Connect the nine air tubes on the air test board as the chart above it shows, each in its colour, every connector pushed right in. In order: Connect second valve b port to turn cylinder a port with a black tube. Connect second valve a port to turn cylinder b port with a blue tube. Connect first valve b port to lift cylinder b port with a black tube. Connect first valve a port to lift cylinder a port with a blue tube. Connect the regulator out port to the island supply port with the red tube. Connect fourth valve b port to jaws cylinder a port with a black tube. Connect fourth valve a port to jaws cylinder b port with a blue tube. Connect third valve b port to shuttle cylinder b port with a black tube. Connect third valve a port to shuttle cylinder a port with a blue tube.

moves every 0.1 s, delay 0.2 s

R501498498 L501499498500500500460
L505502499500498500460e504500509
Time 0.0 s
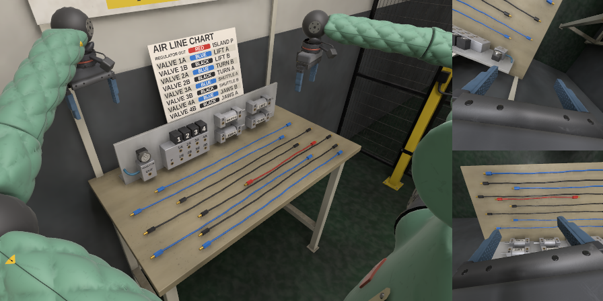C537 R574609503501600500438500422110e691569452 L409595424500600500439500421110e421577305

L513508502500496501460e505494507
L525518505500492502460e505496508
L538528508500488503460
L548536512500485504462
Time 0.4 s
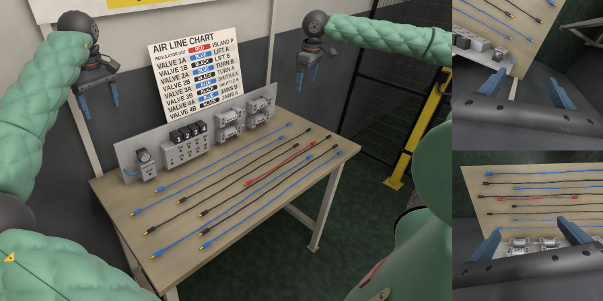C537 R574609503501600499438500422110e691569452 L414599426498600500444499417062e422575304

L552540515499483504500
L553542516499482504500
L552541515500482503500
L551540513500482503500
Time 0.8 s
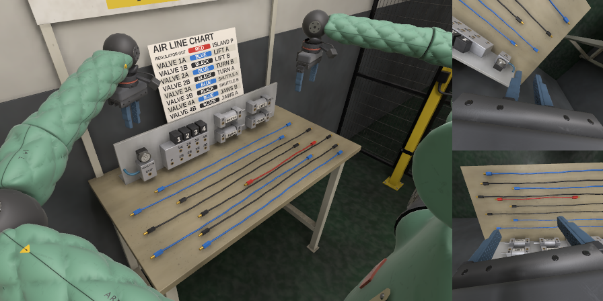C537 R574609503501600499438500422110e691568452 L435616432493600497465495406024e423580310

L551540512499482504500
L552540513498482504500
L553539515498482503500
L553539515498482503500
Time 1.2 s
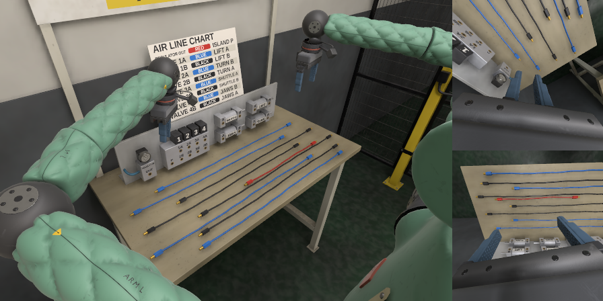C537 R574609503501600500438500422110e691568452 L456633438488599493490492401024e428585321

L552541514498482503500
L551540512498483503500
L554542511497483503500
L555541511497483503500
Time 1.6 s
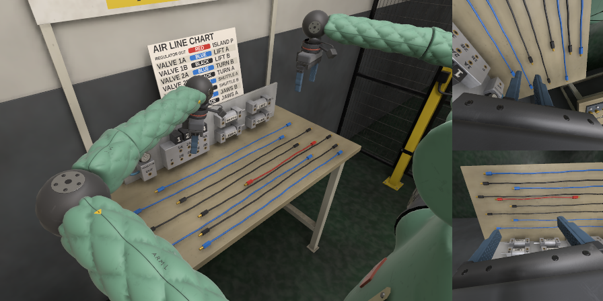C537 R574609503501600499438500422110e690568452 L478650446486598487516489402024e437592336

L556541513498482503500
L554540514498482502500
L553539514497483502500
L551539513497483502500
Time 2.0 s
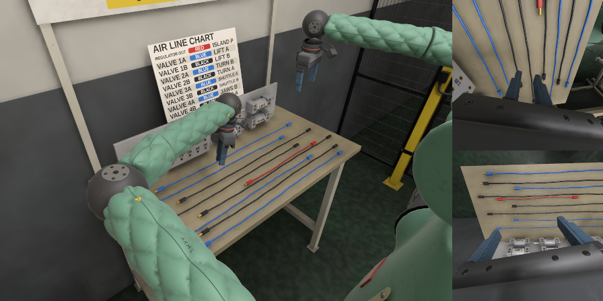C537 R574609503501600499438500422110e690568452 L501668452487597479541486410024e450602351

L550537512497484502500
L542531509498486501500
L530521505499490501500
L515510502500495500500
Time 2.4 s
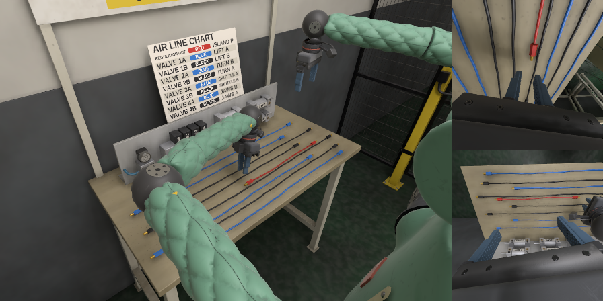C537 R574609503501600499438500422110e690568452 L521684458490595471561483423024e466612363

L506503499500498500500
L500499498
hold
hold
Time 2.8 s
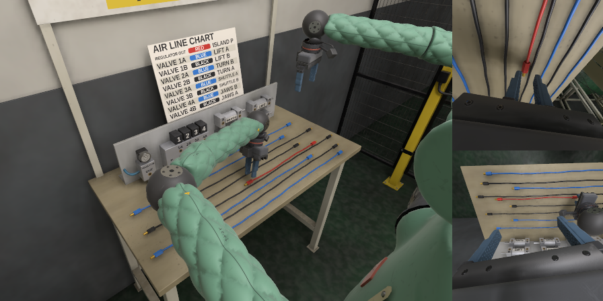C537 R574609503501600500438500422110e690567452 L525687459491595470565483426024e469615365

hold
hold
L500497498
hold
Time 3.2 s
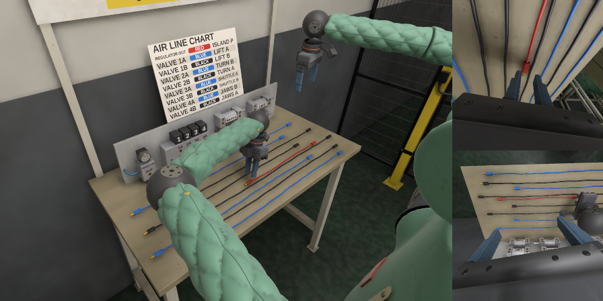C537 R574609503501600499438500422110e690568452 L525687459491595470565483426024e469615365

L500497498
hold
hold
L500505497
L499511496
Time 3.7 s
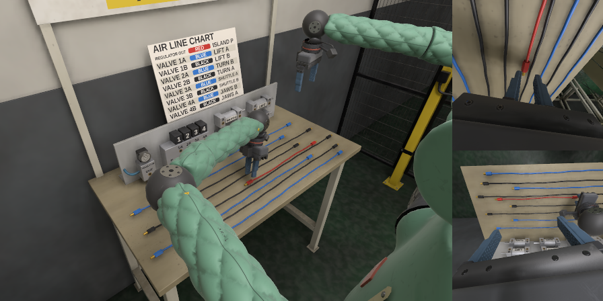C537 R574609503501600499438500422110e690568452 L525687459491595470565483426024e468614364

L498517496
L498518497
L500516498
L501509498
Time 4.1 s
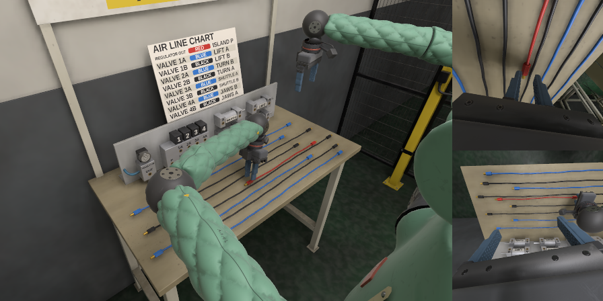C537 R574609503501600499438500422110e690567452 L525692458491595470565483426024e468618364

L500503498
hold
hold
R500498498500500500460 L500499499500500500476
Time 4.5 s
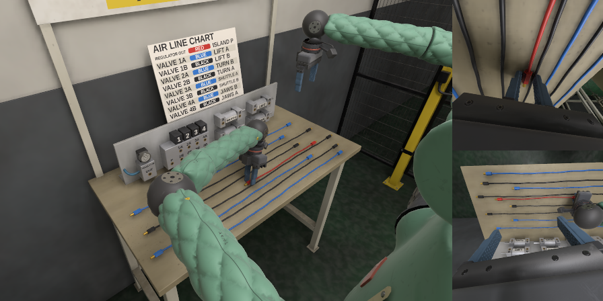C537 R574609503501600499438500422110e690568452 L525696458491595470565483426024e468619364

R500498498500500500460
R501499498500500500460
R501499498500500500460
R501498498500500500460
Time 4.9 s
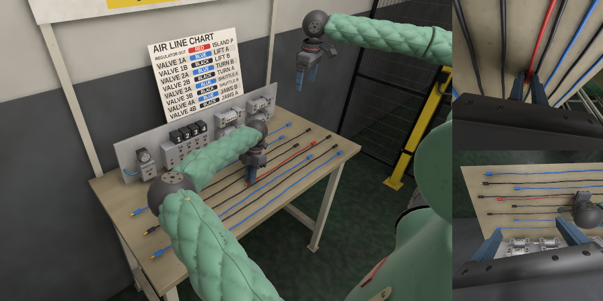C537 R574609503501600499438500422083e690567452 L525696458491595470565483426015e469619364

R500498498501500500460
R500498498
R501498498500500500500
R502501500500502500500 L499497498
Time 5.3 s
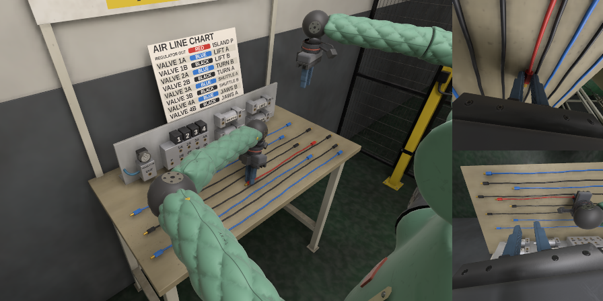C537 R574609503501600500438501422025e690567452 L525696458491595470565483426015e469619364

R503506503501505501500 L497493496
R506514509502510502500 L489490492
R510522516504516502500 L479487487
R513528520505520502500 L467488480
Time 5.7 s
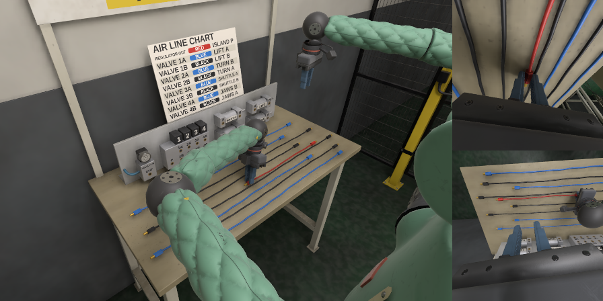C537 R575612505500600501432501427025e691571452 L523694457491595470565483426013e466618363

R514531522505522503500 L456491472
R515533522505523503500e507525502 L451495465
R515534523505524503500 L448496461
R515532522506524502500 L450497459
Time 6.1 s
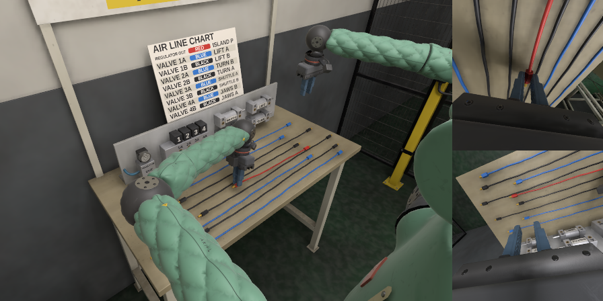C537 R580626515497600508413501451025e696582453 L506691446491595471565483426013e451615352

R515533522506524502500 L451498458
R514532523506523502500 L453499459
R515533524506523501500 L453499459
R517535525506524500500 L452499458
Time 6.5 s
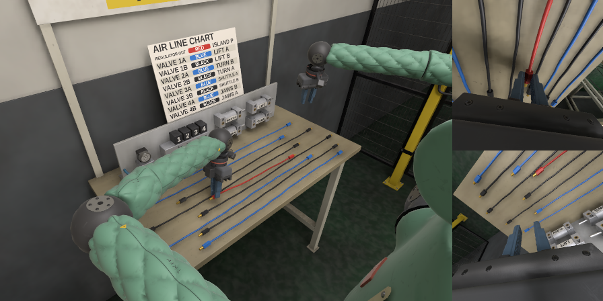C537 R586640525498599516402501483025e698581451 L486691430491595471565483426013e435613334

R516534524506523499500 L452499458
R516534524507523499500 L450498458e475495458
R517534524507523498500 L449497458
R517533523507524498500 L451497459
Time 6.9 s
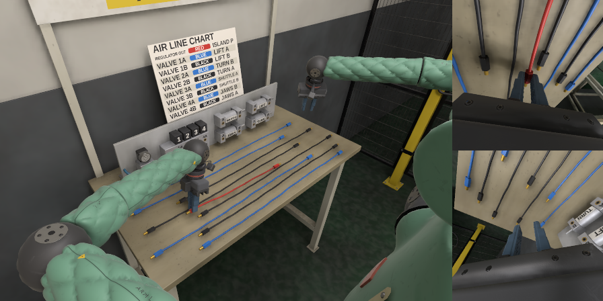C537 R592655536505597523401502516025e696585453 L466691413491595470565483426013e422611314

R517532522506524498500 L451498458
R517532522506523498500 L454500460
R518534522506523498500 L457502463
R517535521506523497500 L465505470
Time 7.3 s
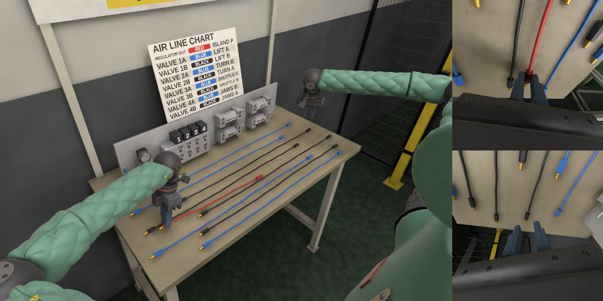C537 R599669546517595528412501548025e693602458 L446691396491595470565483426013e413609294

R516533519505522496500 L477509479
R512527515504519497500 L487510487
R509518511503514497500 L493508492
R505508505502508498500 L497504495
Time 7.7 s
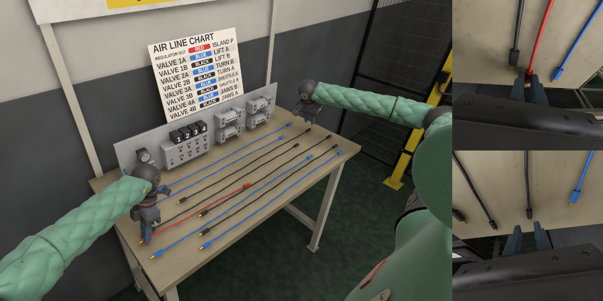C537 R605683554529592527431500573025e688630459 L435694387491595470565483426013e410610284

R503502501
hold
L500499498
R501498498
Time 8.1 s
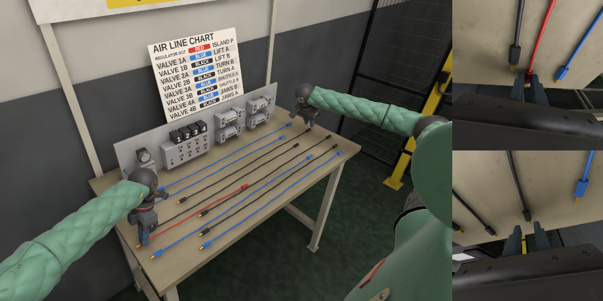C537 R606685556532591526437500577025e685634460 L434696386491595470565483426013e410610283

hold
hold
R502497497 L500500499
R503496497
hold
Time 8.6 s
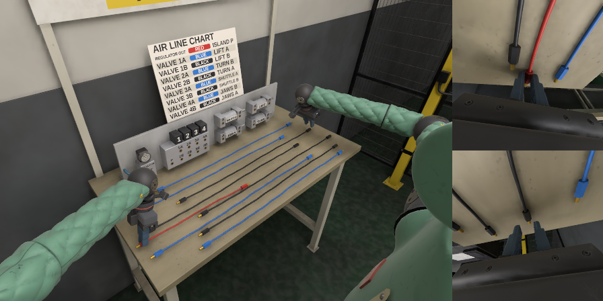C537 R606685556532591526437500577025e685634460 L434696386491595470565483426013e410610283

hold
R501498498
hold
L500499499
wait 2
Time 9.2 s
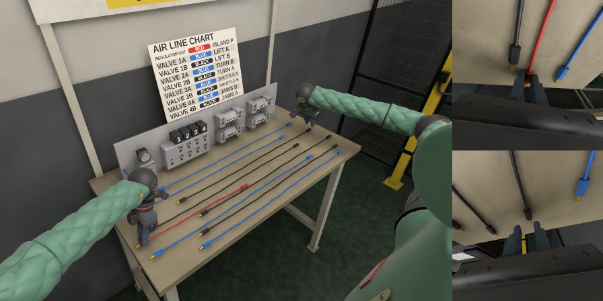C537 R606685556532591526437500577025e686634460 L434696386491595470565483426013e410610283

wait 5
L500499499500500500515
L500499498500500500511
hold
hold
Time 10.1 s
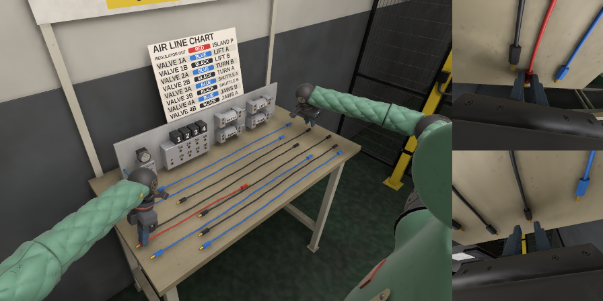C537 R606685556532591526437500577025e686634460 L434696386491595470565483426023e410610283

L501498499
hold
L500497499
L500493499
L502487501
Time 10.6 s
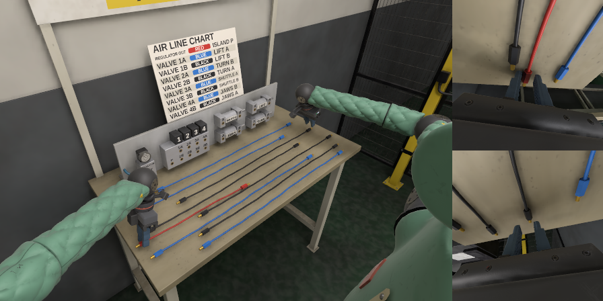C537 R606685556532591526437500577025e686633460 L434696386491595470565483426024e410610283

L506481507501500501500
L510478515501500502500
L518481529501501504500
L525487540500501506500
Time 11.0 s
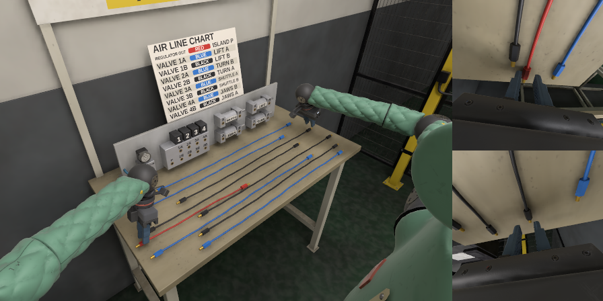C537 R606685556532591526437500577025e686633460 L436690388490595470565484426024e411607285

L528492546500501508500
L529493550501501508500
L529494549501501508500
L528495548501501508500
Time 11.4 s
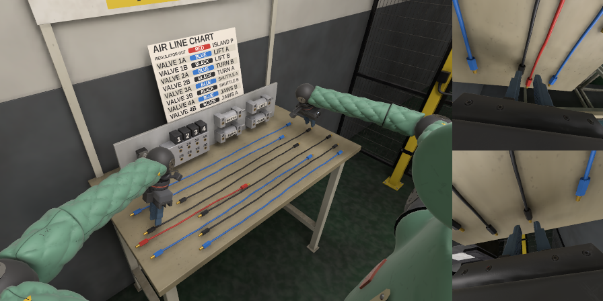C537 R606685556532591526437500577025e686634460 L445686406481594471565490425024e418605306

L527498545501501507500
L524501540502501506500
L519503530502501505500
L512503519501500504500
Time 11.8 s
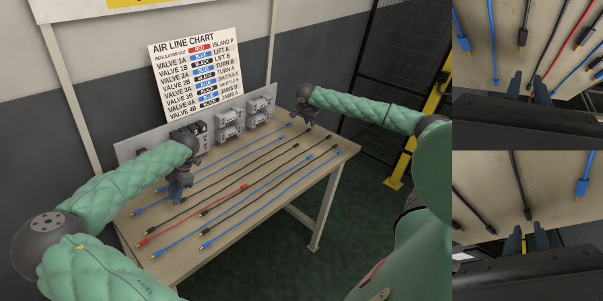C537 R606685556532591526437500577025e686633460 L457685426472592471565496424024e430605327

L505502508
hold
hold
hold
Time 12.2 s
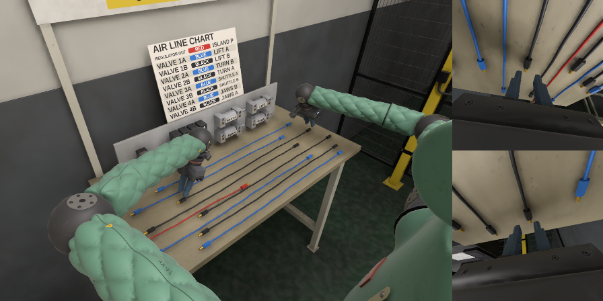C537 R606685556532591526437500577025e686633460 L461687433468590472565500424024e434605332

hold
R501500499 L501500499
R500506500 L500506500
R499513501500501500500 L499513500
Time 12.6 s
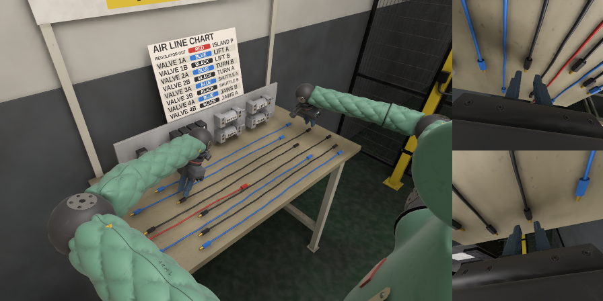C537 R606685556532591526437500577025e686633460 L461687433468591473565500424024e434605332

R499518501 L499519500
R499518500 L500520500
R501515499 L500516500
R502509498 L500510499
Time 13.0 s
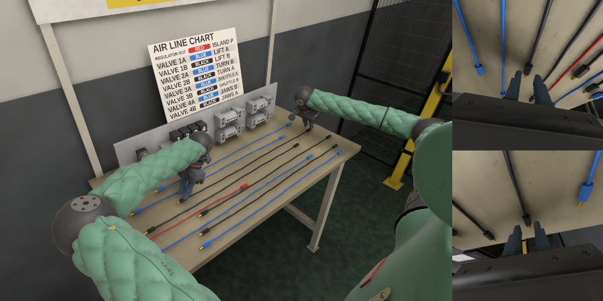C537 R605691557532591525437501578025e684639460 L460693434468590472565500424024e434610334

R502503498 L500504498
hold
hold
R501499498500500500475 L500501498500500500476
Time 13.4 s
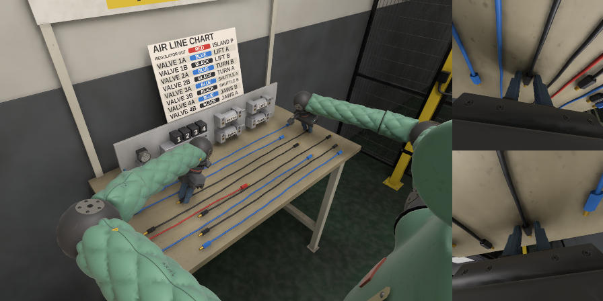C537 R605695557532591526437500578025e684640460 L460697434468591473565501424025e435611334

hold
hold
hold
L500500499
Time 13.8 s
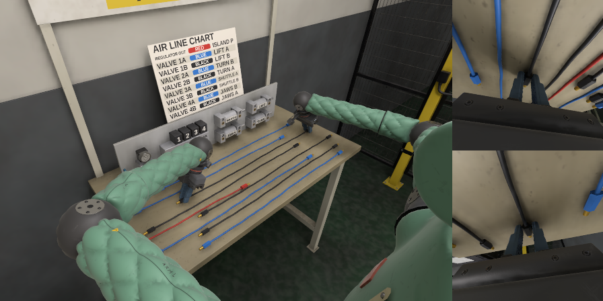C537 R605695557532591526437500578015e684640460 L460697434468591473565501424015e435611334

R501494498500498500500 L500495499500501500500
R499487498500496500500 L500488501500504500500
R492475497500490500500 L501477507500511500500
R483467494500483500500 L503469513500517500500
R471466490500476501500 L507467521501524500500
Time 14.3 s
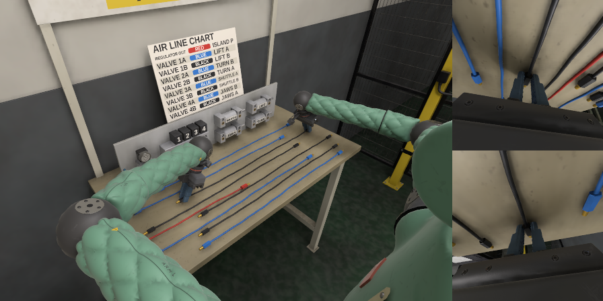C537 R605693557531591527434500575015e685637460 L460695435467590474562500422015e435608334

R463470488500471501500 L509471527501528500500
R455472487500468500500 L509472533500532500500
R452474488500467500500 L509475535500533500500
R452482487500468501500 L509481535501532500500
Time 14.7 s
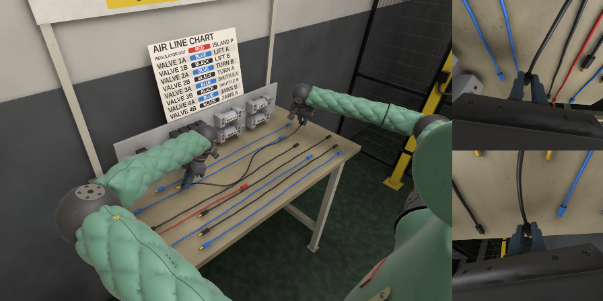C537 R592680553520591536412500547015e684634461 L463682444459591487531500405015e438599338

R452489486500468501500 L510489534501532500500
R450501484500468501500 L510501534501533500500
R448510484500467501500 L511511536501533500500
R448517484500467501500 L511518536500532500500
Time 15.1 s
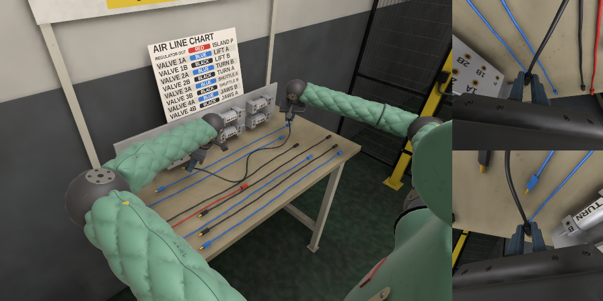C537 R571674549501591541400500502015e679639462 L466676458458591507485500401015e442596341

R449517484501468500500 L511519536500532500500
R454515488501470500500 L507518534501530500500
R464511495500474501500 L501515529501526500500
R476507502500482501500 L497510520501519499500
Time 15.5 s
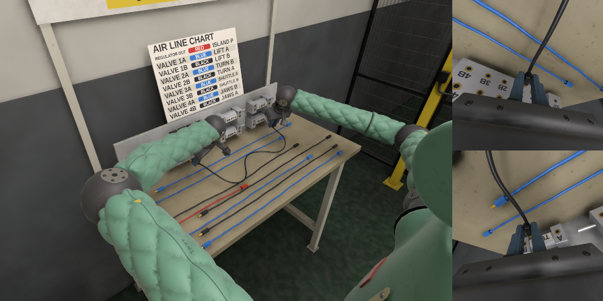C537 R550682543483591537410501457015e670649464 L469684474465591524442499418015e446603346

R486504505500489501500 L496505512501512499500
R494500503500495500500 L497501505501505500500
R499498500500498500500 L499500500
hold
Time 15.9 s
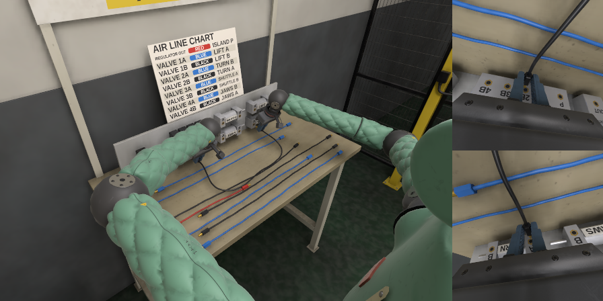C537 R540685544474591532422500437015e665653465 L467688482473591532424501435015e447607347

hold
hold
hold
R500498499
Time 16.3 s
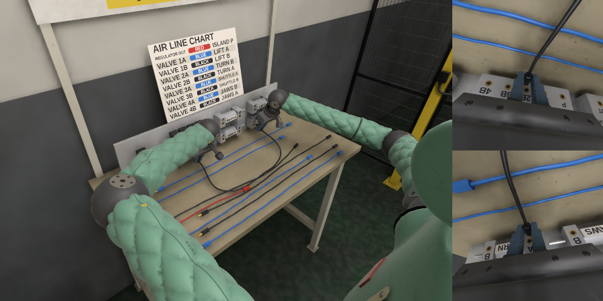C537 R540685544474591532423500436015e665653465 L467688482472590533424500435015e447607347

R500498499
R500498499
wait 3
R500497500 L499497499
R500496502 L497496499
R500495504 L495496498501501500500
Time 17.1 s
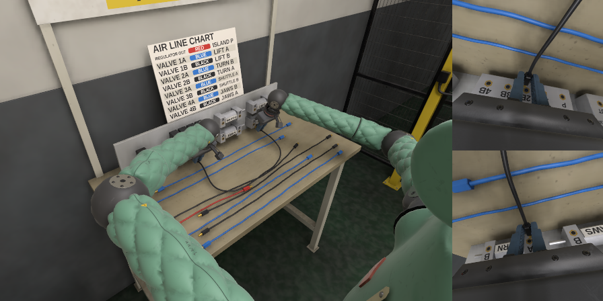C537 R540685545474591532423500436015e664653465 L467688483472590533424500435015e447607347

R500495504500500499500 L494496499
R499496504 L495496500
R498497504 L496497502
R498498503 L496498502
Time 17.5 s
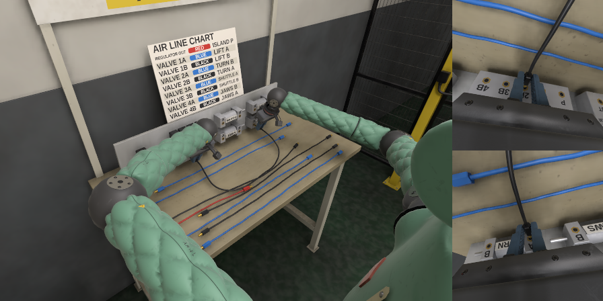C537 R539684547474591531423500436015e662654465 L465687483473590534424501436015e446606347

R497497503 L496499503
R496497504 L496498503
R496497504 L495498503
R496497505 L495498503
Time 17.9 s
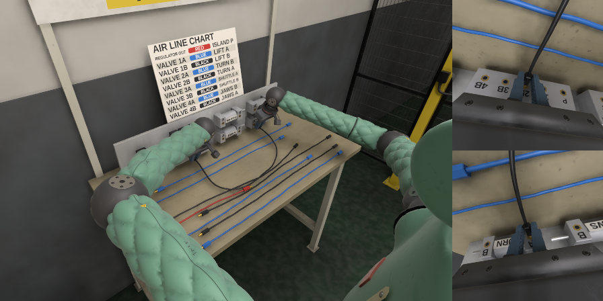C537 R538684548475592531423500436015e660655466 L463687485473590533424501436015e447607347

R496497505 L495498503
R496497505 L494498504
R495497506501500501500 L493498505
R495497507 L493498505
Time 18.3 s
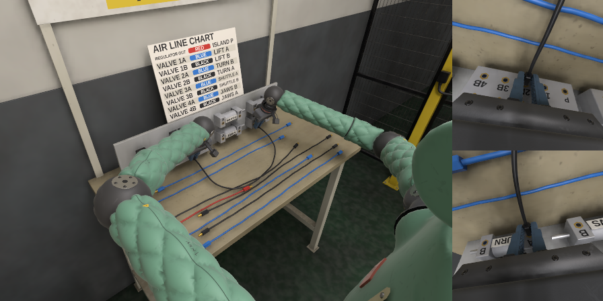C537 R537684550475592530423500436015e657656466 L462687486473591533423501436015e448608348

R498497503 L495498502
R500498499501500501500 L500498498501500500500
L499498498501500501500
hold
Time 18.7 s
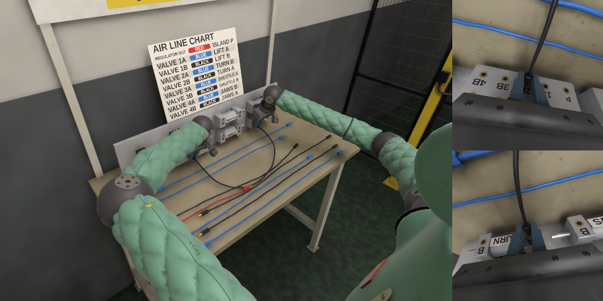C537 R536684551475592530423500436015e656656467 L462687486474591533424501436015e448608349

hold
L499498498500500500500
hold
R500498498500500500500
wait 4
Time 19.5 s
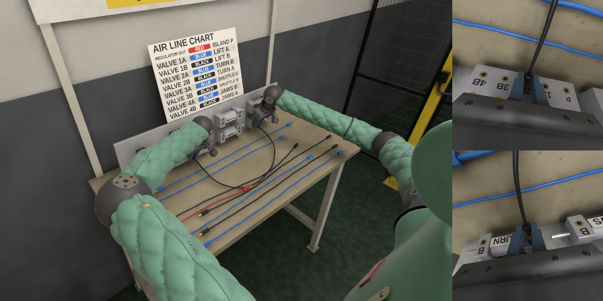C537 R536684551475592530423500436015e656656467 L462687486473591533423501436015e448608348

hold
hold
hold
R500498498500500500515 L499498498500500500514
R500498498500500500509 L499498498500500500509
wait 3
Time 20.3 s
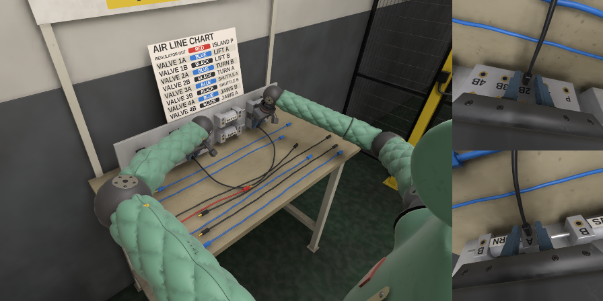C537 R536684550475592530423500436024e656656467 L461687486473591533423501436029e448608348

hold
R501497499
R503494497 L502494496500499501500
R505489495501501501500 L504490493
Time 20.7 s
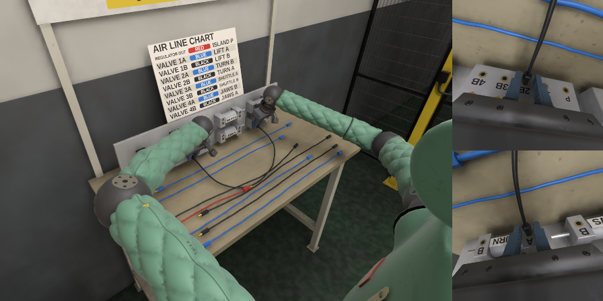C537 R536684551475592530423500436024e656656467 L461687486473591533423501436024e448608348

R511484490502507501500 L505485484501494500500
R517482485501514500500 L503484473501488500500
R521485485500521500500 L494488463500480500500
R524492489500527500500 L482495457500473500500
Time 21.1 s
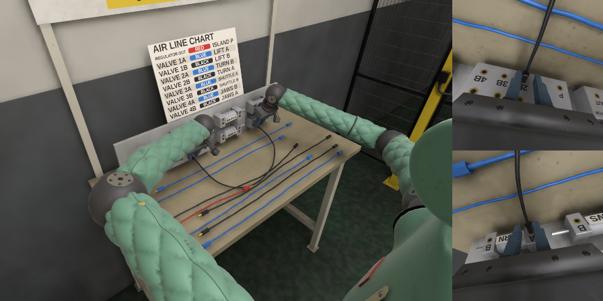C537 R541679547478591534417500444024e662653466 L463683480470590531429501429024e445603345

R525497493500532500500 L471502454499469500500
R526499496500534500500 L464504453499468499500
R525499497501533500500 L462504454500468499500
R525499495501534499500 L461504452500467500500
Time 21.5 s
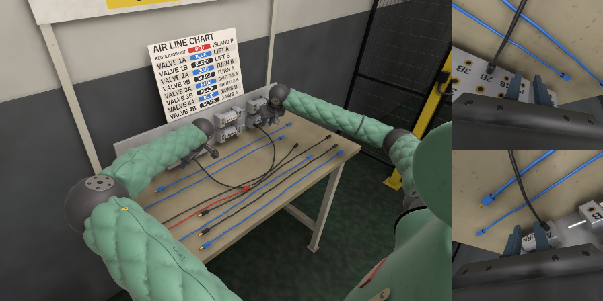C537 R551678544493591540401500483024e665652465 L454683463460590517463501407024e438600337

R525499494500533499500 L463503453499467500500
R525500494500533500500 L464502453499467500500
R522503494500533500500 L465502453500468500500
R518506494500534500500e480517501 L464504452500468500500
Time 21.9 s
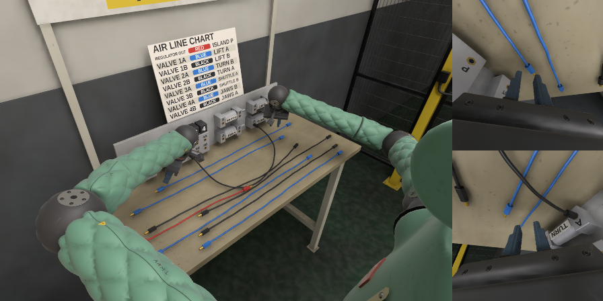C537 R561678543512591539405500530024e665654464 L439685444457590497509501400024e430600328

R513510494500532499500e479513503 L465505452500469499500
R510513495500530499500e483500506 L468505454499471499500
R507513495500525499500e487492508 L474503462499476500500
R506506497500517500500e491488508 L484501475500484500500
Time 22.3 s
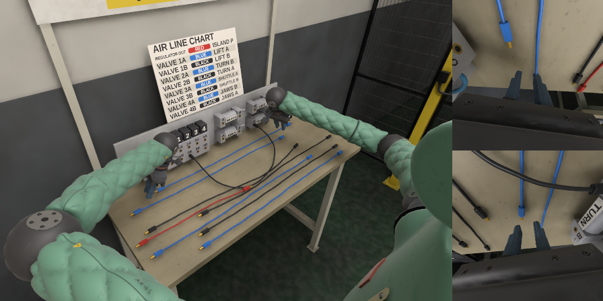C537 R567683540529591529428500570024e660657465 L425687425463591479551501414024e423603316

R504503497500509500500e492496505 L492499486500491500500
hold
hold
L500499499
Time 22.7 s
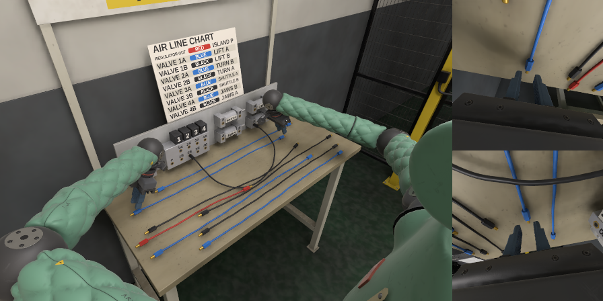C537 R568685540534591524441500581024e660653467 L421688419467591474564501423024e421604311

hold
hold
hold
L500498498
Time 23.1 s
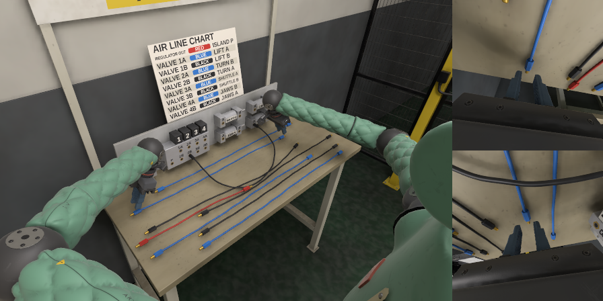C537 R568685540533591524440500580024e660653467 L421688419467591474563500423024e421604311

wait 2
R501505499 L501505499
R501512499 L501513500500499500500
R501518498500499500500 L502519500
R501518498 L501519499
R501515498 L502515498
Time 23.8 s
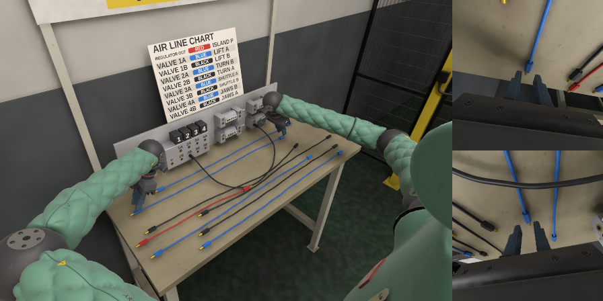C537 R568689540534591524440500580024e661654466 L421691419467591473564500423024e421606313

R501508499 L501508498
R501502499 L501502499
hold
hold
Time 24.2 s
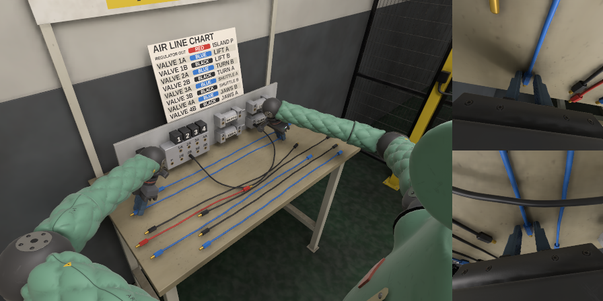C537 R568695540533591525440500580024e661656465 L421697419467591473564500423024e421609313

R501499499500500500476 L500500499500500500476
hold
hold
hold
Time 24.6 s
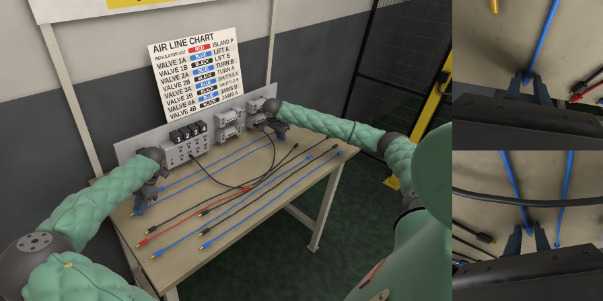C537 R568695540533591525440500580016e661656465 L421697419467591473564501423015e422609313

hold
R501493499500498500500 L501494499500502500500
R501486500500496500500 L502487500500504500500
R501476503500490500500 L508476507500510500500
R500470504500483500500 L516470516500517500500
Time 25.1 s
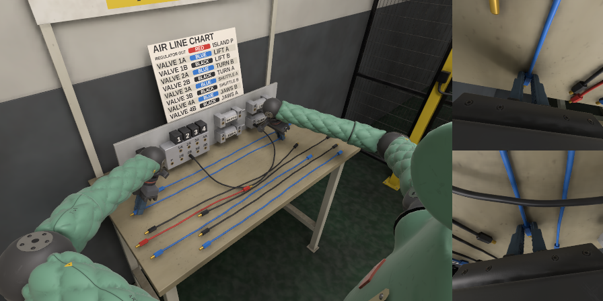C537 R569694540533591525438500579015e662655465 L421696420467590473563500422015e421608313

R498469507500475501500 L527468529501524500500
R498473510500470501500 L534471537501528500500
R497476512500468501500 L538473542500531500500
R496476513500467500500e510481501 L540475544500533500500
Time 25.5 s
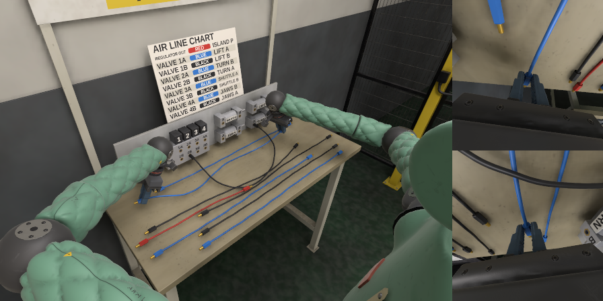C537 R568683543524591533419500559015e667647466 L429685428461591484540501408015e424600318

R495479512501467500500 L540478544500532500500
R495483511501466501500 L541483544501532500500
R496494511500466501500 L543489547501532500500
R497505512500467501500 L542495547501532500500
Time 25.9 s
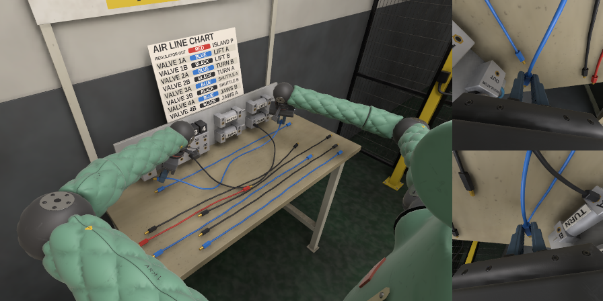C537 R566675549507591541401501515015e675637465 L444676446457590502495500400015e432595329

R496514512500467500500 L543500549500532500500
R495518512500468500500 L541502547500531500500
R492518513500470501500 L532503544501529499500
R491514514500474501500 L520503538501526499500
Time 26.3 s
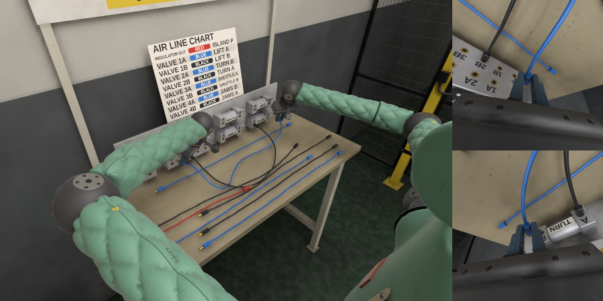C537 R564679554487591539405500468015e679634464 L461675466463591520452500413015e441597341

R490508511500481500500 L506502526501519500500
R491503508501487500500 L499502515501512500500
R495499504501494500500 L496500505501505500500
hold
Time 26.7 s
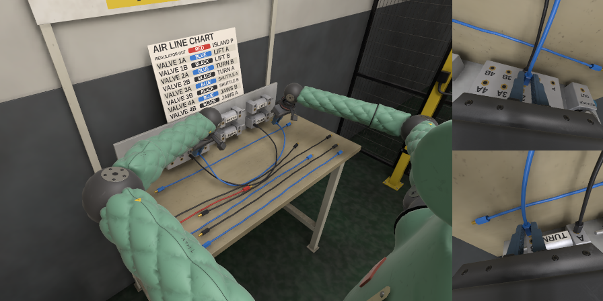C537 R560685560475591532421500439015e675638465 L468676481471591531426500433015e445601346

L500498498
hold
hold
hold
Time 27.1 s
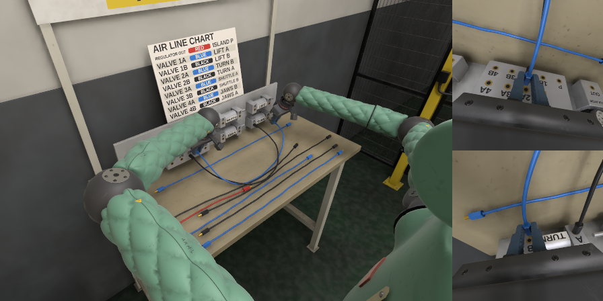C537 R559685561474591532423500437015e675638465 L467677482472590533424500435015e445601346

hold
hold
R501497499
hold
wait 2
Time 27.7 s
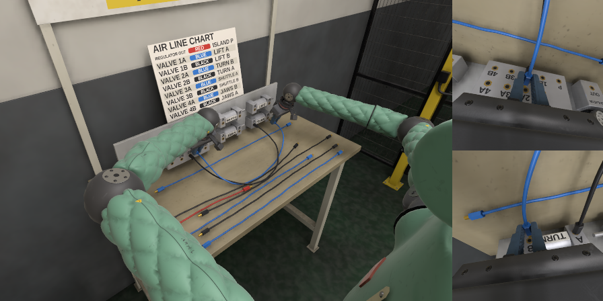C537 R559685561474591532423500437015e675638465 L467677482472590533424500435015e445601346

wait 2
R501498500500499500500 L499498498
R500497502501499501500 L497497498500501500500
R500496503501499501500 L495496499
R499495504 L494496501
R499496504501499500500 L495497502501500500500
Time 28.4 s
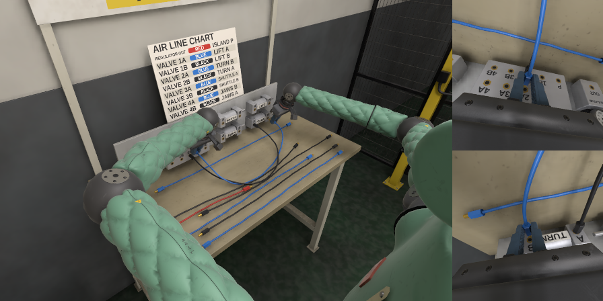C537 R559685562473591532423500436015e674639465 L466676482473590533424500435015e445601345

R497497503 L495498503
R497497503 L495498503
R496497503 L496497504
R497498503 L497498504
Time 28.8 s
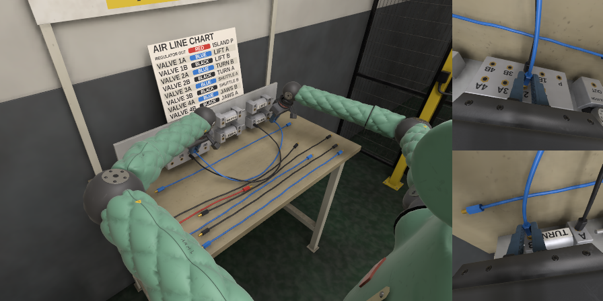C537 R558684564473591532424500435015e672640465 L464676484473590533424501435015e445601346

R496498503 L496498504
R496497504 L495498504
R495497504 L495498504
R494497504 L495498505
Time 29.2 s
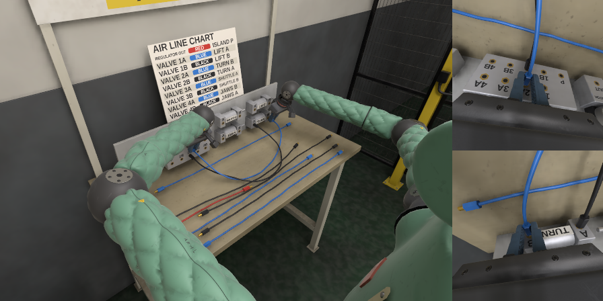C537 R557684566473591532424500435015e670642466 L463676485473591533424501435015e447602347

R494497505 L494498506
R494497505 L495498506
R500499499500500500500 L500499499500500500500
R500498498501500501500 L499498499501500501500
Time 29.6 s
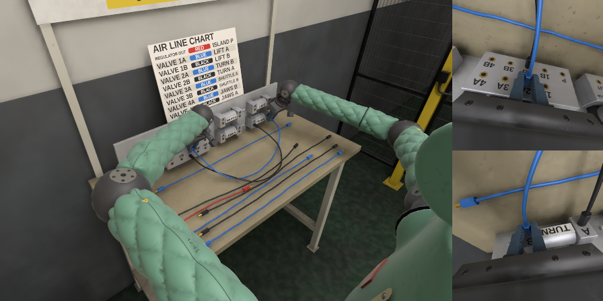C537 R556684567474591531424500435015e667644467 L462676486473591532424500435015e448603348

hold
L499498499
hold
hold
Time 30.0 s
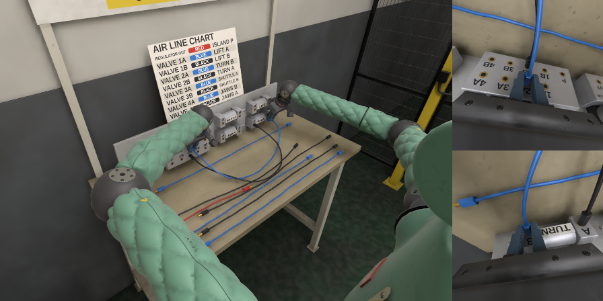C537 R556684567474591532423500436015e668643467 L462676486473591532424500435015e447602348

R500498498500500500500 L500498498
hold
hold
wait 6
R500498498500500500515 L501498498500500500514
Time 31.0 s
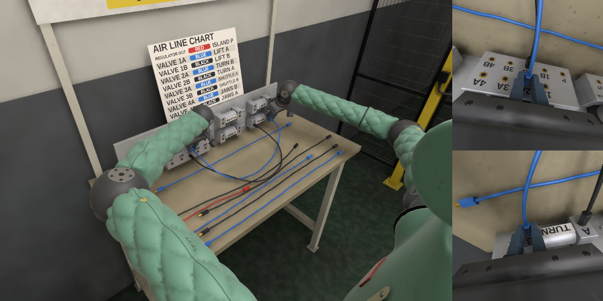C537 R556684567474591532423501436015e668643467 L462676486473590533424500435015e447602348

R500498498500500500509 L501498498500500500509
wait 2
R502496498 L501496498
R503493496500500501500 L502493496
R506489493500501501500 L504489490501497500500
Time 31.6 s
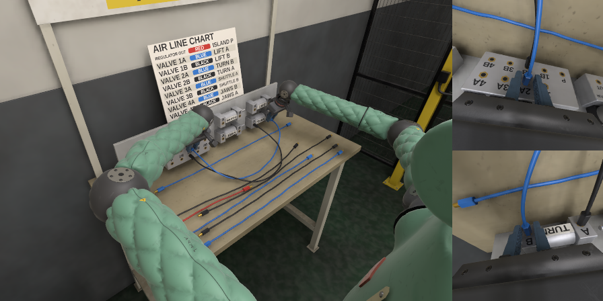C537 R555684567474591532423501436024e668643467 L462676486473590533424500435024e447602347

R512484486501505501500 L506485478501491500500
R517482478501511501500 L504485465500484500500
R520485471500518500500 L495493452500477500500
R520491468499523500500 L486504444500471500500
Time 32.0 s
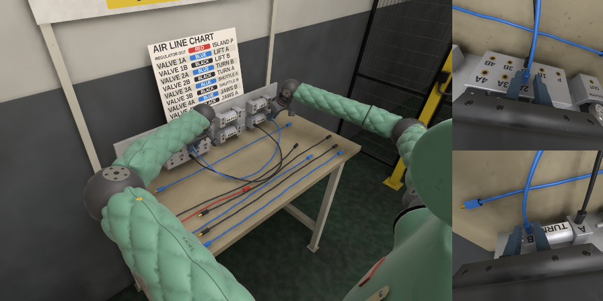C537 R559680563474590534420500440024e676637465 L464672481470590531429501429024e444597343

R519496467499526500500 L478511438499468499500
R518499468500527500500 L476513436499468499500
R518500468500528500500 L476514435499467500500
R518499467499528500500 L477513436499467500500
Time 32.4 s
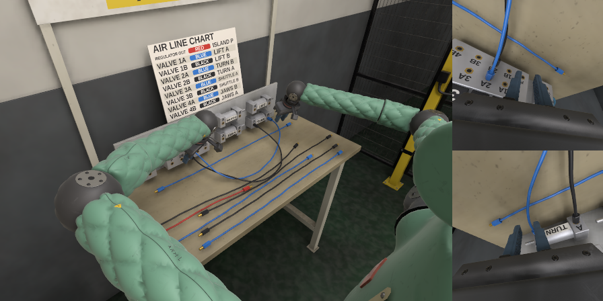C537 R567678550487591540405500469024e684627462 L459674458461590517463501407024e434595332

R519499466499528500500 L477513437499467500500
R519500464499529499500 L476514436500466500500
R518502465499528499500 L477514437500467500500
R516506467499528500500 L477514438499467499500
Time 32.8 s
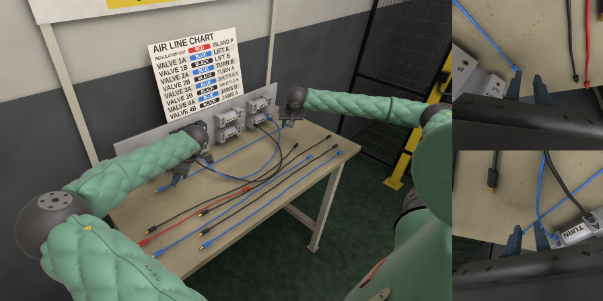C537 R575678537503591542400499509024e688621460 L450680432457590497509501400024e425597319

R514511472499527500500 L478513441499469499500
R512515477499525500500 L480511446499471500500
R509514484500518500500 L486508459499478500500
R506510490500512500500 L492506473499486500500
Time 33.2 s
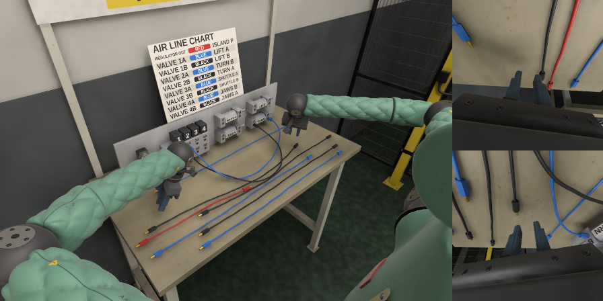C537 R581682525519591537411500546024e688622460 L441686409463591479551501414024e417601304

R503504496 L497502487500493500500
hold
R501498499
L500499498
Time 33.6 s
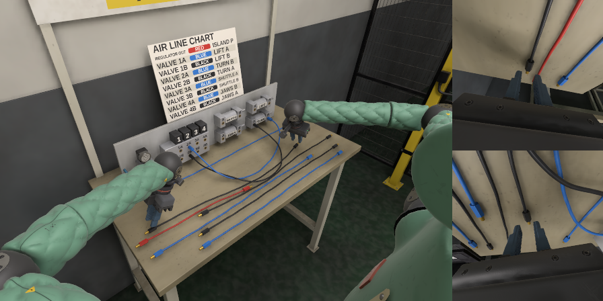C537 R583686521524591533419500559024e688624460 L438688400467591473566501425024e415603299

hold
hold
R501503500 L501503499
R501510501 L502510500
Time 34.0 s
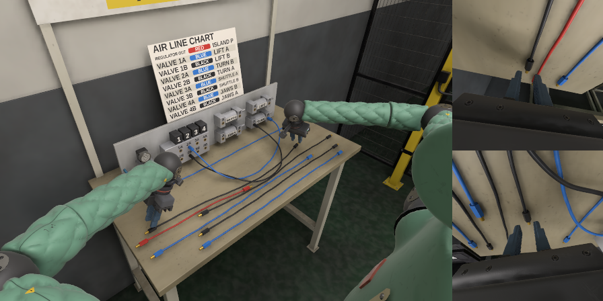C537 R582686521524591533419500559024e688624460 L438688400467591473566501425024e415603299

R500516500 L502516500
R499518499 L501518499
R499515498 L501515499
R500509498 L501510498
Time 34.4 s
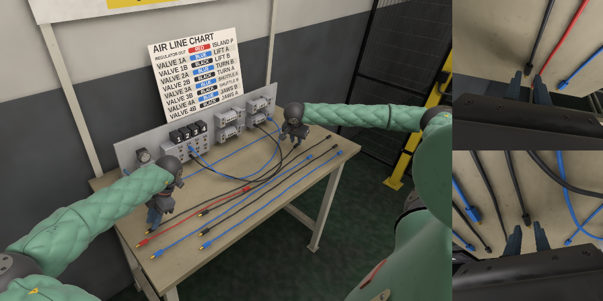C537 R582691522524591533419500559024e687627460 L439693400467590473566501425024e416606300

R501503498 L500504499
hold
R501499499
hold
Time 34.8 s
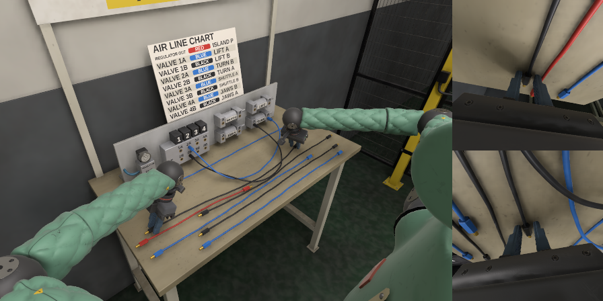C537 R582695522524591534419500559023e687628460 L439697400467591473566501425024e416608300

R501499499500501500476 L500500499500501500476
hold
R501499499500500500500 L500500498500500500500
R500499500
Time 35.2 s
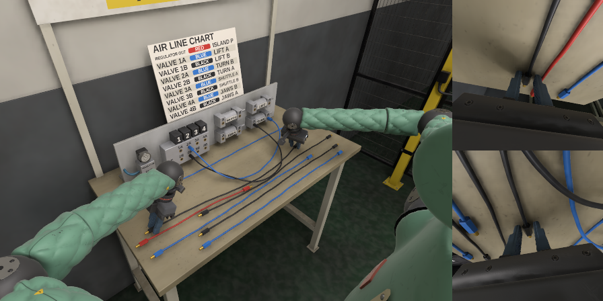C537 R582695522524591533419500559015e687628460 L439697400467590473565501424024e416608301

hold
R500496499500499500500 L500496499500501500500
R501491499500498500500 L500490499500503500500
R500482502500495500500 L502481505500508500500
R498474505500491500500 L505473514500513500500
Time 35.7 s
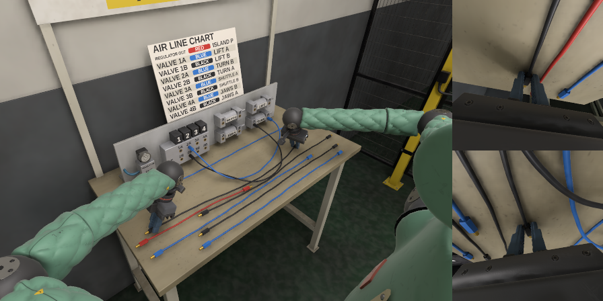C537 R582695522524591533419500558015e687628460 L439696400467590473565500424015e416607300

R495471510500486500500 L510470527500520500500
R492473516501481500500 L514472538500525500500
R489475521501478500500 L516475545500529500500e516486532
R487476522500476500500 L517477548501530500500e517487532
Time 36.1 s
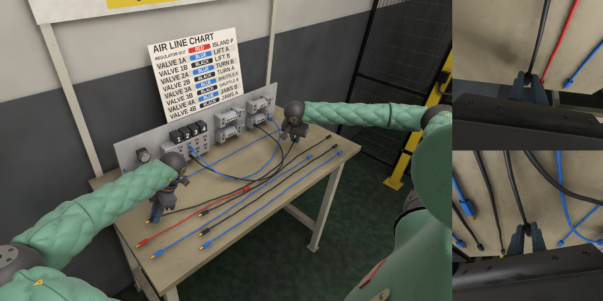C537 R581685525519591536411501545015e688622460 L441686408462590480546500411015e418600306

R486475522500475501500 L517478548501531500500e517489530
R487474521500475501500 L516482546501530500500
R488476522501475501500 L516488547501530500500
R487477524501475500500 L519498550501531499500
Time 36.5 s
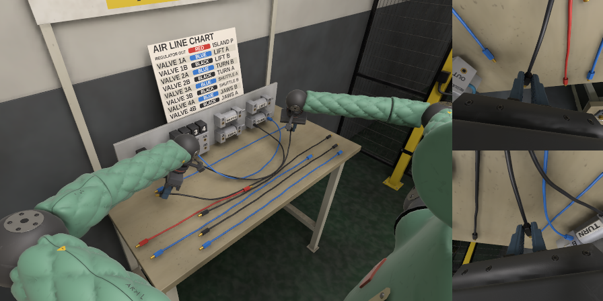C537 R575676535505591540401500512015e688621461 L447678427457590497505500400015e424594317

R487481525500475500500 L521509551500531500500
R485482527500475500500e482521508 L521516552501531500500
R486483526501475500500e481521508 L521518551501531500500
R485482524501475501500 L520518550501530499500
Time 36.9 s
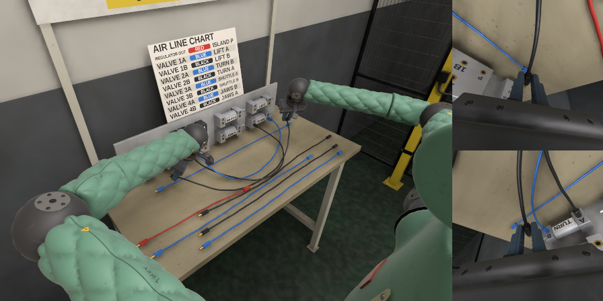C537 R569668546491591539403500476015e685624462 L454679448461591515462499407015e431597328

R485486522500478500500 L515516545501526500500
R484490521500481500500 L508512538501520500500
R486496515501486500500 L500508526501513500500
R490498510501491500500 L496504515
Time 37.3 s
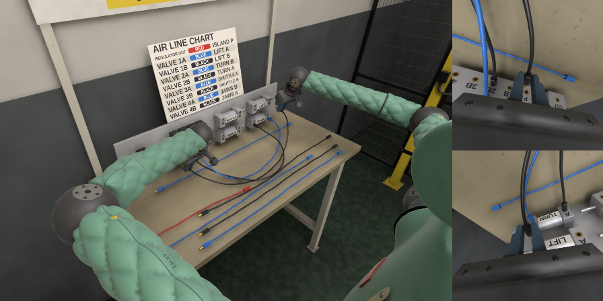C537 R563663557478591534416500446015e677632465 L461686469470591529430499429015e438604338

R495499504501496500500 L495501506
hold
R501498499
hold
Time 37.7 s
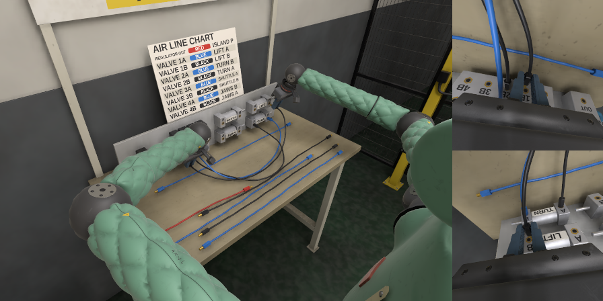C537 R559663561474591532423500437015e673635466 L459688475472591532424500435015e440606340

hold
hold
hold
hold
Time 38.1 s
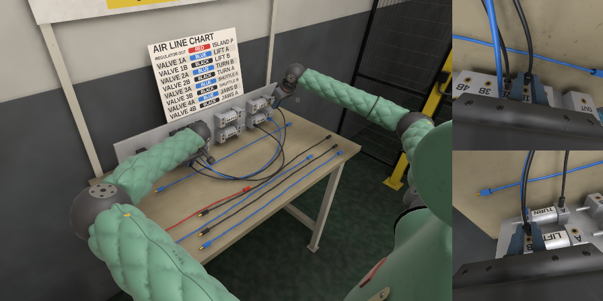C537 R559663561474591532423500437015e673635466 L459688475472591532424500435015e440606340

hold
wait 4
R501497499 L499498499500501500500
R502497502 L497496499
R502497504 L495495499
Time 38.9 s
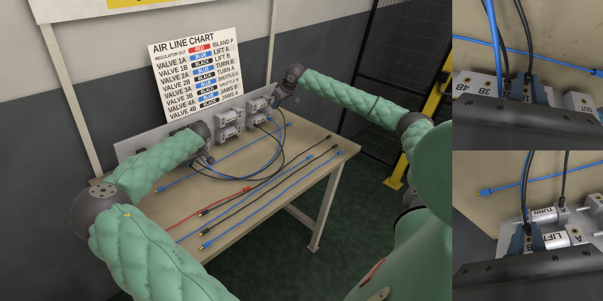C537 R559663561474591532423500437015e673635466 L459688475472591532424500435015e440606340

R500497504 L494496500
R499497503 L495497501500501500500
R499497503 L496498502
R498498503 L497497503
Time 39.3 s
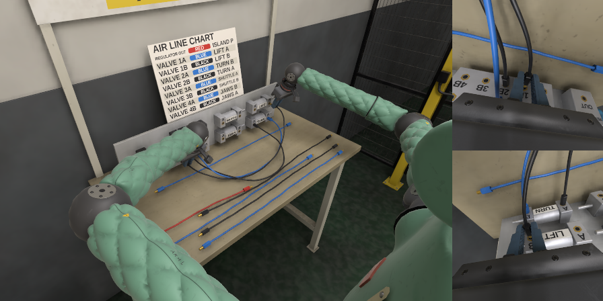C537 R559663563474591532423500437015e672636467 L457687476473591532424500436015e440606340

R498498502 L497498503
R497499502 L497498503
R497498503 L497498503501500500500
R496498504 L497497504
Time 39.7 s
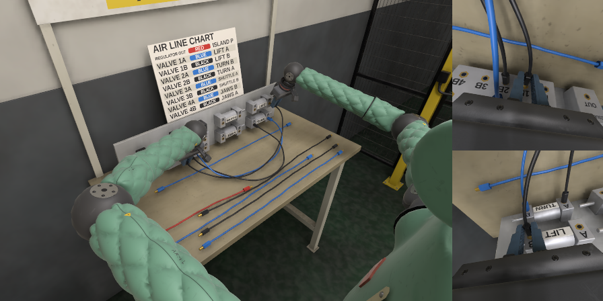C537 R558663565474591532423500437015e669637468 L456687477473591532423500436015e440607341

R496498504 L496497505
R497498504 L496497505
R496498504 L495497505
R495498505 L494497506
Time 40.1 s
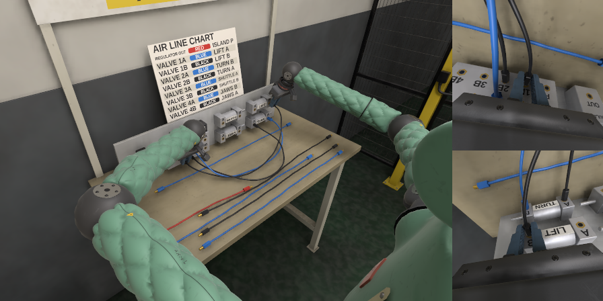C537 R557663566475592531423500437015e667639468 L455687479473591532424500435015e441607342

R496498504
R500498500 L499497501
R500498499 L500498499501500501500
hold
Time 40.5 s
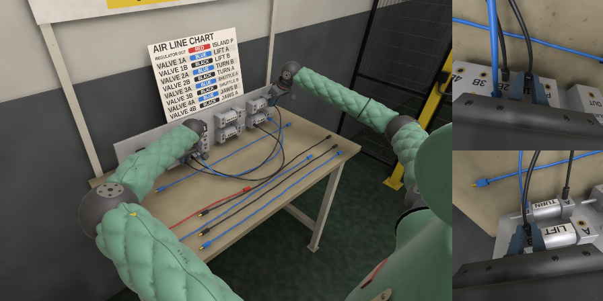C537 R556663567475592531423500437015e665639469 L454687480474591532424500436015e442608342

R500498499500500500500
hold
hold
hold
R500498498
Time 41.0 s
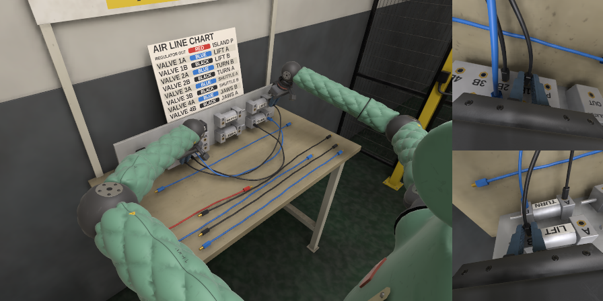C537 R556663567475591531423500437015e666639469 L454687480473591532424500435015e442607342

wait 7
R500498498500500500514 L500498499501500500514
R500498498500500500509 L500498499501500500509
hold
L500498499500501500500
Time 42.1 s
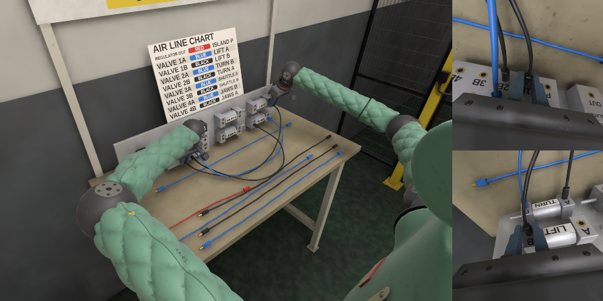C537 R556663567475591532422500437024e666639469 L454687480473591532424500435029e442607342

hold
hold
R502496498 L500497498
R503493496 L502493496501499500500
R507489494501502501500 L504488492501497500500
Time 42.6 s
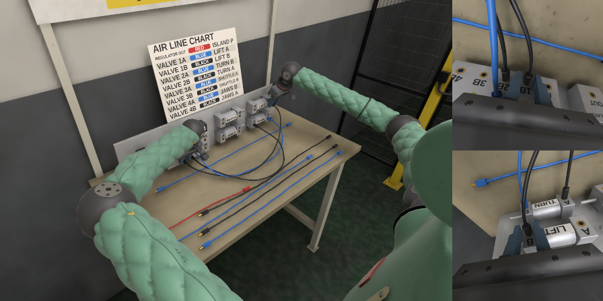C537 R556663567475591531422500437024e666639468 L454687480473591532423500436024e442607342

R514485491500508501500 L506483484501492500500
R522483491499515502500 L506483478500486500500
R528486496499523502500 L500488475500478500500
R532493503499529503500 L492494475501471499500
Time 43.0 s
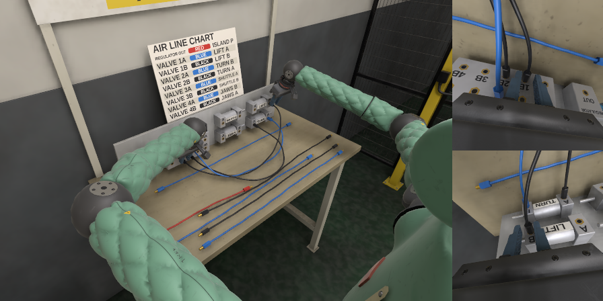C537 R560659565476591533418500443024e672635467 L455683476471590531428501430024e439603339

R530501509499531503500 L484499477501468499500
R528506513499532503500 L480500479501467499500
R522512511500532503500 L480501479500468500500
R517518507501533503500 L481502478500467500500
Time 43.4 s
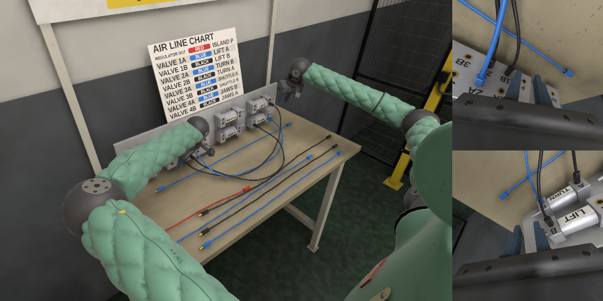C537 R572658567487591539402495479024e676631465 L452681466462590519462503408024e439601338

R513524503502533503500 L482503477501467500500
R510528501502533503500 L483505478501467500500
R508531500501533503500 L483507478501467501500
R507532499501532503500 L485508479501468501500
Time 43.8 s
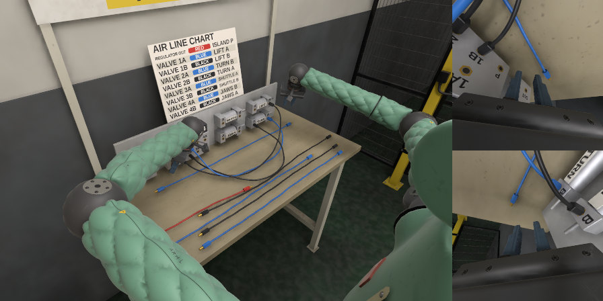C537 R579667570502590543404490525024e674637466 L445683458458591500508504400024e438603338

R506529499502530502500e474527504 L485507480501470501500
R506525499502528502500e474524504 L487505481501472500500
R505518498501522502500 L490503485501479500500
R504511498501514501500 L494501490500486500500
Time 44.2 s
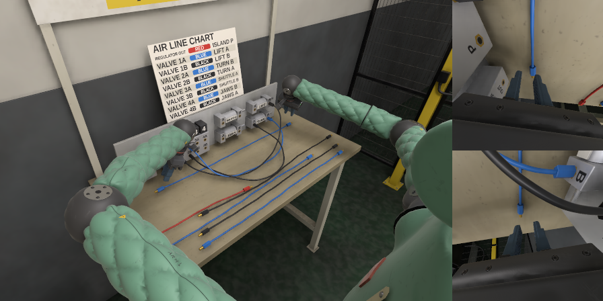C537 R581680570518590540425486564024e667645466 L439687451461590483550505414024e438607338

R502504498501507500500 L498499495500493501500
hold
R501498499500500500500 L500499498500500500500
L500499499
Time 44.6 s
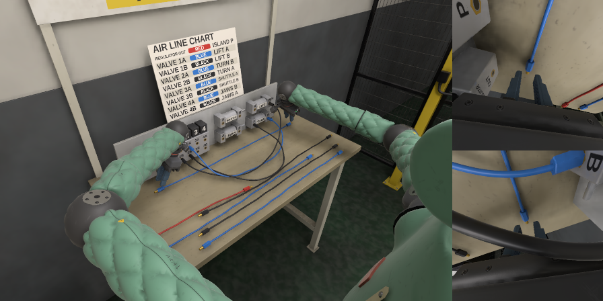C537 R582685570523590537438484577024e665648466 L437688448464590476565506424024e438608338

hold
R500499498 L501499499
R500505499500497500500 L501505497
R500511499500495501500 L501512497
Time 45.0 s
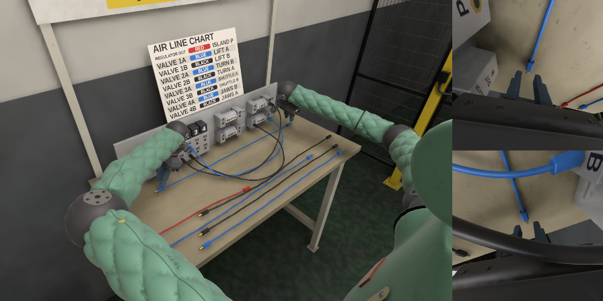C537 R582685570523590537438485577024e665648466 L437688448464590476565506424024e438608338

R500516500500495501500 L501518497
R501517500500497500500 L501518498
R500513499 L500514499
R501508499 L500508500
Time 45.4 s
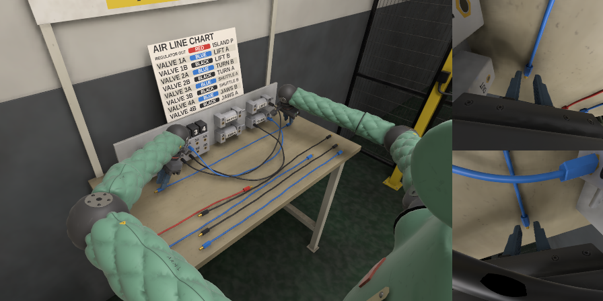C537 R582691570520590538433484573024e666650465 L437694448464590476565506424024e438612338

L500502499
hold
hold
hold
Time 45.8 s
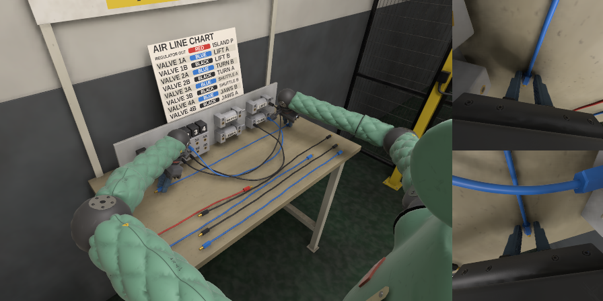C537 R582694571521590538433485573024e666650465 L437697448464590476565506424024e439613339

R500499499500500500476 L500500498500500500476
hold
hold
hold
L500500499
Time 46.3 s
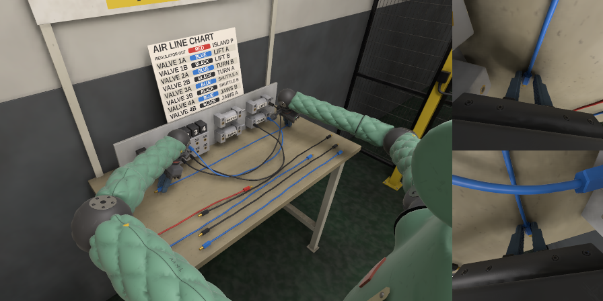C537 R582694571521590538433485573015e665651465 L437697448464590476565506424015e439613339

hold
R501497498 L500499499
R500491498500498500500 L500494499501502500500
R499483498500495500500 L501486500501505500500
R497469496500489499500 L504476501500511499500
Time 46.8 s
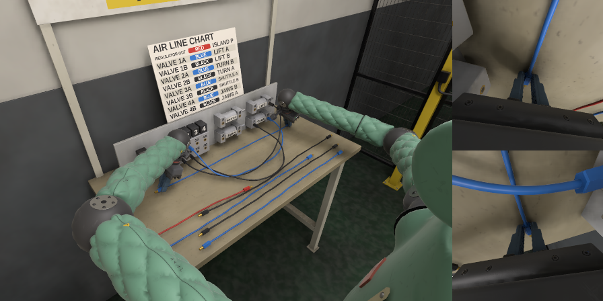C537 R582694571520590538432485572015e666650465 L437697448464590477564506423015e439613339

R496457493500482499500 L509470504499517499500
R493447489499475498500 L515470508499524500500
R490447486498471498500e507479503 L519474510499529500500
R486447483498468497500 L520475512499532499500
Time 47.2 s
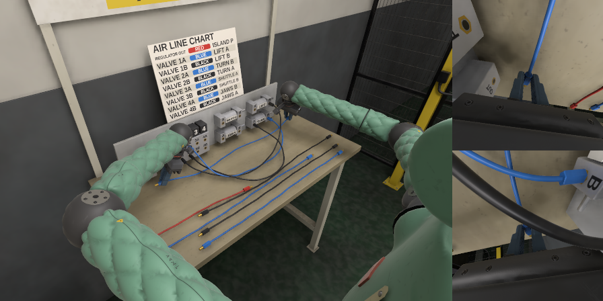C537 R580679569513590542417487554015e671642465 L440687450460590485545505411015e437605337

R482452480498467497500 L520476513499533499500
R474466475499468497500 L521478514499532499500
R467478471499468497500 L522482515500532500500
R460489466500467497500 L522487519500532500500
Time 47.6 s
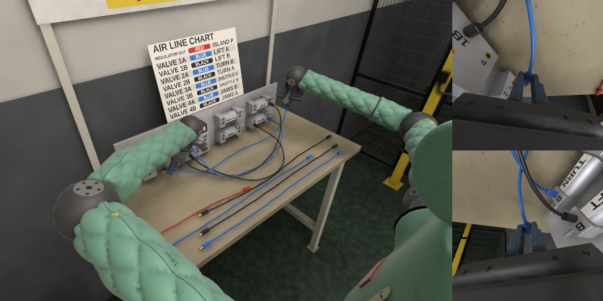C537 R572661561498591542401492512015e676633465 L448677455457590502501503400015e436598335

R456496464500467497500 L523494522499532500500
R455500465500468497500 L524498524499532500500
R456502469500469498500 L523500524499532500500
R462504480501473498500 L516502523500530500500
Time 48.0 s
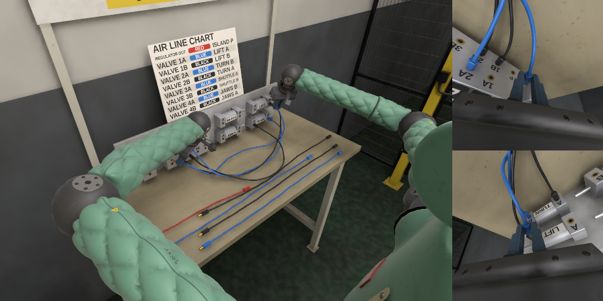C537 R555659548483591538406497466015e673635466 L457674464462591520456501410015e438596337

R470507491501479499500 L508502522500526500500
R479507500501486499500 L501502518500518500500
R488506504501492500500 L498501512500511500500
R495502503 L497500505501505500500
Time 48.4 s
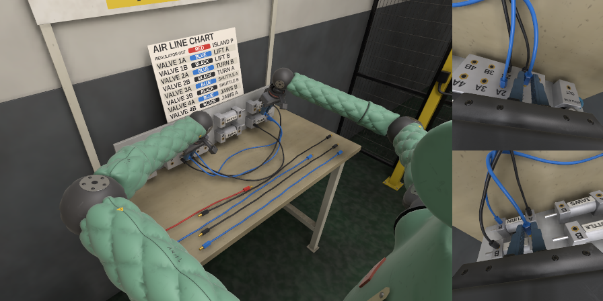C537 R541662543475591532421499439015e666641468 L460676474472591531427500431015e439599339

hold
hold
hold
hold
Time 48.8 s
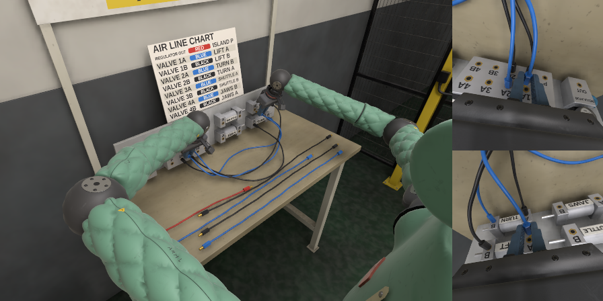C537 R540663544473591532423500436015e664642468 L459676475473591533424501435015e439600339

hold
hold
hold
R501497500 L499498499500501501500
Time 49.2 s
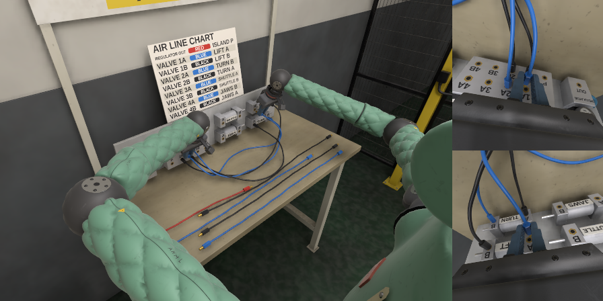C537 R540663544473591532423500436015e664642468 L459677476473591533424501435015e439600339

R501496502 L497497499
R500496504500501500500 L496497499501501501500
R499496504 L495496500
R498496504 L494497501
R498497504 L495497503
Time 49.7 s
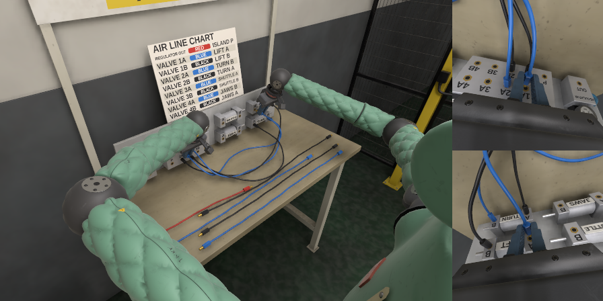C537 R540662546474591532422500437015e663643469 L458676476472590534423500436015e439600338

R497498504 L496498503
R496498503 L497498503
R496497503 L497498503
R496497503 L496498503
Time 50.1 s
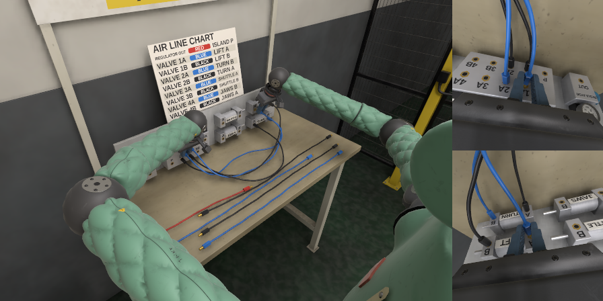C537 R539662548474591532422500437015e660644469 L456676477472590533423500436015e440600339

R495497503 L496498504
R495497504 L496498504
R495497504 L496498505
R494497505 L495498506502501501500
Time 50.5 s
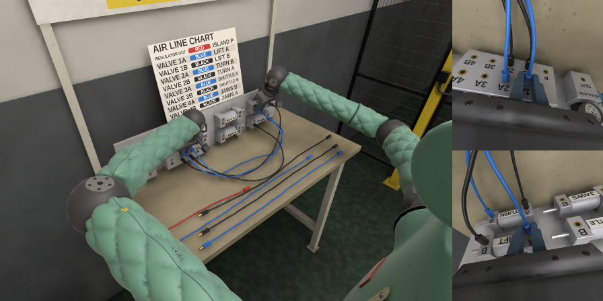C537 R537662549475592531422500437015e657645470 L455676479473590533424500436015e441601340

R495497504 L495498506
R498497501 L498498502
R500498499501500501500 L500498499501500500500
hold
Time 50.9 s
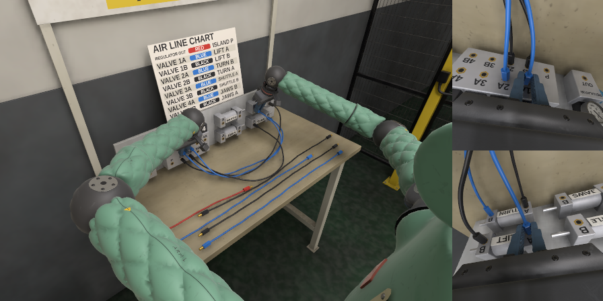C537 R537662550475592531422500437015e656646470 L454676480473591533423500436015e441602341

hold
hold
hold
hold
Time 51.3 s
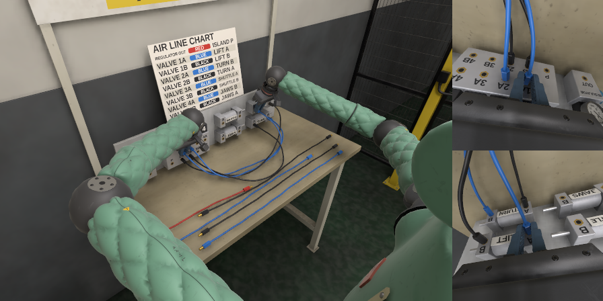C537 R537662550475592531422500437015e656645470 L454676480473590533423500436015e441601341

R500498498500500500500 L500498498
L500498498500500500500
hold
hold
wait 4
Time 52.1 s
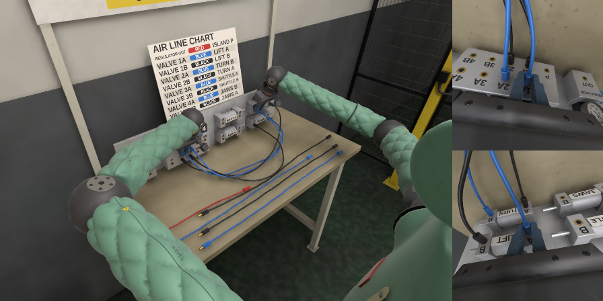C537 R537662550475592531422500437015e657645470 L454676480473590533423501436015e440601340

R501497498500500500515 L501498498500500500515
R501497498500500500509 L501498498500500500509
hold
hold
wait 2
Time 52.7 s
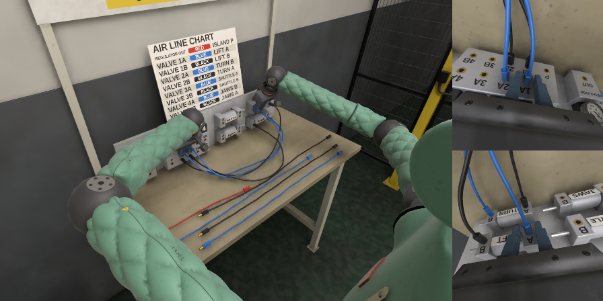C537 R537662550475592531422500437024e657645470 L454676479473590533423500436024e440601340

L500497498
R502494497501500500500 L502494497501500501500
R504489493501502500500 L503490494502498501500
R508485483501508500500 L506487485501494501500
R509487471501514499500 L506486473500488500500
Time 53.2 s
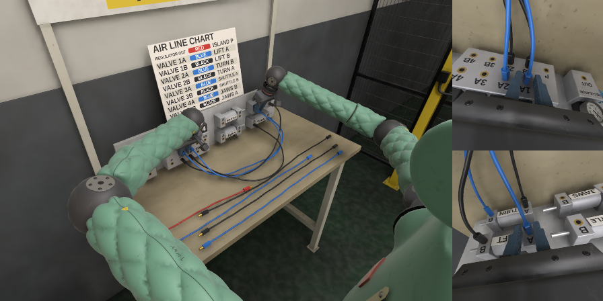C537 R537661550475591532422500437024e658644470 L454675479472590534423500436024e440600340

R504495457502521498500 L501491459500481500500
R497506446502527497500 L494499448500476500500
R490513439501530496500 L486508442500472499500
R487516438500531496500 L483512441499471499500
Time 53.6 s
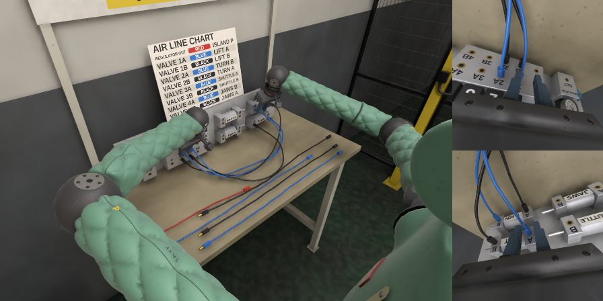C537 R539658537484591538410503457024e661644469 L456671467466590528438501422024e435594332

R485518436500531496500e461525504 L481515440499471499500
R485517438500530496500e464510507 L483513443499472500500
R487513448500525496500e468498509 L487510452499477500500
R490511458499520497500e473493509 L491506461499481500500
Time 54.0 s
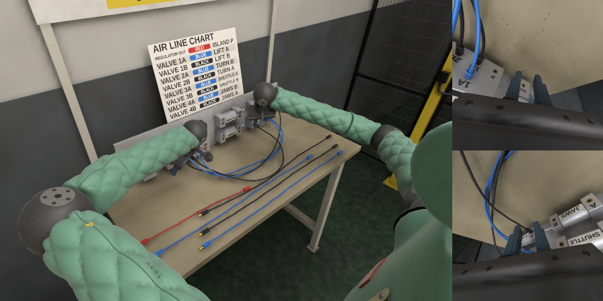C537 R534666512506591541400508499024e650651471 L450677443458590513473501404024e427595321

R491511464498517498500e477486510 L492505466500484500500
R491511465498516498500e478475512 L491505467500484500500
R491509464499516498500e478467513 L490504467500484499500
R491508464499516498500e476471511 L490504467500485499500
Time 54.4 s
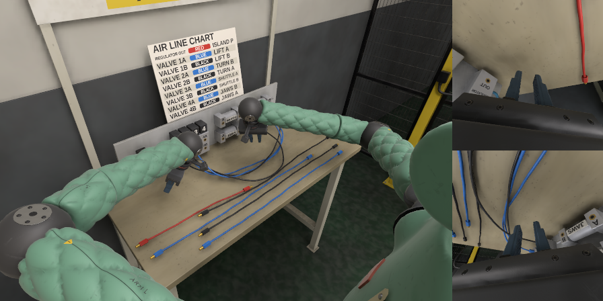C537 R530671495521591537404512527024e641644475 L446680428456590501500501400024e422596314

R492507464498517499500e475475509 L491504467499485500500
R491509457497520499500e471474509 L489506461499481500500
R490513447497525498500e464477508 L487508452500477500500
R487514439497527497500e459487506 L484509446500474500500
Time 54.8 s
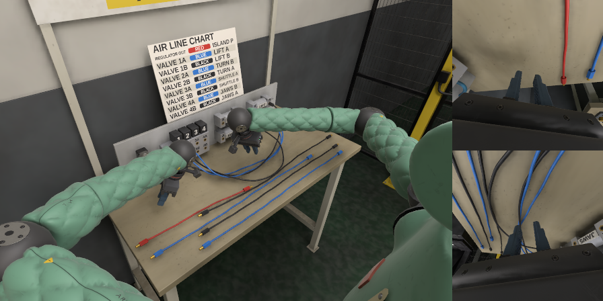C537 R527675480531590529414514549024e633631479 L442682415458590491522501402024e418597306

R486515438497528497500e457493503 L484509447500474499500
R488514447498524498500e462492502 L487509455500477499500
R490509462498518498500e471489502 L491505467500483500500
R495504478498511499500e481493501 L496503480499490500500
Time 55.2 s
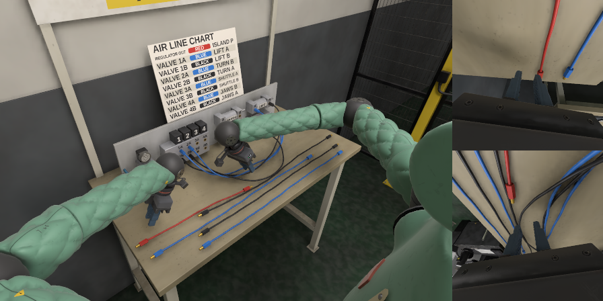C537 R522682456543589512439519577024e619625481 L436687394464591477555501417024e413601291

R498501490e489499500
Re495501500
hold
L500499498
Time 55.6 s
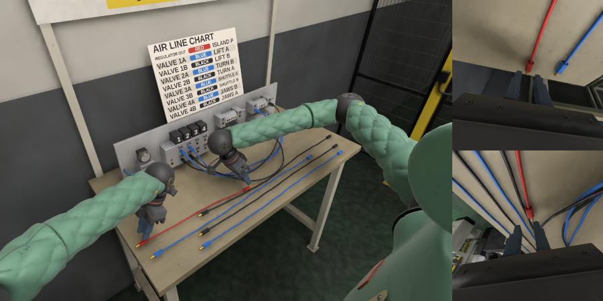C537 R520684449545589505450521584024e615623481 L435688388468591472565500424024e412602288

R499498498
hold
R499498498
hold
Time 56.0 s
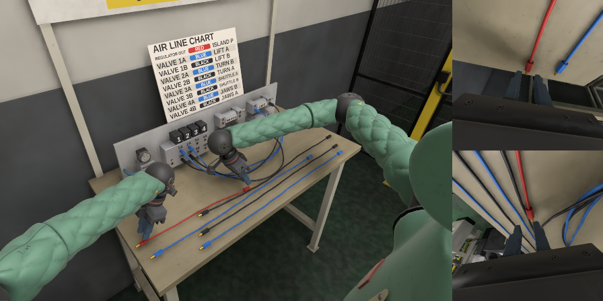C537 R519684449545589505449521584024e615623481 L435688388468590472565500424024e412602288

hold
hold
hold
R499506499e492498500 L500504498
R499513500e491491501 L500511497501499500500
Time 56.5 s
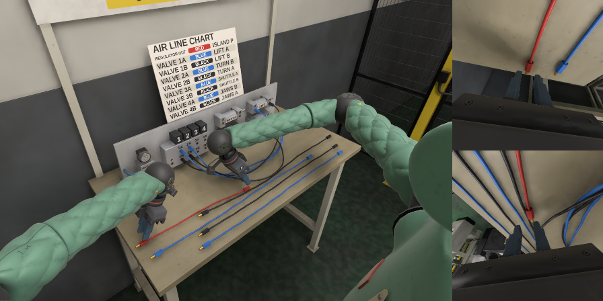C537 R519684449545589505449521584024e615623481 L435688388468590472565500424024e412602288

R499518501e490490501 L501517497
R499518501e488493500 L501519497
R499515500e491498500 L501514498
R500509499e493500500 L500509498
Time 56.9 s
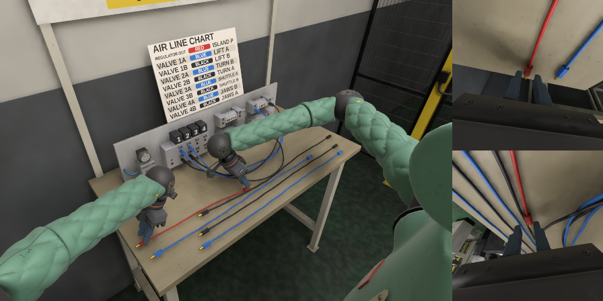C537 R519690449545589505449521584024e612619481 L435693387468591473566500425024e411605288

R501504499
hold
L500500499
hold
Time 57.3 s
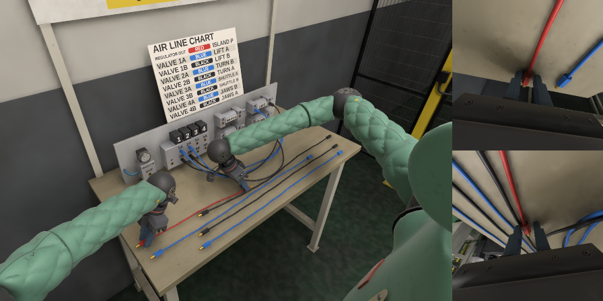C537 R519694450545589505449521584023e612618481 L435697387468591473566501424024e411607288

R500500499500501500477 L500500499500500500476
hold
hold
R501500498
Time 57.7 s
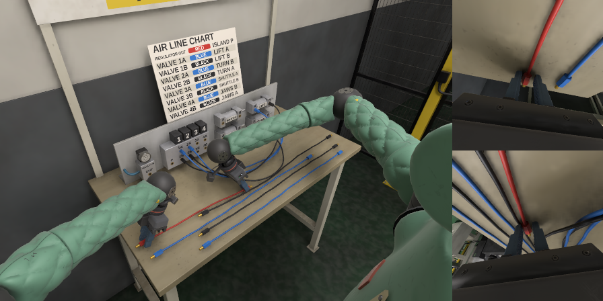C537 R519694450545589505450521584014e612618481 L435697387468591473566501425016e412607288

R501499498501499500500 L501499499
R501494498501498500500 L501495499500501500500
R500486499501496501500 L501490499500503501500
R496473500501490502500e492485500 L500481502501506501500
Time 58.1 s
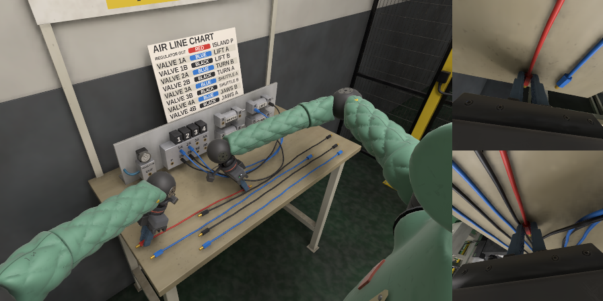C537 R519694450545589506449521583014e612618481 L435697387468591473565500424015e412606288

R492464501502484502500e489470501 L500476507502510501500
R485458502504477503500e485468500 L499474516504515501500
R479460504504472504500e485474499 L499478524505519501500
R473466506504470504500 L499479531505521501500
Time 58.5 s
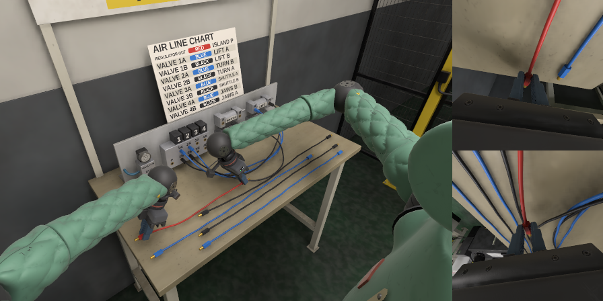C537 R515681451540590517432516571014e610608481 L435689390463591480554503416015e412601288

R469475508503470505500 L499481534505522502500
R462484508502469506500 L500481535506523502500
R456490507502469506500 L500480534506524501500
R453495507502469506500e480499498 L500481533506524501500
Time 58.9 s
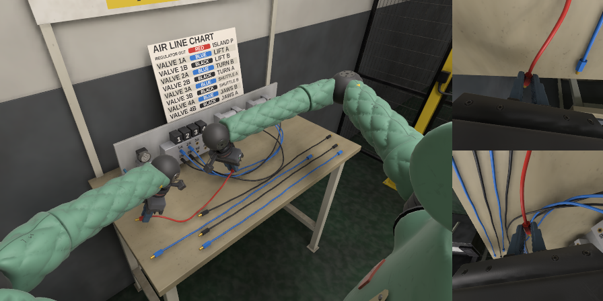C537 R503671454522591535407509536014e606601481 L434681404457591498526510404015e413596291

R451498507501468507500 L500484534506524501500
R451499507500469507500 L501492534506523500500
R451499506499469507500 L501499535505523500500
R449498505499469507500 L502507535506523499500
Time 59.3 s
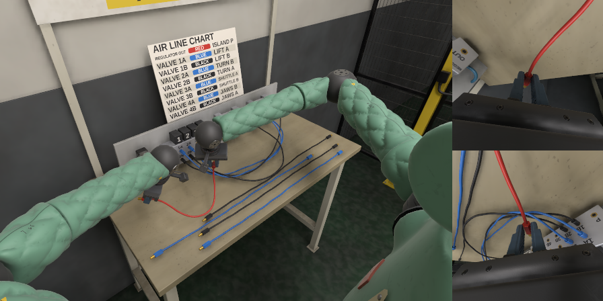C537 R483670458498592540400501493014e601601480 L433676418460589519492518402015e414595293

R451499504498469507500 L502511533506523499500
R454500505498471506500 L502514533506523498500
R459504506498475506500 L503514533505523497500
R468513508498483504500 L503513532505523497500e504521513
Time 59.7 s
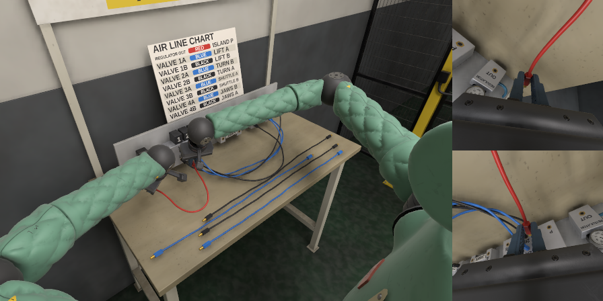C537 R463670460474591532413492451014e597604480 L433680433470588537461525411015e414601295

R475521510499490503500e483516498 L503513531505523497500
R482525511499496502500e482515497 L500510528505520497500
R486527512e483515497 L496509524504517497500
R491522510500500500500 L494506517503513498500
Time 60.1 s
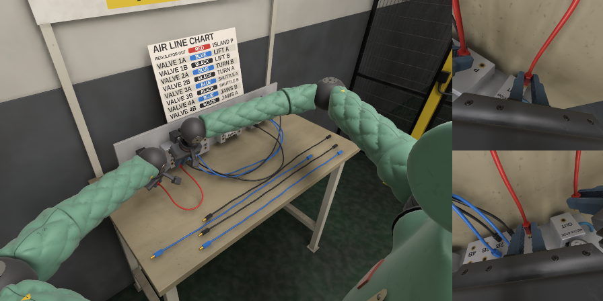C537 R451678465466591525423488437014e592608479 L434686446488586549437532429015e415607299

R495513506 L495502510502508499500
R498504501 L498500503501504499500
hold
hold
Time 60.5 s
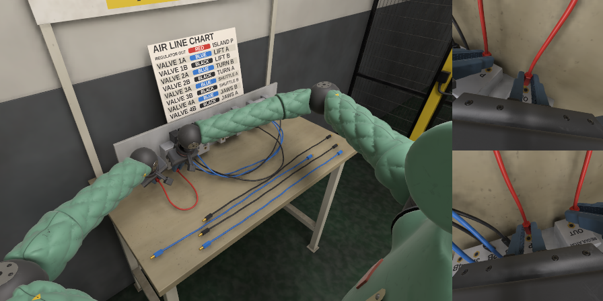C537 R449685468466591525423488437014e590611479 L431688452496585553429535439015e416611301

hold
hold
hold
R501499499
hold
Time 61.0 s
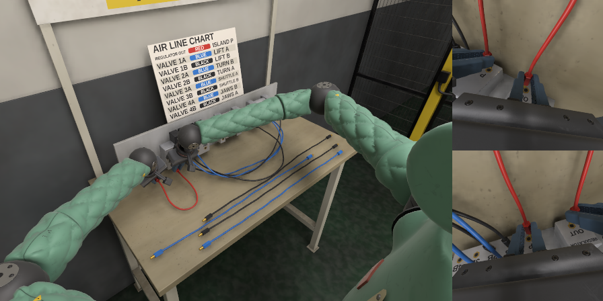C537 R449685468466591525423488437014e590611479 L431688452497585553429535439015e416612301

hold
hold
R500498500 L499498498
R501497502 L497497498
R501497504501499501500 L495497499500501500500
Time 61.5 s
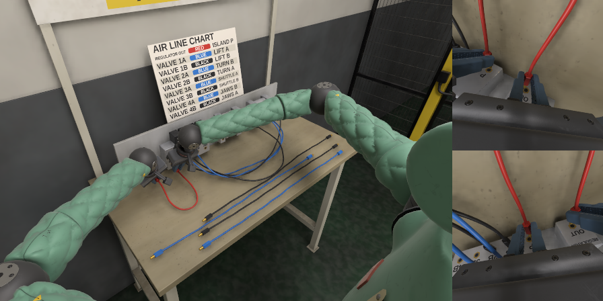C537 R449685468466591525423488437014e590611479 L431688452497585553429535439015e416612301

R500496505 L495497500
R498497505 L496498501
R496497504 L496498502
R496498503 L496498503
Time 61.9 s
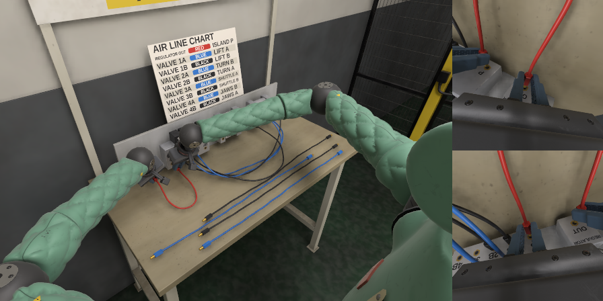C537 R449684471464590525424488436014e591611479 L429688452497585553428535440015e416612301

R496498503 L496498503
R496498503 L497498503
R495497504 L496498504
R495498504 L495497505
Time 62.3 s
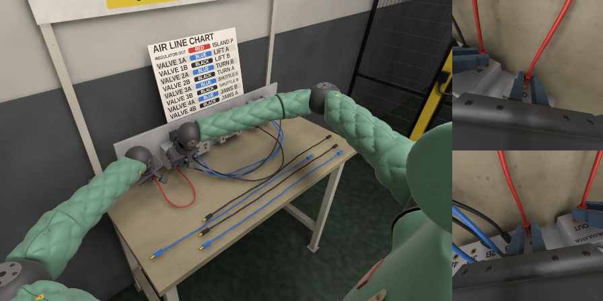C537 R447685472465590525424488436014e590612479 L428688454498585552428535440015e416613302

R495498504 L495497504
R495498505 L496497504
R494498506 L494497505
R495498505 L495497505
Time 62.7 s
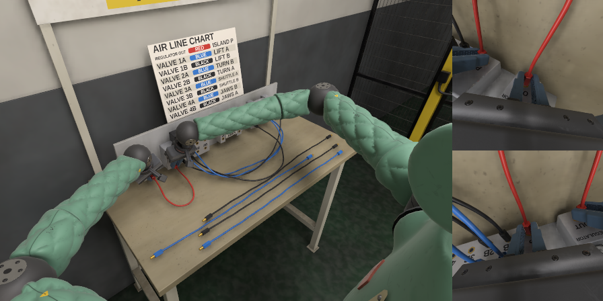C537 R446685474466591524424488436014e588612479 L426688455498586551428535439015e417613304

R498497502 L497497502
R499497501 L500497499
hold
L500497499501500501500
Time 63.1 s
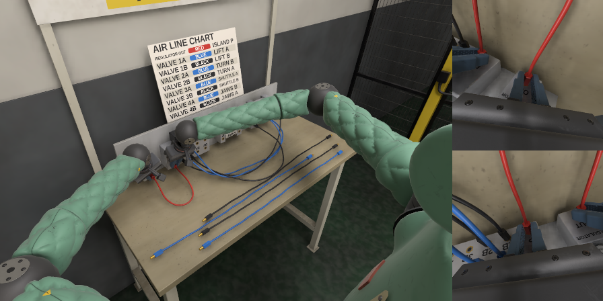C537 R445685474466591524424488436014e588612479 L426688456498586552428535440015e417613304

hold
hold
R501498498500500500500 L501498498500500500500
hold
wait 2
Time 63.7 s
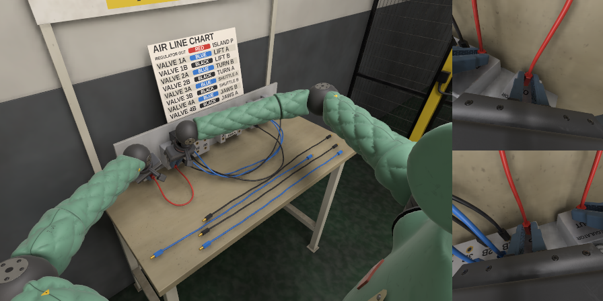C537 R445685474466591524424488436014e588612479 L426688456498586552428535439015e417613304

R500498498500500500514 L501498498500500500514
R500498498500500500510 L501498498500500500509
hold
R501498499
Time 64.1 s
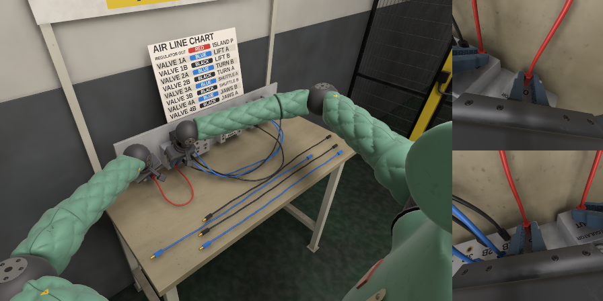C537 R445685474465591524424488436022e589612479 L426688456498586552428535439029e417613304

hold
hold
hold
hold
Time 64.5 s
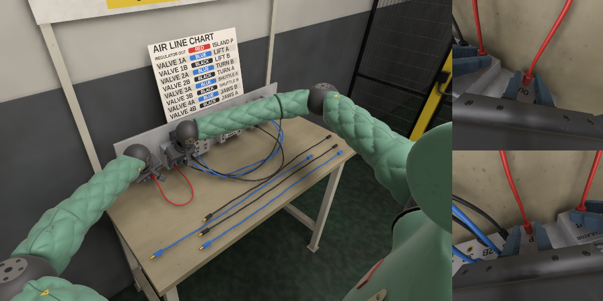C537 R446684474465591524424488436024e589612479 L426688456498586552428535439024e417613304

R500497498
R501492497501501501500 L500495498501500500500
R503485495501503501500 L501492497501500501500
R509473491501508500500 L503488494
R515461486501514499500e496485499 L507487491500498501500e501503504
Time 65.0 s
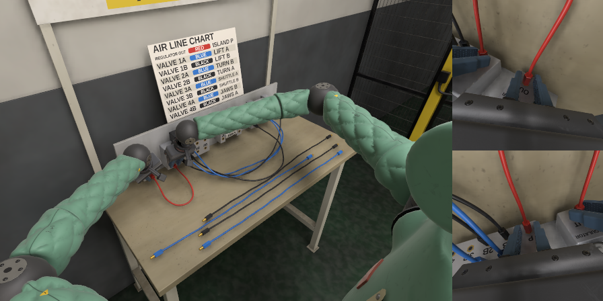C537 R446682473465590525423488437024e589611479 L426687455497585552428535440024e417612303

R521452481501520498500e495479499 L509487487500494501500e499495500
R526451481501524498500e495477498 L512488484499491501500e499488501
R536461489501524498500 L515491483498488501500
R545473502501520498500 L517494485497486501500
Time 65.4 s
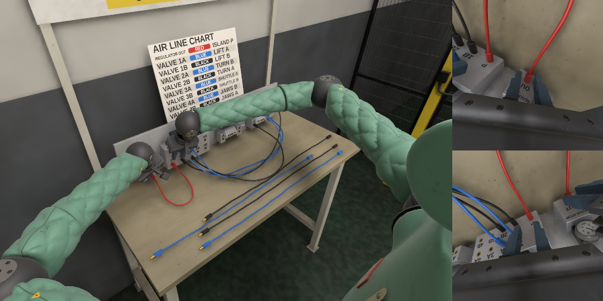C537 R454665467474590534409489459024e591602479 L429682451492585551432533434024e416607301

R555487515500516498500 L518498486497485502500
R562495525499514498500e545502505 L519498487497484502500
R564499528499513498500e550502504 L519499487497485501500
R564498529500513499500e549502501 L519499485497485501500
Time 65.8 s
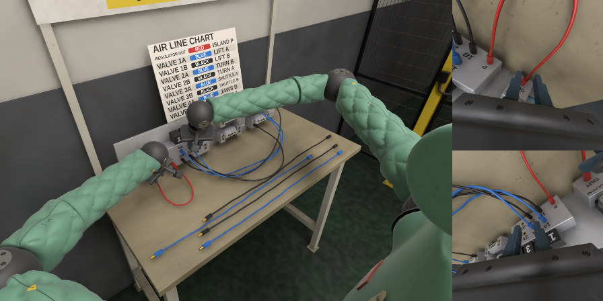C537 R475658472485591539402491482024e606600481 L437681446480587545447529420024e417602302

R563498528501512499500 L517499484497484502500
R563499528500512498500 L517500484497484502500
R564498528500512498500e550505495 L517497486497484501500
R565500526500512499500e550504492 L518499486496485501500
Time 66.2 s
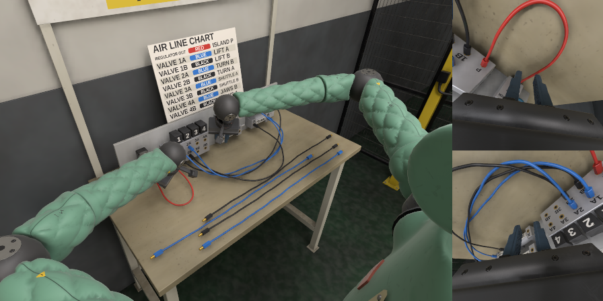C537 R501658485493591541400493500024e630601481 L444681440469588536465525410024e418599306

R565500526500512499500e550506491 L518500486496485501500
R566500527500512498500e549509489 L519500485497485501500
R565498528500512498500 L519497486497484501500
R566500527500512499500 L519502484496484500500
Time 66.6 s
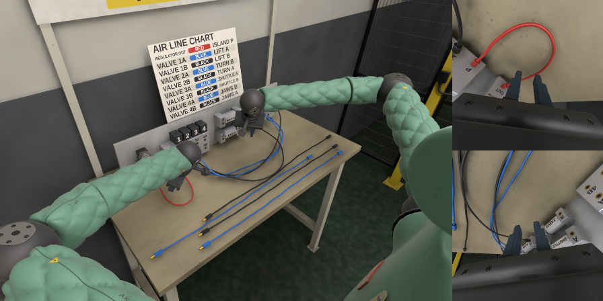C537 R528658496501591541402494516024e653603476 L452681435461589525486520403024e421596311

R565498527500512499500 L520500485496484500500
R563497525500512499500 L518498486497485500500
R563496526500512499500 L519499486497485499500
R562496527500512499500 L519500485497485499500
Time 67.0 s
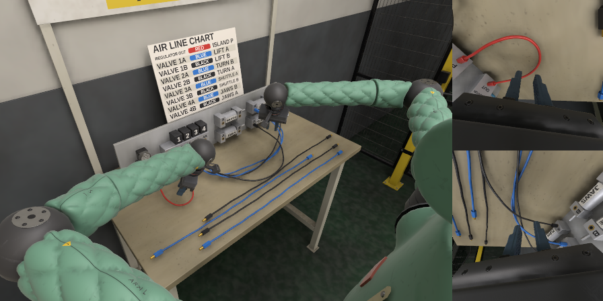C537 R555659508510591540406495533024e675606468 L460681429457590511508516402024e424596317

R563497528500512499500 L520500485496484499500
R562498527499512499500e529509482 L521499487496484499500
R563499527499512498500e527509482 L521498487497485499500
R563501528500512498500e524508483 L520498485497485499500
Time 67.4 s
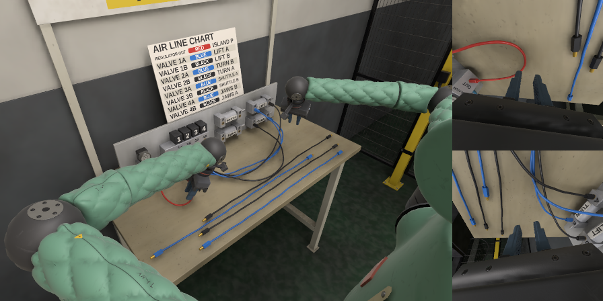C537 R580658520517591537413496548024e691608459 L469682424458591497529511405024e427598322

R558506526500512499500e520504485 L520497485497485500500
R554517522500512499500e515506488 L520500485496484499500e506507512
R549530519500512499500 L520503486496484499500e509508514
R546540518500512499500 L518506487497484499500e511501516
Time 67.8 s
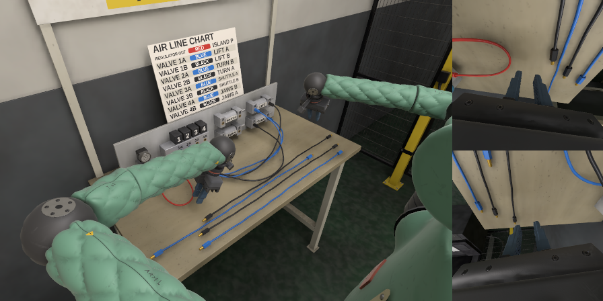C537 R605662531524591533422499563024e702611451 L478682419461591484549506413024e429601326

R544547516500511499500 L517510488497485499500e511496515
R539541515500510499500 L514509490498487498500e508500511
R529531510500508499500 L510509492498490498500e506508509
R517518507500505500500 L506506494499493499500e505511508
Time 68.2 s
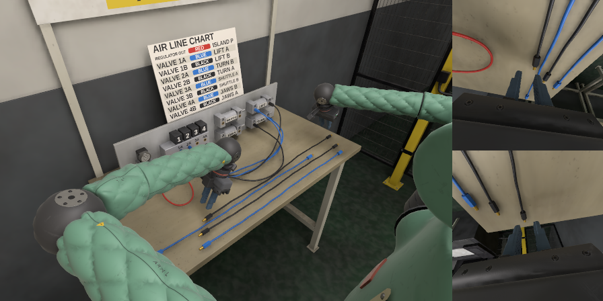C537 R622680538530591528433500574024e706613447 L484685415467590473566502425024e432599329

R507507502500502500500 L503502497
R503501500
hold
hold
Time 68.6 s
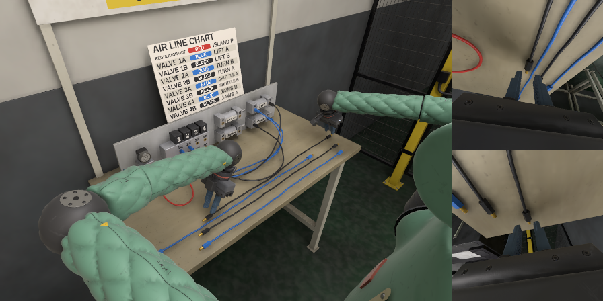C537 R627686541532591526437500577024e706613447 L486688414469590470571501430024e432601330

R499505498 L499505499
R499512498 L498512500500500499500
R499517499 L498518500
R499517500 L500519499
R500513499 L501515498
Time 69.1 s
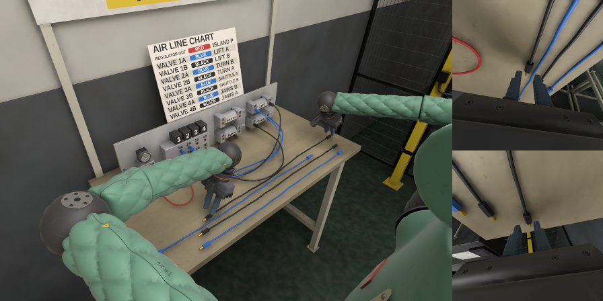C537 R627689541532591526437500577024e705612448 L486691415470591470571500430024e432604330

R501507499 L501509499
R501501499501501501500
L500504499
R500499499500500500500
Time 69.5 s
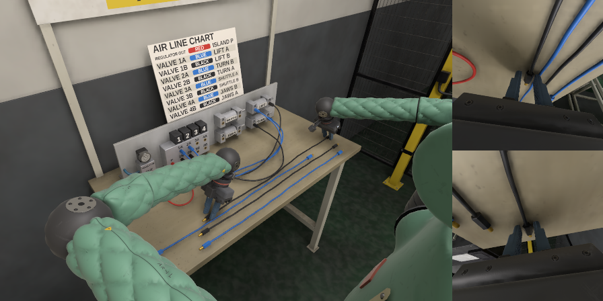C537 R627695541532591526437500577024e705612449 L486696415470590470571500430024e433606331

hold
R500499499500500500476 L500504499501499500476
hold
hold
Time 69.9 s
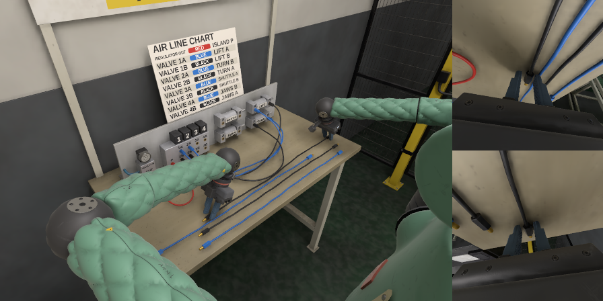C537 R627695541532591526437500578024e704612449 L486696415470590469571499429024e433607331

L500504499
R499497500 L499503499
R499492500501498500500 L499499499502501501500
R497484499501496501500 L499493500502503501500
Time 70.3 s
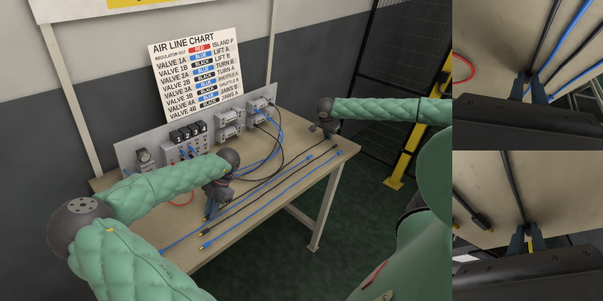C537 R627695541532591526437500578015e704612449 L486696414471590469571499430015e433607331

R490470495501492501500 L499482501502507501500
R481459492502487502500 L500470503502510501500
R470452491502482503500 L500463508502515501500
R463451490502479504500 L499462513501519501500
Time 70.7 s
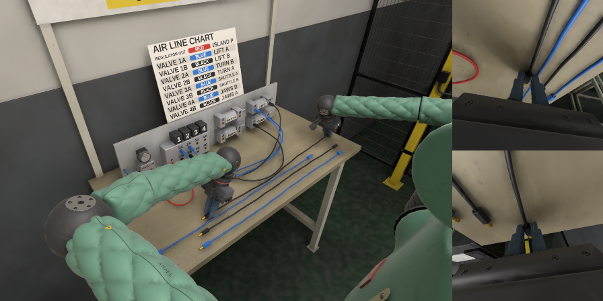C537 R624687541529591530431498572015e707612447 L485692415468591472566501425015e432602330

R455450489502477504500 L500463519501522501500
R452453487503477504500 L501467523502523501500
R445460484502477504500 L502474529503524501500
R441471481501477504500 L502483534503524500500
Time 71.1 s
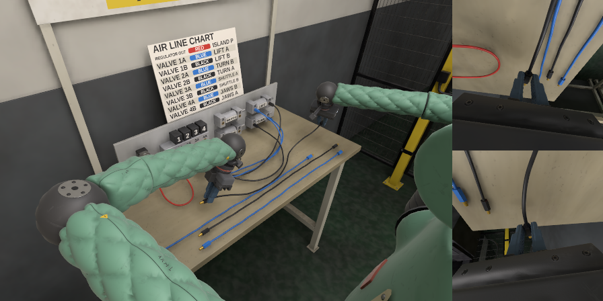C537 R608668537514591539413492548015e707611447 L485677421461590484544503410015e434592331

R435484479501477505500 L502493539502523500500
R433493478501477505500 L502497542503523500500
R431498476501477505500 L503499543503524500500
R433499476500477505500 L502499542503524500500
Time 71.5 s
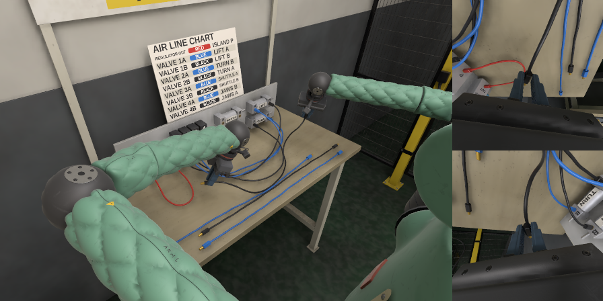C537 R583658529495590542403486517015e700610453 L486672436458591500512506401015e439589336

R432498474500477505500 L504498543503524500500
R432497474499477505500e464494524 L505498543503524499500e510508512
R434498475499477505500e462492523 L506499542503523499500e513511515
R433498474498477505500 L506499542503523499500
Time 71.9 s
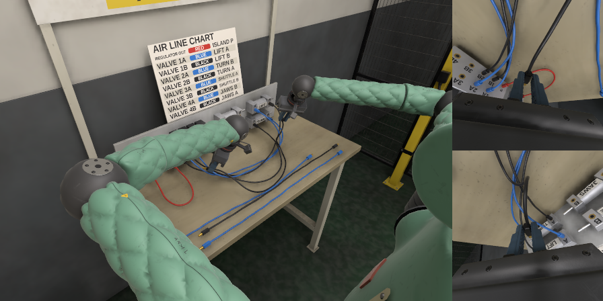C537 R555658520476589538403480486015e688608461 L486672454461590517478509403015e443590341

R430498473498476505500 L506499543503523499500
R432498473498477505500 L505496543503523498500
R440503478498480504500 L505499541503523498500
R450508484498484503500 L505501539503522499500
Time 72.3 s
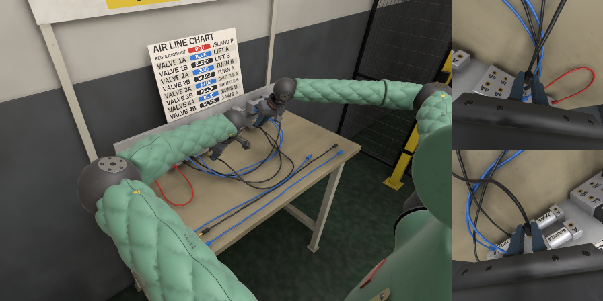C537 R527658510460588525414474456015e671606470 L488672472470590531448512415015e447594346

R464517495499490502500 L502505533503517499500
R477526503500495502500e471505510 L499511526502511499500
R485532509e478505507 L496517517501505499500
R489534510 L493520512
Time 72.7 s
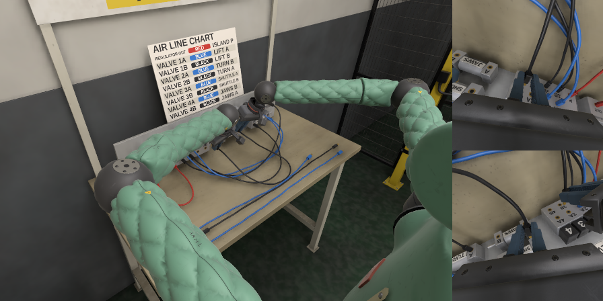C537 R508664506453587514426469440015e658606475 L488674488482590540427515433015e452601351

R490532510500500500500 L491522509
R491530510 L491519509
R493523507 L494515506
R496515504 L496510503
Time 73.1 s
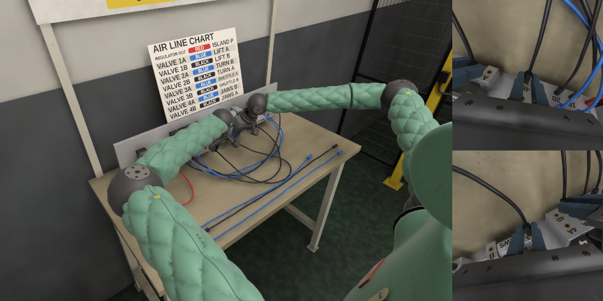C537 R503678510452587513427469440015e652609477 L485683494484590541425516435015e454607354

R498506501 L498503500
hold
hold
hold
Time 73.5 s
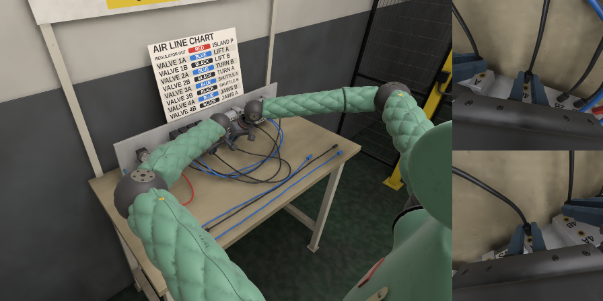C537 R502685513452587513427469440015e650611477 L483687495483590541426516435015e455609355

hold
R500498501 L498498499
R499498503501499500500 L496497499501500501500
R499497504 L495496500
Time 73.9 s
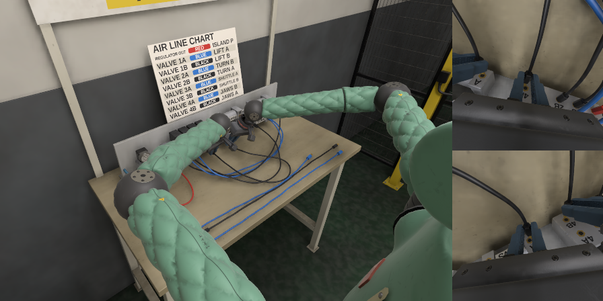C537 R502685512452587513427469440015e649611477 L483687495483590541426516435015e455610355

R498497505 L495497501
R498498505500500501500 L495497502
R497498504 L496498503
R497498503 L497498503
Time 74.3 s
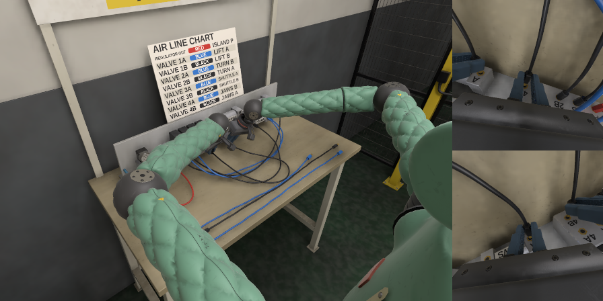C537 R501684515452587513427469439015e648611478 L481686496483589542425516435015e455609355

R496497502 L497498503
R496497503e487500503 L496498503
R495497504e487500503 L495497504
R495497504e487500503 L495497505
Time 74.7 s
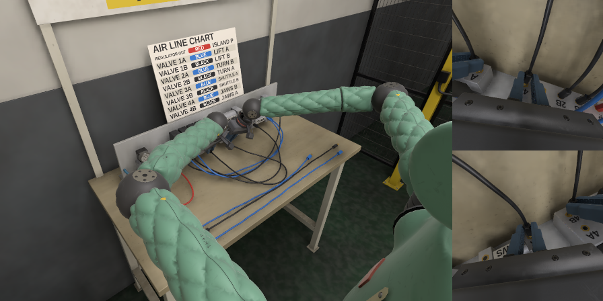C537 R500684517452587513427469439015e647611478 L480686498483589541426516435015e456610356

R495498504 L495498504
R494497505 L494498505
R493497506 L494498506
R495497503 L496498504
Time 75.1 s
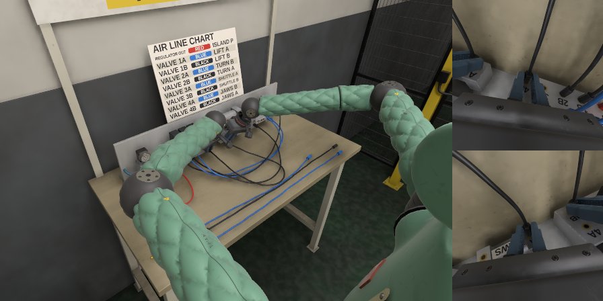C537 R499684518452587513427469439015e645610479 L479686499483590541426515435015e458611357

R500499499501500500500 L500499498500500500500
R499498499501500501500 L500498498501500500500
hold
hold
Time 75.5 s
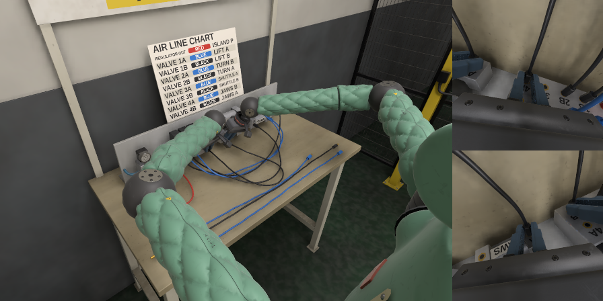C537 R498684518453587513427469439015e645610479 L478686500483590541425515435015e458611357

hold
hold
R500498498500500500500
hold
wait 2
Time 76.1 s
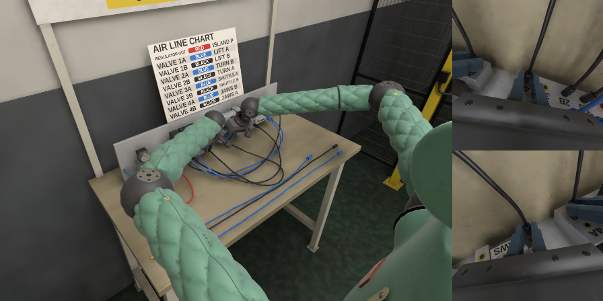C537 R498684518452587513427469439015e645610479 L478686500483590541425516435015e457611357

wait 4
R501498498500500500514 L500498498500500501514
R501498498500500500509 L500498498500500501509
hold
hold
hold
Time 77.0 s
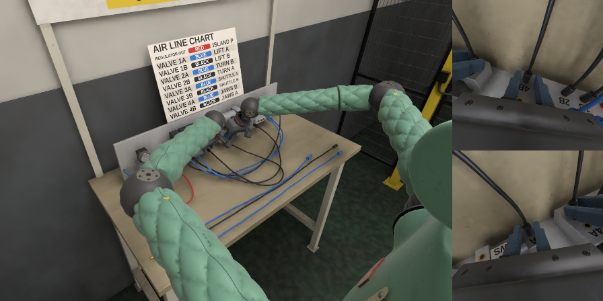C537 R498684518452587513427469439024e645610478 L478686500483590541425515435026e457611357

R501495498 L502495497501499500500
R501491497501501501500 L503490495
R505481493502504500500 L507480489501495500500
R511470487502508499500 L511471481500490501500
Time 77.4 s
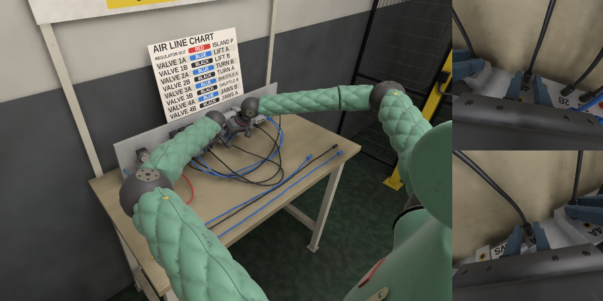C537 R499683518452587513427469439024e646610478 L479685499482589542426516435024e457609356

R517459482502513497500 L511467470499484501500
R523452480502519496500 L505470458498479501500
R529454480502522495500e512486496 L494478447497476501500
R536463484502522495500 L484489441497477501500
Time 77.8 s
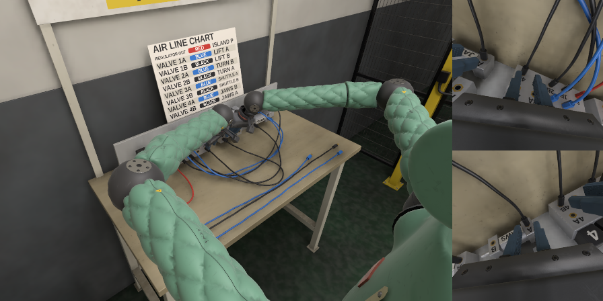C537 R505669512458588524416473453024e653606477 L482674488473589536441514421024e453598352

R546476488502521495500 L477497436497478501500
R556487492501520495500 L475500433497478500500
R563495493500519495500 L476500433497478500500
R567498493500519495500e536505485 L476499432497478500500
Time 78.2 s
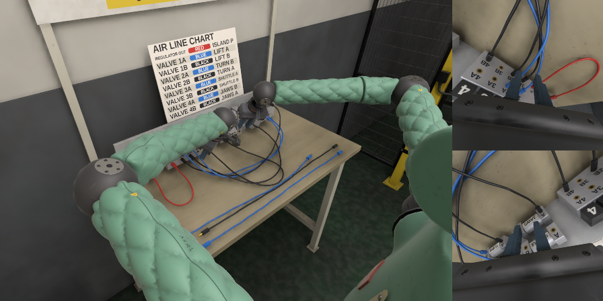C537 R524658507473589537404479479024e665604473 L475671463463590523468511406024e441591340

R569499493500520495500 L476499431497477500500
R567501493500519495500 L476498432497478500500
R567502494499519495500 L476501430497478500500
R565501493499519495500 L479500431497478500500
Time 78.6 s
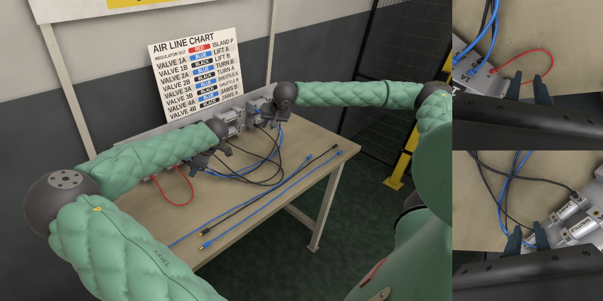C537 R551658505489590542401485506024e682607465 L466671436458590508499509400024e430587324

R565504493499520495500 L479502430497477499500
R560507492498519495500 L480504434497478499500
R553518493498519495500e520507484 L479512435497478499500
R540532493498519495500e509507493 L482520438497478499500e484514468
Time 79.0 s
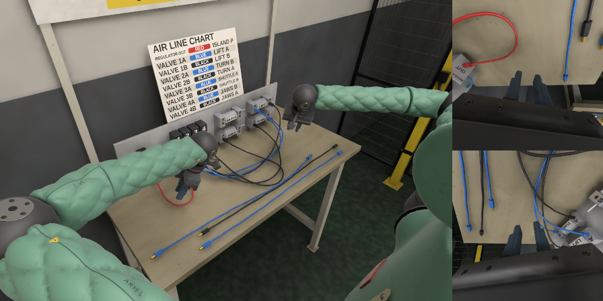C537 R577659502505591542406491532024e697610455 L458672409458590493529506405024e420587307

R530546495498519496500 L483527442497478498500e486517470
R523550497498518496500 L483530448497479498500
R518545497498514497500 L486527458498483499500
R511530496498510498500 L491519469498488499500
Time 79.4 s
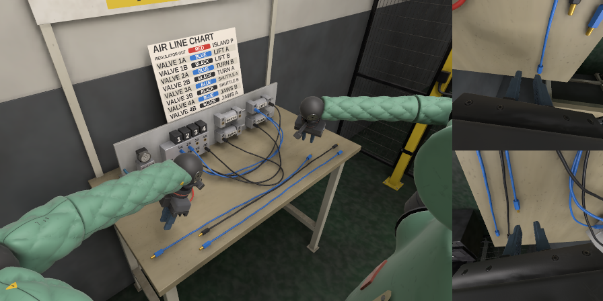C537 R590677500521591536417497556024e701612452 L451682386464591478557502418024e414592291

R507516497499506499500 L495510481499494500500
hold
L500500497500499500500
hold
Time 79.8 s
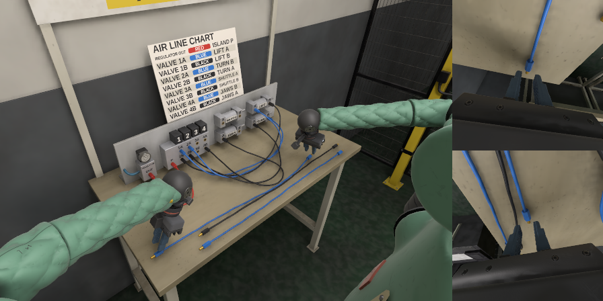C537 R594686500526591532423500564024e700612453 L449688377467590473565501424024e411596286

R500498498 L500499499
hold
hold
R500497498
hold
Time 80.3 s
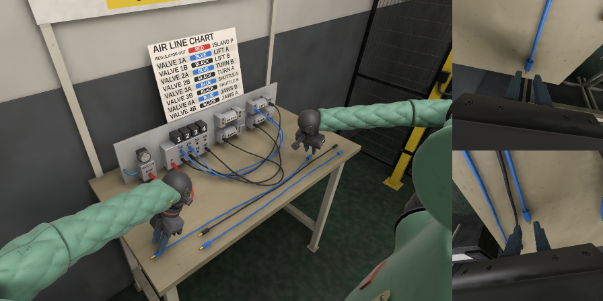C537 R593686500526591532423500564024e700612453 L449688377468591472566500425024e411596286

hold
R500499499 L500500499
R500505500500499500500 L500505499
R499512501 L501511500
R499518501500499500500 L501516500
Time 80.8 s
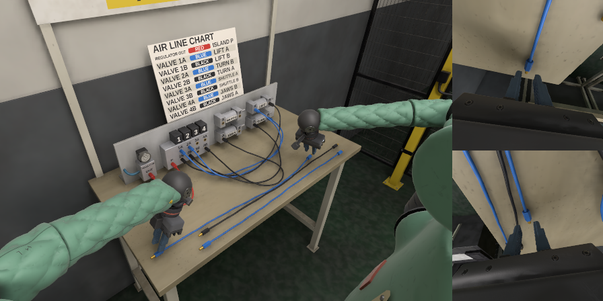C537 R593686500526591532423500564024e700612453 L449688378468591472566500425024e411596286

R499518500 L500517501500499500500
R500514500 L500514500
R500509499 L501509498
R501503499
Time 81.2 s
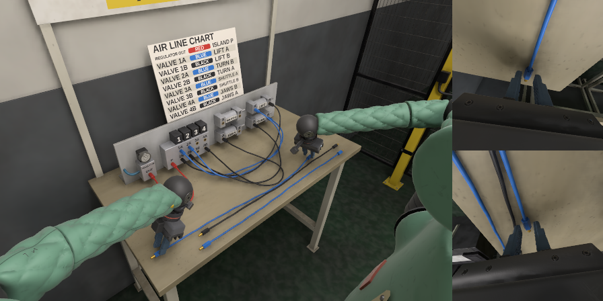C537 R593693500526591532422500563024e698612455 L449695378468590472567500425024e412601288

hold
hold
hold
R500499499500499500476 L500499500500500500476
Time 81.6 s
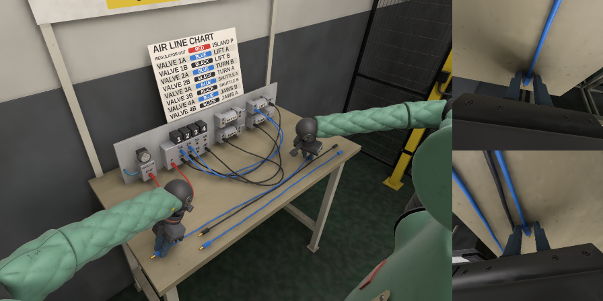C537 R593695501526591532422500563024e697612455 L449697378468590472567500425024e412601288

hold
hold
hold
L500497498
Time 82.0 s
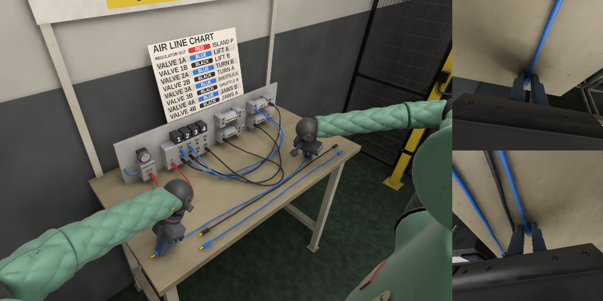C537 R593695501526591532422500562015e697612455 L449697378468590472567500425015e412601288

R500493499500499500500 L500492499501502500500
R499485499500497500500 L501485501501504500500
R496469499500491500500 L504473509500509500500
R493455500500485500500 L507465519500513500500
R488442502500478500500 L512459534500518500500e512477529
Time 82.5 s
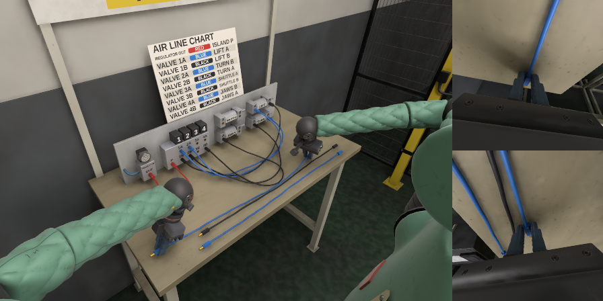C537 R593692501525591533420500560015e699612453 L449693379467591473564500423015e412598288

R484437504500474500500 L516460544500520500500e516475537
R476440507501471500500 L519462553500522500500e519478542
R467450510501470500500 L521469557501523500500
R452467513500470500500 L522480561501523500500
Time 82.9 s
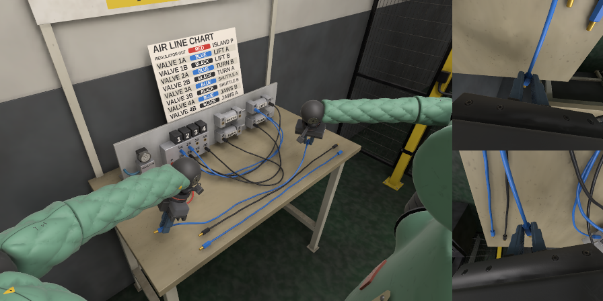C537 R587669502513591539405500531015e702611451 L454677393461590482542500409015e417588300

R440483516500470500500 L523491564501523500500
R433495518500470500500 L523498566501523500500
R435498518501470501500e456490528 L523500565501523500500e517507530
R434498517501470501500 L524500564501523500500e530510548
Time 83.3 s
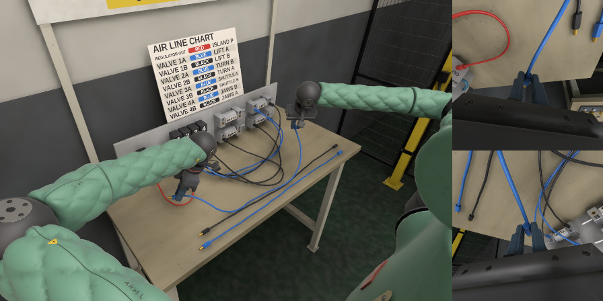C537 R566658509496591541401501489015e690609460 L463671419458591495510500401015e427586318

R432496518501470501500 L526499564500523501500e533509548
R438503517500474501500 L526498565501523501500
R451511515500480501500 L523498565501523500500
R465521513500487501500 L524497566501523500500
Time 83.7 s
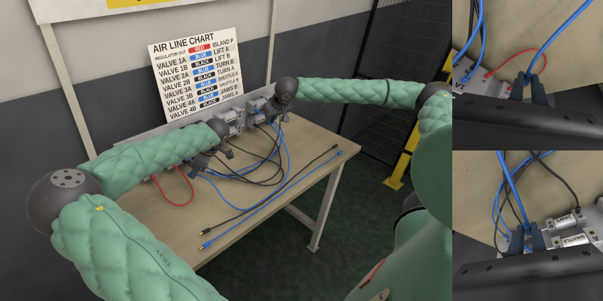C537 R539658517480591536414501450015e672604469 L472671446459591509478499402015e438588336

R478528512501494500500 L524497566501523500500
R488533512 L523500562501523500500
R490534511500500500500 L521502559501523500500
R490533510 L512507549502520500500
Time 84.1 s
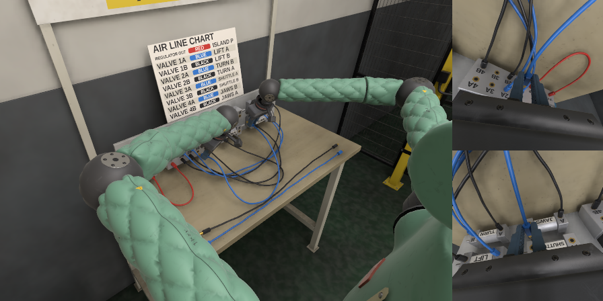C537 R526668523474591532423500436015e662605474 L481671474464591521448499415015e452593351

R490531510 L502510538502516500500
R492523506 L495510524501512500500
R496514503 L494508513501508500500
R500505501 L495504504
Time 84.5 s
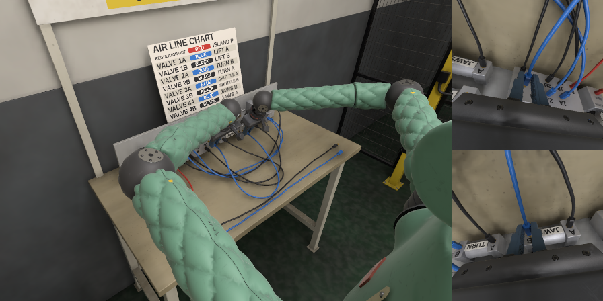C537 R521682528474591531423500436015e656608476 L484674493471591530427500431015e461600359

hold
hold
hold
hold
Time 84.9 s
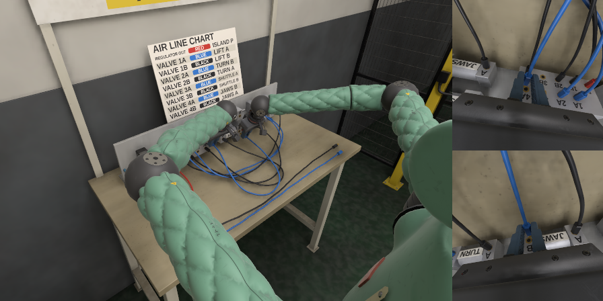C537 R521685529474591532423500437015e655609476 L483676496472590533424500435015e461601359

hold
R499498499
hold
hold
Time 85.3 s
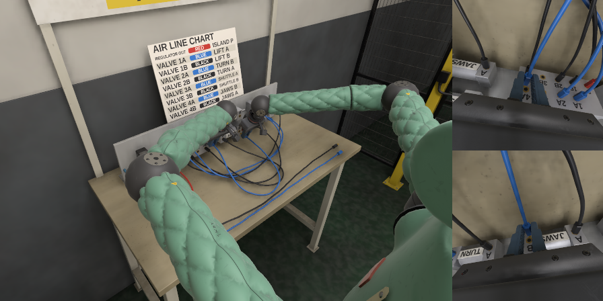C537 R521685529474591532423500437015e655609476 L483677496472590532424500435015e461601359

hold
R501498500501499501500 L499498499
R501497502502499501500 L498497499
R501497504502500501500e494499502 L496496499500500499500
R500497504501500501500 L495496500
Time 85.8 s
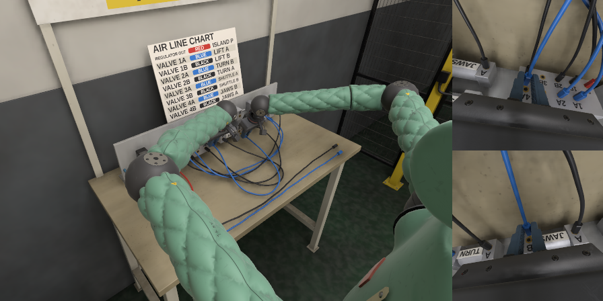C537 R521685529473591532423500436015e656609476 L482677496472590532424500435015e461601359

R498497505501500501500 L494497501
R497498504 L496499502
R496497503 L496498503
R497497503 L497498503
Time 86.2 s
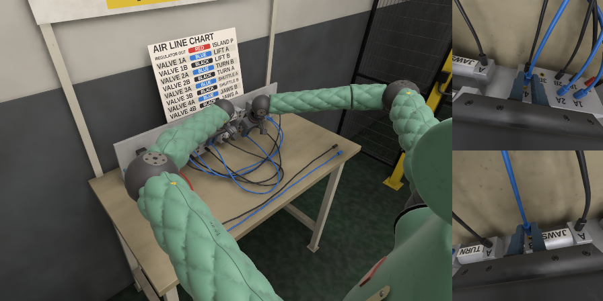C537 R520684532472590534423500436015e655608476 L480676497473591532424501435015e461601360

R497498503 L497497503
R496497503 L496497504
R496497504 L496497504
R496498504 L495497505
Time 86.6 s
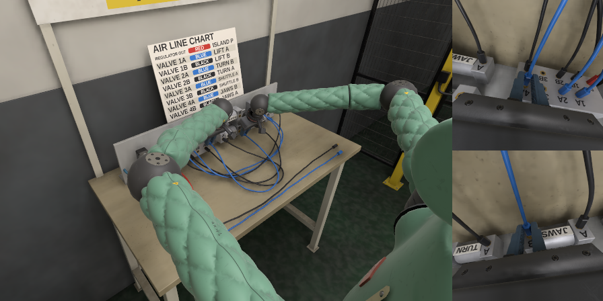C537 R519684533472590533423500436015e653608477 L479676498473591532424501435015e463602361

R496498504501500501500 L495497506501501501500
R495498506 L494498506
L496498504
R500499499500500500500 L500499499500500500500
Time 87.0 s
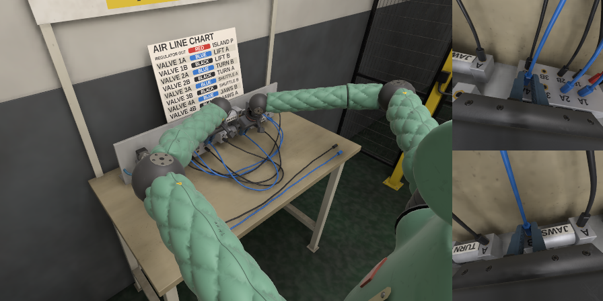C537 R518684534472590533423500436015e651609477 L478676500474591531424500435015e465603362

R501498498501500500500 L500499499501500501500
hold
hold
L499498499
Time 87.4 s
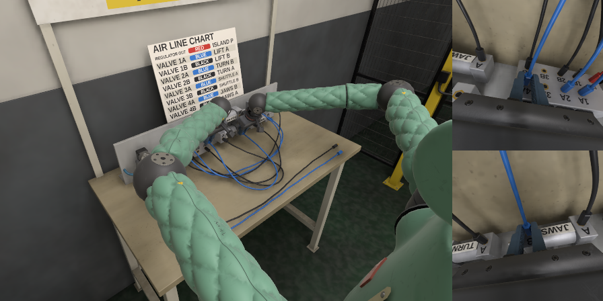C537 R518684535472590534423500436015e651609477 L478676500473591531424500435015e464603362

hold
L500498498
hold
hold
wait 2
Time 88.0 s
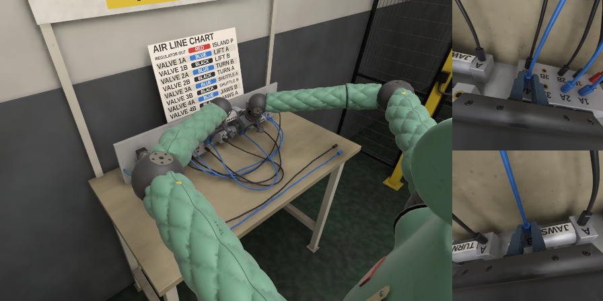C537 R518684535472590534423500436015e652609477 L478676500473591531424500435015e464602361

R501498498500500500515 L501498498500500500514
R501498498500500500509 L501498498500500500509
hold
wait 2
L500498498
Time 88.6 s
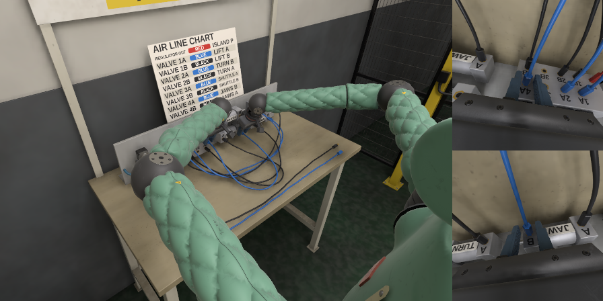C537 R518684535472590533423500436024e652609477 L478676500473591531424500435024e464602361

R501495497 L501496497
R502490495500501501500 L502493496501500500500
R507480490500504501500 L505487491501498500500
R512468484500510500500 L508483482501494500500
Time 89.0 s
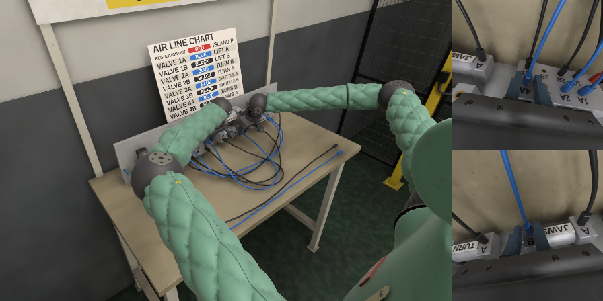C537 R518683534472590534423500436024e653608477 L479675499473591532424500435024e463602361

R518457479500517500500 L510482471501489500500
R525449477500524500500 L508486460500483500500
R536454478500527499500 L506493451500479500500
R545464483500526499500e520493492 L502498445500477500500
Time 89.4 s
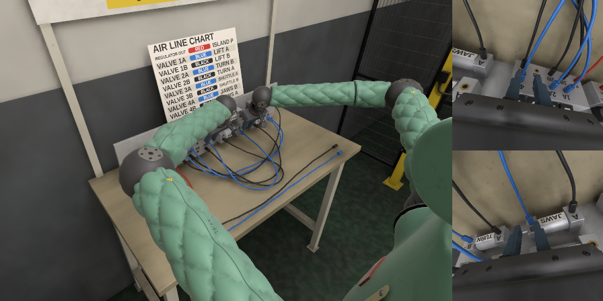C537 R526668527480590539411499455024e660606474 L482669489468591528434501425024e458595356

R554479490499524499500 L500501442499477500500
R563488497499523500500 L499501440499477500500
R568496500499522499500 L499500442499477499500
R571498500499521499500 L498501442499477499500
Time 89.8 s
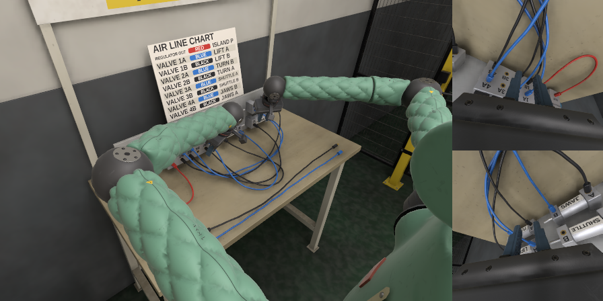C537 R547658523494590543401499488024e674605469 L483669466461590517461501408024e449589347

R571498499500521499500 L498501442499477500500
R570499499500521500500 L498502443499477500500
R571499498500521500500 L498502443499476500500
R571499497499521500500 L498501442499476500500
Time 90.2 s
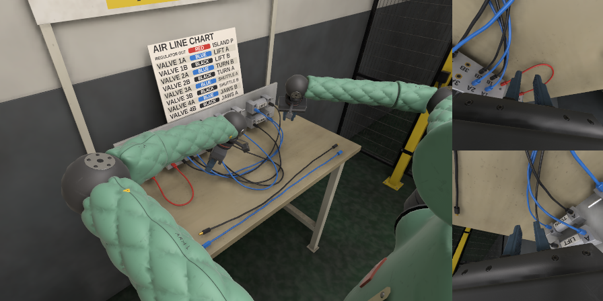C537 R576658523507590542402500518024e692608459 L483670443458591504493501400024e440587338

R569502496499521499500 L499500442499477500500
R565507496499521499500e527507476 L499501443500477500500
R560519497500521500500e523508478 L499506444500476499500
R551533497500521500500e516507484 L500513449499476499500
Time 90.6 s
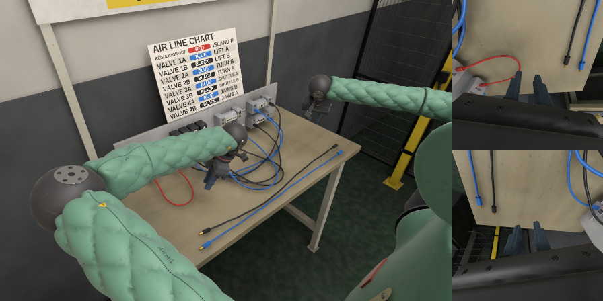C537 R604660522519591537411500546024e708611446 L483671420458590490525501403024e432587328

R543544496500520500500 L501523457499477500500
R539551497499520500500 L502534464499478500500
R531543497500517500500 L501533474499482500500
R522531497500512500500 L500526481499486500500
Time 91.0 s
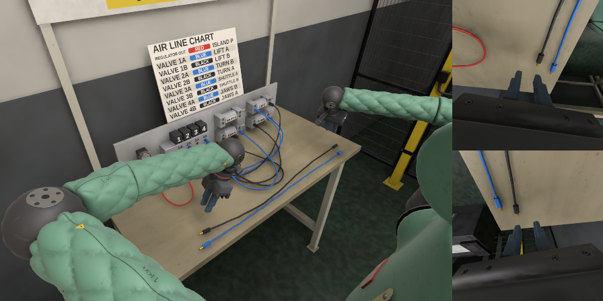C537 R623676521529591530428500569024e715613439 L484680403464591478554501416024e427593321

R513517497500507500500 L501515488500492500500
hold
L501500497
hold
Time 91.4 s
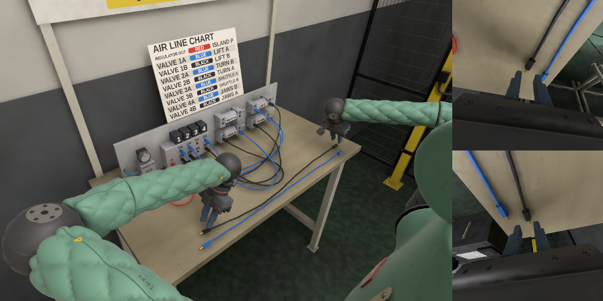C537 R630686521532591526437500578024e716613438 L484688398467591473565501424024e425599319

hold
R499503499 L501501499500503500500
R498508499 L501504499500506500500
R499512499 L502508499500509500500
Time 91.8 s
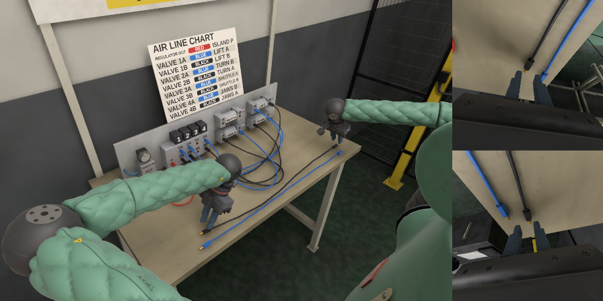C537 R630686521532591526437500578024e716613438 L484688398467591473564501423024e425599319

R500513499e492502508 L502510500500510500500
R500513499e493504507 L502513499500508500500
R499510499e492502508 L501514499500504500500
R499506499 L500512499
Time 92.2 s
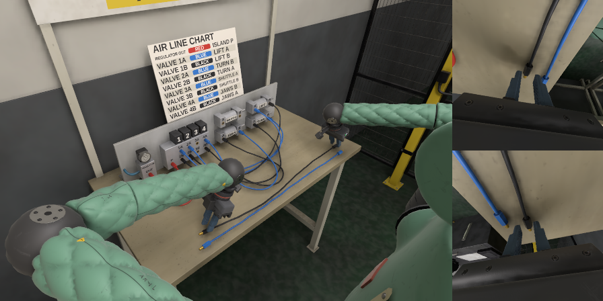C537 R629693521532591526437500578024e715613439 L485693398464590477554500416024e426600320

R500504498 L500509499
hold
hold
R500499499
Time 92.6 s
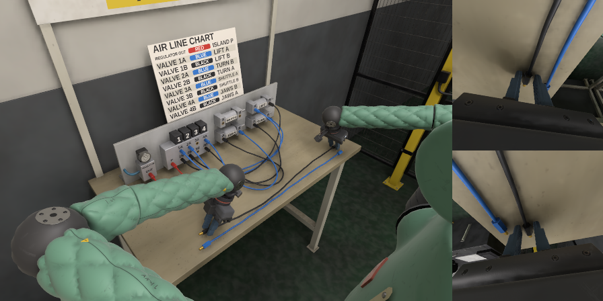C537 R629695521532591526437500578024e714613440 L485697398464590477553500415024e426602321

hold
R500499499500500500476 L500499499501500500476
hold
hold
hold
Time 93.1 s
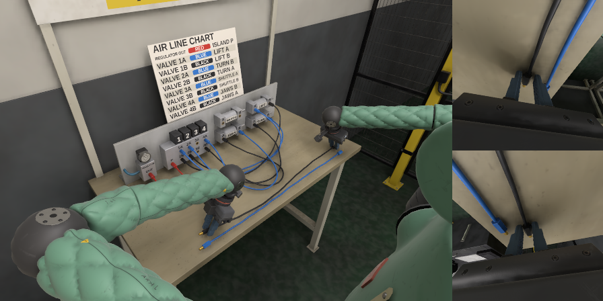C537 R629695521532591526437500578015e714613440 L485697398464591478553501415015e426602321

R501498499 L500498499500501500500
R500493499500498500500 L500493499500502500500
R498485499500496500500 L500485500500503500500
R493471500500492500500 L500472505500508500500
R486458500500488500500 L499461511500513500500
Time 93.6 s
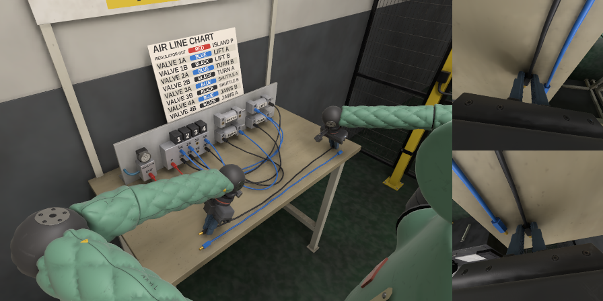C537 R629694521532591526436500577015e715613439 L485695398463591478552501414015e426601320

R476448501500483500500 L498452520500519500500
R469444501500479500500 L498451528500523500500
R463446500500477500500e487501513 L499462539500526500500
R461451500500477500500 L499475548500527500500
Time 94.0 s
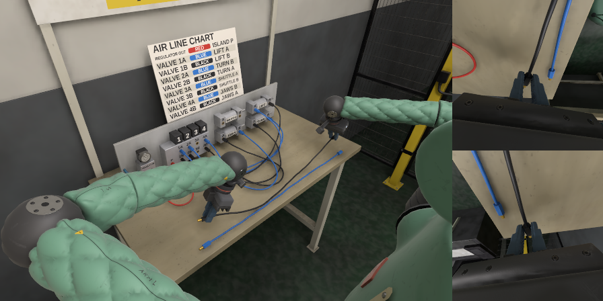C537 R622677522526591532422500563015e715612439 L484680404460591486533500405015e427589321

R453462500501477500500 L499487557500527500500e518495525
R446475500501477500500 L498493563501527500500e520499528
R438489500500478500500 L499499564501527500500
R433496500500477500500 L499500566501528500500
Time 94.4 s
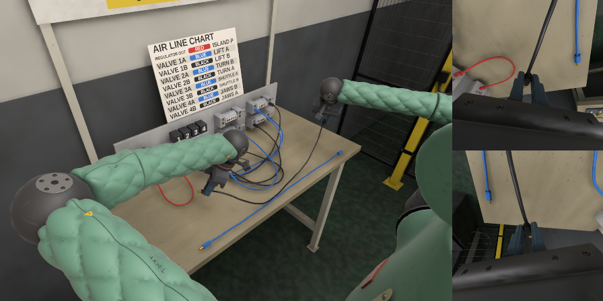C537 R604659523514591539406500534015e708612446 L483671425458591501496499400015e434585329

R432499500500477500500 L499500564501527500500
R432498499500477501500 L500499564502527500500
R432496499500477501500 L501498564502527500500
R433497500500477501500 L501498562501527500500
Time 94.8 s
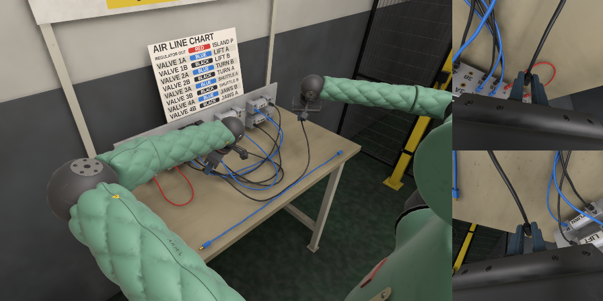C537 R577658524502591541400501502015e693608458 L482671452462591516458499409015e441588339

R432497501500477501500e451491527 L500502555501524500500
R433498502500477501500e450490525 L497507546501519500500
R434498501501477501500 L494516534502512500500
R440501501501479500500 L492525523501506499500
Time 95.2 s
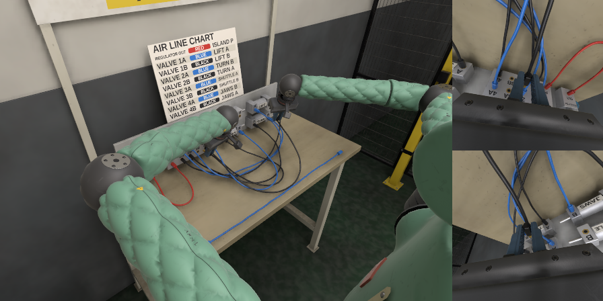C537 R549658524488591539405500470015e675605468 L481672477470591529430499429015e449594349

R452505504500481500500 L491527515
R464510508500484501500 L490527511501500500500
R479511509500489501500 L492521508
R490508507501494501500 L496512504
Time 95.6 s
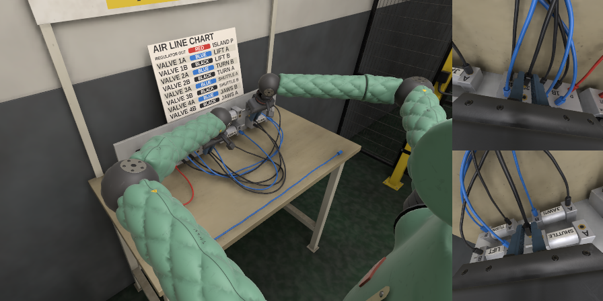C537 R525660526477591534418500443015e660604474 L477682487473591532424500435015e453603353

R497502503501497500500 L499504501
R500499499500499500500
R500498498
hold
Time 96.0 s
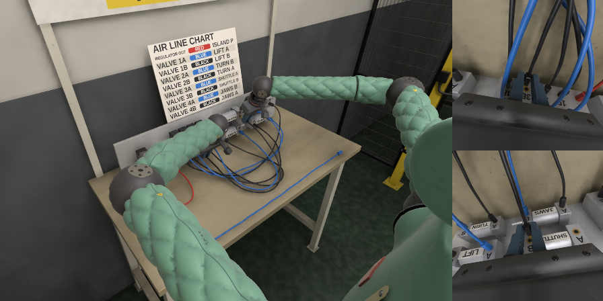C537 R521664529474591532423500437015e658605475 L476687489473591532424501435015e454605354

R500498499 L499499498
R501497501 L497499499
R501496503 L496498499
R500496504501499500500 L495497500
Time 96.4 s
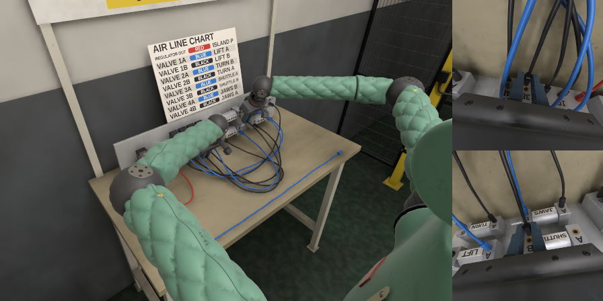C537 R521664529474591532423500437015e658605475 L475688489473591532424501435015e454606354

R498496504e490498503 L495497500
R497497503 L495498501
R496497503 L496498502
R497498503 L496498503
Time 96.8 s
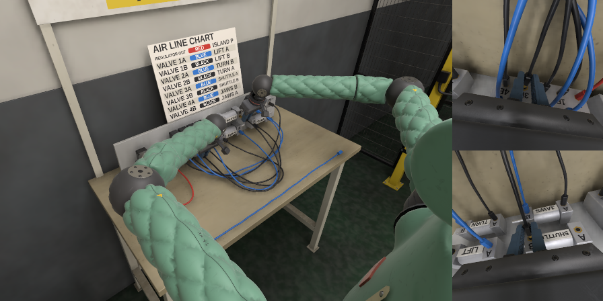C537 R520663531473591532423500436015e656604475 L473687489473591532424501435015e454606354

R497497503 L496497503
R496497503 L496497503
R495498503 L496497504
R494498504 L495497504
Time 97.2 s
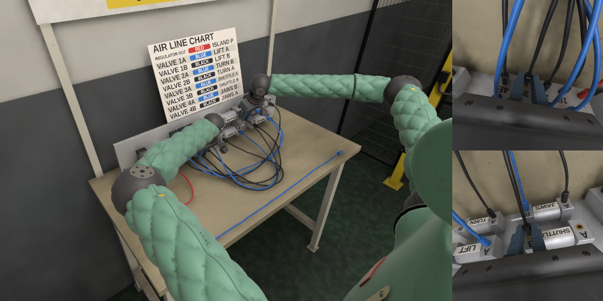C537 R519663533474591532423500436015e655604476 L472687491473591532424501435015e455607355

R495497504 L495497504
R494498505 L494498505
R493498506 L494498506
R495498503 L496498503
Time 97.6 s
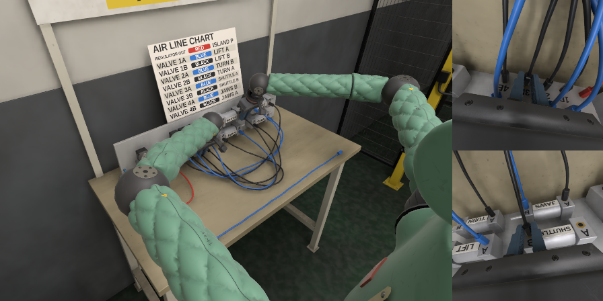C537 R518663534474591531423501436015e653604477 L471687492474591531424500435015e456608356

R500499499500500500500 L500499498500500500500
R499498499501500501500 L500498498501500501500
hold
hold
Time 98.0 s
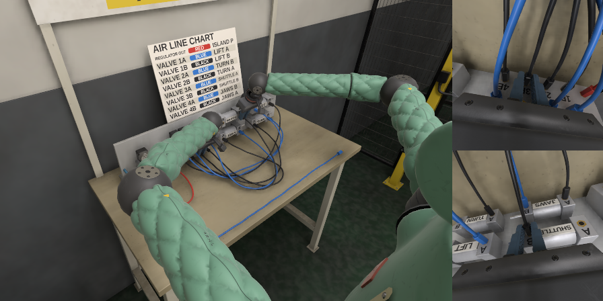C537 R518663535475592531423501436015e652604477 L470687493474591531424501435015e456607356

L499498498500500500500
hold
R500498498500500500500
hold
hold
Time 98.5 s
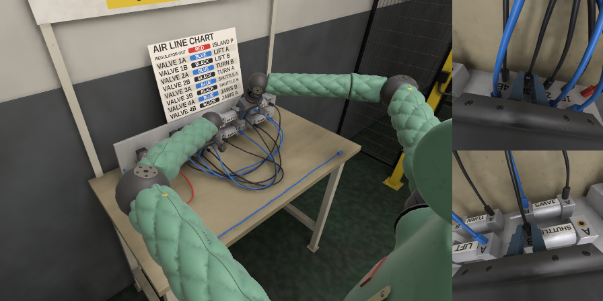C537 R518663535475591532423501436015e652604477 L470687493473591532424501435015e456607356

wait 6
R501498498500500500515 L499498498500500500515
R501498498500500500509 L499498498500500500509
hold
hold
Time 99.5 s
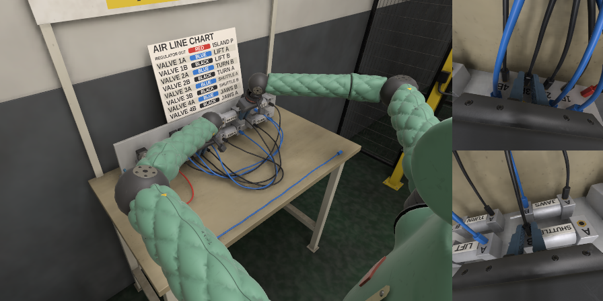C537 R518663535474591532423501436015e653604477 L470687493474591532424501435015e456607355

hold
hold
R501495498 L502496498
R502491496501500501500 L503492496
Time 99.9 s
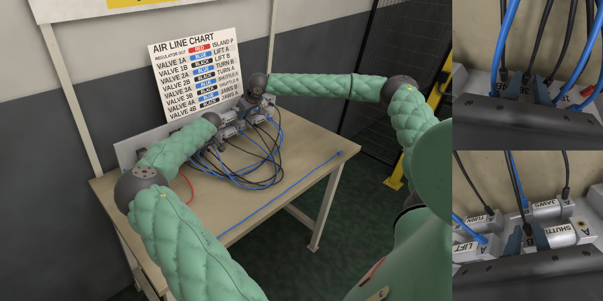C537 R518663535475591532423501436024e653604476 L470687493474591532424501435024e456607355

R508487491501503502500 L507483491501497501500
R520484484500508501500 L512474485500492501500
R535484480500514500500 L515467477500486500500
R549487480500519500500 L516465468500480500500
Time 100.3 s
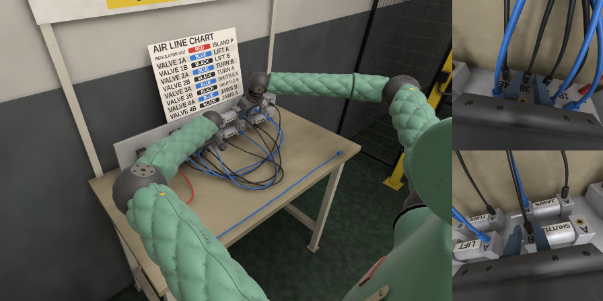C537 R520660533474591533421500439024e658604475 L472684491472591532426501433024e455602354

R559493483500522500500 L512472457500477500500
R564497486500523500500 L508483448500476500500
R566500487499523499500 L502493440499477500500
R565500487499523499500 L501499437499477499500
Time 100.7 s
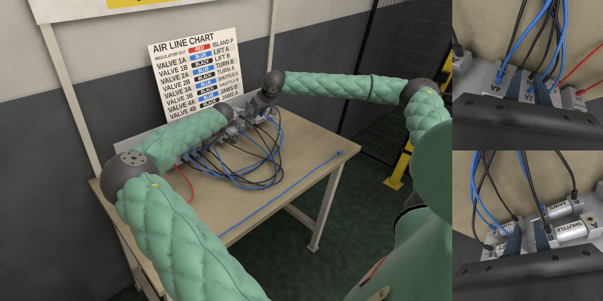C537 R541656526483590539408500462024e675606468 L478672477464590523447501415024e450592349

R566500487499523499500 L501500436499477499500
R568499486500524500500 L502500435499477500500
R568499487500523500500 L503500436499478500500
R569501487500523499500e536508473 L504499436499478500500e491503491
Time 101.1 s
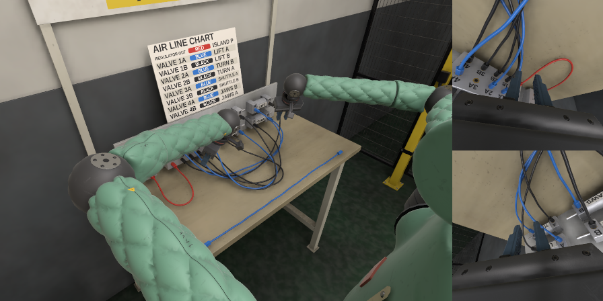C537 R568656521497591542400500493024e693608458 L479671452459591511476501403024e441587338

R567502487499523499500e533509473 L504499438499477499500e484501480
R566502487499523500500e531509472 L504500438500477499500
R563504487499523499500e528508473 L503501437500477499500
R560507488500523499500e526505474 L504501436499478500500
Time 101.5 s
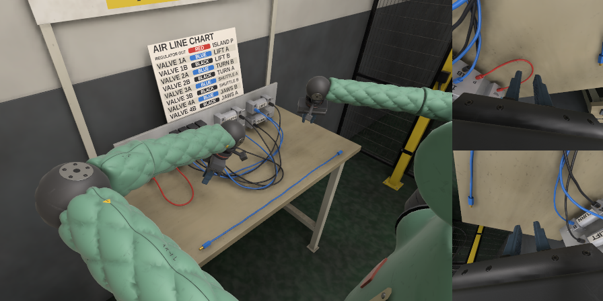C537 R596657516510591540403499526024e709612445 L482671427458591498508501400024e433585328

R554517488500523499500e520504478 L503504437499477500500
R543531489500523500500e512502486 L503511442499478500500
R533543491499522500500e505501494 L503522450499478499500
R527550493499521500500e501499499 L503532458499479499500
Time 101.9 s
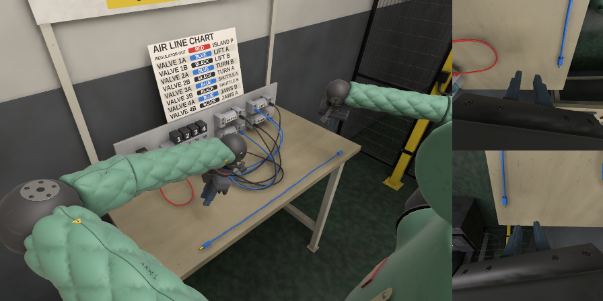C537 R619663511523591535417500555024e719614434 L483672403460591485538502407024e425587317

R520544494500518500500e496499504 L503533469499482500500
R514533495500513500500 L503527479499487500500
R508518495500507500500 L503516487499492500500
R504505496500503500500 L501506493
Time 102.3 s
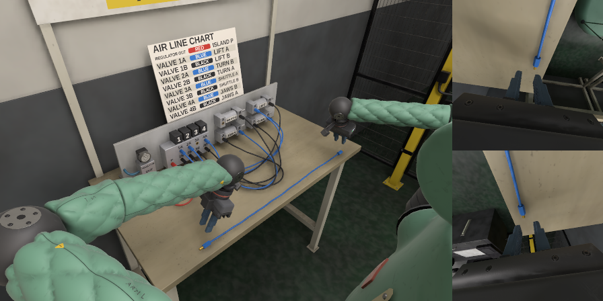C537 R629682509532591526436500577024e721614433 L485684388466591475561501421024e422596312

hold
hold
hold
R499505500500499500500 L501505498
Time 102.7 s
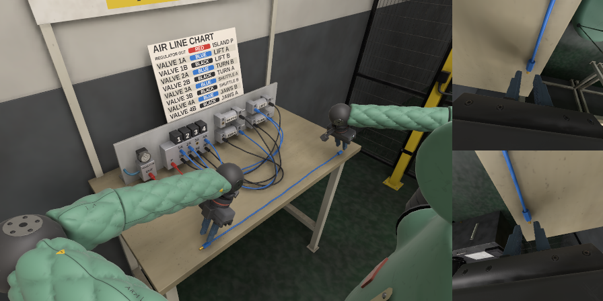C537 R631685508533591525439500579024e721614432 L485688386467590473565500424024e421597312

R499513500500498500500 L502512497
R499518500500497500500 L502518497
R499518500 L501518498501500499500
R500514500 L500514498
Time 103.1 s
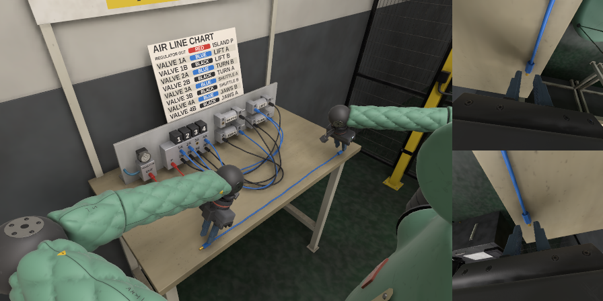C537 R630689508532591525438500578024e720613433 L486691385467590472565500424024e421600313

R501508499 L500509497
R501502498 L501504498
R500500498
hold
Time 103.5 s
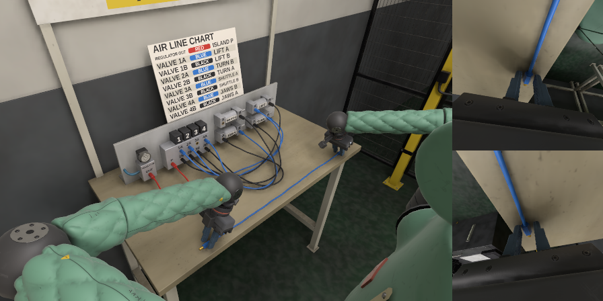C537 R630695509532591526437500577024e719613434 L486697385468591473565500424024e421603313

R500499499
R500499499500500500476 L500499499500500500476
hold
hold
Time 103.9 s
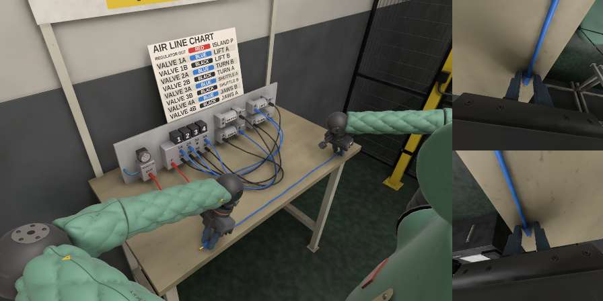C537 R630695509532591526437500577024e719613435 L486697385468591473565500424024e421603313

hold
R500498499
R500493499500498500500 L500494499500501500500
R499484499500496500500e500502500 L500488499500503500500
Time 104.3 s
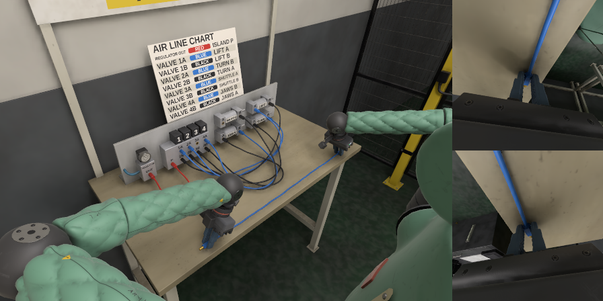C537 R630695509532591526437500577015e719613435 L486697385468591473565500424015e421603313

R494468500500492500500e502504498 L500476503500507500500
R488455500500488500500 L500467507500510500500
R479445499500484500500 L499459516500514500500
R471440498500482500500 L499457524500518500500
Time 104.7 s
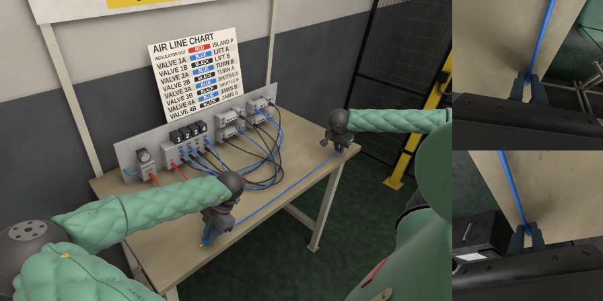C537 R629687509530591528431500572015e721614432 L486691386466591475560500420015e422597312

R463443499501480500500e486499516 L497460534500521500500
R457453499500480500500e481500522 L496468540500521500500
R446469499500480500500e472496531 L496480547500521500500
R437484499500480500500e464492537 L498490551501521500500
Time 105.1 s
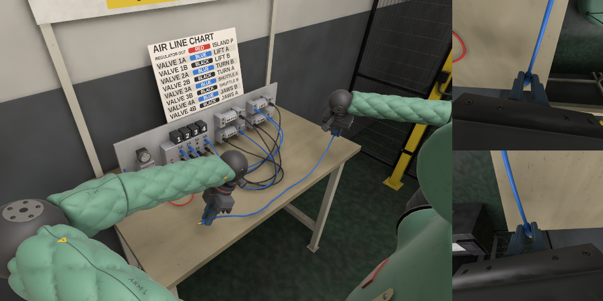C537 R616664509521591536414500551015e717613436 L484675397461591484537500407015e425587316

R431494498500479500500 L498496555501521500500
R429495498500479500500 L498498557501521500500
R431497497501480500500 L498499557501521500500
R429497497501480501500 L497497558502522500500
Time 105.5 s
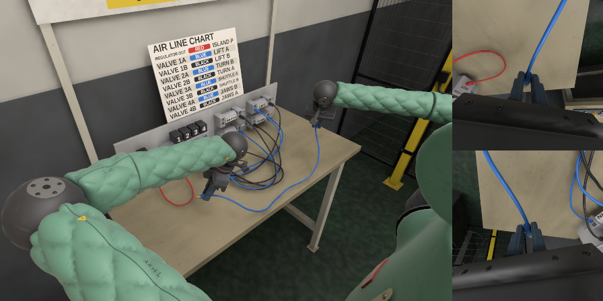C537 R590658509511591539403501525015e703610451 L483671419458591496509499400015e432586326

R430498498500480501500 L498498555502522500500
R428497497500479501500 L499499555501522500500
R430497496500480501500 L499500555501521500500
R430497496500480501500 L499499556501522500500
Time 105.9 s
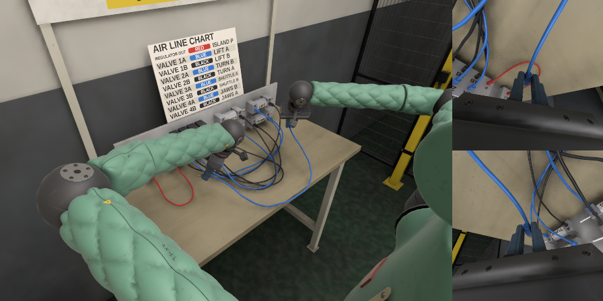C537 R561658509499591541400501496015e683607464 L481671442459591509478500402015e439588336

R432498497500480500500 L499500555501521500500
R431497498500480500500e443489522 L499500555501521500500
R431498498500480501500e442488520 L498501553502521500500
R435499500501481501500e447492516 L496503547502520500500
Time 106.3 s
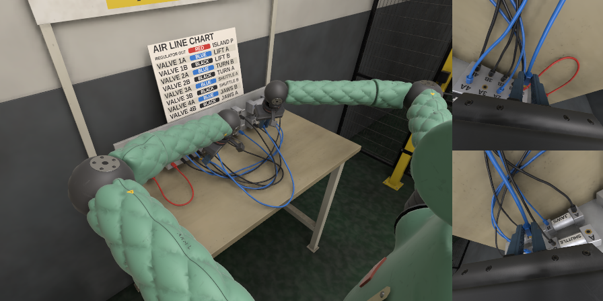C537 R532658508487591539405501468015e662605474 L480672466464591520450499413015e447592346

R446506502501482501500e455499512 L494507538501517500500
R460509507500484501500 L492509528501513500500
R476509509500488501500 L492508518501509500500
R487507507500492500500 L494506510501506500500
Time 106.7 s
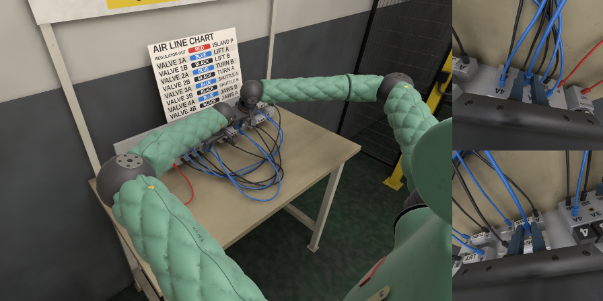C537 R507660509477591534417500444015e645602478 L477674485471591529429500429015e453598352

R496503504 L497502503501503500500
hold
hold
L500499498
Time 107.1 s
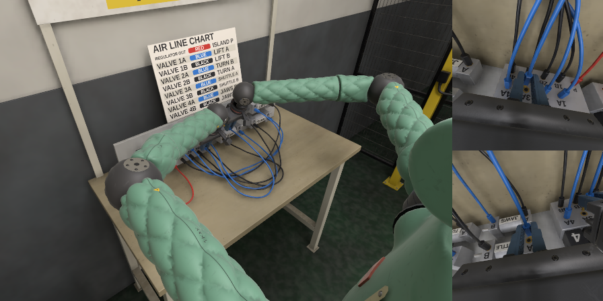C537 R501663512474591531423500436015e642603479 L475677489473591532424501435015e453600353

hold
R500498501501500501500 L498498499
R501497503 L496497499500501500500
R500497505502501501500 L495497500
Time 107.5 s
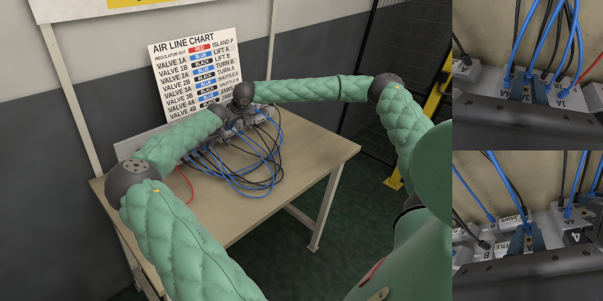C537 R501663512474591532423500436015e642603479 L475677489473591532424501435015e453600353

R499497505 L495497500
R497498504501500501500 L496497501
R497499503 L496497502
R497499503 L497498503
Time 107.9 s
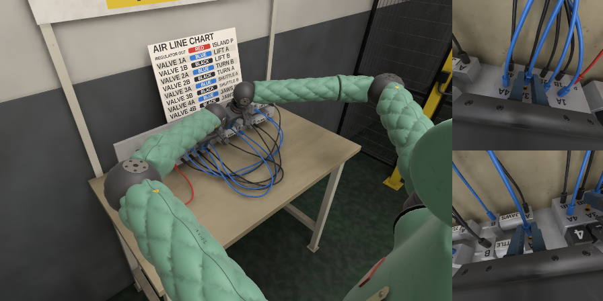C537 R501663515473590534422500437015e642603479 L473676490473591532423501436015e453601353

R497498503 L496498504
R496498503 L495498504
R495498504 L495498504
R495498504 L495498504
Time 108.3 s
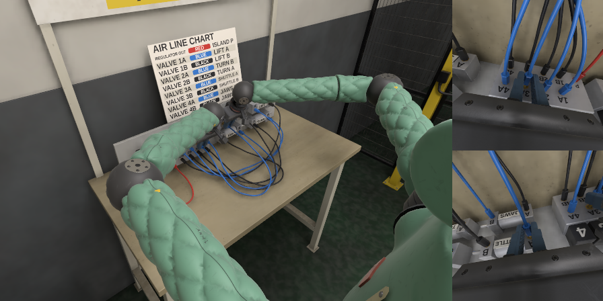C537 R500663516472590533423500437015e640604479 L471676491474591532424500436015e454601354

R495498504 L495498505
R494498506 L494498506
R493498507 L494498506
R496499503 L496498503
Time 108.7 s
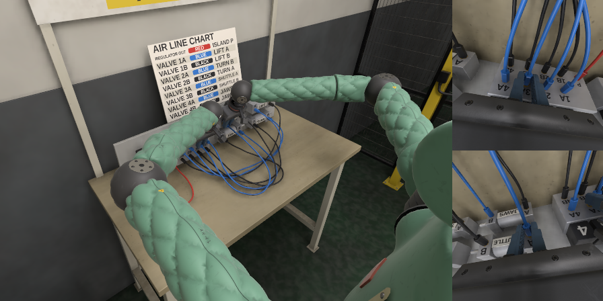C537 R499663518473590533423500437015e638604480 L470676493474591531424500435015e456602355

R500499499501500501500 L500499499501500500500
L499498499501500501500
hold
L499498499
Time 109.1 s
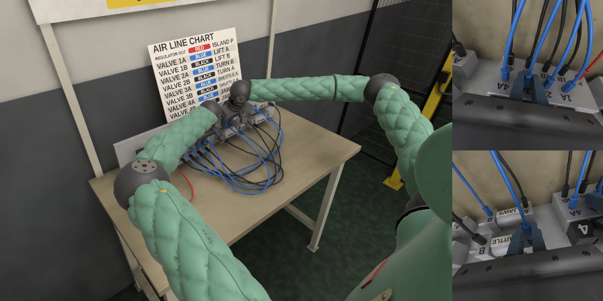C537 R498663518473590533423500437015e638604480 L470676493474591531424501435015e456602355

hold
hold
R500498498 L500498498500500500500
hold
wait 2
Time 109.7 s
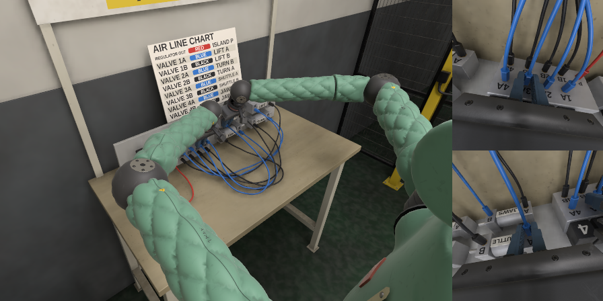C537 R498663518473590533423500437015e639604480 L470676493474591531424500435015e456602355

hold
R501497498
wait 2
R501497498500500500514 L501498497500500500515
R501497498500500500511 L501498497500500500511
hold
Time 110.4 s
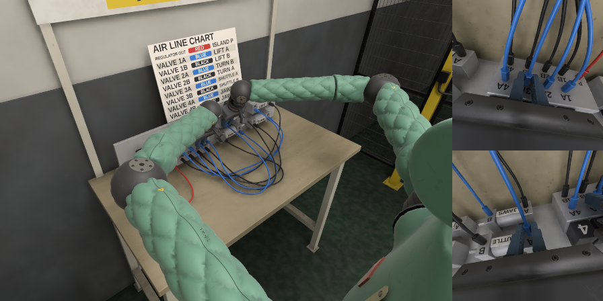C537 R498663518473590533423500437015e639604480 L470676493474591531424500436015e455602355

R500498498
hold
R500497498 L501495498501500500500
R502494497501500500500 L502491496502500501500
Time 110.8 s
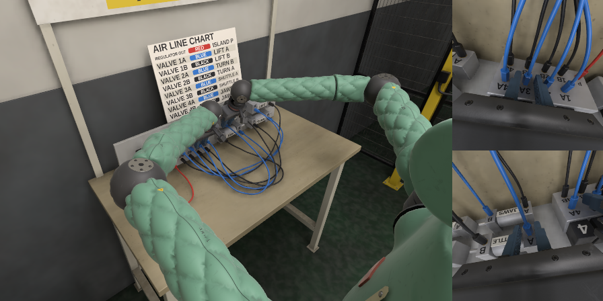C537 R499663518472590533423500437026e639604480 L470676493474591531424500436026e455602355

R508487493 L504482489
R515480489 L508472481
R523475484 L510461474
R527475482 L510458471
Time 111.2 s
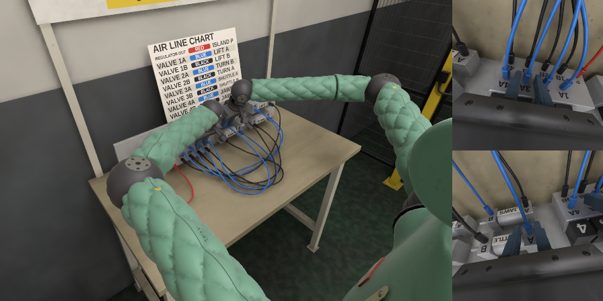C537 R501660517472590534423500437026e643603479 L471672490473591533424500436026e452597351

R524481485 L507463474
R517487489 L505474481
R508494494 L503487490
R503497498
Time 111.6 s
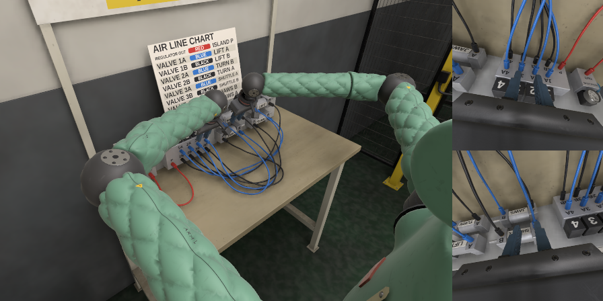C537 R510651511472590534423500437026e652602477 L475656480473590533424501436026e446587344

L500498499
hold
hold
hold
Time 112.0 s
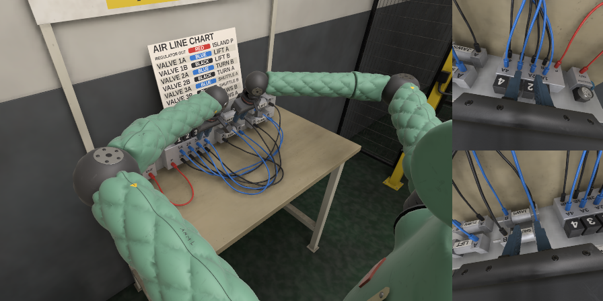C537 R512651510473590534423500437026e653602476 L475655479473591533424500436026e446586344

L500497497
R501498498 L500497497
R501498498
L501498499
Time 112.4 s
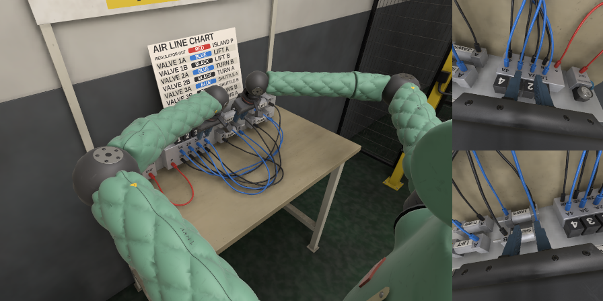C537 R512651510472590534423500437026e653602476 L475655478473591533424500436026e446586344

hold
hold
R508493494500500500540 L502492490500500500540
R517487490500500500540e512496496 L505485480500500500540
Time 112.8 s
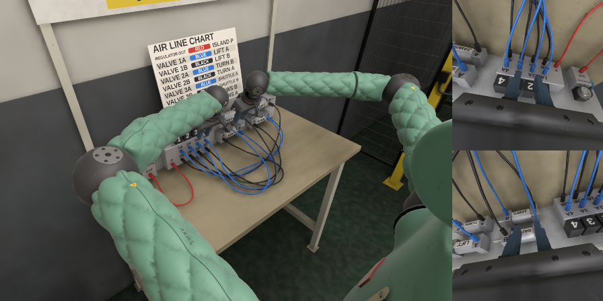C537 R512651510472590534423500437026e654602476 L475654479473591533424500436026e446586344

R530477484500500500540 L510475466500500500540
R541469478500500500525 L513469454500501500540
R547465475 L514463447500500500529
R545469475 L514465449
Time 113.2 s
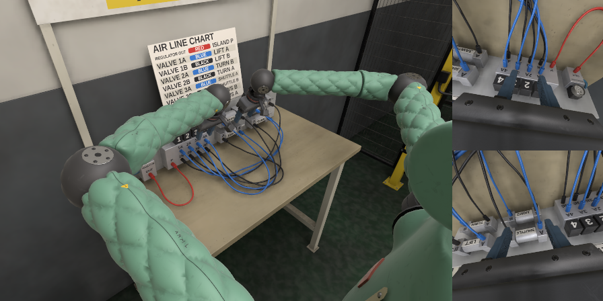C537 R521645506472590534423500437076e665602472 L478648469473591533423500436062e440579335

R535476481 L510472460
R524484488 L506482474
R511492495 L502492488
hold
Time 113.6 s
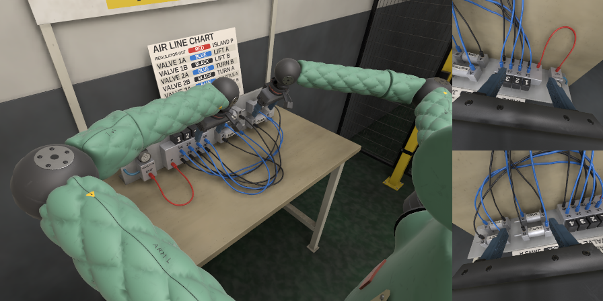C537 R537633497472590534423500436080e678603467 L483635451473590533423501436080e435571325

hold
hold
hold
hold
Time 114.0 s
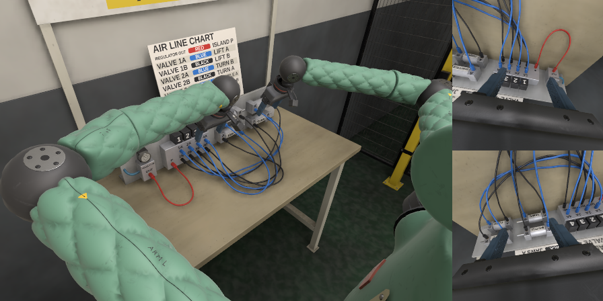C537 R539633497473590534423500437080e679603466 L483634450473591532423500436080e435571324

hold
hold
hold
hold
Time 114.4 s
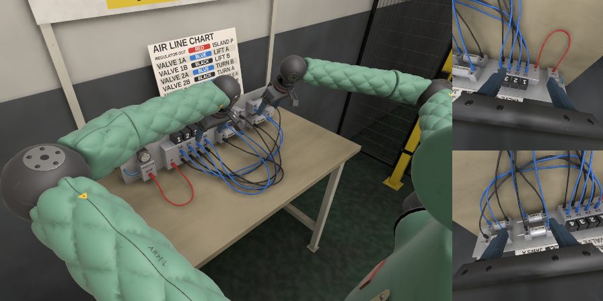C537 R539632497473590534423500437080e679603466 L484634449473591533423500436080e435571324

hold
hold
hold
hold
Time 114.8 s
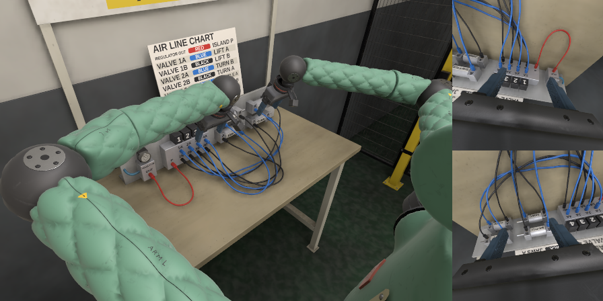C537 R539633497473590534423500437080e679603466 L484634449473591532423500436080e435571324

hold
hold
hold
hold
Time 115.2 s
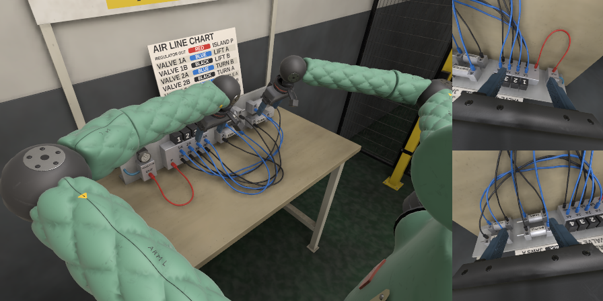C537 R539632497473590534423500437080e679603466 L484634449473591532423500436080e435571324

done
